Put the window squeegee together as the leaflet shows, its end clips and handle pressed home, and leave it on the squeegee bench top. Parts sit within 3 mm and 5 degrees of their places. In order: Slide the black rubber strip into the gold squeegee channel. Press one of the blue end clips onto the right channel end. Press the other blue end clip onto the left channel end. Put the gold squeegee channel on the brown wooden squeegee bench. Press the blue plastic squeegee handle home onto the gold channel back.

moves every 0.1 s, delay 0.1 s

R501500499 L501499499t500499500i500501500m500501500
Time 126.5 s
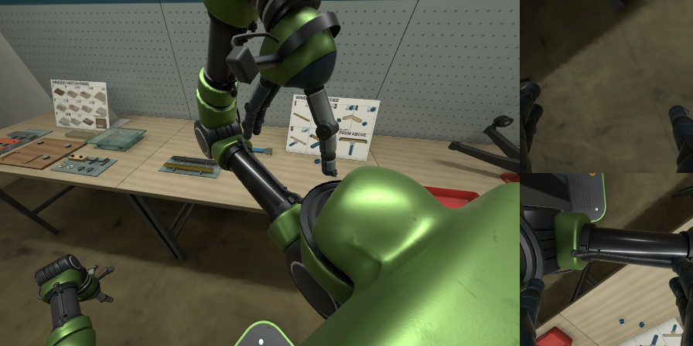C541 R505535309500600500429500570126t500425646i512574647m488574647e469555353 L332703312466588534563548439126t500575645i512426647m488426647e402636244 E454541

L501493497501495499500t500495500i500505500m500505500
L502483493502487497500i500505500m500505500
L503474488504476495500t500495500i500505500m500505500
L503470484505466493500t500495500i500504500m500504500
L504470481506459491500t500495500i500505500m500505500
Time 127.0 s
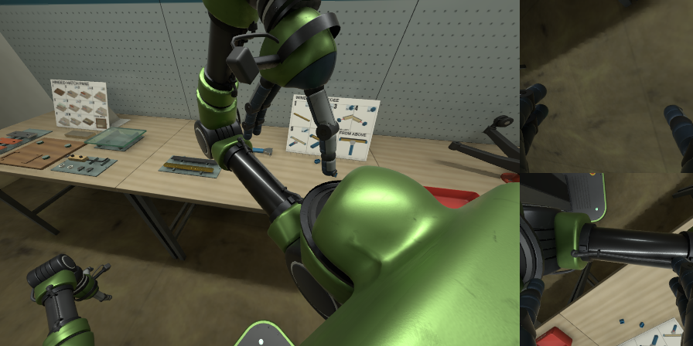C541 R505535309500600500429500570126t500425646i512574647m488574647e470555353 L333698309463588530573547451120t500569646i512432647m488432647e403638242 E454541

L503471479506456490500t500496500i500504500m500504500
L503473478506455489500t500496500i500504500m500504500
L503475478506454489500t500496500i500504500m500504500
L503476478507454489500t500496500i500504500m500504500
L503478479507454490500t500496500i500504500m500504500
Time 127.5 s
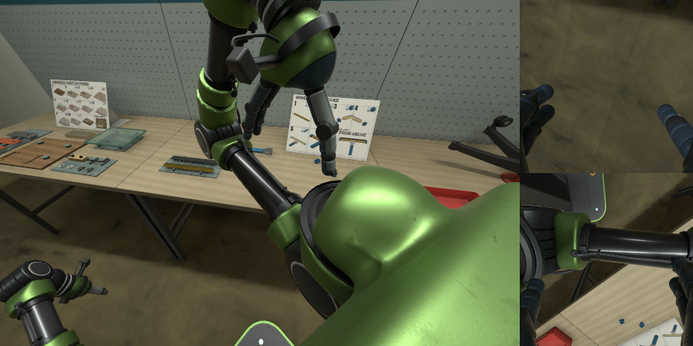C541 R505535309500600500429500570126t500425646i512574647m488574647e470555353 L334687301462592514593537509106t500562646i512439647m488439647e404641237 E454541

L503478479507454490500t500496500i500504500m500504500
L503478478506454490500t500496500i500504500m500504500
L503479478506454489500t500496500i500504500m500504500
L502479477507454490500t500496500i500504500m500504500
L502480477507454490500t500496500i500504500m500504500
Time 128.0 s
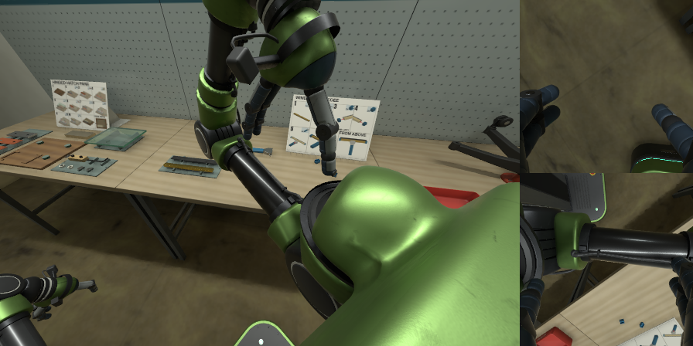C541 R505535309500600500429500570126t500425646i512574647m488574647e469555353 L335678292472596500571521567095t500556646i512445647m488445647e405645231 E454541

L502480477507454490500t500496500i500504500m500504500
L502480477507454490500t500496500i500504500m500504500
L502480478506454489500t500496500i500505500m500505500
L502480478506455490500t500496500i500505500m500505500
L502481478506456490500t500496500i500505500m500505500
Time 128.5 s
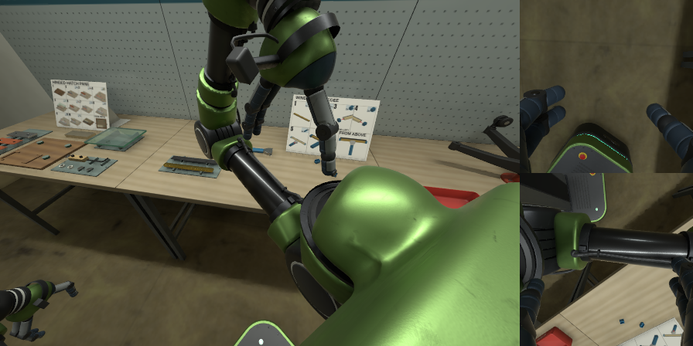C541 R505535309500600500429500570126t500425646i512574647m488574647e469555353 L335671284486599496523507597084t500551646i512450647m488450647e406648226 E454541

L502484480506461492500t500496500i500505500m500505500
L502487484505468493500t500496500i500505500m500505500
R501499499 L502491489503479495500t500495500i500505500m500505500
L501495494t500495500i500505500m500505500
L501498497500496499500t500495500i500505500m500505500
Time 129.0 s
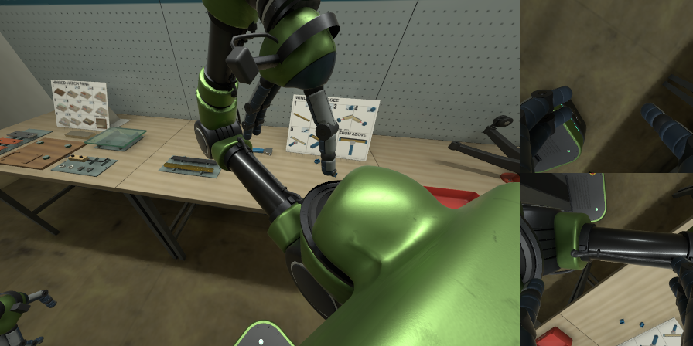C541 R505535309500600500429500570126t500425646i512574647m488574647e469555353 L336665276500600500470500595069t500544646i512458647m488458647e408649222 E454541

Lt500495500i500505500m500505500
Lt500495500i500505500m500505500
Lt500495500i500505500m500505500
Lt500495500i500505500m500505500
Lt500495500i500505500m500505500
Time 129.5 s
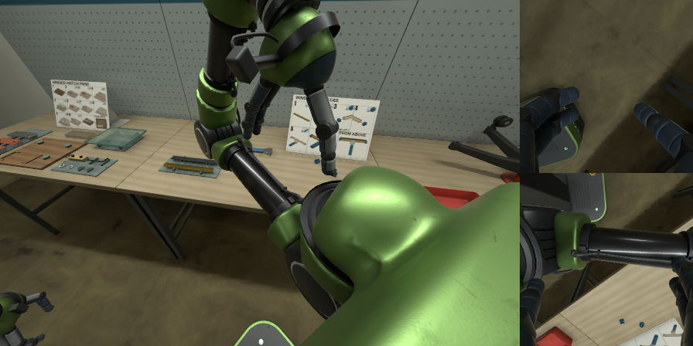C541 R505535309500600500429500570126t500425646i512574647m488574647e469555353 L336664276500600500468500595055t500537646i512465647m488465647e408650222 E454541

Lt500495500i500505500m500505500
L501499499t500495500i500505500m500505500
Lt500494500i500505500m500505500
Lt500494500i500505500m500505500
Lt500494500i500505500m500505500
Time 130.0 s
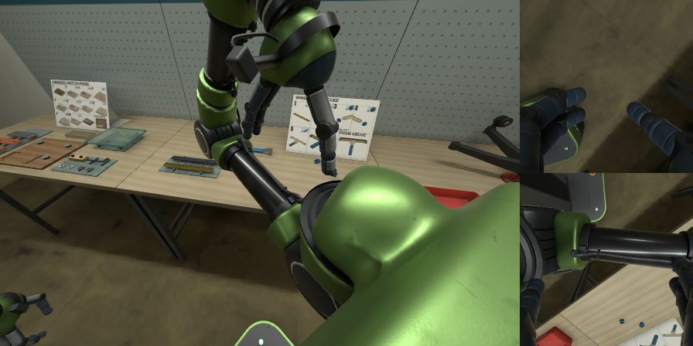C541 R505535309500600500429500570126t500425646i512574647m488574647e469555353 L336664276500600500468500595042t500530646i512471647m488471647e408650222 E454541

Lt500494500i500505500m500505500
Lt500494500i500505500m500505500
Lt500494500i500505500m500505500
R501498499 L501497500t500494500i500505500m500505500
R501494499e499496500 L501493500t500494500i500505500m500505500e500494501
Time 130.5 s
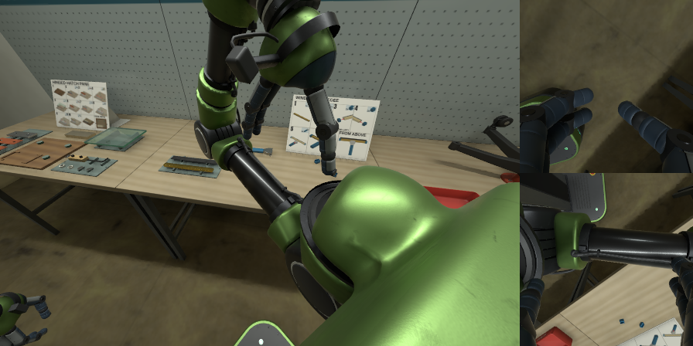C541 R505535309500600500429500570126t500425646i512574647m488574647e469555353 L336664276500600500468500595024t500520646i512479647m488479647e408650222 E454541

R501488499e499490500 L501487500t500494500i500506500m500505500e500487501
R501480499e499482500 L501480499t500494500i500505500m500505500e500479500
R501474499e499476500 L501473499t500494500i500506500m500506500e500474500
R501468499e499470499 L501467499t500494500i500506500m500506500e498471501
R501466499e500468499 L500465499t500494500i500506500m500506500e497470502
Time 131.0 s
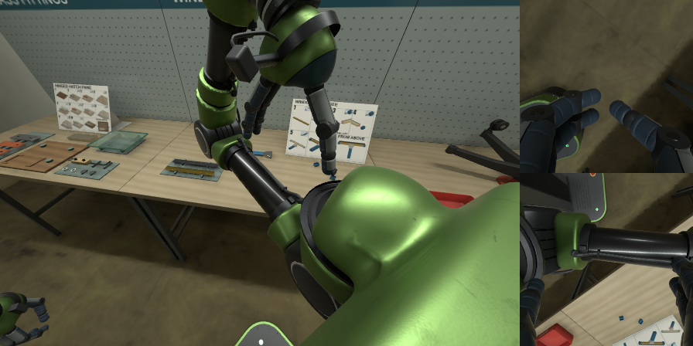C541 R505535309500600500429500570126t500425646i512574647m488574647e469555353 L337664276500600500468500595009t500512646i512486647m488486647e408650222 E454541

R501467499e500470499 L500467500t500495500i500506500m500506500e498471502
R501470499e500472500 L500470500i500506500m500506500e499472501
R501473499e499475500 L501473500t500498499i500502499m500502499e500472501
R501473499e499475500 L501473500t500494497i500505498m500505498e500472500
R501473499e499475500 L501472499t500488494i500509496m500509496e500472500
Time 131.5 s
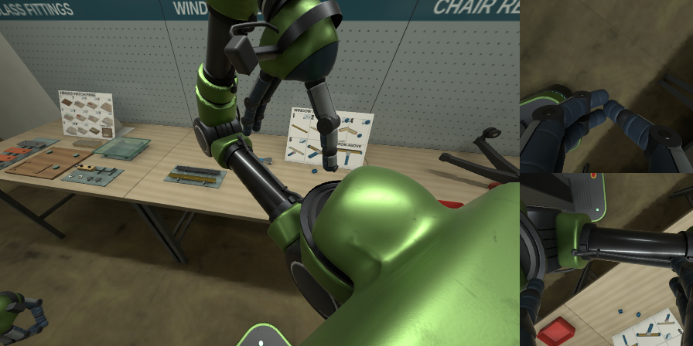C541 R505533309500600500429500570126t500425646i512574647m488574647e470555353 L336663276500600500468500595000t500505645i512494647m488494647e407650222 E454541

R501472499e499474500 L501471499t500480488i500516492m500516492e499472501
R501473499e499475500 L501472499t500476484i500520489m500520489e500473500
R501473499e500475500 L501473499e500473501
R501473499e500475500 L500473500e500473501
R501472499e500474500 L500472500e499472501
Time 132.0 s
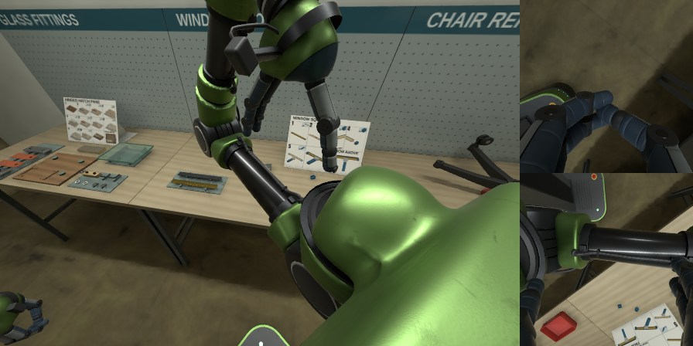C541 R505534309500600500429500570126t500425646i512574647m488574647e469555353 L337663276500600500468500595000t500498642i512498645m488498645e407650222 E454541

R501472499e500474500 L500471500e499472501
R501473499e499475500 L501472499e500472500
R501472499e499474500 L501471499e500472500
R502473499e499475500 L501473499e500472500
R502476499e499478501 L501476499e501473500
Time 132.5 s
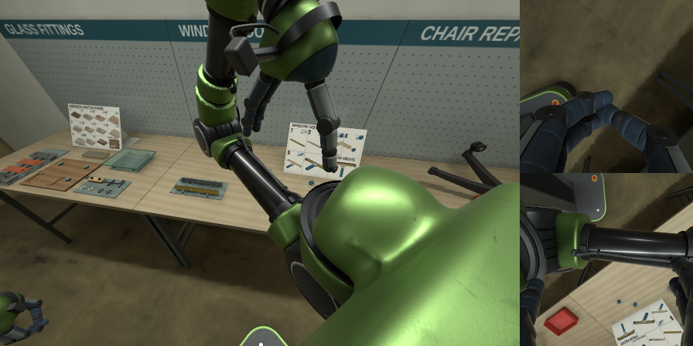C541 R505534309500600500429500570126t500425646i512574647m488574647e470554353 L336663276500600500468500595000t500498642i512498645m488498645e407649222 E454541

R501483499e499485501 L501483499e502478499
R501490500 L501490500
hold
hold
R501499499
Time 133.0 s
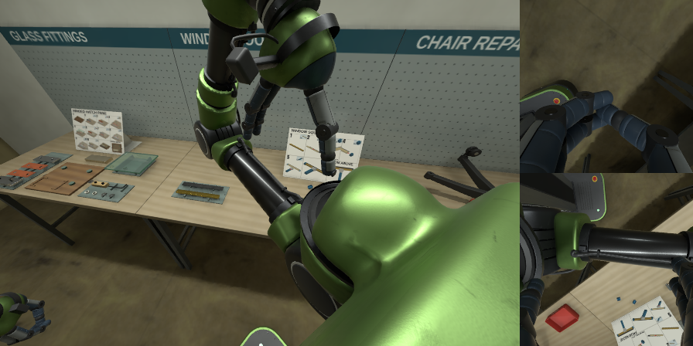C541 R505535309500600500429500570126t500425646i512574647m488574647e469555353 L336665276500600500468500595000t500498642i512498645m488498645e408650222 E454541

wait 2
B501500498
B505502491
B512504480
B520507468
B527508457
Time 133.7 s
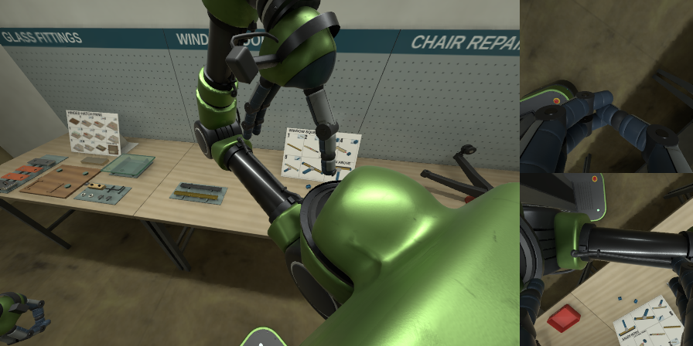C541 R505535309500600500429500570126t500425646i512574647m488574647e468555354 L336664276500600500468500595000t500498642i512498645m488498645e407650222 E454541

B533510447
B538511438
B542512431
B546513425
B548513421
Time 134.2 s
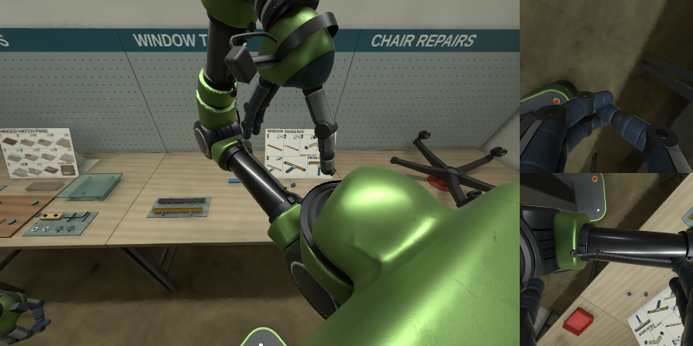C541 R505535309500600500429500570126t500425646i512574647m488574647e470556353 L336664276500600500468500595000t500498642i512498645m488498645e408650222 E454541

B550514418
B551514417
B551514418
B548513421
L502498499 B545512425
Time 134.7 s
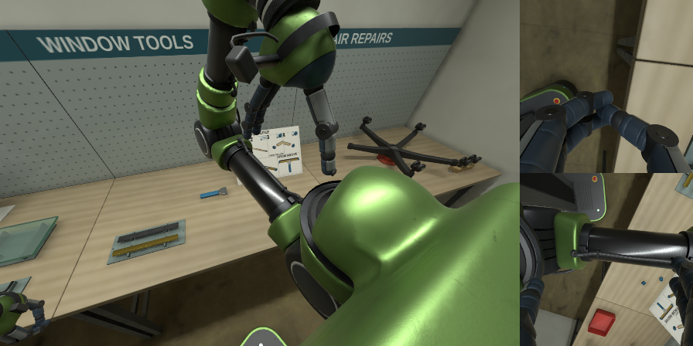C541 R505535309500600500429500570126t500425646i512574647m488574647e471555355 L337664276500600500468500595000t500498642i512498645m488498645e406650226 E454541

B542512431
B538511439
B532510448
B525508457
B519506468
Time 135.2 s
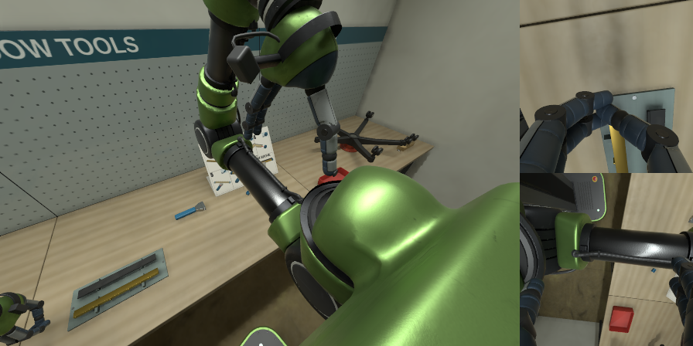C541 R505535309500600500429500570126t500425646i512574647m488574647e471555354 L337664276500600500468501595000t500498642i512498645m488498645e407650223 E454541

B512504480
B505502491
hold
hold
hold
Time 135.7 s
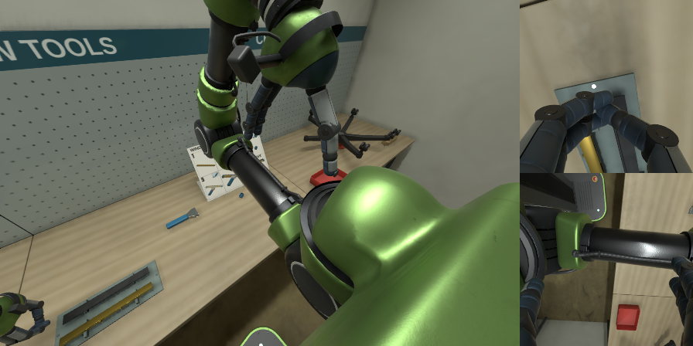C541 R505535309500600500429500570126t500425646i512574647m488574647e470555353 L337664276500600500468501595000t500498642i512498645m488498645e408650221 E454541

hold
hold
E508502
E529506
E562513
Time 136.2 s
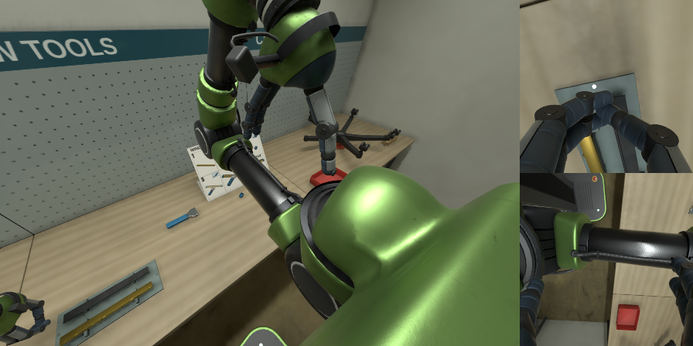C541 R505535309500600500429500570126t500425646i512574647m488574647e470555353 L337664277500600500469500595000t500498642i512498645m488498645e408649222 E454541

E596521
E623527
E638530
E637529
E621526
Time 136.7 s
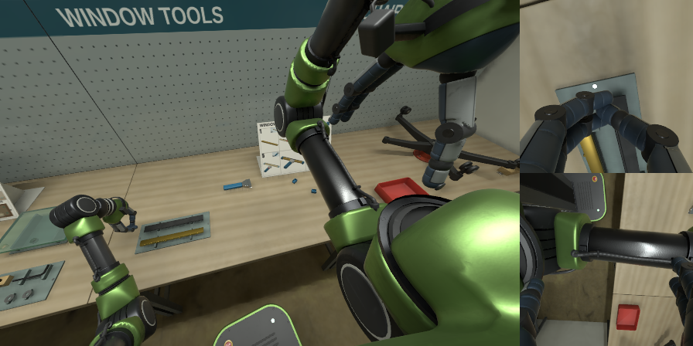C547 R540533297500600500469500595126t500425646i512574647m488574647e529553352 L375662345500600500516500599000t500498642i512498645m488498645e414648264 E481547

E592520
E556512
hold
hold
hold
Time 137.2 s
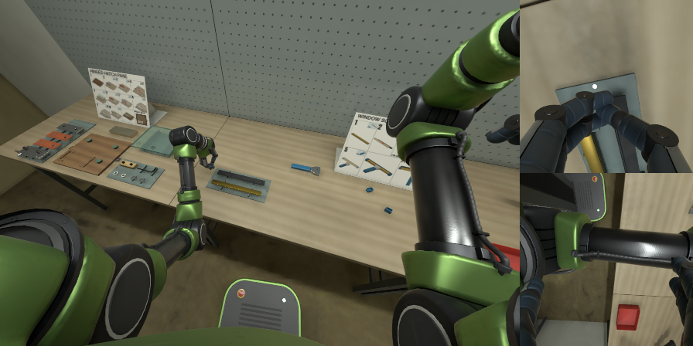C553 R565531271500600500515500599126t500425646i512574647m488574647e579551325 L439660388500600500558500581000t500498642i512498645m488498645e437646298 E508553

hold
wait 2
R500489498493500502500t500505500i500495500m500495500
R500477496484500504500t500512500i500488500m500488500
R499460491472501507500i500489500m500489500
R498447486463501509500t500511499i500490499m500490499
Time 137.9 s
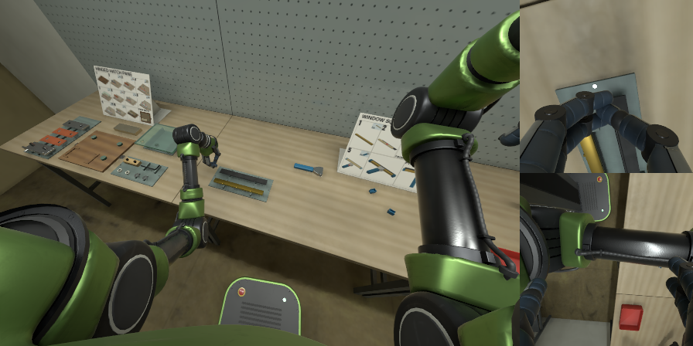C553 R565530270499600496516504599125t500428646i512570647m488570647e580552324 L441660388500600500559500581000t500498642i512498645m488498645e437646299 E509553

R499434484456501511500t500511499i500490499m500490499
R501426485452501512500t500511500i500489500m500489500
R503418492450501512500t500512500i500488500m500488500
R504413501449501512500t500513500i500487500m500487500
R506409513449501512500t500512500i500488500m500488500
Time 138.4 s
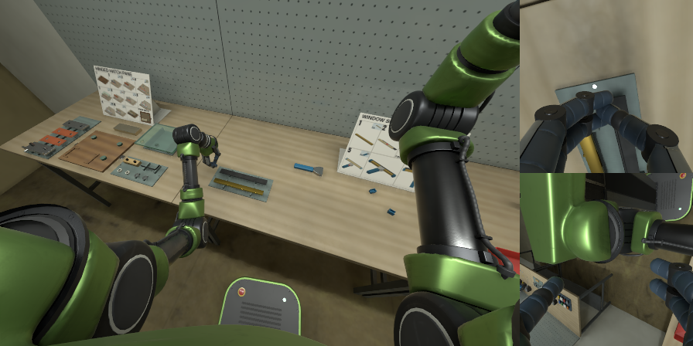C553 R564502263484578440512562577086t500448645i512551647m488551647e580554324 L441660388500600500559500581000t500498642i512498645m488498645e437646299 E509553

R507408525449501512500t500512500i500488500m500488500
R510408539449501512500t500512500i500488500m500488500
R512412551449501513500t500512500i500488500m500488500
R512419561452504517500t500503500i500498500m500498500
R510428569455509521500t500513497i500490498m500490498
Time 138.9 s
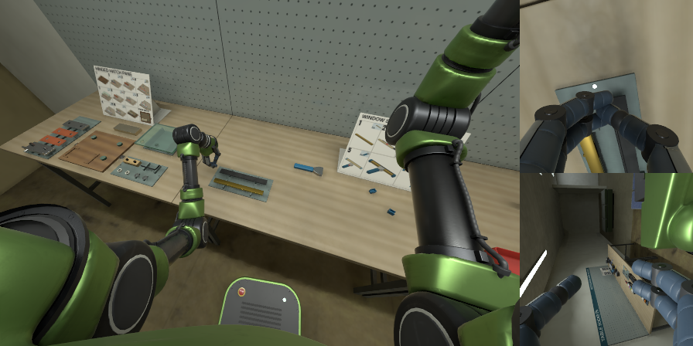C553 R567467271475524406500597525052t500465645i512534647m488534647e580557325 L440660388500600500559500581000t500498642i512498645m488498645e437646299 E509553

R507438578457516523500t500502500i500499500m500499500
R506447587458521523500t500512497i500491498m500491498
R507458597458524521500t500498501i500499501m500499501
R509468603458526519500t500506499i500495499m500495499
R511481609458527516500t500495502i500502501m500502501
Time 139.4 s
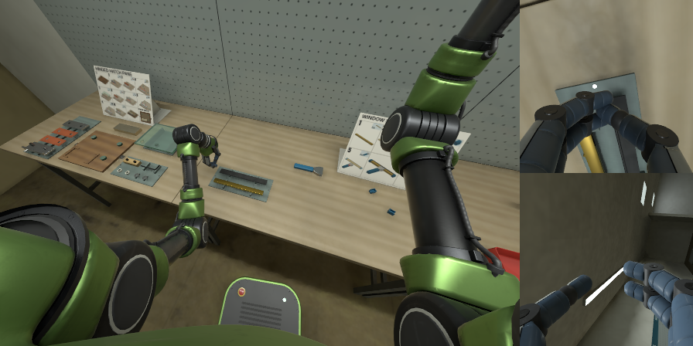C553 R570439302463458417469590468032t500477644i512526645m488526645e580562325 L440660388500600500559500581000t500498642i512498645m488498645e437646298 E509553

R511492611458527512500
R512505608459526508500i500502501m500502501
R512515603461524506500
R513529600461523503500
R513542600460523501500
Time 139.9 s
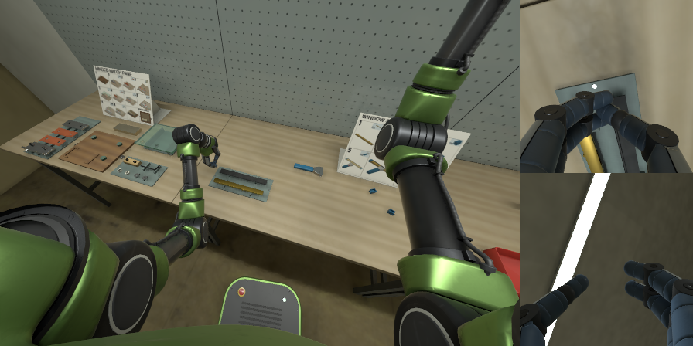C553 R575433352454415477435551443037t500472646i512526647m488526647e580569325 L440660388500600500559500581000t500498642i512498645m488498645e437646298 E509553

R512556599459521498500
R511566594459520495500
R505575587459517493500
R493583580460515491500
R475588572462511489500
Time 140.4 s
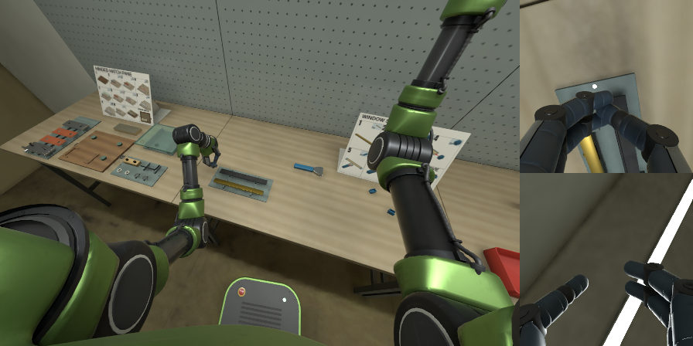C553 R581455394454420538419520445037t500472646i512526647m488526647e580579323 L440660388500600500559500581000t500498642i512498645m488498645e437646298 E509553

R456590565464508487500
R440588557467504485500
R430588549469502484500
R423587540471500483500
R418585531473499482500
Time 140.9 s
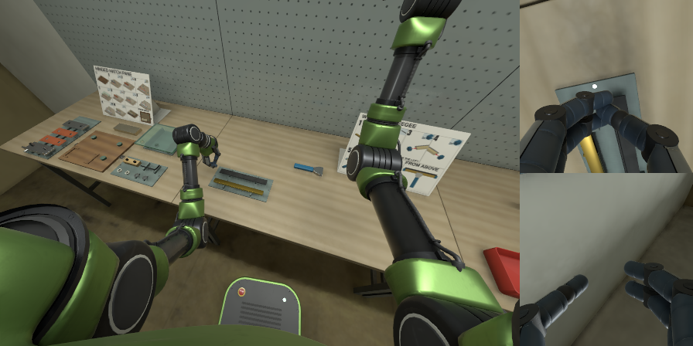C553 R564492422450457575415508448037t500472646i512526647m488526647e568589324 L440660388500600500559500581000t500498642i512498645m488498645e437646298 E509553

R414582521474497481500
R412581511475496481500
R412580500476495480500
R412582491477494479500
R414582482478493478500
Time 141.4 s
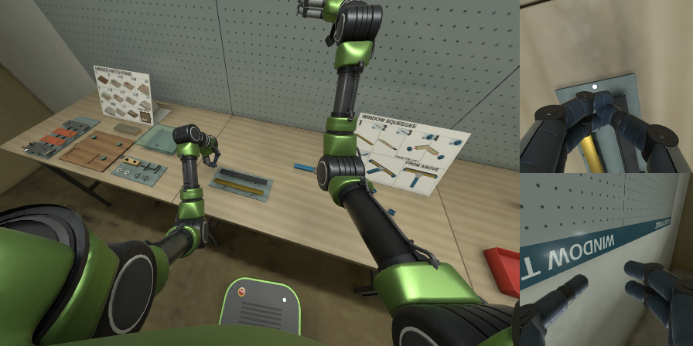C553 R529528432442501581419509442037t500472646i512526647m488526647e549597323 L441660388500600500559500581000t500498642i512498645m488498645e437646298 E509553

R416583475479492477500
R419583468480491476500
R422584462480491475500
R427582455480490475500
R431580449480490474500
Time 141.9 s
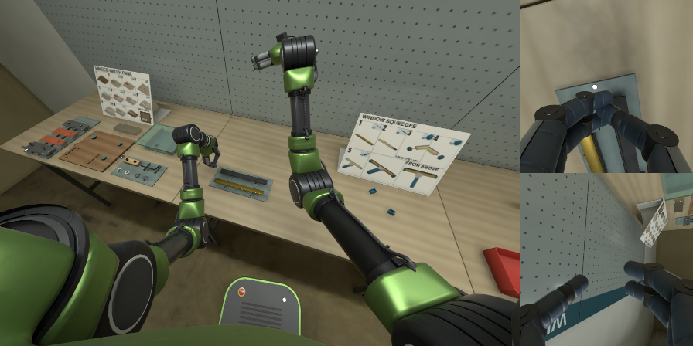C553 R495564422441543568430515430037t500472646i512526647m488526647e530607316 L441660388500600500559500581000t500498642i512498645m488498645e438646298 E509553

R439575445482490475500
R448570443483490476500
R459566443484491477500
R467563445485492478500
R475563446485492479500
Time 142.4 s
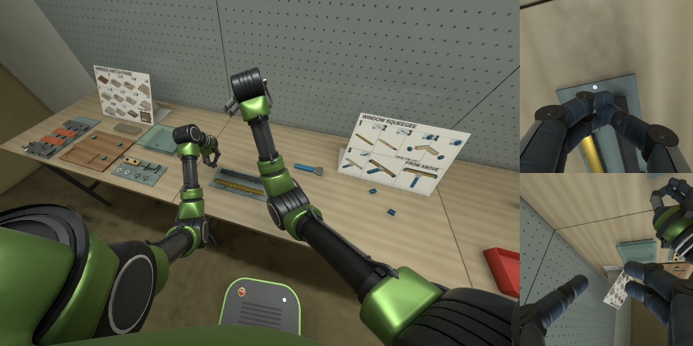C553 R470596401454576546446517418037t500472646i512526647m488526647e515615305 L441660388500600500559500581000t500498642i512498645m488498645e438646298 E509553

R482564446485492479500
R490564446485492479500
R497564446484492479500
R504566449484493480500
R511568454484494481500
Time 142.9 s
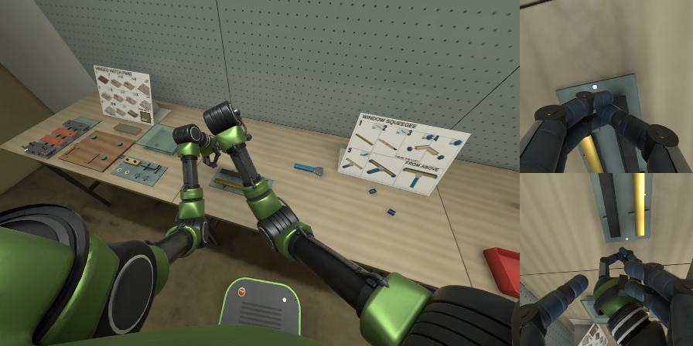C553 R463623379476594523460513409037t500472646i512526647m488526647e509624294 L441660388500600500559500581000t500498642i512498645m488498645e438646299 E509553

R515569461485495483500
R516568468487496486500
R514559477490498490500
R509546486494499494500
R505528493
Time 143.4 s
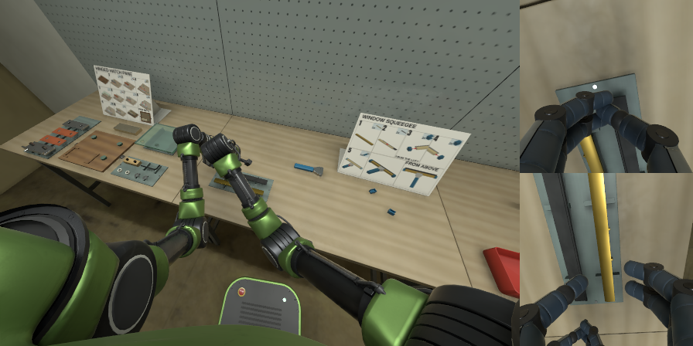C553 R468650363498600503468502405037t500472646i512526647m488526647e512634284 L441660388500600500559500581000t500498642i512498645m488498645e438646299 E509553

R502514497
hold
hold
hold
hold
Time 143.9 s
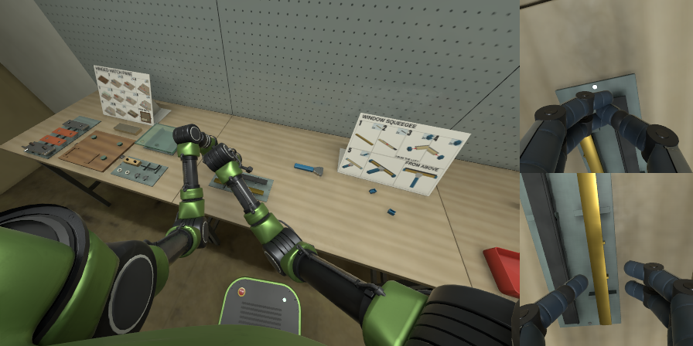C553 R469658361500600500469500405037t500472646i512526647m488526647e514636282 L441660388500600500559500581000t500498642i512498645m488498645e438646299 E509553

hold
R501499498
R502498498
hold
hold
R501499498
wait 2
R501501500 L500499500
R501511504 L494497507501499500500
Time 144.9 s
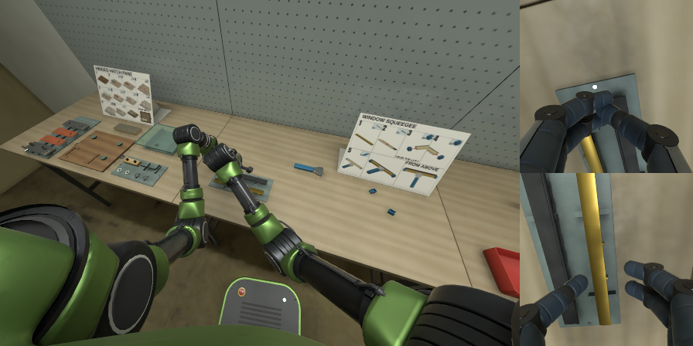C553 R470658361500600500469500405037t500472646i512526647m488526647e514636282 L441660388500600500559500581000t500498642i512498645m488498645e438646299 E509553

R502524509 L489496513501498500500
R502533511499500500500 L489496513
R503536509
R502529505
R502521501
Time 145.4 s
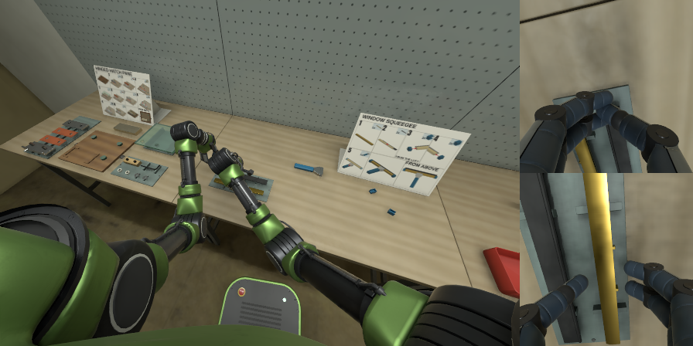C553 R470668364500600499469499405037t500472646i512526647m488526647e515636282 L438660392500600500558500582000t500498642i512498645m488498645e437644301 E509553

R501511500
hold
hold
hold
hold
hold
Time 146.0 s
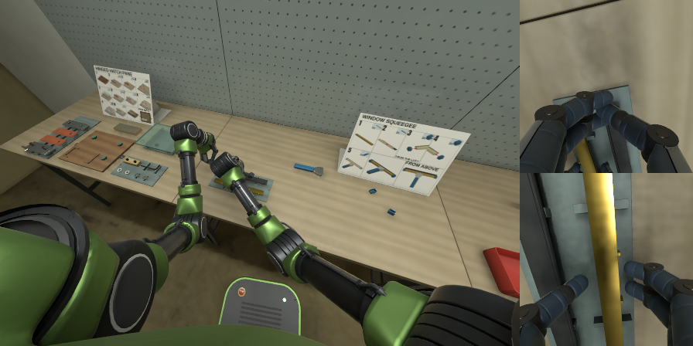C553 R470673365500600499469499405037t500472646i512526647m488526647e516637282 L438660392500600500558500582000t500498642i512498645m488498645e437644302 E509553

hold
hold
L502498499
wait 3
Rt500505500i500496500m500496500
Ri500495500m500495500
Rt500506500i500495500m500495500
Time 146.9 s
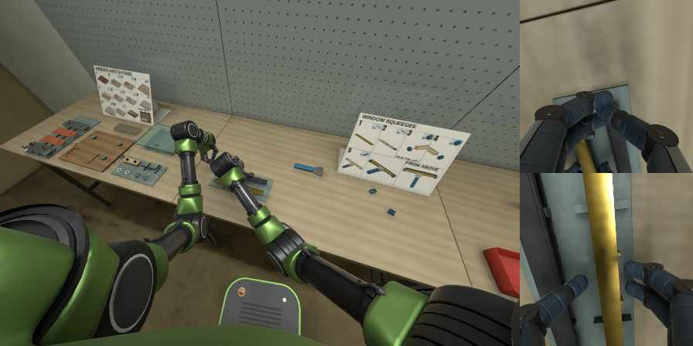C553 R470673365500600499469499405036t500473646i512526647m488526647e516637282 L438659392500600500558500582000t500498642i512498645m488498645e437644302 E509553

Rt500506500i500495500m500495500
Rt500505500i500495500m500495500
Rt500506500i500495500m500495500
Rt500506500i500495500m500495500
Rt500504499i500497499m500497499
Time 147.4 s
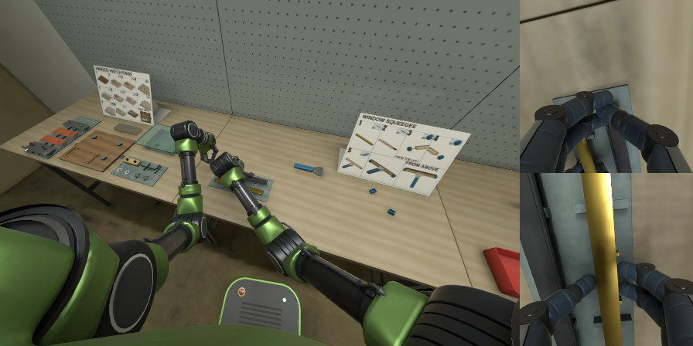C553 R470673365500600499469499405020t500482646i512519647m488519647e516637282 L438659392500600500558500582000t500498642i512498645m488498645e437644302 E509553

Rt500511495i500491497m500491497
Rt500518491i500486494m500486494
Rt500521489i500484493m500484493
Rt500520490i500482493m500482493
R501498499t500519491
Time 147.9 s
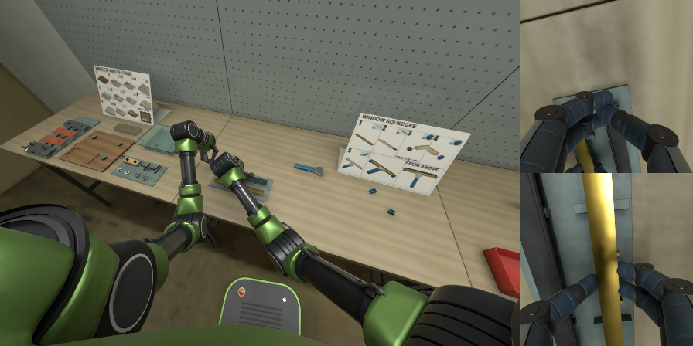C553 R470673365500600499469499405016t500485644i512518646m488518646e516637282 L438659392500600500558500582000t500498642i512498645m488498645e437644302 E509553

R501493499
R503486499
R511476498
R522468497
R538467495
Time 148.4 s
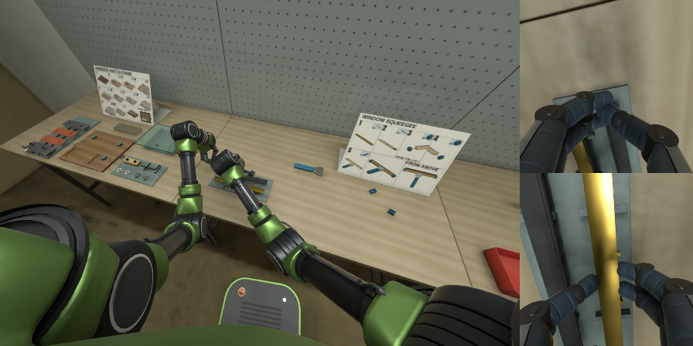C553 R471669365500600499469499405016t500485644i512518646m488518646e516637282 L438659392500600500558500582000t500498642i512498645m488498645e437644302 E509553

R552471494
R563479493
R568486492
R570492491
R570497491
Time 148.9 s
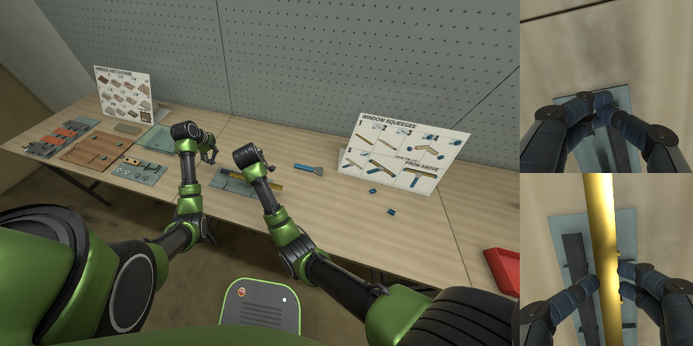C553 R494659363500600500469500405016t500485644i512518646m488518646e525642280 L438659392500600500558500582000t500498642i512498645m488498645e437644302 E509553

R569501491
R568506490
R567510490
R566515491
R560523492500500500500
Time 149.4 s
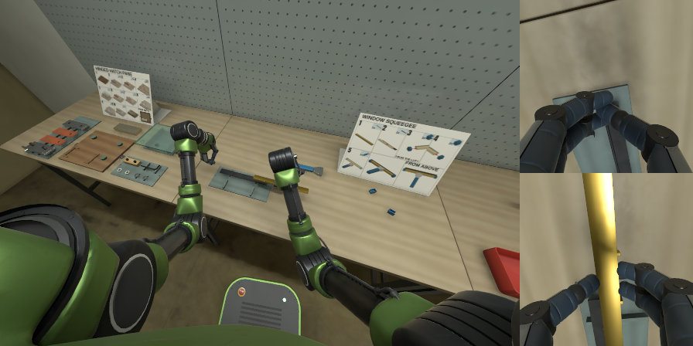C553 R519660359500600499469499405016t500485644i512518646m488518646e538649273 L438659392500600500558500582000t500498642i512498645m488498645e436644302 E509553

R550529494t500518493
R532529496
R515524498500500500500
R502518499
R497513500
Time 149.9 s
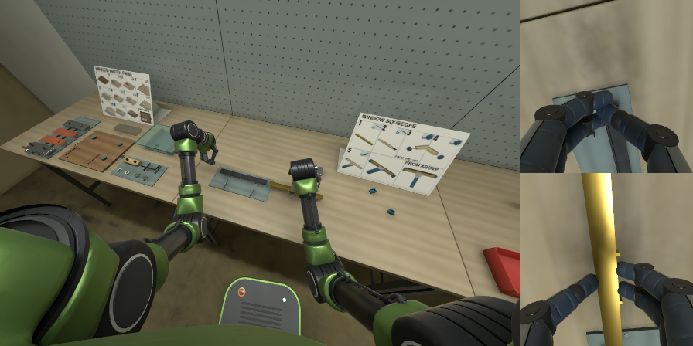C553 R537671358499600499469499405016t500484645i512517646m488517646e545653265 L438659392500600500558500582000t500498642i512498645m488498645e436644302 E509553

R497508500
hold
hold
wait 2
R498499500499500500500
R497498501498500501500
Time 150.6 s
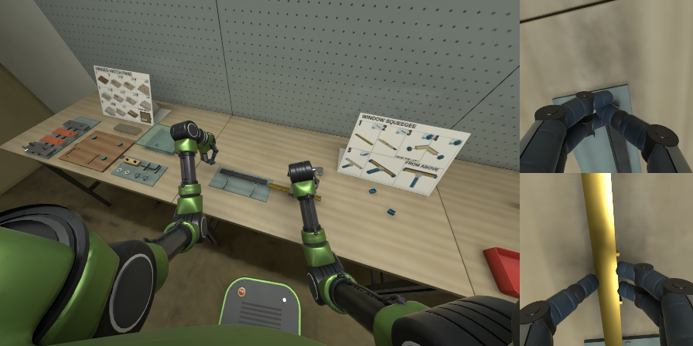C553 R536674358500600499469499405016t500484645i512517646m488517646e546653264 L438659392500600500558500582000t500498642i512498645m488498645e436644302 E509553

R495497503497500501500
R495497503496500501500
R495498502
R496498501
hold
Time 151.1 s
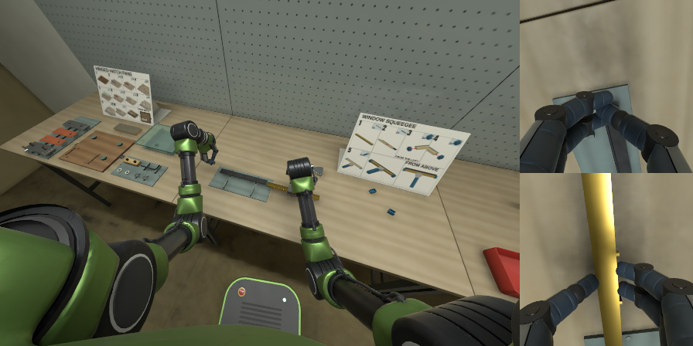C553 R534674359499600495469495405016t500484645i512517646m488517646e545652267 L438659392500600500558500582000t500498642i512498645m488498645e436644302 E509553

R498499500
hold
R499500500
hold
R500499500
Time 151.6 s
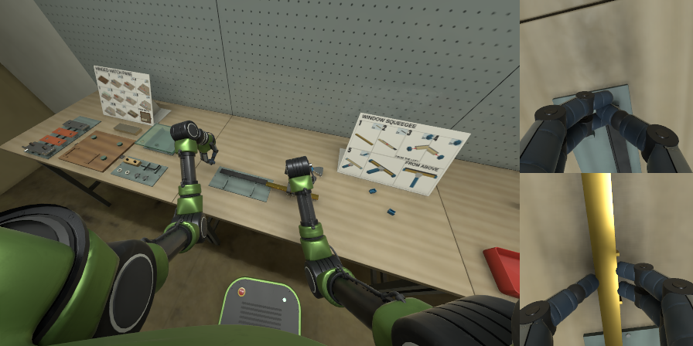C553 R533674359499600495469494405016t500484645i512517646m488517646e544652268 L438659392500600500558500582000t500498642i512498645m488498645e436644302 E509553

R499498500
R499497499
R498498498
R498499498
R498501498
R499501499
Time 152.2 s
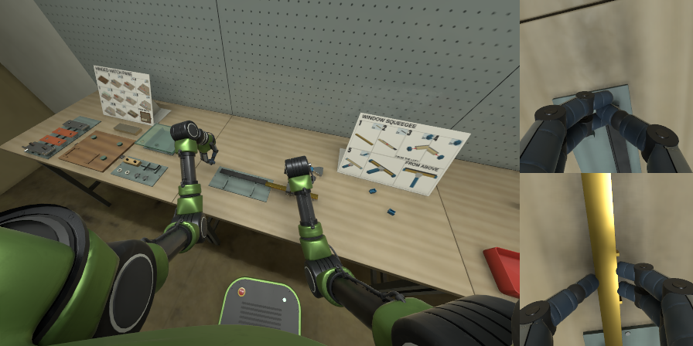C553 R532673359499600495469494405016t500484645i512517646m488517646e544652268 L438659392500600500558500582000t500498642i512498645m488498645e436644302 E509553

R497500501
R495498502
hold
R497498500
hold
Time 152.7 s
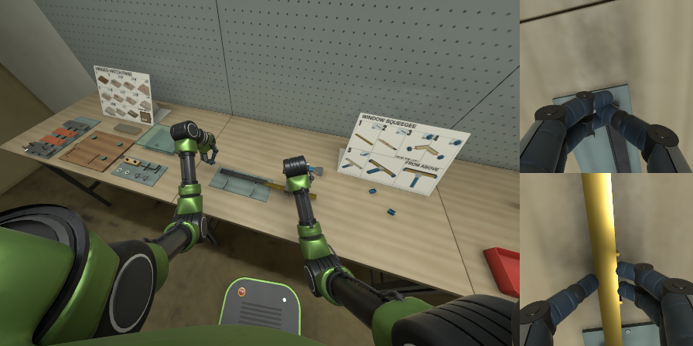C553 R531674360499600495469494405016t500484645i512517646m488517646e544651269 L438659392500600500558500582000t500498642i512498645m488498645e436644302 E509553

hold
hold
R499498500 L502513498500499500500
R497496501500500499500 L503527498
R494495502 L505537497
R493493502500500498500 L505537498
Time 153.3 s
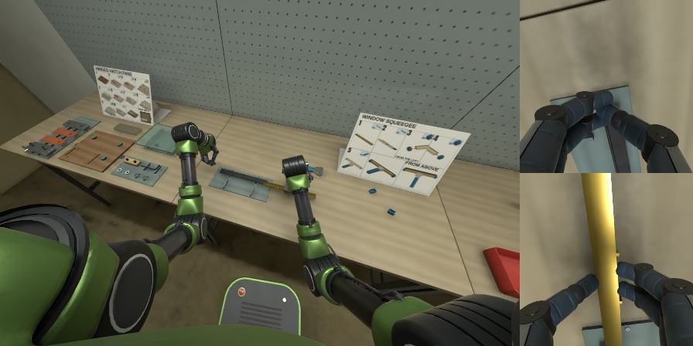C553 R530673360499600495469494405016t500484645i512517646m488517646e543651269 L438663392500600500557500582000t500498642i512498645m488498645e437645300 E509553

R493492501499500497500 L506529498
R493490501499500497500 L505521497
R491492502499500497500 L504511497
R488495503
R484498504
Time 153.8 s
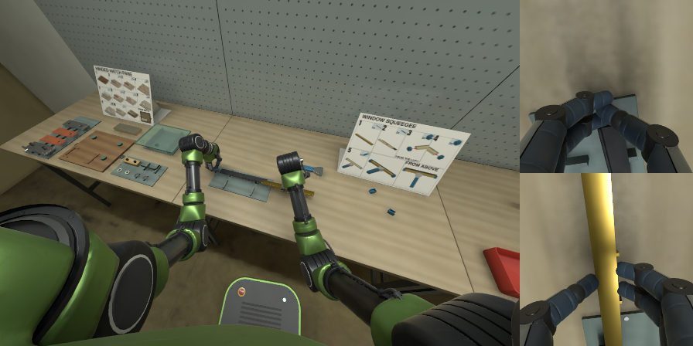C553 R527670361502600493468495405016t500484645i512517646m488517646e541650272 L440675392500600500557500582000t500498642i512498645m488498645e438647296 E509553

R481499505
R478500506
R475501507
R473501508
R472500508
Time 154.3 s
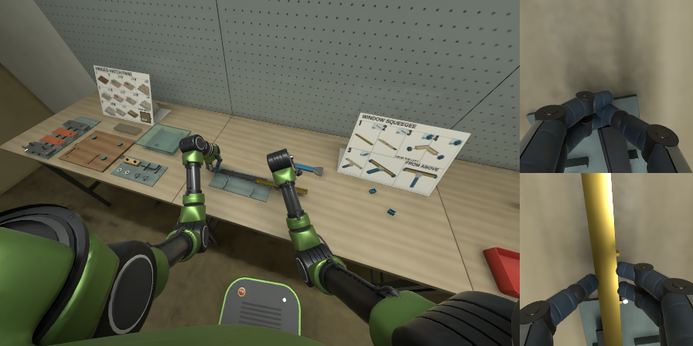C553 R519670364504600493468495405016t500484645i512517646m488517646e537648276 L440675392500600500557500582000t500498642i512498645m488498645e438647295 E509553

R472500508
R473498507 L499498499
R476495503501500502500 L491491500
R478491500501500504500 L481484500
R472492496501500504500 L467482499
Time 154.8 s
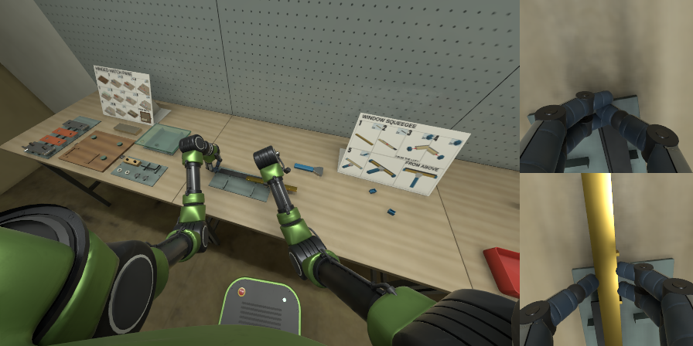C553 R508670367503600493468495405016t500484645i512517646m488517646e532644280 L439675392500600500557500582000t500498642i512498645m488498645e438647296 E509553

R463493494501500504500 L457485496
R456496492 L450491495
R453497492501500502500 L447495494
R453500492 L448500493
R454501492 L451502492
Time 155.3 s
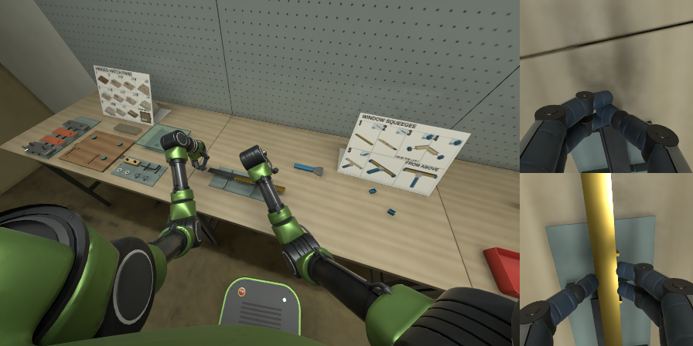C553 R495668366499600494469494405016t500484645i512517646m488517646e526642281 L425670391500600500557500582000t500498642i512498645m488498645e431645298 E509553

R458504492 L457505493
R464507493 L464506494500500501500
R476509495 L476508495
R488510497 L488509496
R497507498
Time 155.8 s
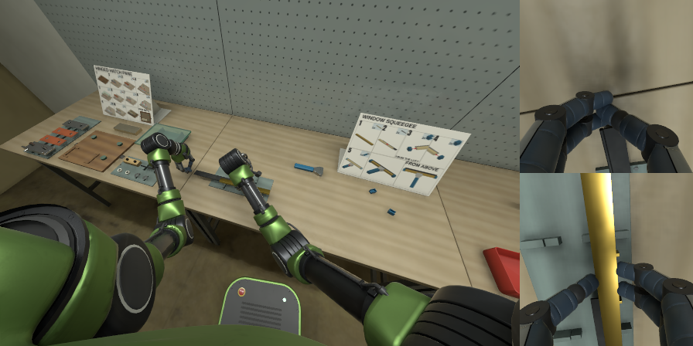C553 R476671363499600495469495405016t500484645i512517646m488517646e519639282 L405672389500600500557500582000t500498642i512498645m488498645e425644298 E509553

L500503498
hold
hold
hold
Rt500514495i500487495m500487495
Rt500499502i500503502m500502502
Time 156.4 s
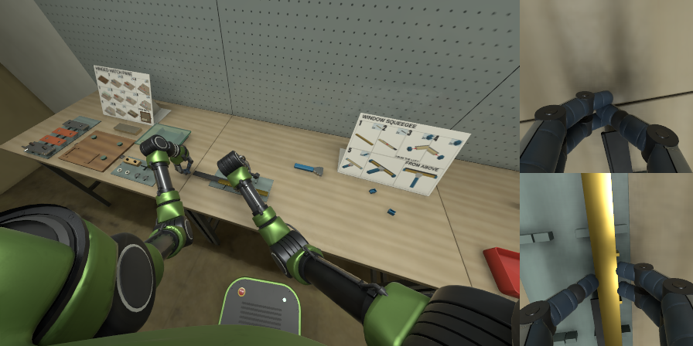C553 R475673363498600495469495405016t500484645i512517646m488517646e519639281 L404674388500600500557500582000t500498642i512498645m488498645e425645297 E509553

R501499499t500474506i500525506m500525506
Rt500454504i500547503m500547503
Rt500454500i500550498m500550498
Rt500467495
Rt500481494i500517495m500517495
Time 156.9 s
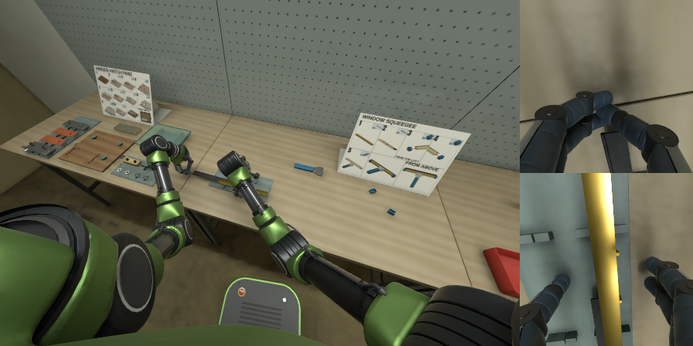C553 R475673363498600495469495405080t500452652i512549652m488549652e519639281 L404674388500600500557500582000t500498642i512498645m488498645e425645297 E509553

hold
hold
R501498499504500499500t500508500i500493500m500493500
R501498500508500497500t500512500i500488500m500489500
R501497500511500496500t500512500i500489500m500489500
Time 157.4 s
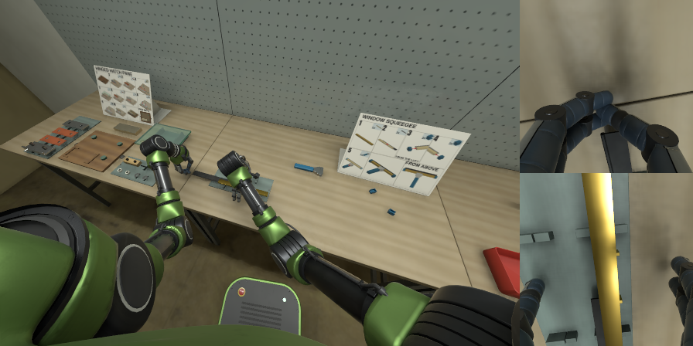C553 R475673363498600495469495405126t500426645i512573647m488573647e519639281 L404674388500600500557500582000t500498642i512498645m488498645e425645297 E509553

R502497499512500496500t500511499i500490499m500490499
R502496500513500496500t500511500i500490500m500490500
R502497499512500497500t500512500i500489500m500489500
R501497500509499498500t500512499i500489500m500489500
Rt500512495i500489498m500489498
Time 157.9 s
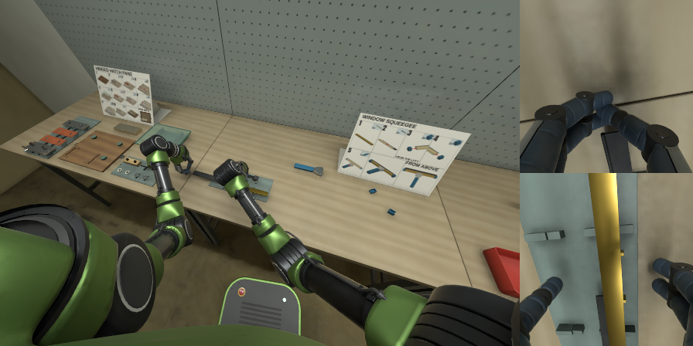C553 R476672364504599512469513406089t500447646i512554647m488554647e520643276 L404674388500600500557500582000t500498642i512498645m488498645e425645297 E509553

Rt500512489i500489493m500489493
Rt500513485i500488487m500488487
Rt500510489i500488486m500488486
R501499500t500504494i500495493m500495493
R503499506t500502498i500496495m500496495
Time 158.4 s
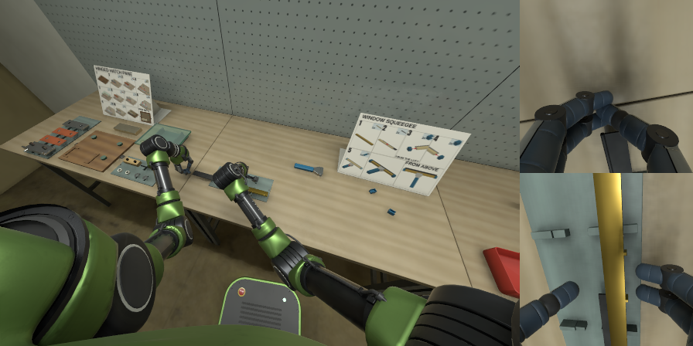C553 R476671364505599516470517406050t500467631i512534635m488534635e520643274 L404674388500600500557500582000t500498642i512498645m488498645e425645297 E509553

R505500512t500502499i500499498m500499498
R506501514t500506497i500496497m500496497
R505503512t500502499i500498499m500500499
R503504507t500499500i500499500m500499500
R502505503 L502498499
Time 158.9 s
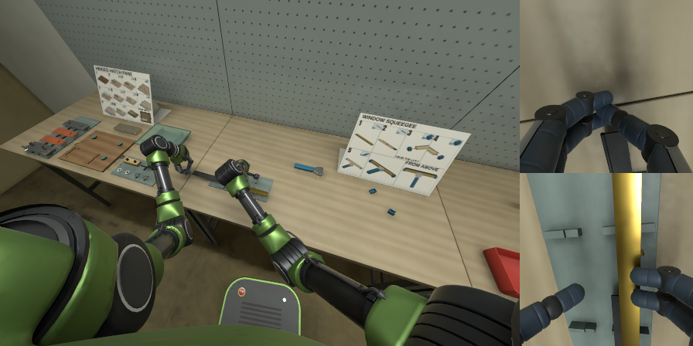C553 R477672369505599516470516406040t500472628i512529630m488529630e520642277 L404674388500600500557500582000t500498642i512498645m488498645e425645297 E509553

R501506500t500498501 L506498496
R501506499 L511497493
R501506498i500501501 L516498492
L520499492
R501505499500501499500m500501502 L527501491
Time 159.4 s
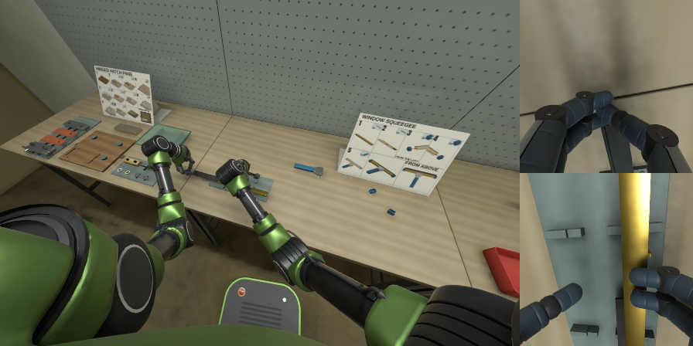C553 R477673370505599516470516406042t500469629i512528629m488529629e520642278 L407673387500600500557500582000t500498642i512498645m488498645e426646297 E509553

Rm500502502 L533501488
Ri500503503m500502503 L540501486
L543501485
Rm500503503 L544499486
Ri500504503 L543498487
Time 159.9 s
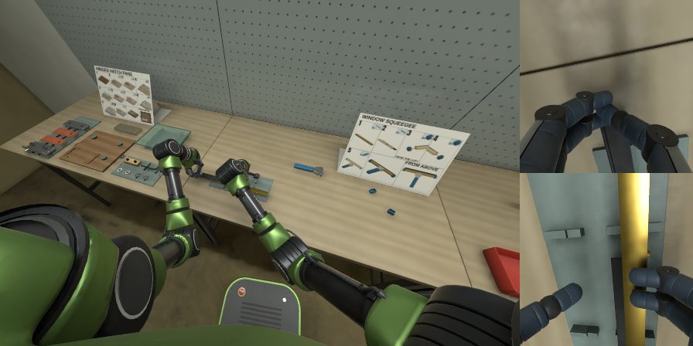C553 R477673370505599515469516406042t500469629i512528630m488529630e520642278 L420674383499600500557500582000t500498642i512498645m488498645e432649291 E509553

Rm500503503 L543498487
L541498487
Ri500504503 L534498488
Rm500503503 L525499491
Ri500504503 L517499494
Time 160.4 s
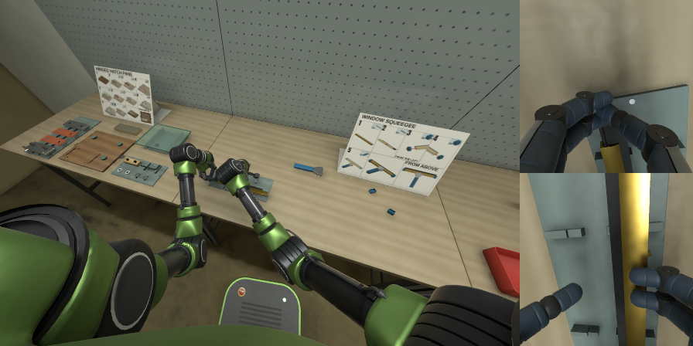C553 R477673370505599515469516406042t500469629i512529630m488529630e519642278 L436673378499600500557500582000t500498642i512498645m488498645e438652285 E509553

L514499496500500499500
Ri500505503 L512499496
L511499496
Rm500504503 L508499496
L505498498
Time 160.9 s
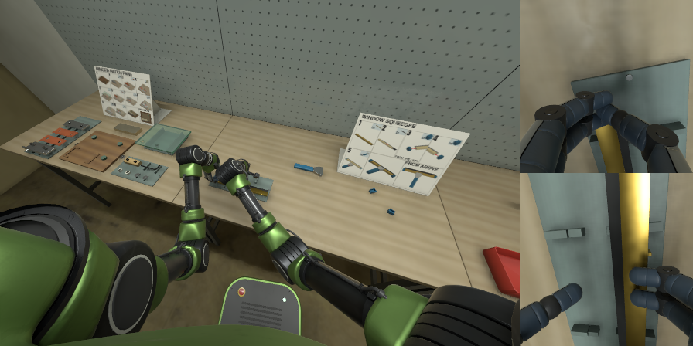C553 R477673370505599515469516406043t500469629i512529631m488529630e519641278 L442673376500600500557500582000t500498642i512498645m488498645e439653283 E509553

R501506498501500500500 L502492499
L498483500
R502502498i500505502 L493468502
R501498496 L487457504
R500497491 L481454506
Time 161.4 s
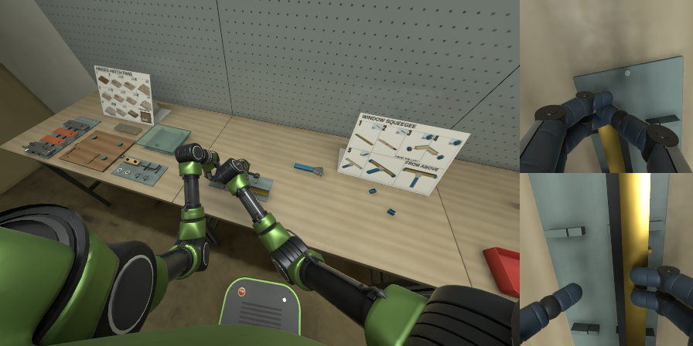C553 R477673370504599515469516406043t500469629i512529631m488529631e520642278 L442669376500600500557500582000t500498642i512498645m488498645e439652284 E509553

R498498486 L479459506
R496503483 L484472503
R496508484i500501500m500502500
R498512489i500498499
R500512494i500496498m500498498
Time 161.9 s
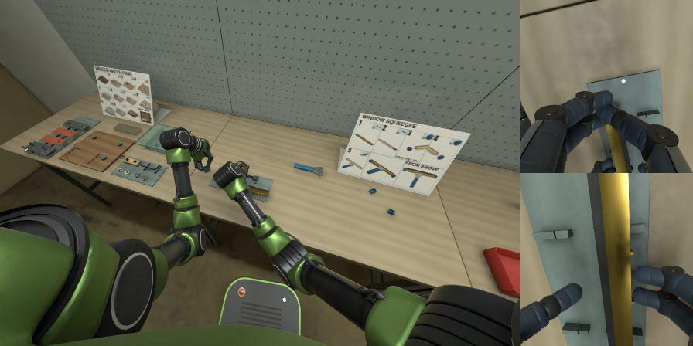C553 R476673365505599516469516406047t500469629i512534632m488532633e520643275 L435655377500600500557500582000t500498642i512498645m488498645e436649293 E509553

Rm500497498
hold
hold
hold
Rt500504500i500496500m500495500
Rt500505500i500495500
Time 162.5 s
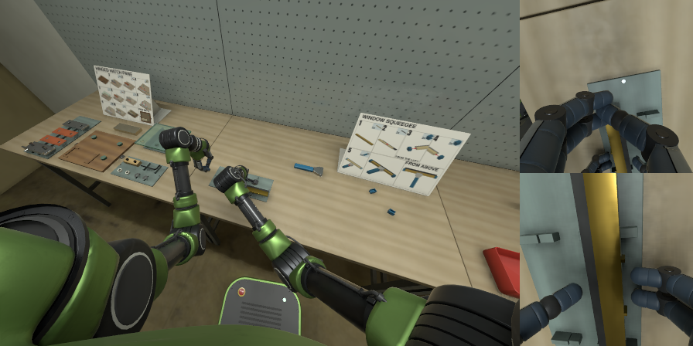C553 R476676364505599516469517406044t500469629i512530631m488530631e521644273 L435655378500600500557500582000t500498642i512498645m488498645e436648293 E509553

Rt500505500i500495500m500495500
Rt500505500i500495500m500495500
Rt500505500i500495500m500495500
Rt500505500i500495500m500495500
Rt500505500i500495500m500495500
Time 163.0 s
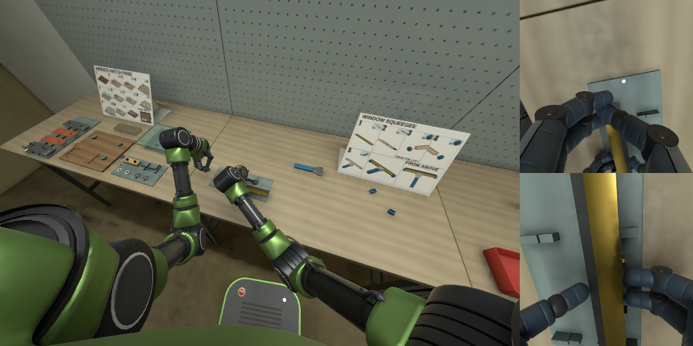C553 R476676364505599516469517406029t500477629i512523630m488523631e521644273 L435655378500600500557500582000t500498642i512498645m488498645e436648293 E509553

Rt500505500i500495500m500495499
Rt500505500i500495500m500495499
Rt500501499i500499499m500499499
Rt500506496i500497498m500496498
Rt500511493i500493497m500493497
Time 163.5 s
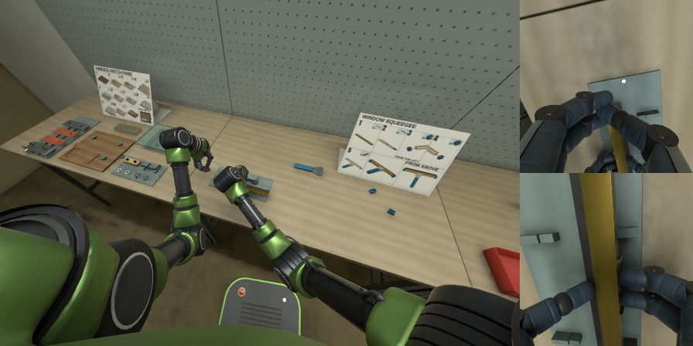C553 R476676364505599516469517406021t500480630i512518631m488518631e521644273 L435655378500600500557500582000t500498642i512498645m488498645e436648293 E509553

Rt500514491i500491496m500490496
Rm500490496
Rt500514491i500490496
Ri500491496
hold
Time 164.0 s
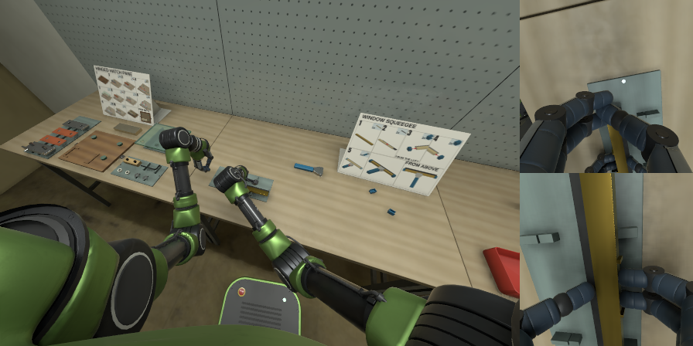C553 R476676364505599516469517406020t500481629i512518630m488518630e521644273 L435655378500600500557500582000t500498642i512498645m488498645e436648293 E509553

hold
hold
Rt500515491
Ri500491497
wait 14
Rm500491497
Rt500515490
hold
hold
hold
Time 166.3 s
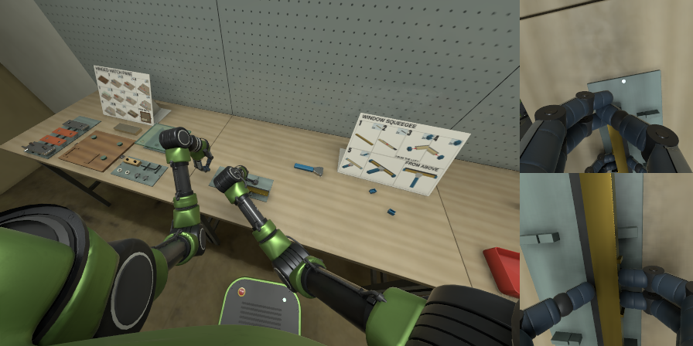C553 R476676364505599516469517406020t500481629i512518630m488518630e521644273 L435655378500600500557500582000t500498642i512498645m488498645e436648293 E509553

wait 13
R501495499i500491497
R501490499
R501481498
R501474498
R501470498
R500470499
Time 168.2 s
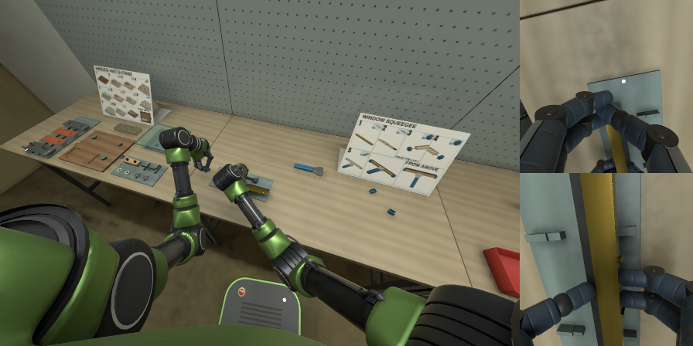C553 R476672364505599516469517406020t500481629i512518630m488518630e520644274 L435655378500600500557500582000t500498642i512498645m488498645e436648293 E509553

R500479499t500515490
R501488499
hold
hold
hold
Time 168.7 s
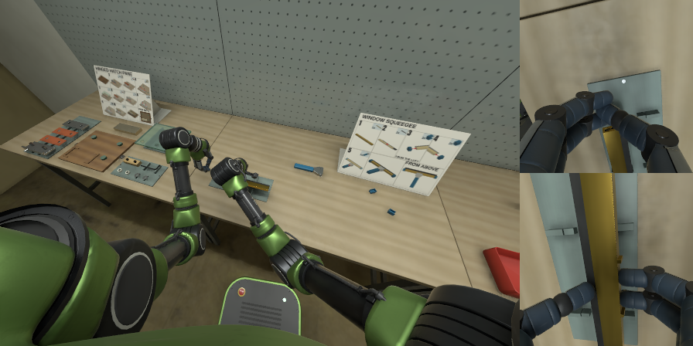C553 R476664364505599516469517406020t500481629i512518630m488518630e519642275 L435655378500600500557500582000t500498642i512498645m488498645e436648293 E509553

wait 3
Rm500491497
hold
hold
B500499499
B501497497
L501499499 B501496495
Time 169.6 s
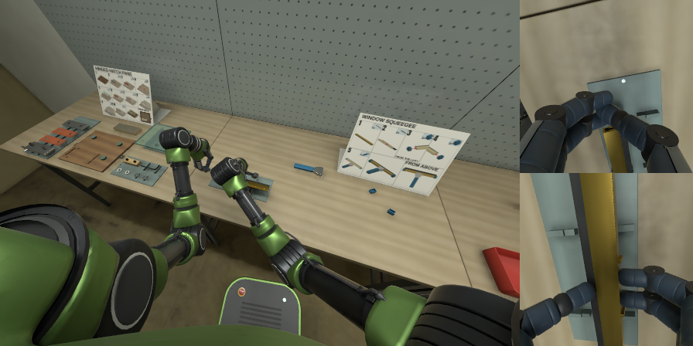C553 R476664364505599516469517406020t500481629i512518630m488518631e519642275 L435655378500600500557500582000t500498642i512498645m488498645e436648293 E509553

B502494493
R501499499 B502493492
B503492491
B503491490
B503490489
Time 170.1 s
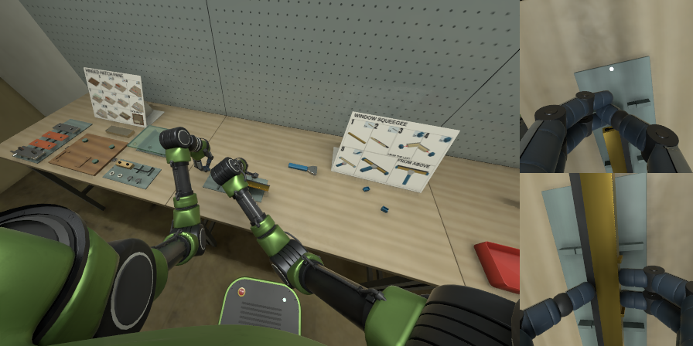C553 R476664364505599516469517406020t500481629i512518630m488518631e518642275 L435655378500600500557500582000t500498642i512498645m488498645e435648293 E509553

B503490488
B503490488
B504490489
B503490490
B503491490
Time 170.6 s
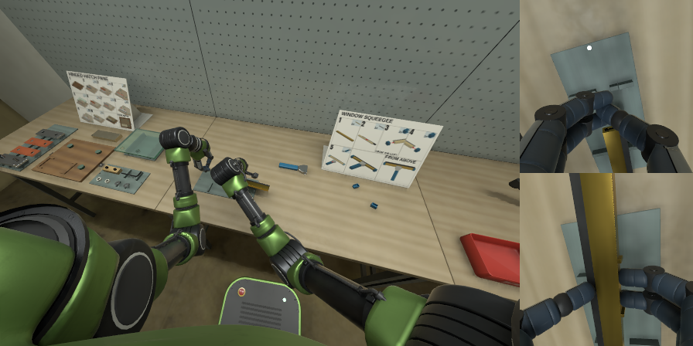C553 R476664364505599516469517406020t500481629i512518630m488518631e518642275 L435655378500600500557500582000t500498642i512498645m488498645e435648293 E509553

B502492491
B502494492
B502495494
L500499499 B502496495
hold
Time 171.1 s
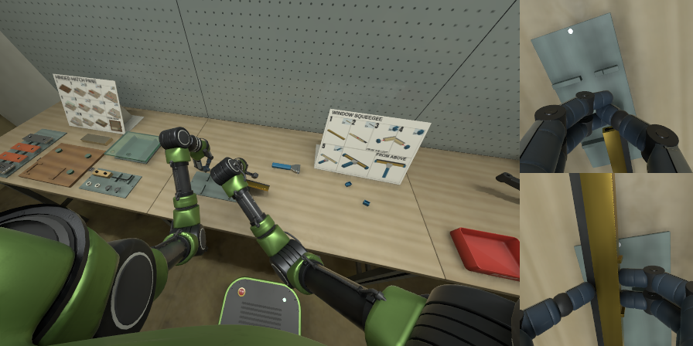C553 R476664364505599516469517406020t500481629i512518630m488518631e518642276 L435655378500600500557500582000t500498642i512498645m488498645e436648293 E509553

hold
B500499499
B501497497
Rt500515489 B501495495
B502494493
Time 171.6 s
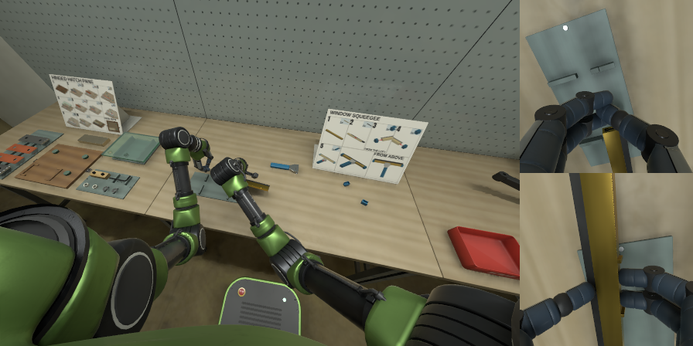C553 R476664364505599516469517406020t500481629i512518630m488518631e519642276 L435655378500600500557500582000t500498642i512498645m488498645e436648293 E509553

B502493492
Rt500515490 B503492490
B503491489
B503490489
B503490489
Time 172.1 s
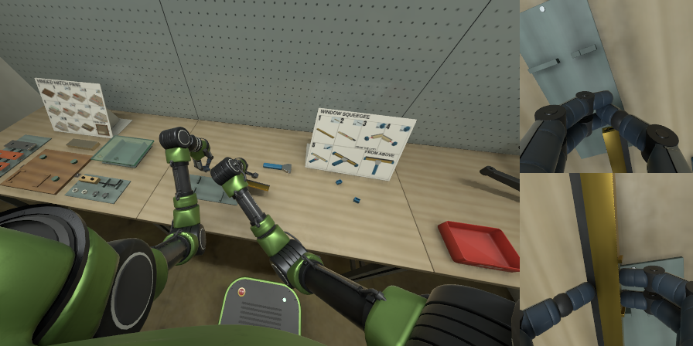C553 R476664364505599516469517406020t500481629i512518630m488518631e519642275 L435655378500600500557500582000t500498642i512498645m488498645e436648293 E509553

B503490489
B503490488
B503490489
B503491490
B503492492
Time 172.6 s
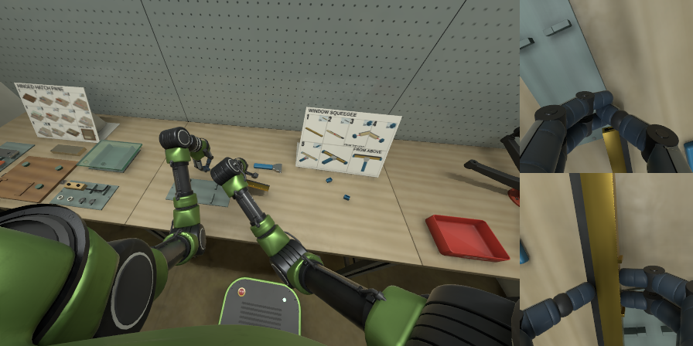C553 R476664364505599516469517406020t500481629i512518630m488518631e518642275 L435655378500600500557500582000t500498642i512498645m488498645e435648293 E509553

B502494493
B502495494
B501496495
hold
Ri500490496
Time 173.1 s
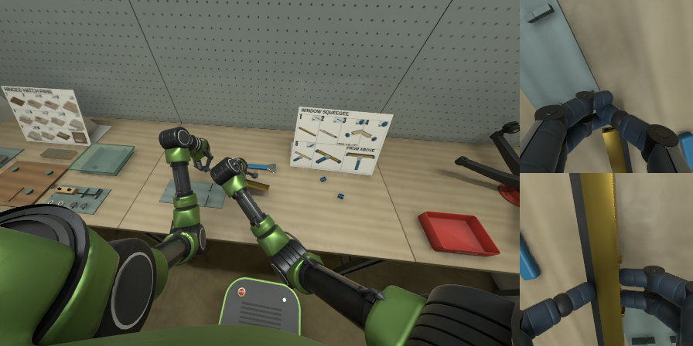C553 R476664364505599516469517406020t500481629i512518630m488518631e518642275 L435655378500600500557500582000t500498642i512498645m488498645e436648293 E509553

B501499499
B501497497
B502495494
B502494493
B503493491
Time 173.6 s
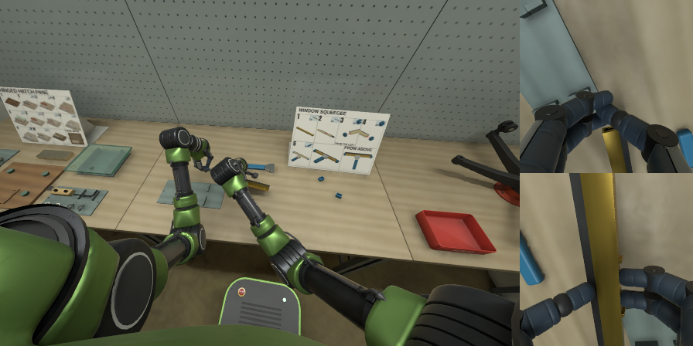C553 R476664364505599516469517406020t500481629i512518630m488518631e519642275 L435655378500600500557500582000t500498642i512498645m488498645e436648293 E509553

B502491490
B503490489
B503490489
B503490489
B503490489
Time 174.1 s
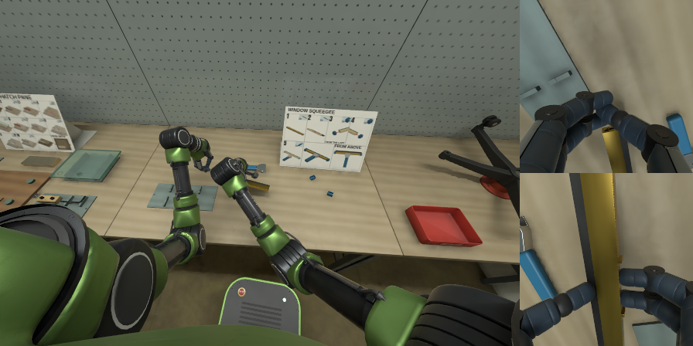C553 R476664364505599516469517406020t500481629i512518630m488518631e518642276 L435655378500600500557500582000t500498642i512498645m488498645e435648293 E509553

B503490489
B503491489
B503492490
B503493491
B502493493
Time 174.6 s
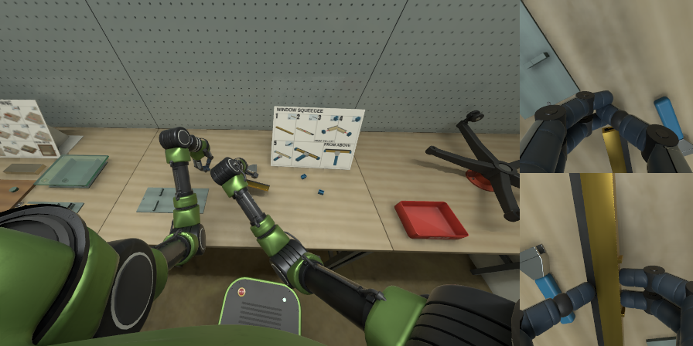C553 R476664364505599516469517406020t500481629i512518630m488518631e518642275 L435655378500600500557500582000t500498642i512498645m488498645e435648293 E509553

B501495495
B501497496
hold
B501499499
B501498498
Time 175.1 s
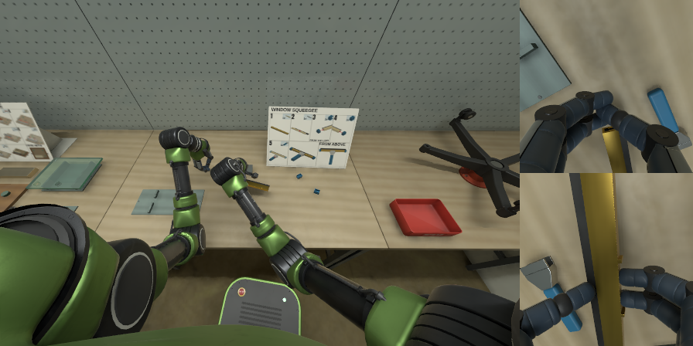C553 R476664364505599516469517406020t500481629i512518630m488518631e518642275 L435655378500600500557500582000t500498642i512498645m488498645e436648293 E509553

B501496496
B501495495
B502494493
B503492491
B503491490
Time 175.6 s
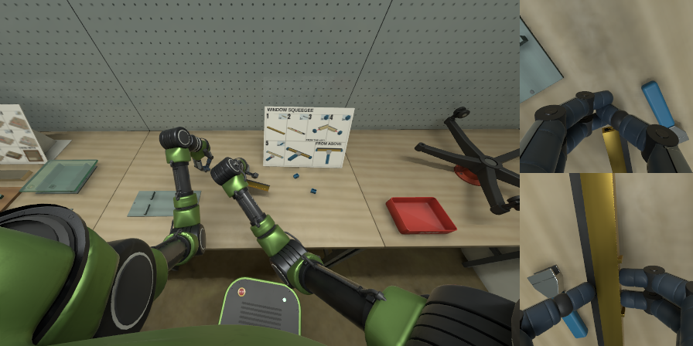C553 R476664364505599516469517406020t500481629i512518630m488518631e519642276 L435655378500600500557500582000t500498642i512498645m488498645e436648293 E509553

B503491490
B503490489
B503490488
B503490488
B503490489
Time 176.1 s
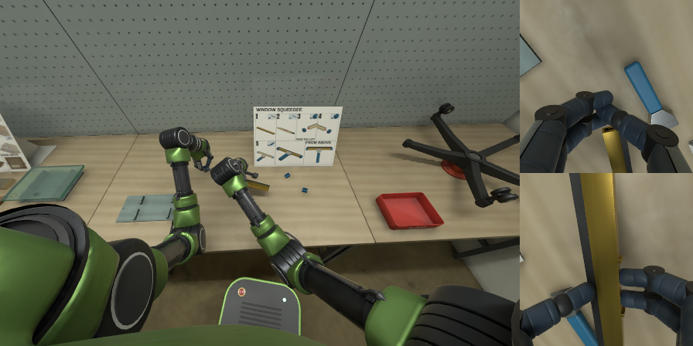C553 R476664364505599516469517406020t500481629i512518630m488518631e518642275 L435655378500600500557500582000t500498642i512498645m488498645e435648293 E509553

B503490490
B503492490
B502493491
B502494493
B502495495
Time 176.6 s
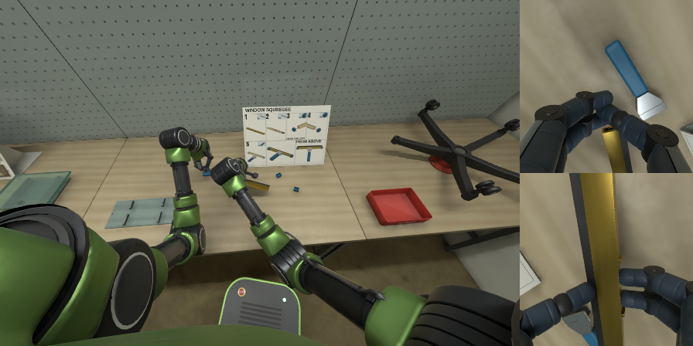C553 R476664364505599516469517406020t500481629i512518630m488518631e518642275 L435655378500600500557500582000t500498642i512498645m488498645e435648293 E509553

hold
hold
B500498498
B501495495
B502493492
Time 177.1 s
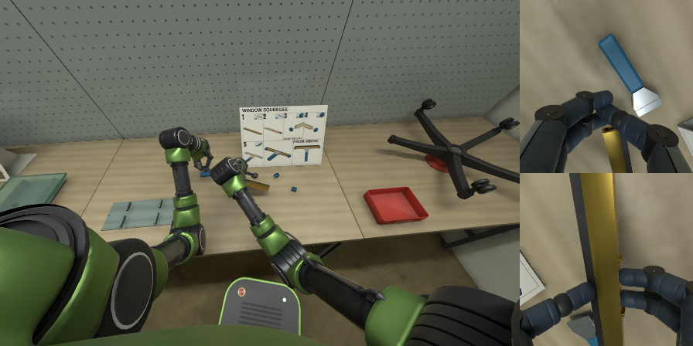C553 R476664364505599516469517406020t500481629i512518630m488518631e519642275 L435655378500600500557500582000t500498642i512498645m488498645e436648293 E509553

Rt500515491 B502494492
B502496495
hold
hold
hold
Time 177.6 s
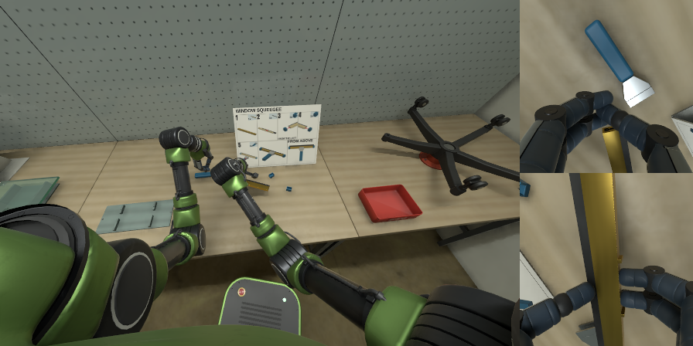C553 R475664364505599516469517406020t500481629i512518630m488518631e518642275 L435655378500600500557500582000t500498642i512498645m488498645e435648293 E509553

hold
hold
hold
hold
hold
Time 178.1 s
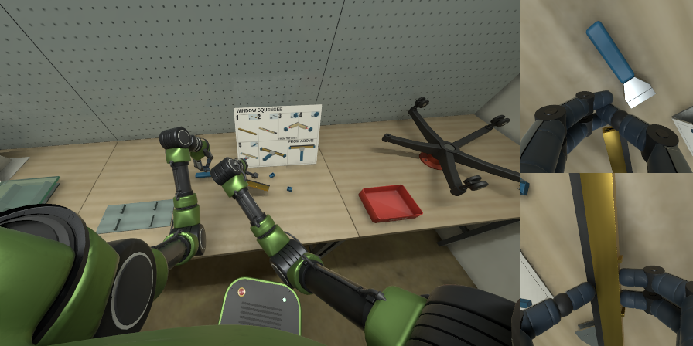C553 R476664364505599516469517406020t500481629i512518630m488518631e519642275 L435655378500600500557500582000t500498642i512498645m488498645e436648293 E509553

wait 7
R501499499
hold
hold
hold
hold
hold
hold
Ri500490495
hold
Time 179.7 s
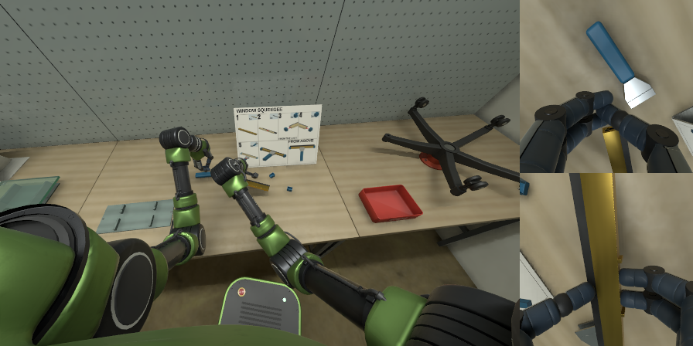C553 R476664364505599516469517406020t500481629i512518630m488518631e519642275 L435655378500600500557500582000t500498642i512498645m488498645e436648293 E509553

hold
hold
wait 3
R504489495498503507500 Lt500485489i500513492m500513492
R507480492495507514500 Lt500504499i500496499m500496499
R510474489492512522500i500491496 Lt500523504i500479502m500479502
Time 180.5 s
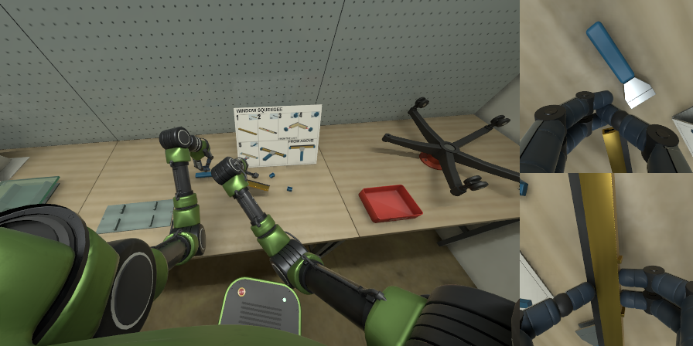C553 R476663363502599515467515407020t500481629i512518630m488518631e519642275 L435655378500600500557500582000t500499641i512498644m488498644e436648293 E509553

R512475487489515527500 Lt500529504i500473502m500473502
R512478487487517529500 Lt500530504
R512481487486519530500 Li500484501m500484501
R512482489486520530500 Lt500509500i500492500
R512483490485520529500 Lm500496500
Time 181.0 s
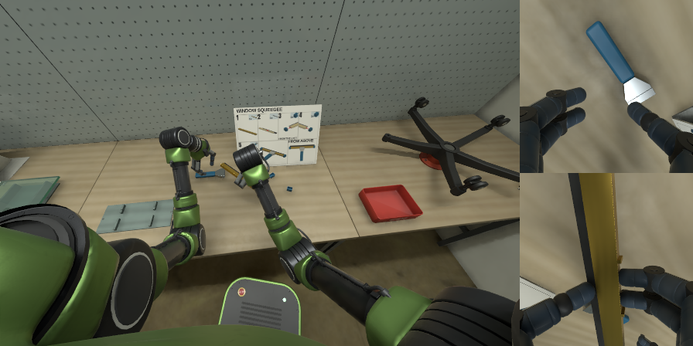C553 R479654358467594503447484417020t500481629i512518630m488518631e525644278 L435655378500600500557500582045t500532646i512470647m488470647e436648293 E509553

R512485492485520528500
R513487493484521527500
R513488494483522526500
R513488496482522526500
R513490497482522526500
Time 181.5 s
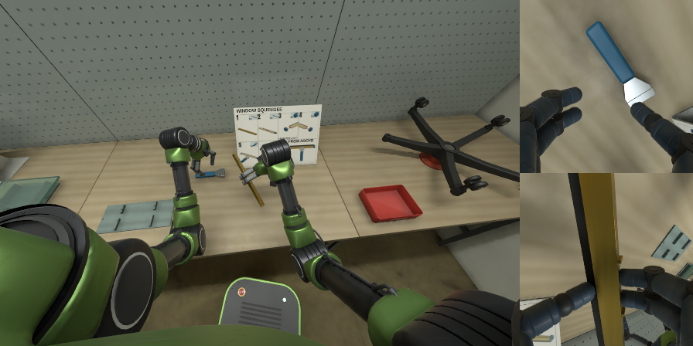C553 R483648356433574501439446442020t500481629i512518630m488518631e534646278 L435655378500600500557500582050t500534645i512467646m488467647e436648293 E509553

R514490498481522525500
R514490499481522524500
R513490500480521524500 L503497499
R513491501479521524500 L513489499500501497500
R513491502478521523500 L527480499500503493500
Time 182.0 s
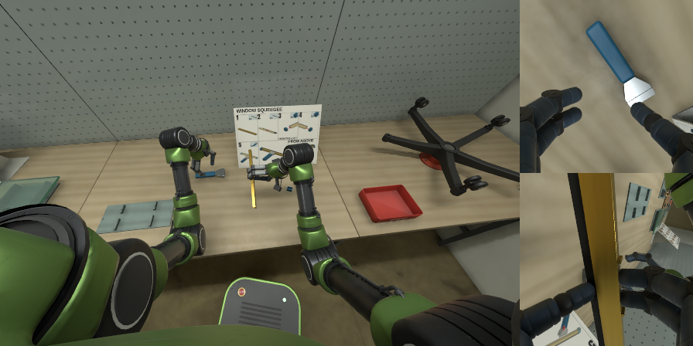C553 R487644355414550508449418475020t500481629i512518630m488518631e542648276 L435655378500600500557500582050t500534645i512467646m488467647e436648293 E509553

R514492503478521522500t500515490 L546480498500506488500
R514492505477521522500 L562487498500508484500
R513493506476520522500 L574499499500509481500
R513493508475519522500 L578508500500509480500
R513493509475519522500 L579514500500509479500
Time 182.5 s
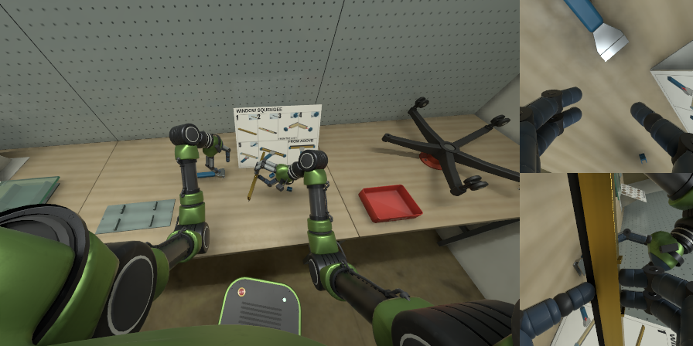C553 R492640358406524525481404519020t500481629i512518630m488518631e548650272 L457650378519598499563489577050t500534645i512467646m488467647e439648295 E509553

R513494510475518521500i500491497 L575518499500508480500
R512495512474517521500 L562522498500507483500
R512494514473516521500 L547522498500505487500
R512495516472515521500 L528516498500503492500
R513495517472515521500
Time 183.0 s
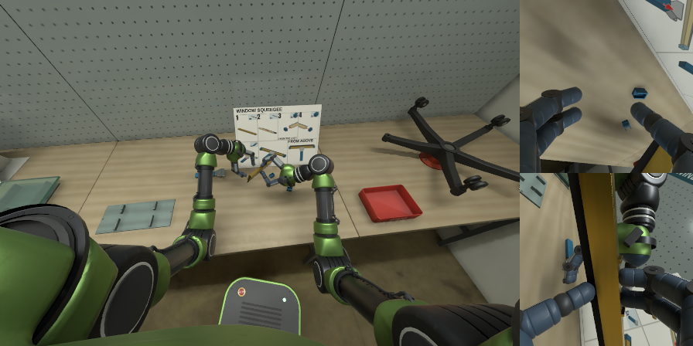C553 R497638363409509541514415550020t500481629i512518630m488518631e551652269 L482656377540592495566475570050t500534645i512467646m488467646e444650291 E509553

R514496518472513522500 L504503499
R514496520472512522500
R515497522471510522500
R515499523471509522500
R516503526471508523500
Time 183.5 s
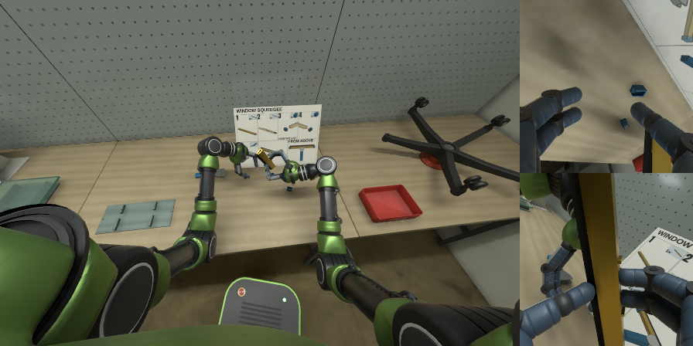C553 R503636373417502556550455574020t500481629i512518630m488518631e553651270 L486659377543590495566473570050t500534645i512467646m488467646e444650290 E509553

R516508526472506522500
R514513524477504519500m500490496
R511517519483503514500
R506514511490502509500
hold
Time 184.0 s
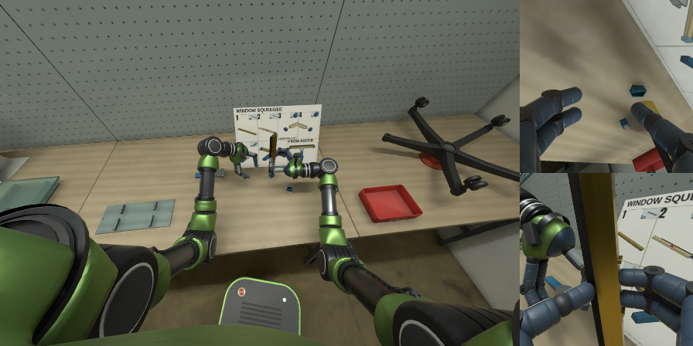C553 R509641382421500562562496579020t500481629i512518630m488518631e555649276 L485659377543590495566473570050t500534645i512467646m488467646e444650290 E509553

hold
hold
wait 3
R499499499 L499499500
hold
hold
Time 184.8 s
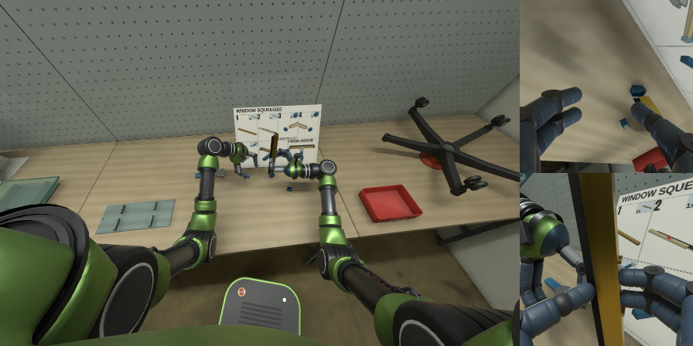C553 R509642383422499563563500578020t500481629i512518630m488518631e555648276 L485659377543590495566473570050t500534645i512467646m488467646e444650290 E509553

hold
hold
hold
hold
hold
hold
hold
hold
hold
hold
hold
hold
hold
hold
hold
hold
hold
hold
hold
hold
hold
hold
hold
hold
hold
hold
hold
Ri500492497
hold
hold
hold
hold
hold
hold
hold
hold
hold
hold
hold
hold
hold
hold
hold
hold
hold
hold
hold
Ri500492498
hold
hold
Ri500491497
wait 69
R500502498499501499500i500491496
R501505498
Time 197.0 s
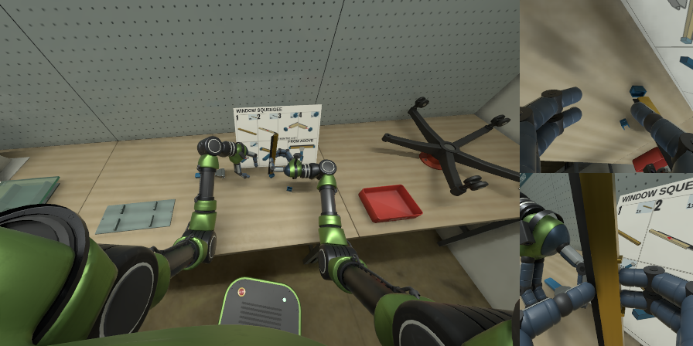C553 R509642383422499562562500578020t500481629i512518630m488518631e555648276 L485659377543590495566473570050t500534645i512467646m488467646e444650290 E509553

R501507498
R501506498500501499500i500491497
R500504499
hold
hold
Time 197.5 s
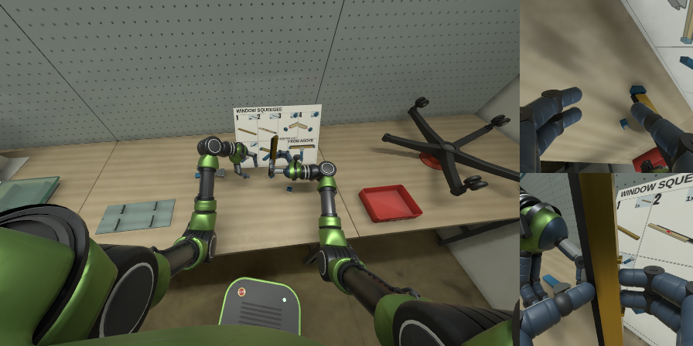C553 R509645383423501564564500577020t500481629i512518630m488518631e555649275 L485659377543590495566473570050t500534645i512467646m488467646e444650290 E509553

R500499499
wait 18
R500500498
hold
R500502498
R500502499
R500503499
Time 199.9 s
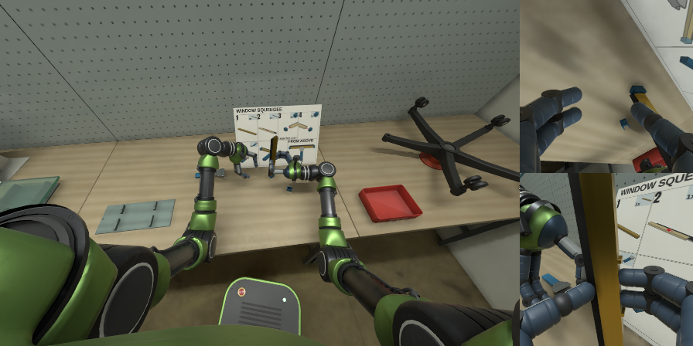C553 R509645383423501564564500577020t500481629i512518630m488518631e555649275 L485659377543590495566473570050t500534645i512467646m488467646e444650290 E509553

hold
hold
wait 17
R501501500
R502503500
R502505500
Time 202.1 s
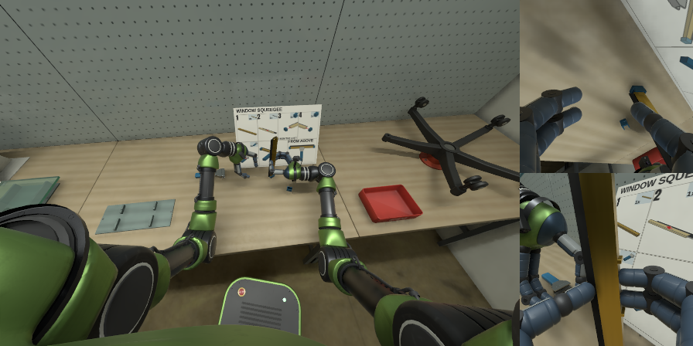C553 R509646383423501564564500577020t500481629i512518630m488518631e555649275 L485659377543590495566473570050t500534645i512467646m488467646e444650290 E509553

R501506499i500492497
R500506499
R500506499
R500506499 L500500499
R500504499
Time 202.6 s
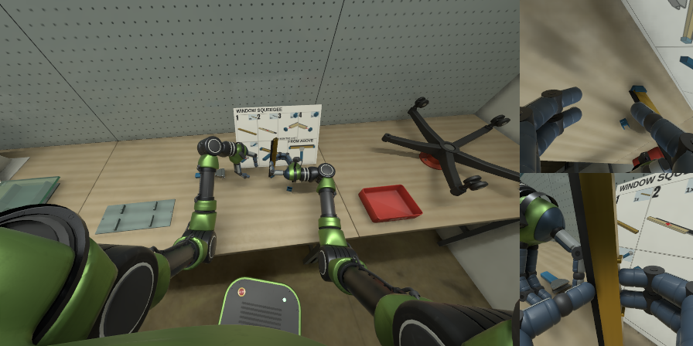C553 R510648384423501564564500577020t500481629i512518630m488518631e555649275 L485659377543590495566472570050t500534645i512467646m488467646e444650290 E509553

R500498499
R500490499
R500483499
R500478499
R500483498
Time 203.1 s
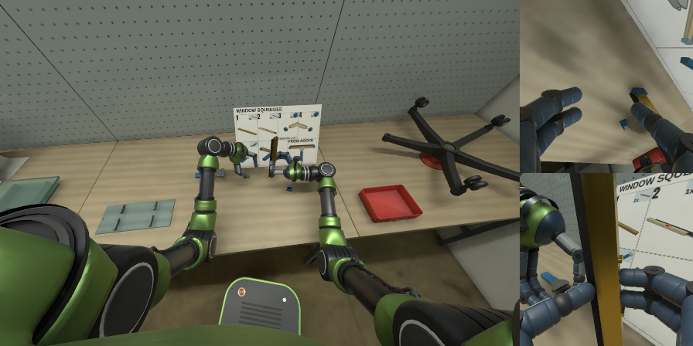C553 R510646384423501564564500577020t500481629i512518630m488518631e555649275 L485659377543590495566473570050t500534645i512467646m488467646e444650290 E509553

hold
hold
hold
hold
hold
hold
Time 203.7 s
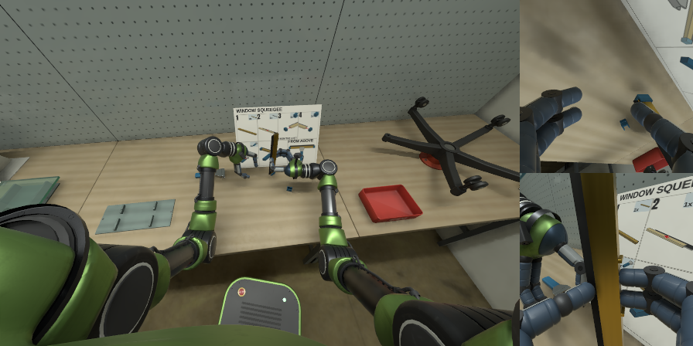C553 R510642383423501564564500577020t500481629i512518630m488518631e555649276 L485659377543590495566472570050t500534645i512467646m488467646e444650290 E509553

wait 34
Ri500492498
hold
hold
Ri500491497
hold
hold
hold
hold
hold
hold
hold
hold
R500485499 L500486499
R500471499 L500473499
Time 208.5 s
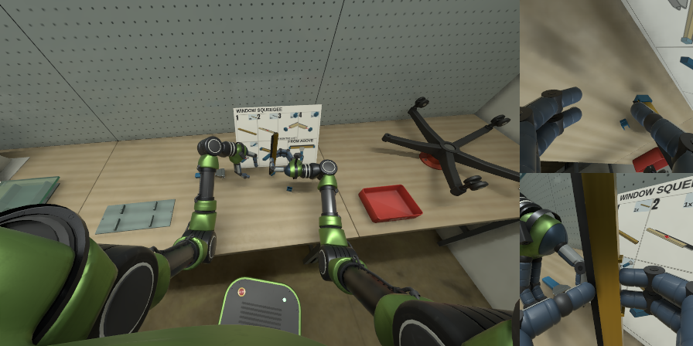C553 R510642383423501564564500577020t500481629i512519630m488518631e555649276 L485659377543590495566473570050t500534645i512467646m488467646e444650290 E509553

R500462499 L499463500
R500464498 L499464500
R500475498 L499474500
hold
hold
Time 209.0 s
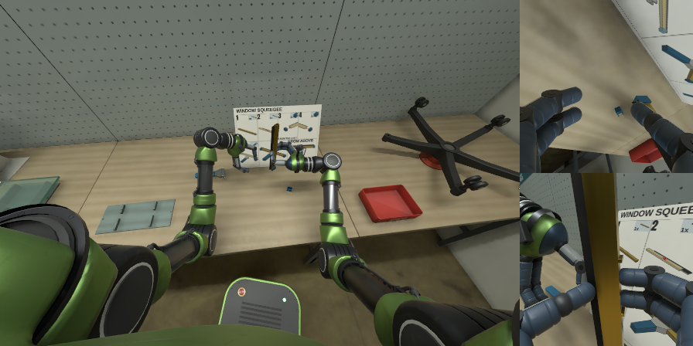C553 R510631383423501564564500577020t500481629i512518630m488518631e555648277 L485647378543590495566472570050t500534645i512467646m488467646e445648295 E509553

hold
hold
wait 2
B500501500
B499502501
R500499499 B499503501
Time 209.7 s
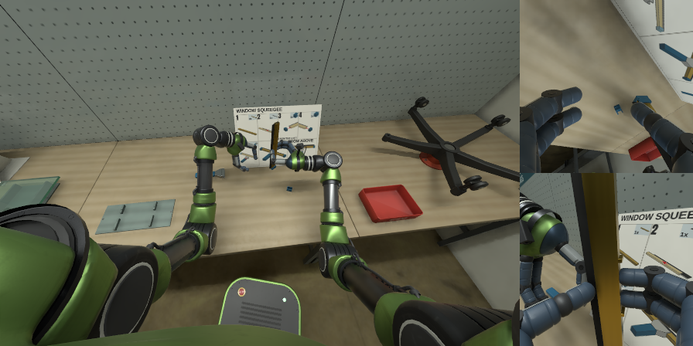C553 R510630383423501564564500577020t500481629i512518630m488518631e555648277 L485646378543590495566473570050t500534645i512467646m488467647e445647296 E509553

B498504502
B498506502
B498507503
B498507503
B497508503
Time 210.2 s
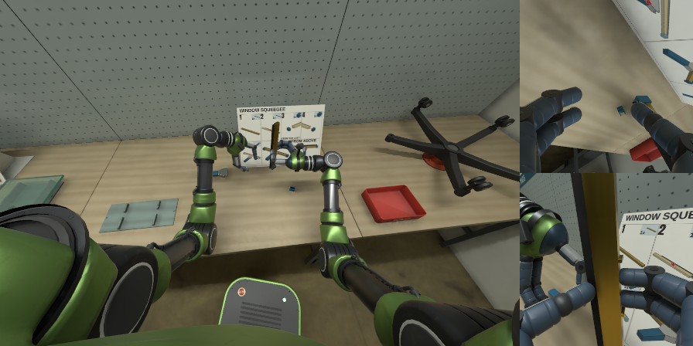C553 R510630383423501564564500577020t500481629i512518630m488518631e555648277 L485646378543590495566473570050t500534645i512467646m488467646e444647296 E509553

B497509504
Ri500491496 B497509504
B497509504
B496510504
Ri500491497 B496511504
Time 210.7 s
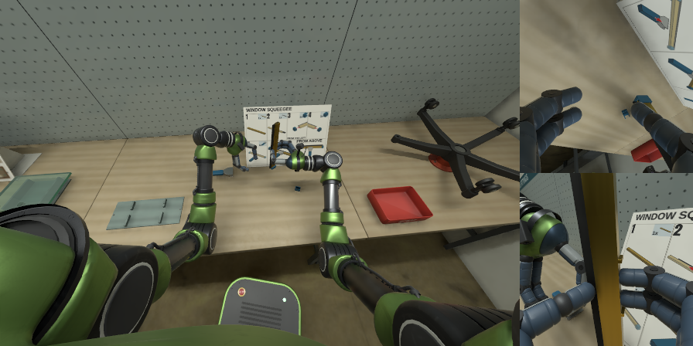C553 R510630383423501564564500577020t500481629i512518630m488518631e556648277 L485646378543590495566472570050t500534645i512467646m488467646e445647296 E509553

B496511504
B497510505
B497510505
B496510504
B496510504
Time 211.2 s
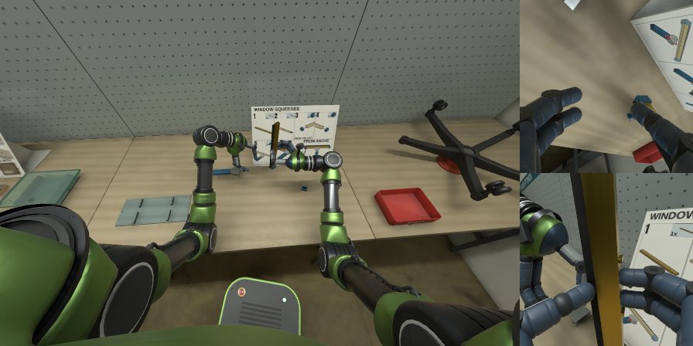C553 R510630383423501564564500577020t500481629i512518630m488518631e556648277 L485646378543590495566473570050t500534645i512467646m488467646e445647296 E509553

B497510504
B497509504
B497508503
B497507503
B498507502
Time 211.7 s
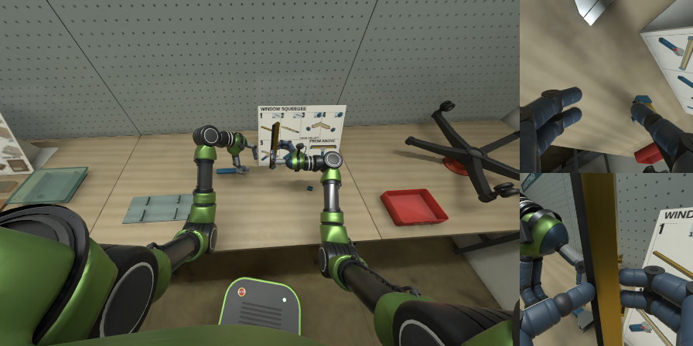C553 R510630383423501564564500577020t500481629i512518630m488518631e556648277 L485646378543590495566472570050t500534645i512467646m488467646e445647296 E509553

B498505502
B499504502
B499503502
B499503501
hold
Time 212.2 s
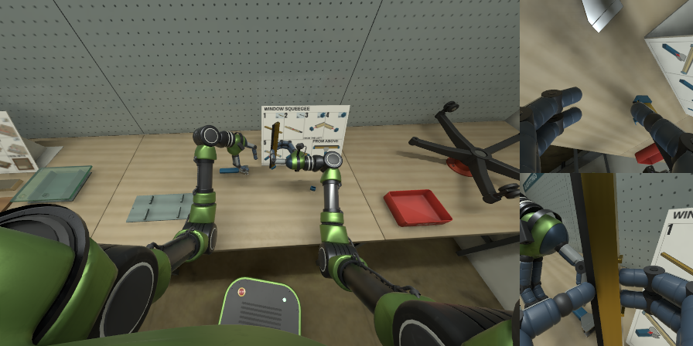C553 R510630383423501564564500577020t500481629i512518630m488518631e556648277 L485646378543590495566472570050t500534645i512467646m488467646e445647296 E509553

hold
B500501501
B500502501
B499503501
B498504502
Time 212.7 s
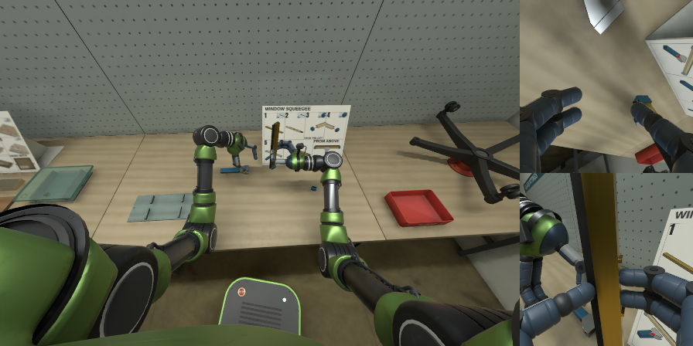C553 R510630383423501564564500577020t500481629i512518630m488518631e555648277 L485646378543590495566473570050t500534645i512467646m488467647e444647296 E509553

B498506502
B498507503
B498507503
B497508503
B497508503
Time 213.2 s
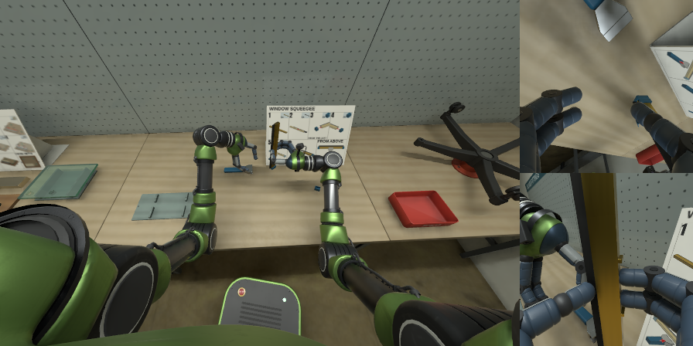C553 R510630383423501564564500577020t500481629i512518630m488518631e556648277 L485646378543590495566472570050t500534645i512467646m488467646e445647296 E509553

B497509504
B497510504
B496511504
B496510504
B496510505
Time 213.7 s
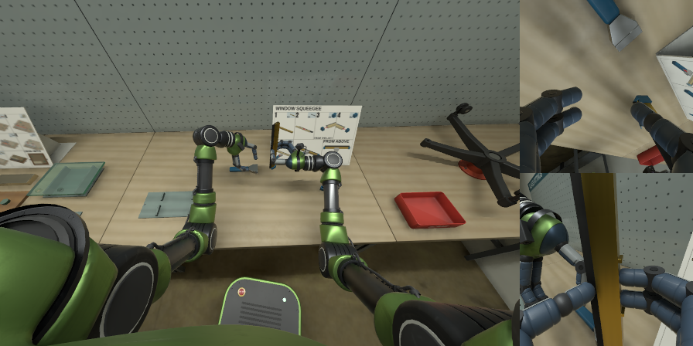C553 R510630383423501564564500577020t500481629i512518630m488518631e556648277 L485646378543590495566473570050t500534645i512467646m488467646e445647296 E509553

B496510505
B496511504
B497510504
B497510504
B497509504
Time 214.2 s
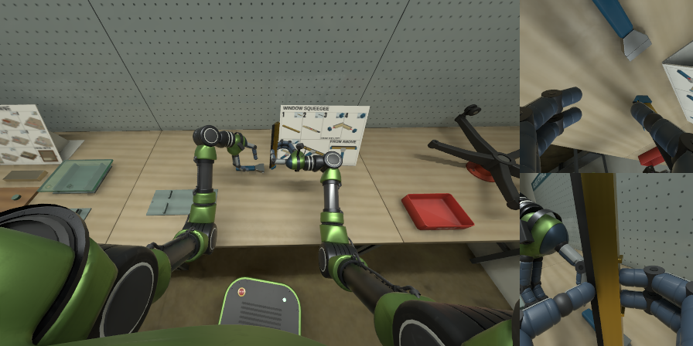C553 R510630383423501564564500577020t500481629i512518630m488518631e556648277 L485646378543590495566472570050t500534645i512467646m488467646e445647296 E509553

B497509504
B497509504
B497508503
B498507502
B498506502
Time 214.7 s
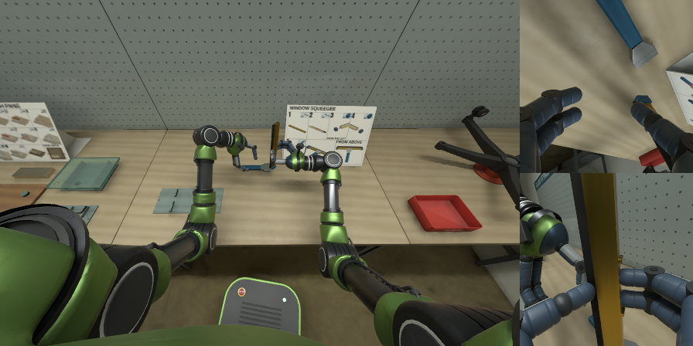C553 R510630383423501564564500577020t500481629i512518630m488518631e556648277 L485646378543590495566472570050t500534645i512467646m488467646e445647296 E509553

B498505502
B498504502
hold
B500501501
B500502501
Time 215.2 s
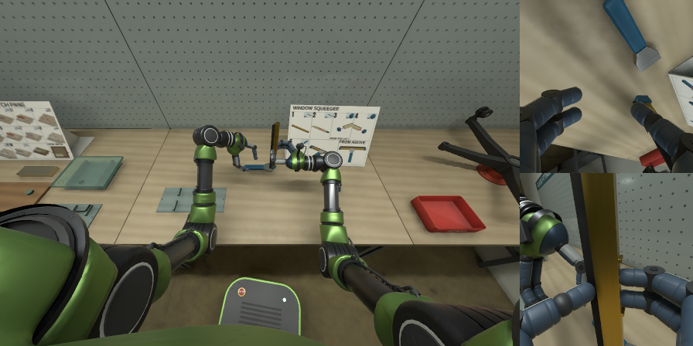C553 R510630383423501564564500577020t500481629i512518630m488518631e556648277 L485646378543590495566472570050t500534645i512467646m488467647e445647296 E509553

B497509504
B493518507
B492522509
B495515506
hold
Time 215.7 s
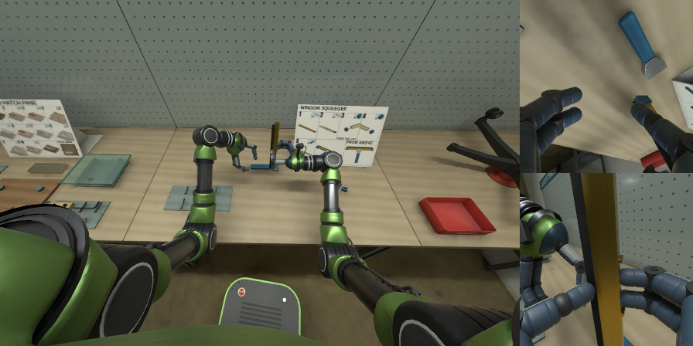C553 R510629383423501564564500577020t500481629i512518630m488518631e557648277 L485646378543590495566472570050t500534645i512467646m488467646e446648296 E509553

hold
hold
hold
hold
hold
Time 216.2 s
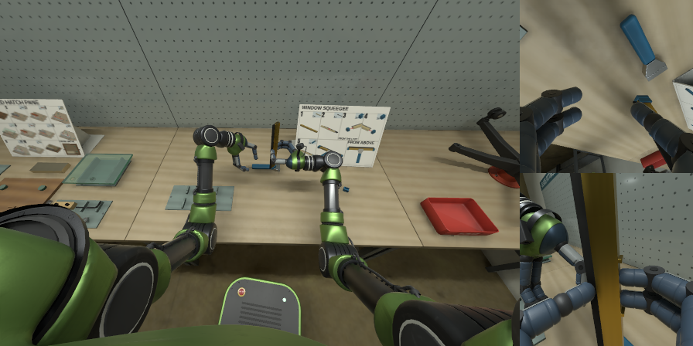C553 R509630383423501564564500577020t500481629i512518630m488518631e554648277 L484646378542590495566473570050t500534645i512467646m488467646e443647295 E509553

Rm500491497
hold
hold
hold
hold
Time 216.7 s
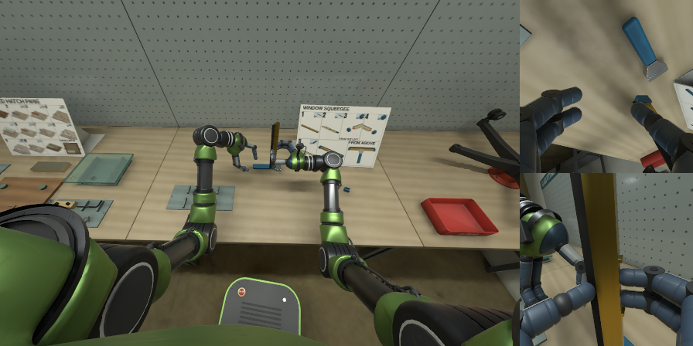C553 R510630383423501564564500577020t500481629i512518630m488518631e555648277 L485646378543590495566473570050t500534645i512467646m488467647e445647296 E509553

hold
hold
hold
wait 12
R511489503505505496500 Lt500505500i500495500m500495500
R522479508510510491500
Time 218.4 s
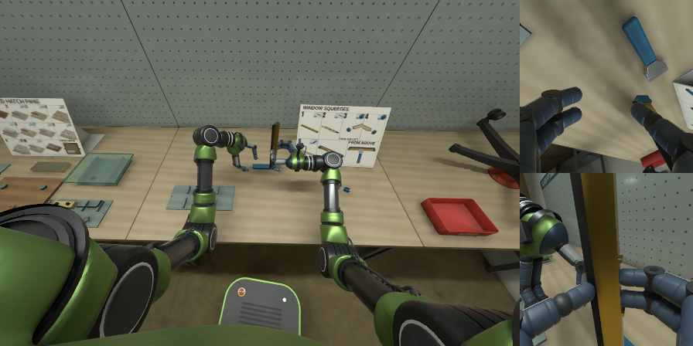C553 R510630383423501564564500577020t500481629i512518630m488518631e555648277 L485646378543590495566473570050t500534645i512467646m488467646e445647296 E509553

R536471512515515484500
R545469514518519480500 L501497499501501501500
R552472513519521477500 L506488498506504503500
R555476512520522475500 L512477498514509507500
R557479510519522474500 L519469497523516512500
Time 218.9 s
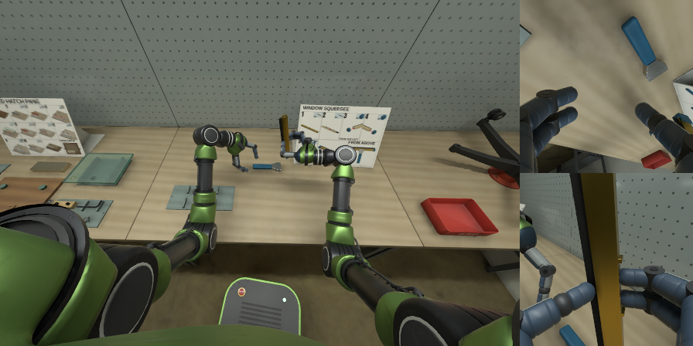C553 R524620388437502578574472561020t500481629i512518630m488518631e558648277 L485646378542591496567472568059t500539645i512462646m488463646e445647296 E509553

R559481507518522473500 L524465496530521516500
R559482505516522472500 L528466495535524519500
R559483502514522471500 L530468494537526520500
R559485499512522470500 L530472494538526520500
R559487497511522470500 L530475494538527520500
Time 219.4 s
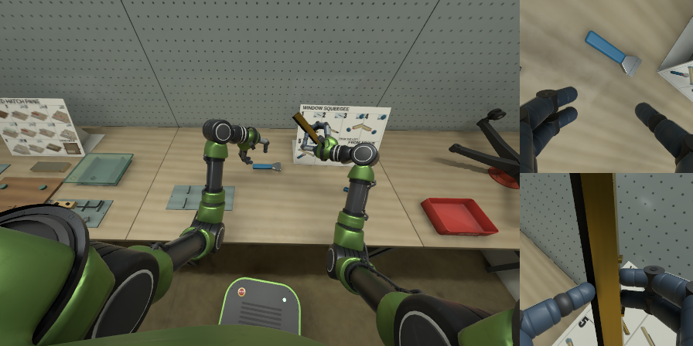C553 R548613392464500593569432526020t500481629i512518630m488518631e561648275 L494633377525594525589468534059t500539645i512462646m488463646e451646297 E509553

R559490494509522469500 L529478494538526520500
R558492492507521468500 L529481494538526520500
R557494489504521467500 L528484494539526520500
R554497487502521467500 L528486495539527520500
R551501484499521467500 L528489495539527520500
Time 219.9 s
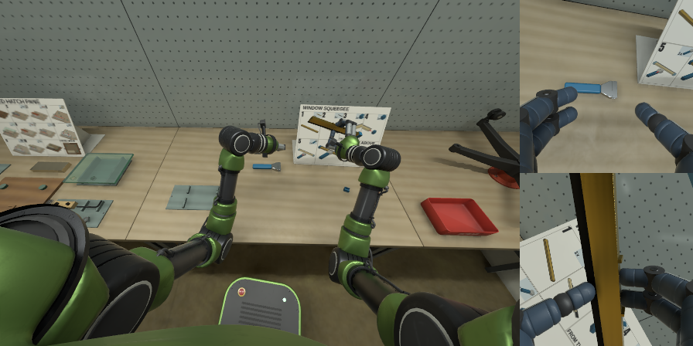C553 R571609391490497599540408502020t500481629i512518630m488518631e563649272 L505625376517578561599487490059t500539645i512462646m488463646e457649290 E509553

R547505481497520467500 L528491496538527520500
R544507479495520466500 L528495496538526520500
R541509479492519466500 L527497496539526520500
R537511478490518467500 L526499496539526520500
R532513477488517467500 L526500497539527520500
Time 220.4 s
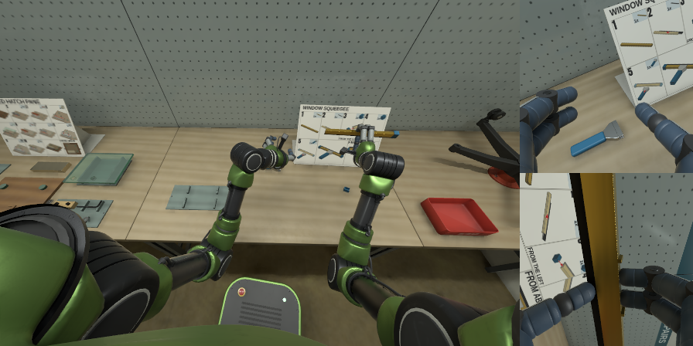C553 R594610383520498598489401501020t500481629i512518630m488518631e561652267 L518620376530538587583534457059t500539645i512462646m488463646e457653280 E509553

R528517476486517467500 L526503498539527520500
R523519476485516467500 L527504498539527520500
R518522477483515468500 L527506498539527520500
R513523478482514468500 L527507499539526520500
R507525479481512468500 L526510500538526520500
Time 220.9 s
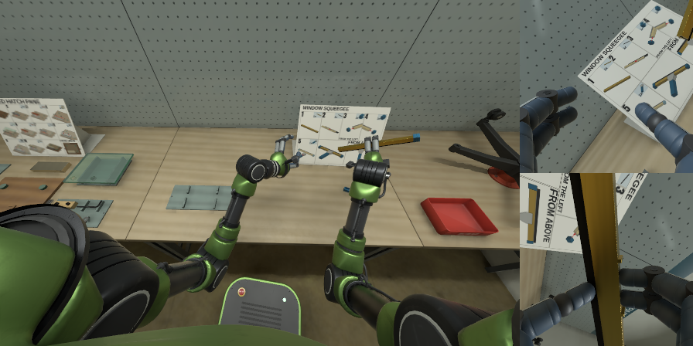C553 R606616375540502592452416523020t500481629i512518630m488518631e557654261 L529620375554505584555574460059t500539645i512462646m488463646e454655274 E509553

R501525481481511468500 L526511500538526520500
R495526482480510468500 L526513500539527520500
R489526484480508467500 L526514499539527520500
R483528485481507467500 L526516500539527520500
R480530487482505468500m500490496 L526518500539527520500
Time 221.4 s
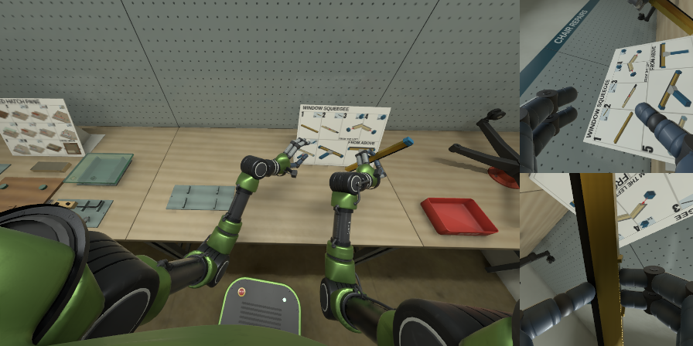C553 R608628366557505582426459553020t500481629i512518630m488518631e553656252 L542625375585485550518598499059t500539645i512462646m488463646e455653278 E509553

R480531490485503473500 L527519500538527520500
R483530493489502479500 L527520499538527520500
R489521496494501487500 L528521500539527520500
R494511498497500494500 L528523501539527520500
L528525501539526520500
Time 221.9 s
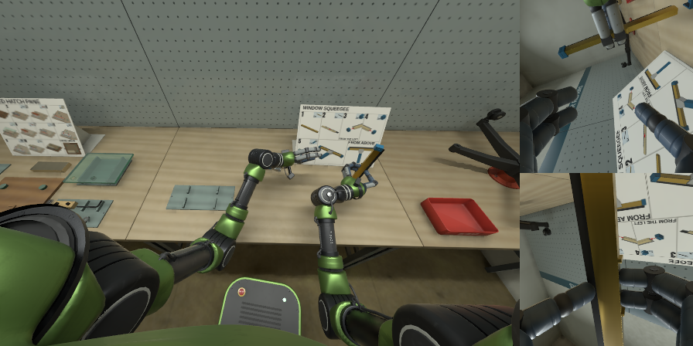C553 R601640362561500579421499561020t500481629i512518630m488518631e551657244 L553633374600495507501587549059t500539645i512462646m488463646e460649289 E509553

L527527500539526520500
L527529499539526520500
L528532499539527520500
L528534499539527519500
L528535499538527519500
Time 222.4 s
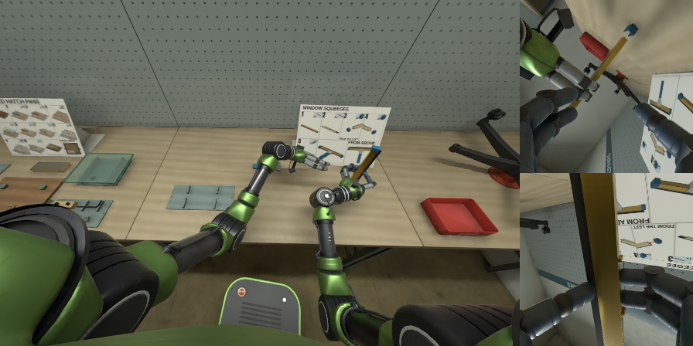C553 R600641362561500579421500561020t500481629i512518630m488518631e551657244 L565645374593527475509550586059t500539645i512462646m488463646e469641299 E509553

L527537499537526518500
L525538499535524517500
L520535498529519514500
L514529498522514511500
L507519498
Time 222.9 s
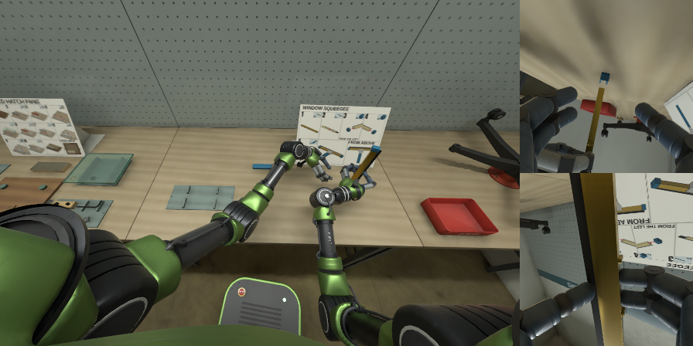C553 R600641362561500579421500561020t500481629i512518630m488518631e551657244 L576661373571562468535508593059t500539645i512462646m488463646e479633305 E509553

L502509499506504503500
R499499499 L499503499502501501500
L499499499
hold
hold
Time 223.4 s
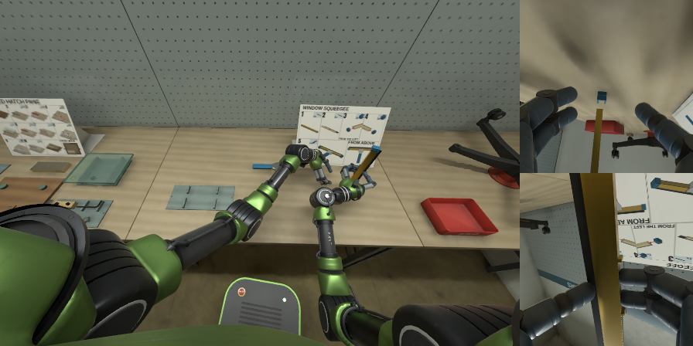C553 R600641362561500579421500561020t500481629i512518630m488518631e551657244 L577667373565570470542500591059t500539645i512462646m488463646e481632305 E509553

hold
hold
L498499499
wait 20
R499499499
R501502499500501500500
R502506499500502500500
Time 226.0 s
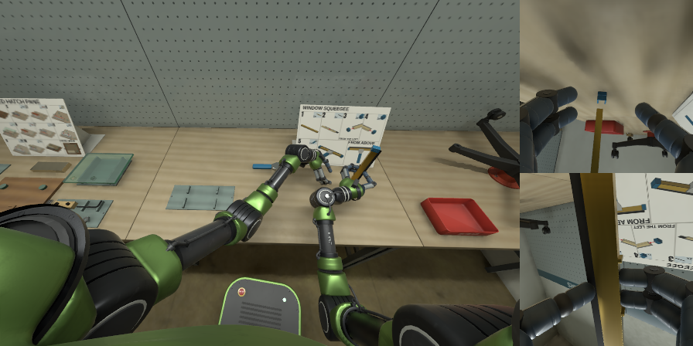C553 R601641362561500579421500561020t500481629i512518630m488518631e551657244 L577667373565570470541500591059t500539645i512462646m488463646e481632305 E509553

R502508500
R501508500
hold
hold
hold
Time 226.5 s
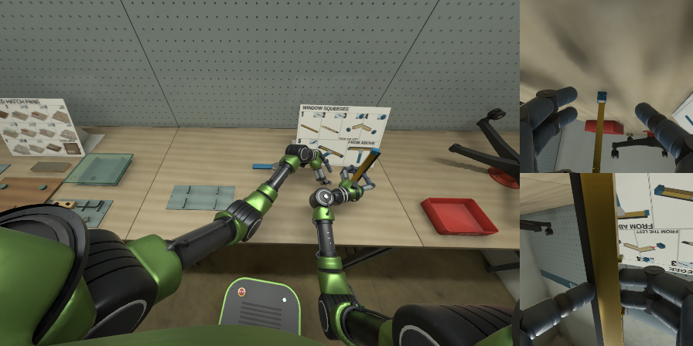C553 R601644362563500578422500563020t500481629i512518630m488518631e551657244 L577667373565570470541500591059t500539645i512462646m488463646e481632304 E509553

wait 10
R499499498
R499500498
R499501499
R499502499
R499503499
hold
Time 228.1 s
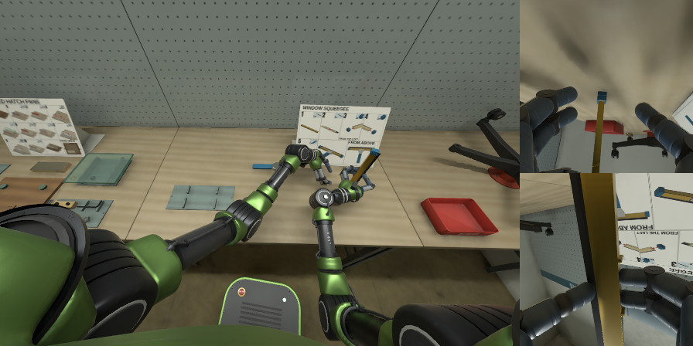C553 R601645362563500578422500563020t500481629i512518630m488518631e551657244 L577667373565570470541500591059t500539645i512462646m488463646e481632305 E509553

hold
hold
L499499499
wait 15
Rm500491497
hold
hold
hold
hold
hold
hold
hold
hold
hold
R500499499
R500497499
R501497498
R502497498
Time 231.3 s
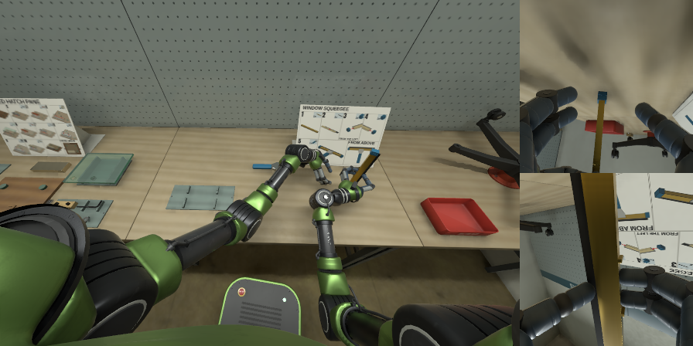C553 R602645362563500578422500563020t500481629i512518630m488518631e551657244 L577667373565570470541500591059t500539645i512462646m488463646e481632305 E509553

R502499498
hold
R499502499
R499503499
hold
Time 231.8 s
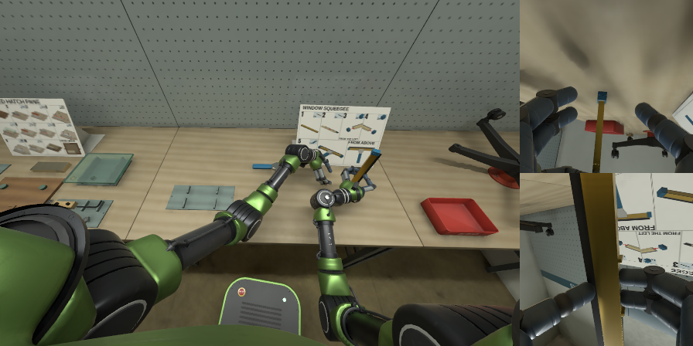C553 R602645362563500578422500563020t500481629i512518630m488518631e551657243 L577667373565570471541500591059t500539645i512462646m488463646e481632304 E509553

hold
hold
hold
hold
hold
hold
hold
Rm500490496
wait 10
Ri500491496
hold
hold
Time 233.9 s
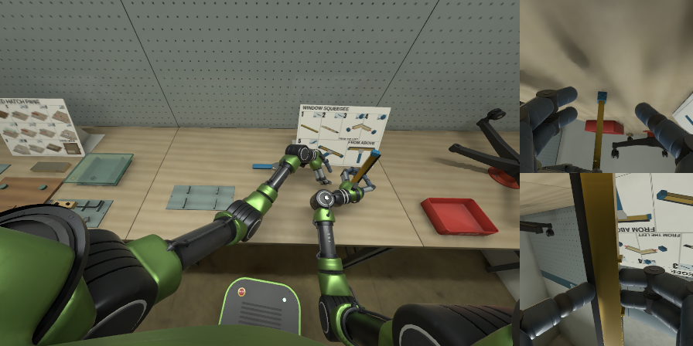C553 R602646362563500578422500563020t500481629i512518630m488518631e551657243 L577667373565570470541500591059t500539645i512462646m488463646e481632304 E509553

Ri500491497
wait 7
R497499500
R495500501
R495501501
R496502500
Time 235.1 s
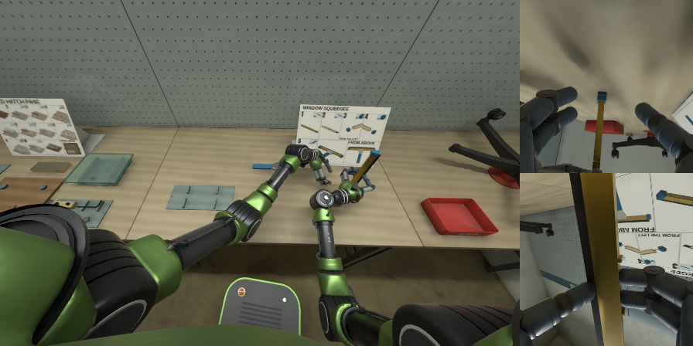C553 R602646362563500578422500563020t500481629i512518630m488518631e551657243 L577667373565570470541500591059t500539645i512462646m488463646e481632304 E509553

R498504499
R499505499
R499505499
R499505499
hold
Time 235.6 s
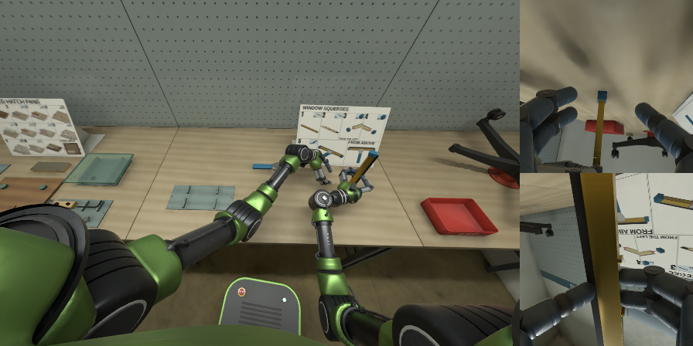C553 R601647362563500578422500563020t500481629i512518630m488518631e551657244 L577667373565570471541500591059t500539645i512462646m488463646e481632305 E509553

R500504499
R500497499
R500490500
R499482500
R499477499
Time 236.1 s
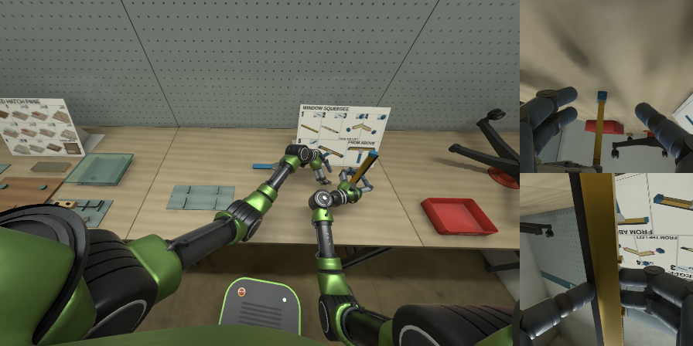C553 R601647362563500578422500563020t500481629i512518630m488518630e551657244 L577667373565570470541500591059t500539645i512462646m488463646e481632305 E509553

R498481498 L499498498
hold
hold
hold
hold
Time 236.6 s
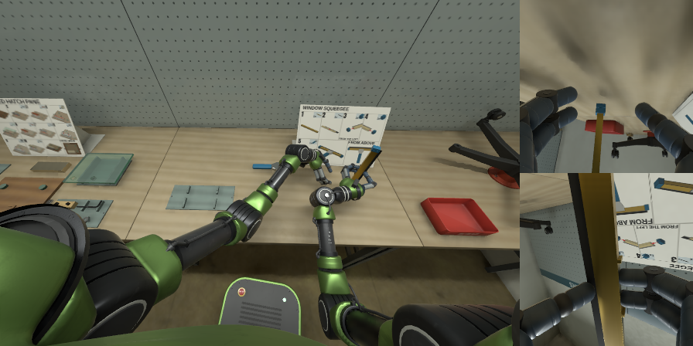C553 R601641362563500578422500563020t500481629i512518630m488518631e551657244 L577666373565570470541500591059t500539645i512462646m488463646e481632304 E509553

hold
hold
R499499499
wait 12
L491490501495495497500
L481482502488489495500
L467475505480481491500
L457473506474475488500
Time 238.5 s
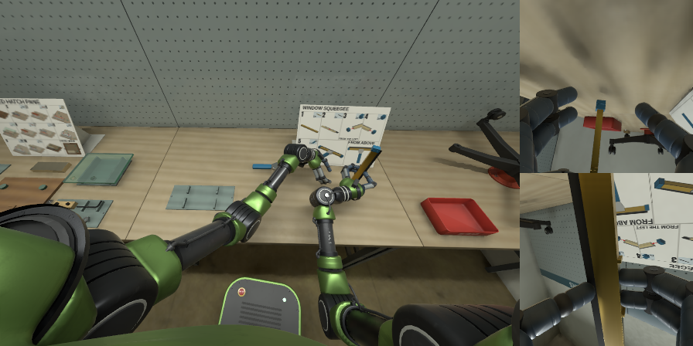C553 R601641362563500578422500563020t500481629i512518630m488518631e551657244 L575664373568567470537503593059t500539645i512462646m488463646e479633304 E509553

L451475507469471485500
L449476508467469484500
L449479509467468483500
R498497499499499500500 L449481510468468482500
R489490497494496501500 L449484509469467482500
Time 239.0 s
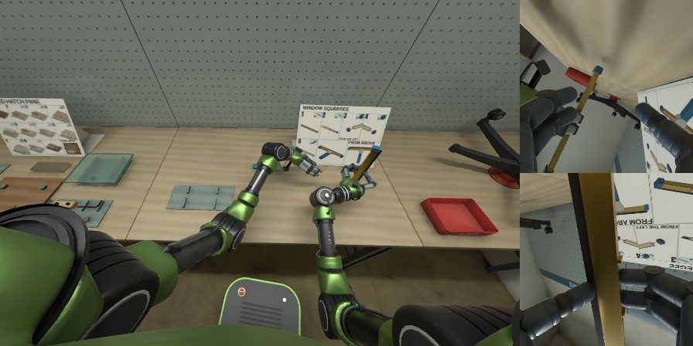C553 R601641362563500578422500563020t500481629i512518630m488518631e551657244 L559655376587544477507535594059t500539645i512462646m488463646e466643298 E509553

R477482495487492501500 L449485509469467481500
R462481492478488502500 L450487507469467480500
R451486491472484502500 L451488506470467479500
R446495490468482502500m500491497 L452490507471466479500
R444502490467481502500 L452491508472466479500
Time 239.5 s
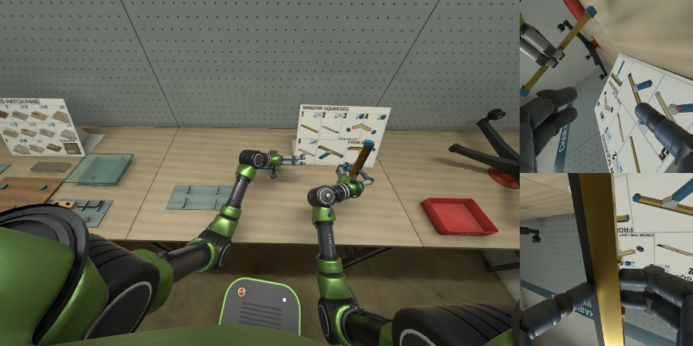C553 R591637361553518583415510552020t500481629i512518630m488518631e550658242 L537647382598513513482576562059t500539645i512462646m488463646e455651286 E509553

R444507492466481502500 L452492507472465479500
R444510493466481502500 L451492507473465478500
R444512494466481502500m500490496 L451493506474465477500
R445513494466480502500 L452494507475464477500
R444515494466480502500 L454496507476464477500
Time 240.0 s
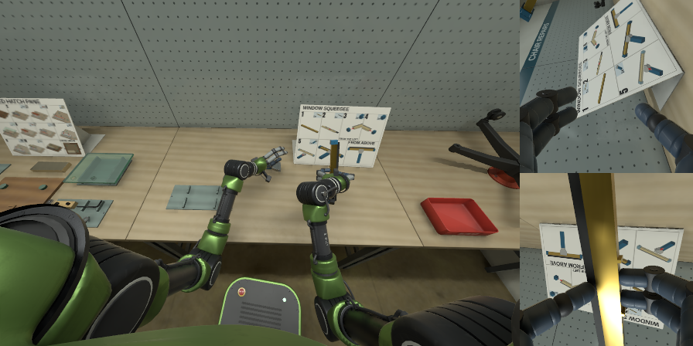C553 R568641358531558576405525520020t500481629i512518630m488518631e549657246 L517644386582499557488598518059t500539645i512462646m488463646e448655274 E509553

R444518495466480503500 L455496508476464476500
R444522495466481503500 L455496508477464476500
R444526494466481503500 L456496509478463475500
R444530494466481503500 L456497508478463475500
R445534494466481503500 L456498508479462475500
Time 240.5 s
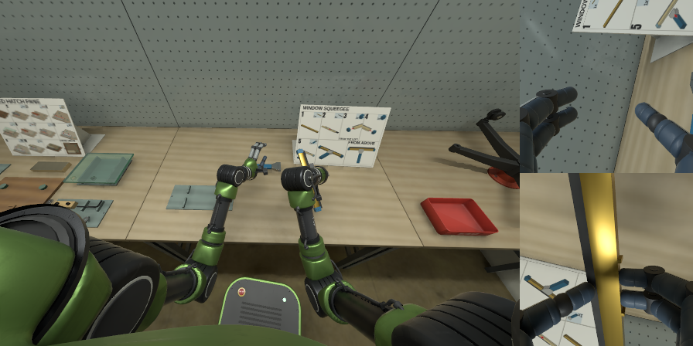C553 R545650355511588546404522482020t500481629i512518630m488518631e543654260 L498643391544504590521597486059t500539645i512462646m488463646e446657267 E509553

R448542495468482502500 L455499508480462475500
R452549496471483502500 L455499509481462474500
R464550497478487502500 L455500509482462474500
R477544499486492502500 L454500510482462474500
R489529499 L455500510483462474500
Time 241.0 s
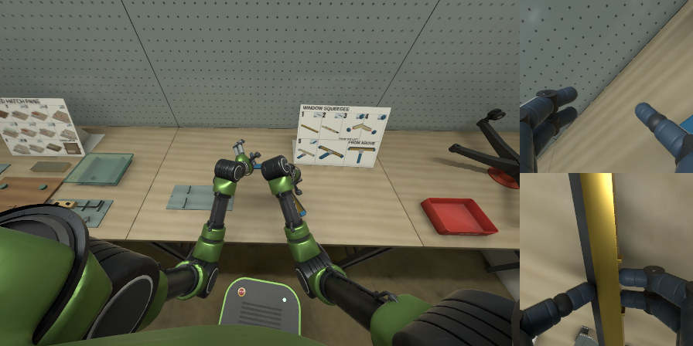C553 R524668353502600505412504453020t500481629i512518630m488518631e537650270 L478643395498524597562576483059t500539645i512462646m488463646e447656270 E509553

L456502511484461474500
L456503510485461474500
R500500499 L455504510486460473500
R500499499500500500500 L454505511486460473500
L453507512487460473500
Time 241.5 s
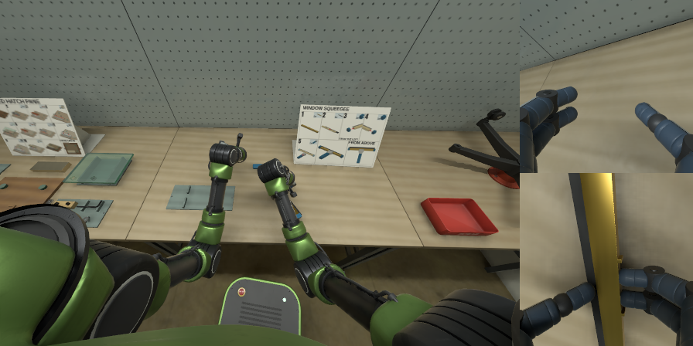C553 R521675353501600500413500450020t500481629i512518630m488518631e537650270 L459645399463552577588546511059t500539645i512462646m488463646e449653283 E509553

L452509512488461473500
L452510511489460473500
L452511511490460473500
L453511512491460473500
L452512512492460473500
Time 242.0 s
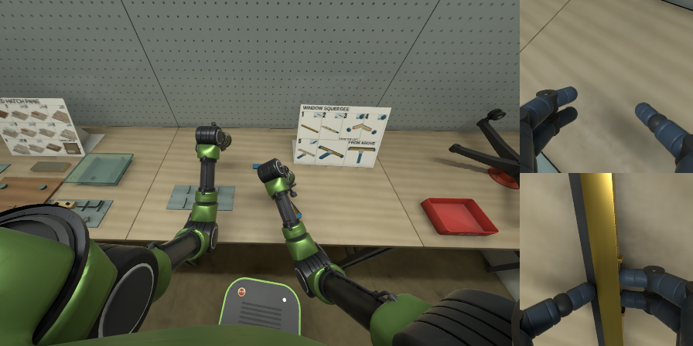C553 R521675353501600499413500450020t500481629i512518630m488518631e537650270 L439649404455580540582518555059t500539645i512462646m488463646e445646298 E509553

L452514512493460473500
L452516512494459473500
L453518511494459474500
L455521510495461475500
L458522509496464477500
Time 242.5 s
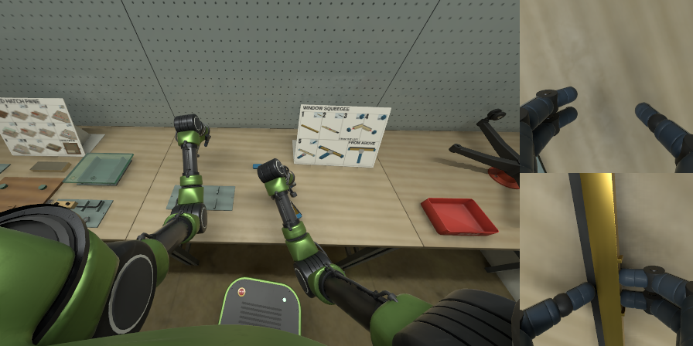C553 R521675353501600499413500450020t500481629i512518630m488518631e537650269 L422656408473596512547503588059t500539645i512462646m488463646e435638309 E509553

L466523507498471482500
L475520505499479487500
L486513502500488493500
L494506500
hold
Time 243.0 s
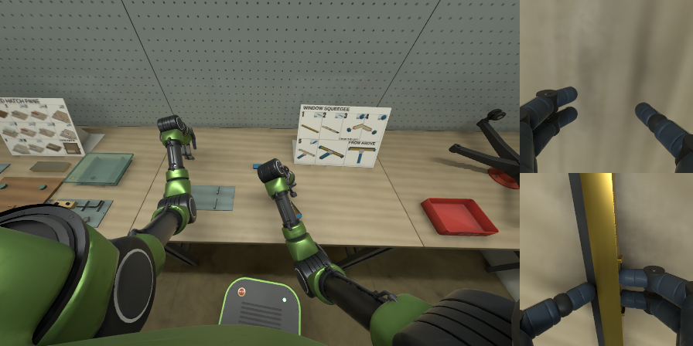C553 R521675352501600499413500450020t500481629i512518630m488518631e537650269 L407665412499600500504500600059t500539645i512462646m488463646e427634314 E509553

hold
hold
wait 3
R501499500 L502498499
L503498499
hold
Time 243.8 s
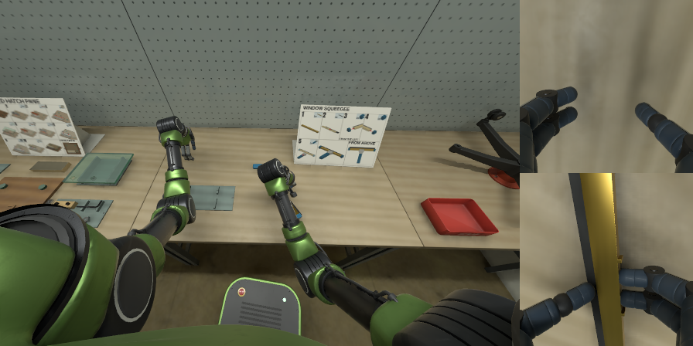C553 R521675353501600499413500450020t500481629i512518630m488518631e537650269 L407666412500600500503500600059t500539645i512462646m488463646e427634313 E509553

R501499499
hold
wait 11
R502504497i500491496
R503508496501499501500
R503511496
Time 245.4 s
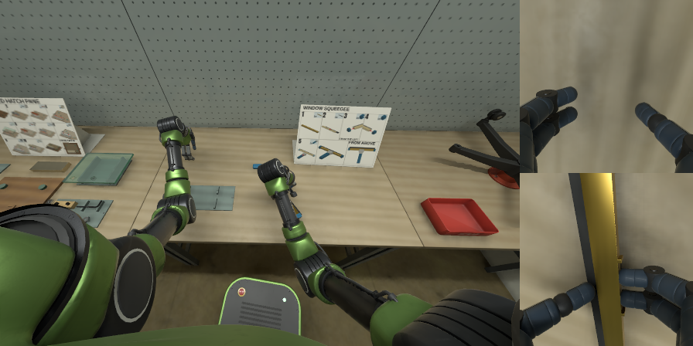C553 R521675353501600499413500450020t500481629i512518630m488518631e537650269 L407666412500600500503500600059t500539645i512462646m488463646e427634313 E509553

R503508497
R502505498
hold
hold
hold
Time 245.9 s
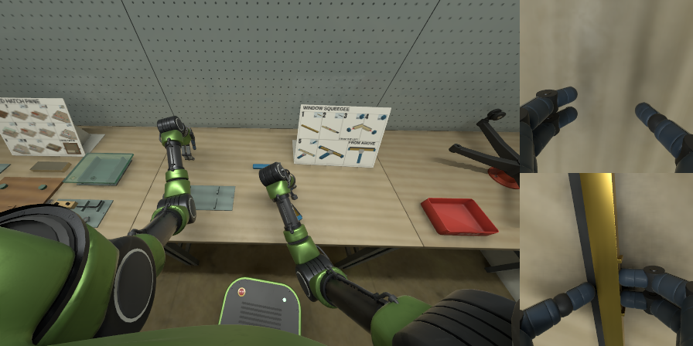C553 R522679352500600500414500449020t500481629i512518630m488518631e538651267 L407666412500600500503500600059t500539645i512462646m488463646e427634313 E509553

hold
Rt500513492i500492497m500491497
Rt500506497i500497499m500496499
Rt500499500i500501500m500501500
Rt500498500i500502500m500502500
Rt500497500i500503500m500503500
Rt500496500i500504500m500504500
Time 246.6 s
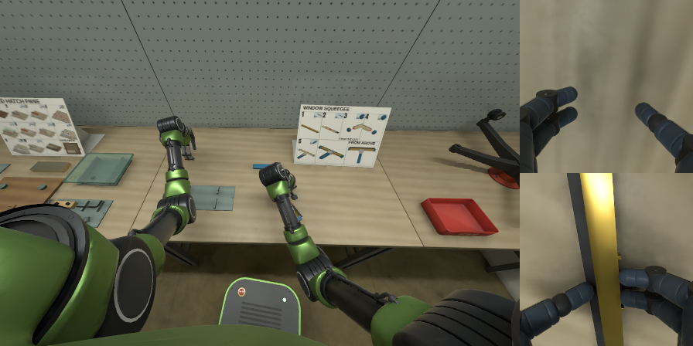C553 R522679352500600500414500449024t500479629i512520630m488520631e538651267 L407666412500600500503500600059t500539645i512462646m488463646e427634313 E509553

Rt500490500i500510500m500510500
hold
Ri500507500
Rm500503499
hold
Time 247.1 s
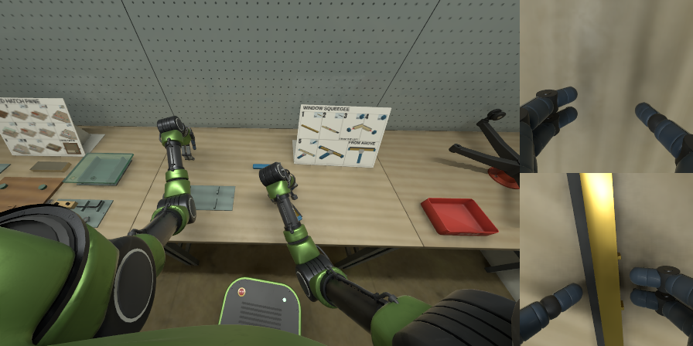C553 R522679352500600500414500449044t500469629i512530631m488530631e538651267 L407666412500600500503500600059t500539645i512462646m488463646e427634313 E509553

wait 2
R501492499
R501483499
R500475499
R500473498
R500479498
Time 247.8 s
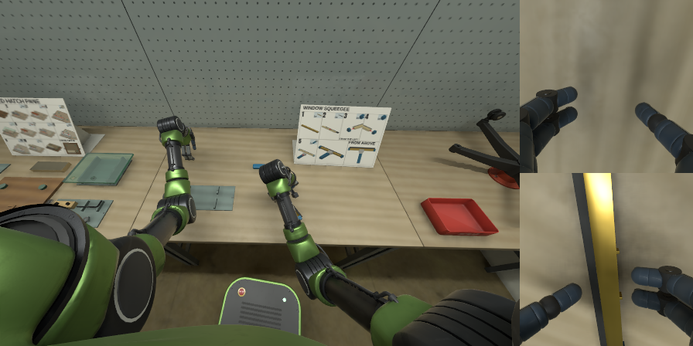C553 R522675352500600500414500449044t500469629i512530631m488530630e538651268 L407666412500600500503500600059t500539645i512462646m488463646e427634313 E509553

hold
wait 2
R501499499
hold
R499496501501502502500t500493507i500507507m500507507 L502496499500502502500t500495500i500505500m500505500
R496490506505507506500t500490514i500509514m500509514 L506489498500508506500
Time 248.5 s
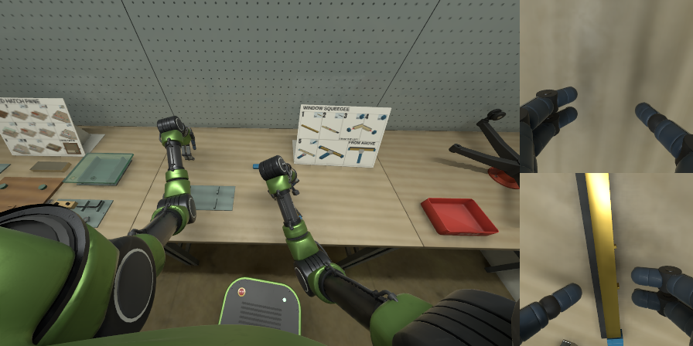C553 R522670352500600500414500449044t500469629i512530631m488530630e537650270 L407666412500600500503500600059t500539645i512462646m488463646e427634313 E509553

R492483513510514511500i500508512m500508512 L512482498500515513500t500495500i500505500m500505500
R488480522516522517500t500494508i500504507m500504507 L519479496500524520500t500496500i500505500m500505500
R486479528519529522500t500496503i500503503m500503503 L524480495500531526500t500495499
R487480533521533525500 L526483494500535529500t500498500i500501500m500501500
R489479534521535527500 L527486494500537530500t500495499i500504499m500504499
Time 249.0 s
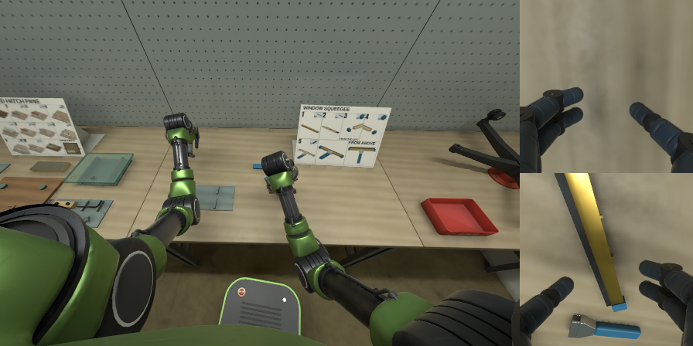C553 R518664358486598516406492468067t500457644i512541645m488541644e537649272 L411660411481598503525502597046t500532645i512469647m488469647e432635313 E509553

R492478534520536527500 L527489494500537531500t500500501i500501500m500501500
R497476533519537528500 L527491493500538531500
R502475530517537528500 L526492493500538531500
R507476527516538528500 L525493492500538531500t500501500m500499500
R511478525514538528500 L525494492500538531500
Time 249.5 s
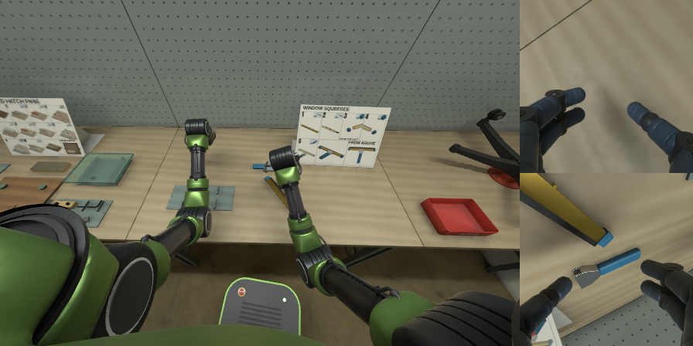C553 R514655374470579554410459510070t500456644i512543645m488543645e538648275 L421656410447582523566523571043t500531646i512470646m488471646e441642305 E509553

R514480523513539528500 L525495492500538531500
R518482520512539528500 L525495492500538531500
R521483518511540528500 L525496492500537531500
R523486515509540528500 L526496493500538531500
R525488512508540528500 L525497494500538530500
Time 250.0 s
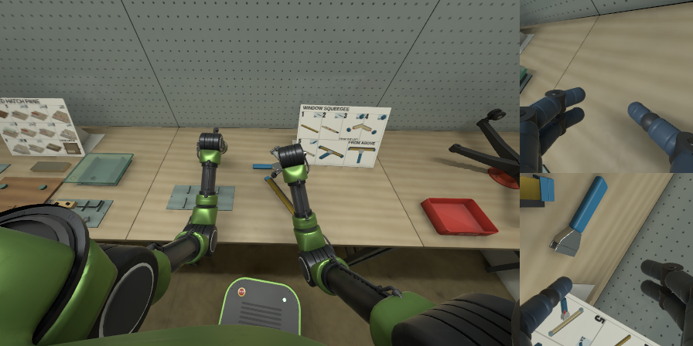C553 R520646384481555581447425539070t500456644i512543645m488543645e540648275 L431653407438555556577556531044t500531646i512470646m488470646e445649293 E509553

R527491508506540528500 L523497494500538530500
R528494504505540528500 L522497493501538530500
R529497500503540529500 L522498493501538531500
R528500497502540529500 L522498493501538531500
R527504493501540529500 L522498494501538531500
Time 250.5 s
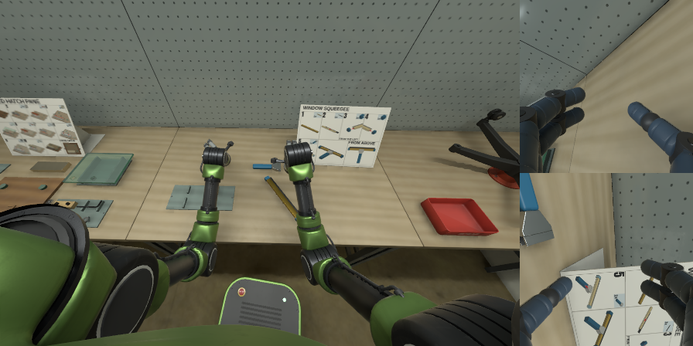C553 R531643388511546588507411546070t500456644i512543645m488543645e542648276 L440652406458531585553585495044t500531646i512470646m488470646e445654280 E509553

R524506490500540529500 L521498495501539530500
R523509488498540529500 L521498496500539530500
R520511485497539529500 L521497496500538530500
R516513483495539529500 L522498496501538531500
R512515480494539529500 L522498496501538531500
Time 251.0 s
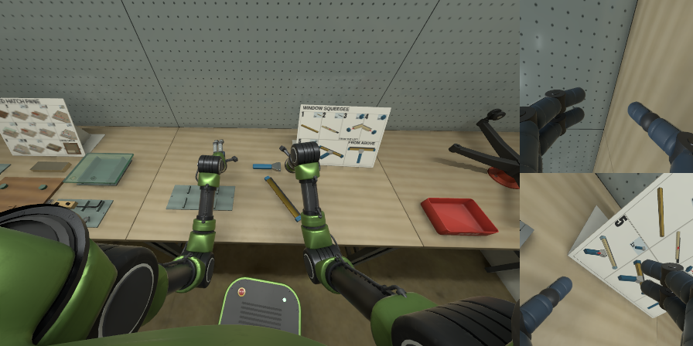C553 R542646384537557574562426525070t500456644i512543645m488543645e544648276 L450651405498520598505598480044t500531646i512470647m488470646e444655274 E509553

R507516478493539530500 L521499496501539531500
R501518476491539530500 L521498497501539531500
R497519474490538530500 L521499497501539530500
R493519473488537530500 L521499497501538530500
R489518472487537530500 L522499496501538531500
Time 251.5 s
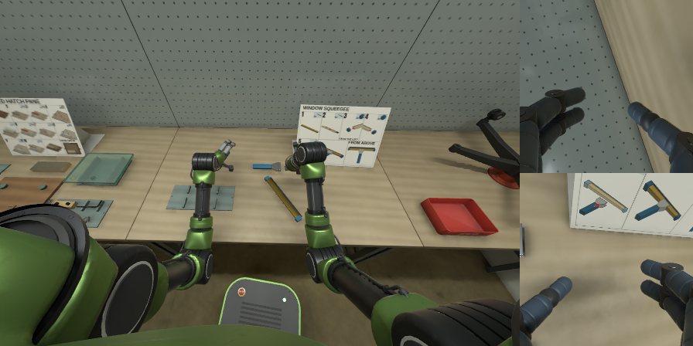C553 R544653375541580544591460487070t500456644i512543645m488543645e546648276 L460650403540527587455589493044t500531646i512470647m488470646e443655277 E509553

R485516473486536530500 L523499496501538531500
R482515473485536531500 L524499497501538531500
R479513475484535530500 L524499497501538531500
R476512477484533529500 L524501498501538531500
R477513480485529526500 L523501498501538531500
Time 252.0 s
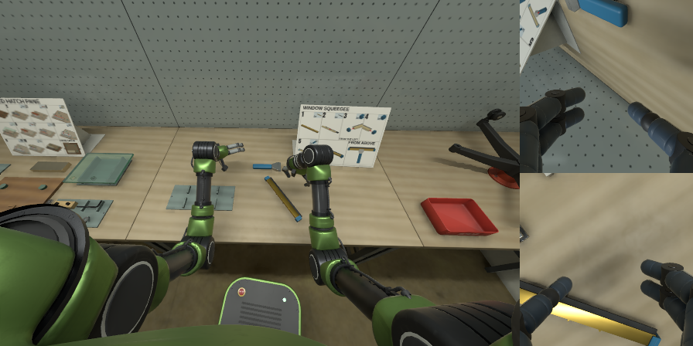C553 R538661364516598510583492445070t500456644i512543645m488543645e548649274 L470651402564550559426562528044t500531646i512470647m488470646e444651287 E509553

R480515484487523521500 L524502498501538531500
R486515489491516515500 L524503498501538531500
R492510494495509509500 L525504497501538531500
L526504497501538531500
L527504497501538531500
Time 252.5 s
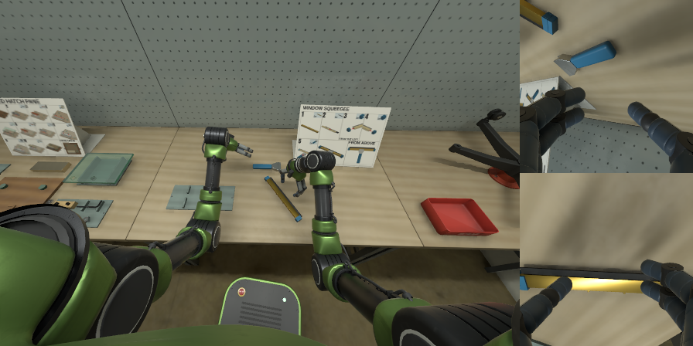C553 R529666357488599493563502422070t500456644i512543645m488543645e550651271 L479653400559577525433529568044t500531646i512470647m488470646e448646298 E509553

L527506497501538531500
L527509497501537531500
L527512496502537531500
L526516495502535529500
L523520495502531526500
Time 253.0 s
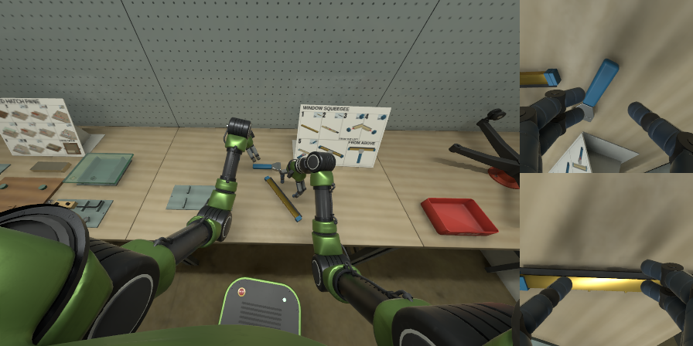C553 R529667357487599493562502422070t500456644i512543645m488543645e550651270 L489656399531595504466507594044t500531646i512470647m488470646e458640306 E509553

R500499499 L517523496501523519500
L511521497501515513500
L505514498501508506500
hold
hold
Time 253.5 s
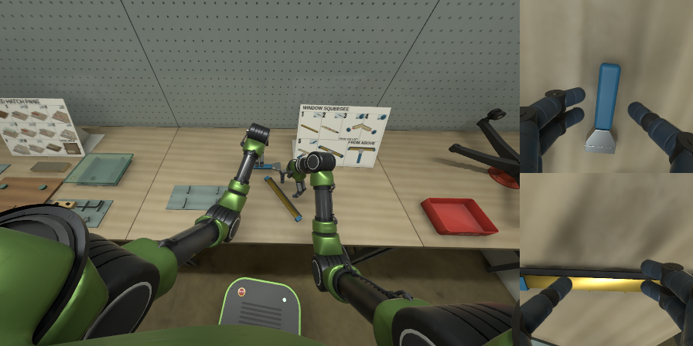C553 R529667357487599493562502422070t500456644i512543645m488543645e550651270 L496665398500600500502500600044t500531646i512470647m488470646e464639305 E509553

L500500499500500500500
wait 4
L499499499
hold
R499500499
hold
hold
hold
L500510500500501500500
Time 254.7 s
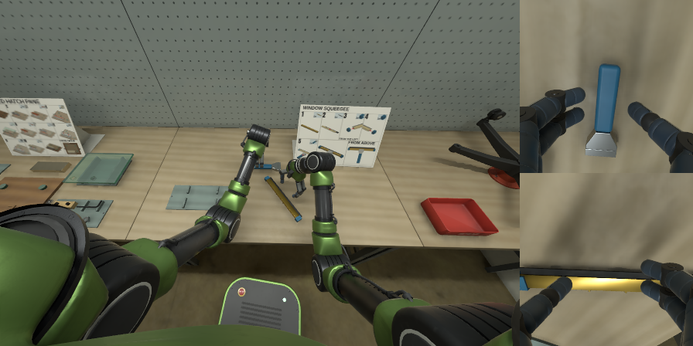C553 R529667357487599493562502422070t500456644i512543645m488543645e550651270 L496666398500600500502500600044t500531646i512470647m488470646e464639305 E509553

L501521500
L501527500
R500499499 L501524500
L500518500
L500514500
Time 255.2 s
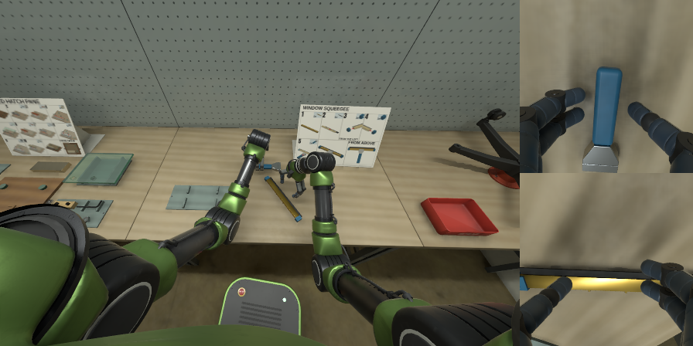C553 R529667357487599493562502422070t500456644i512543645m488543645e550651270 L496672398500600500503500600044t500531646i512470647m488470646e463640303 E509553

hold
hold
hold
hold
Lt500495500i500505500m500505500
hold
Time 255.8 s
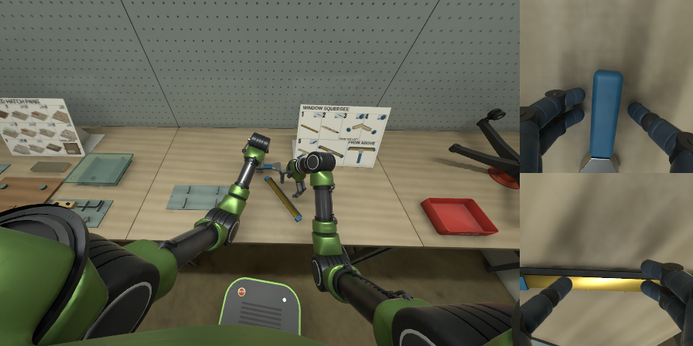C553 R529667357487599493562502422070t500456644i512543645m488543645e550651270 L496677398500600500503500600044t500531646i512470646m488470646e463641303 E509553

Lt500495500
Lt500495500i500505500m500505500
R500492499 L499496499t500495500i500505500m500505500
R500478498 L498487499t500495500i500505500
R500474498 L496471499505500501500t500495500i500505500m500505500
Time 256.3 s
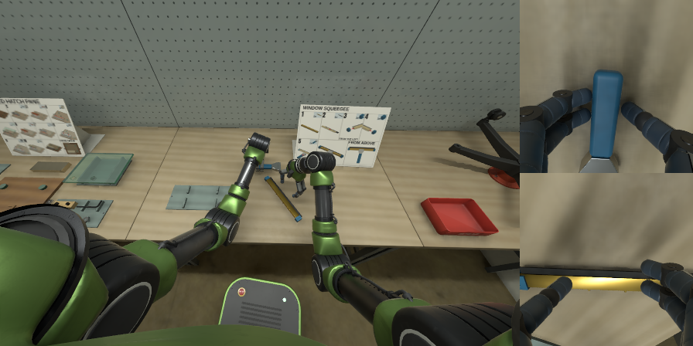C553 R529666357487599493562502422070t500456644i512543645m488543645e550651270 L496676398500600500503500600029t500523646i512478646m488478646e463641303 E509553

R500482499 L494452500511499503500t500495500i500505500m500505500
R500501499 L491436497518498504500t500499500i500501500m500501500
R500518499 L489424492523497505500t500490496i500507498m500507498
R500523498 L486420482526495504500t500480491i500515494m500514494
L483423470526493503500t500474487i500521491m500518492
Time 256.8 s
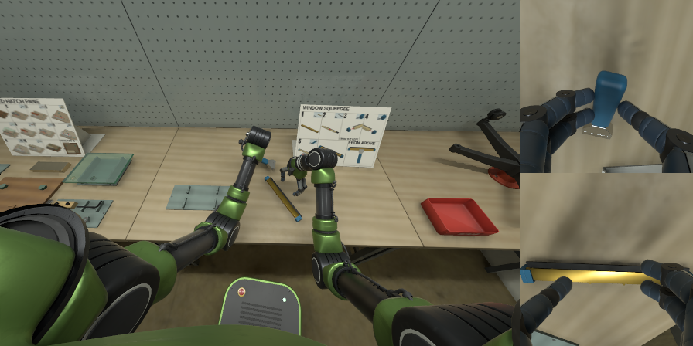C553 R529663357487599493562502422070t500456644i512543645m488543645e550650272 L493658398497599517502483599023t500520646i512480647m488481646e463642300 E509553

R499507499 L483435454522491501500t500479490i500523491
R499502499 L484451438516488498500i500526489m500508497
L488475428508486494500t500486495i500528489m500504500
L493502423499485491500
L499526425491484489500i500528488
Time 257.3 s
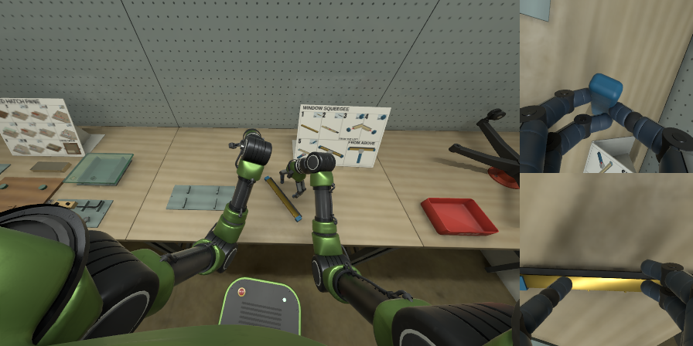C553 R529667357487599493562502422070t500456644i512543645m488543645e550651270 L487633378493590544487456589006t500512642i512478647m488499639e461650286 E509553

L504544430485484489500t500483493i500530488m500502500
L507555436481485490500
L508562441479485492500
L508564445478485494500
L507566448478485496500i500532486
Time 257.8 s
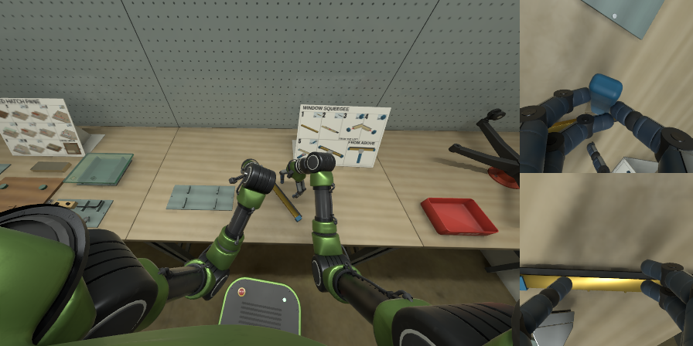C553 R529667357487599493562502422070t500456644i512543645m488543645e550651270 L488652350499597523463478590007t500513644i512477648m488501640e455655270 E509553

L505561456481487497500
L503553466486491499500
L501538478491494500500t500480490i500533485m500501500
L500522488
hold
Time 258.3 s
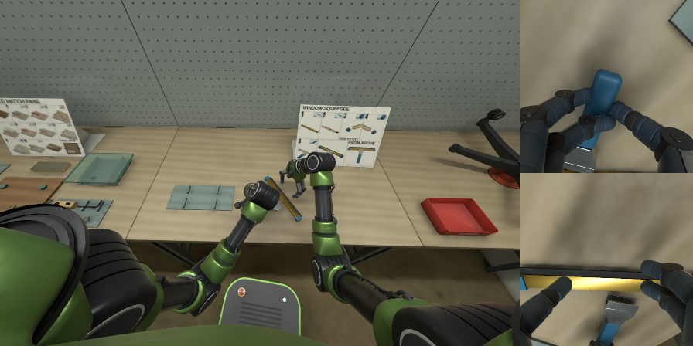C553 R529667357487599493562502422070t500456644i512543645m488543645e550651271 L490674335500600502449499586005t500512644i512478647m488503638e449657261 E509553

L500503498499500500500
L500502498t500481491i500533485m500498502
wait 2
L500500499t500490496i500518494m500499501
L500497499t500499500i500501500m500499500
L500495499t500501500i500499500m500498500
L500493499t500502500i500498500m500497501
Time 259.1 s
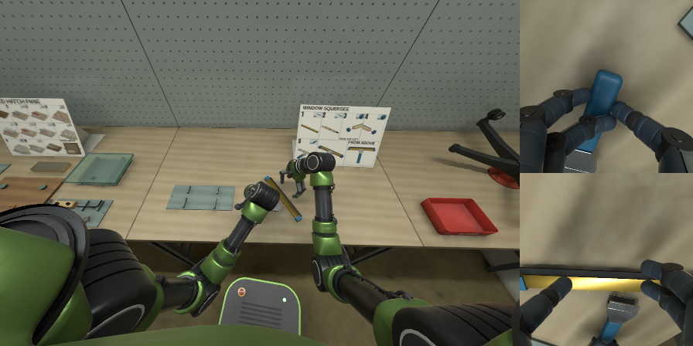C553 R529667357487599493562502422070t500456644i512543645m488543645e550651271 L490675334500600500449500586008t500514645i512475648m488503638e448657261 E509553

Lt500503499i500498499m500496500
L501496499500501500500t500508500i500495499m500485504
L503498498500507500500t500514501i500491499m500475506
L505499497500514500500i500495499m500476506
L507500497500519500500t500508501i500500499m500482505
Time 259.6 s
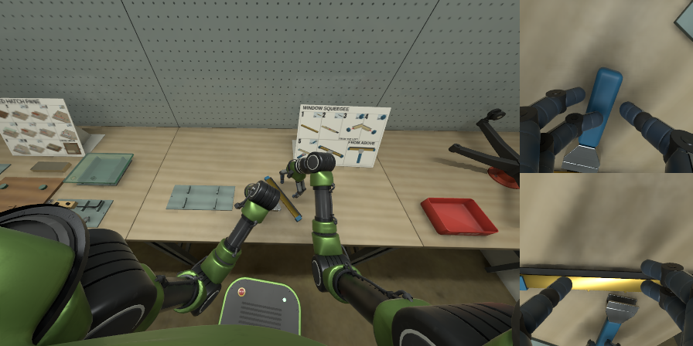C553 R529667357487599493562502422070t500456644i512543645m488543645e550651271 L490673334500600500450500587025t500522645i512470647m488490642e449657261 E509553

L507500497500519500500m500490502
L505500497500514500500t500502500m500493502
hold
hold
hold
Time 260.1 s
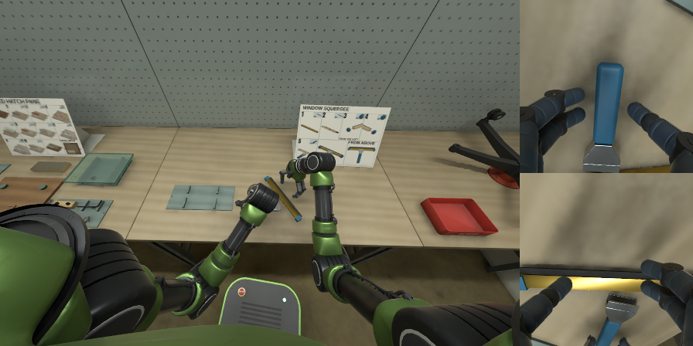C553 R529667357487599493562502422070t500456644i512543645m488543645e550651271 L493673333500600500471500596044t500531645i512470646m488471647e447657259 E509553

hold
L501505500
L502510501501499500500
L502513501
L501511500
L501507499
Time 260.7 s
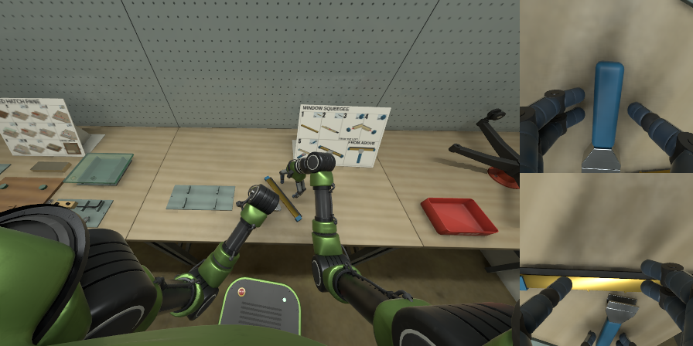C553 R529667357487599493562502422070t500456644i512543645m488543645e550651271 L493675334500600500471500596044t500531645i512470646m488471647e447657259 E509553

L500504499
hold
hold
Lt500496500i500503500m500503500
Lt500495500i500504500m500504500
hold
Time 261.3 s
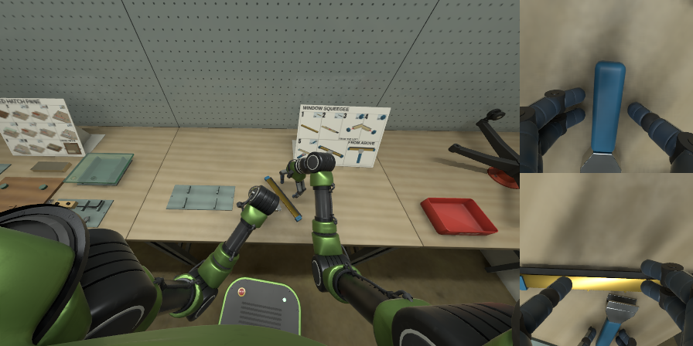C553 R529667358487599493562502422070t500456644i512543645m488543645e550651271 L493677334500600500470500595043t500531645i512470646m488471646e447658259 E509553

Lt500495500i500504500m500504500
Lt500495500i500504500m500504500
Li500504500m500504500
Lt500495500i500504500m500499500
Li500504500
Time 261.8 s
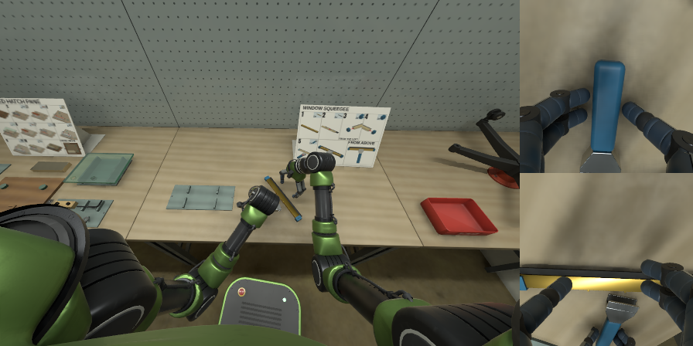C553 R529667358487599493562502422070t500456644i512543645m488543645e550651271 L494677334500600501470499595033t500525645i512475646m488474646e447658259 E509553

L499502499t500495500i500504500
L499499498t500495500
L499496498499499500500t500495500i500504500
L500494499499497500500t500496499i500502500m500503500
L500493500500495500500t500487495i500511497m500511498
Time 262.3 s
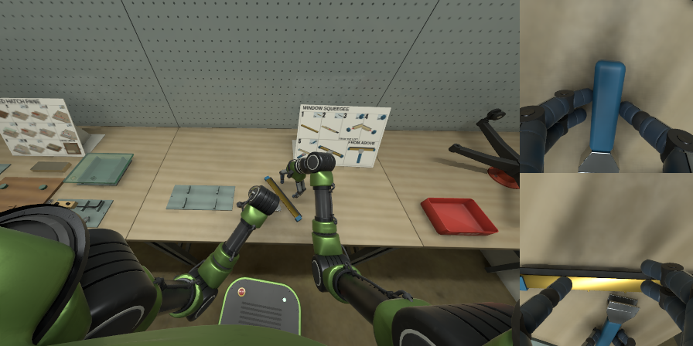C553 R529667357487599493562502422070t500456644i512543645m488543645e550651271 L493677334500600501470499595028t500521646i512478647m488472646e447658258 E509553

L500495501500491500500t500479490i500519493m500518495
L500497501500487500500t500477488i500522491m500518494
L501498502500485500500t500477489i500524490m500518494
L501498502500485500500
L501499501500489500500
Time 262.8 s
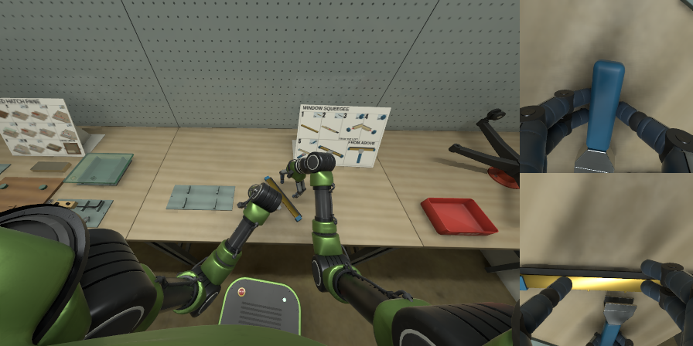C553 R529667357487599493562502422070t500456644i512543645m488543645e550651271 L493675335500600500458500591022t500517644i512478647m488477646e449657261 E509553

hold
hold
hold
hold
R501508499 L500501501499499497500
R503517500500499500500 L500502504498497495500
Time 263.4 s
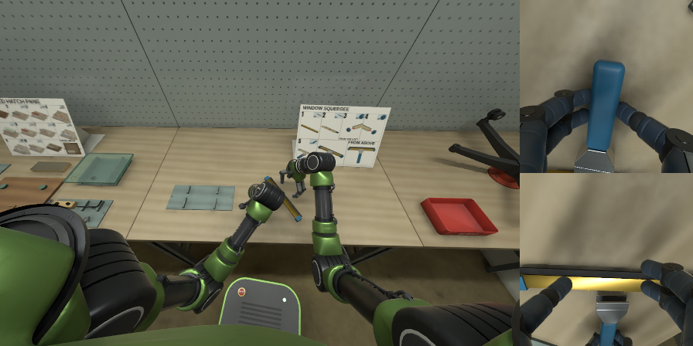C553 R529667357487599493562502422070t500456644i512543645m488543645e550651270 L494675335500600500449500586022t500517644i512479646m488477646e450657262 E509553

R503522499 L500504505497496493500
R502520499 L500504505497496494500
R500516498 L501504504497497495500t500479491i500525490
R499512498 L502502502
R498507498 L502501501
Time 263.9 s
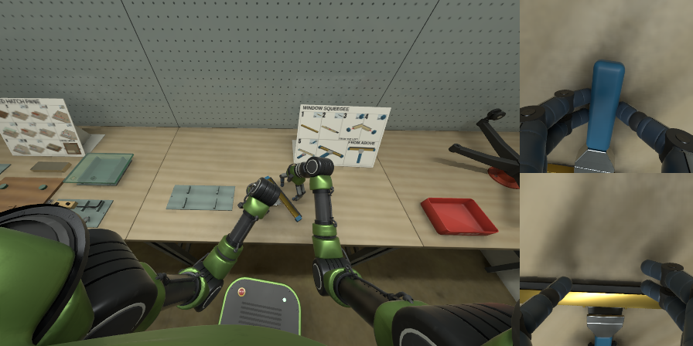C553 R530674357487599492563502422070t500456644i512543645m488543645e550652268 L494677337507600496446507584022t500517644i512479646m488477646e450657263 E509553

hold
hold
hold
L502501499
L503502500
L504502500
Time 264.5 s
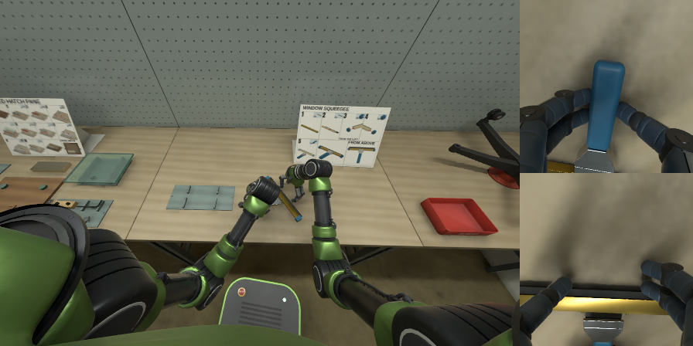C553 R529676357487599492563502422070t500456644i512543645m488543645e550652267 L495677337508600496445508583022t500517644i512479646m488477646e451657264 E509553

L504502501
L505502502
L506502502
L507502503
L507502503
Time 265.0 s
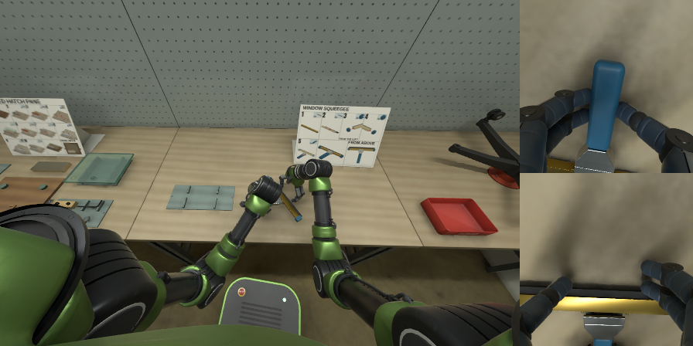C553 R529676357487599493563502422070t500456644i512543645m488543645e550652267 L496677338508600496445508583022t500517644i512479646m488477646e452656266 E509553

L508502504
L509502504
L509502505
L508501505
L507501504
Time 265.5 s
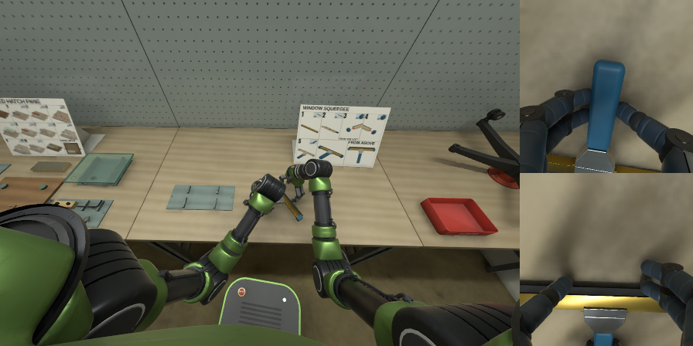C553 R529676357487599493563502422070t500456644i512543645m488543645e550652267 L500677340508600496445508583022t500517644i512479646m488477646e454656268 E509553

L507501504
hold
hold
L500501499t500480492i500526489
L497501497
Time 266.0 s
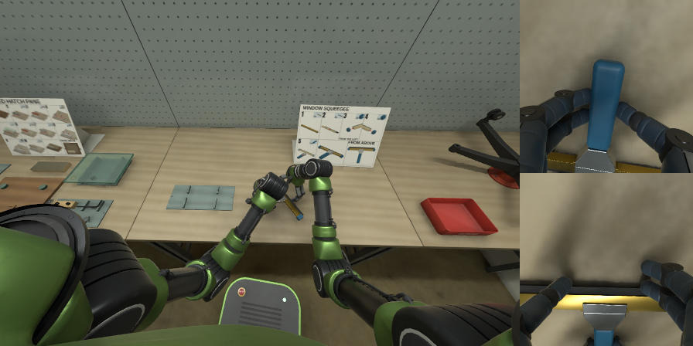C553 R530676358487599493562502422070t500455644i512543645m488543645e550652267 L501677341508600496445508583022t500517644i512479647m488477646e456655269 E509553

Rt500501500 L494501495
L491501494
L489501493
L489501493
L492501495500500500500
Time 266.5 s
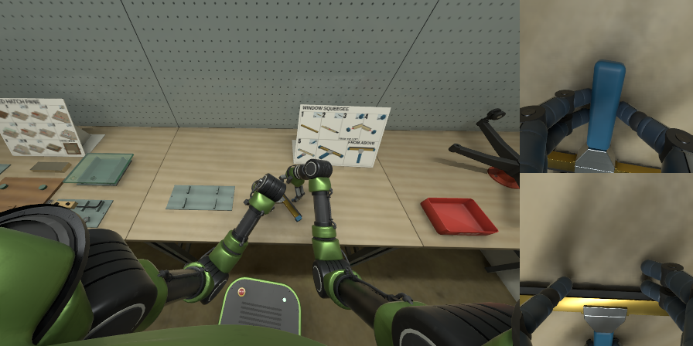C553 R529676357487599492563502422070t500456644i512543645m488543645e550652267 L499677340508600496445508583022t500517644i512479646m488478646e454656267 E509553

hold
hold
L498501498
hold
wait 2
R500489499 Lt500484494i500520492m500513496
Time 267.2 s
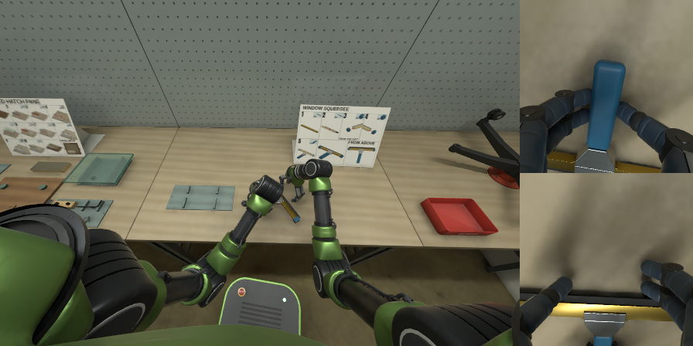C553 R529676357487599492563502422070t500456644i512543645m488543645e550652267 L497677339508600496445508583022t500517644i512479646m488478646e452656266 E509553

R500478499 Lt500495498i500507498m500505499
R503464501 Lt500501500i500499500m500499500
R507456502 Lt500502500i500498500m500498500
R514451507 Lt500503500i500497500m500497500
R521451511 Lt500505501i500497500m500497500
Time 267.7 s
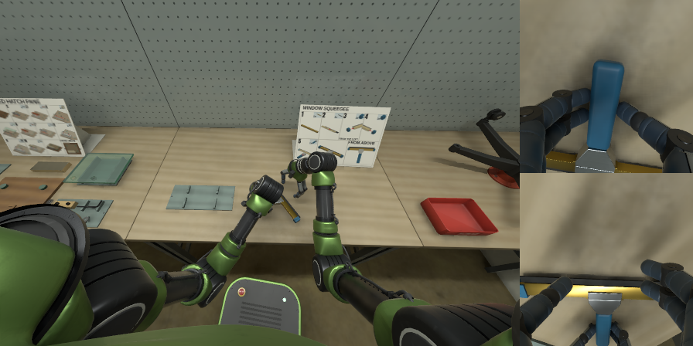C553 R531665358487599493563503422069t500456644i512543645m488543645e550651271 L497677339508600496445508583026t500518644i512476647m488475646e452656266 E509553

R524458513 Lt500516501i500490500m500489500
R522469513 L499499499t500519501i500492499m500491500
R515482509 L499490499t500520501i500494499m500495500
L498479500501500499500t500516501i500498500
R502496501 L492463500506500496500t500506501
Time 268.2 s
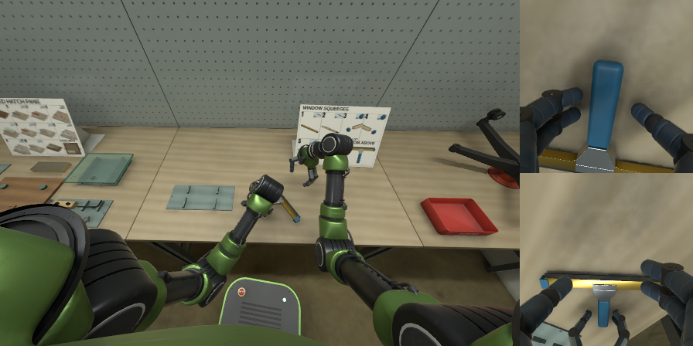C553 R539651362487599493563503422069t500456644i512543645m488543645e553646282 L497675339508600496445508583053t500537645i512467646m488466646e452656266 E509553

R500498499 L485453500512500493500t500496501
L476455500519500488500t500493500
L470462500524500485500
L469475500525500484500
L474484500522500486500
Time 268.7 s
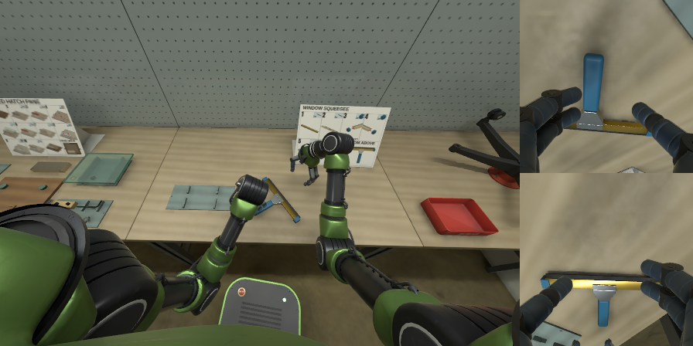C553 R539651362487599492563502422069t500456644i512543645m488543645e553645282 L490659340522596517446497584051t500535645i512467647m488466646e448657261 E509553

L483492500514500491500
L492496500
hold
L500500500501500500500
L500500499
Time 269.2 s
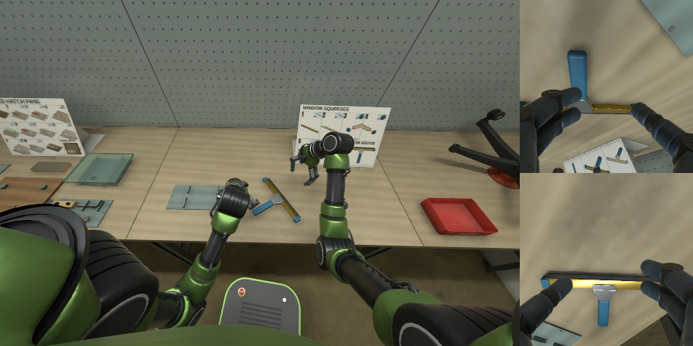C553 R539651363487599492563502422069t500456644i512543645m488543645e554645283 L485656341532589532445490583051t500535645i512467647m488466646e439658249 E509553

hold
hold
hold
hold
hold
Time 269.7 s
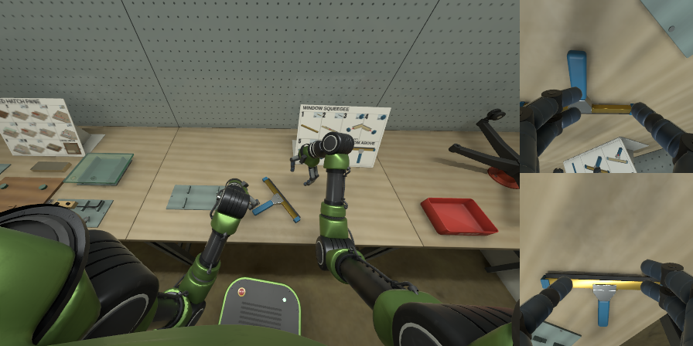C553 R539651363487599492563502422069t500456644i512543645m488543645e554645282 L485656341531589532445490583051t500535645i512467647m488466646e439658248 E509553

hold
hold
hold
hold
hold
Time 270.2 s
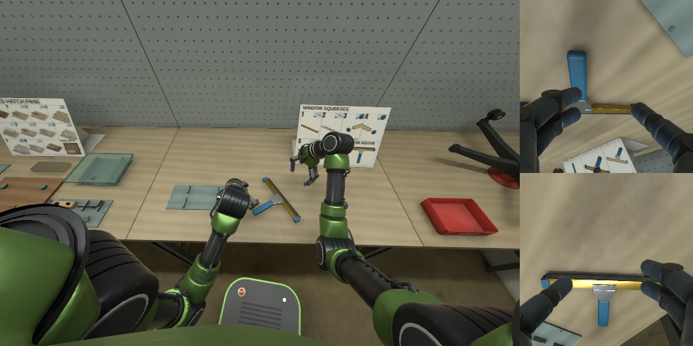C553 R539651363487599492563502422069t500456644i512543645m488543645e554645282 L485656341531589532445490583051t500535645i512467647m488466646e439658248 E509553

done
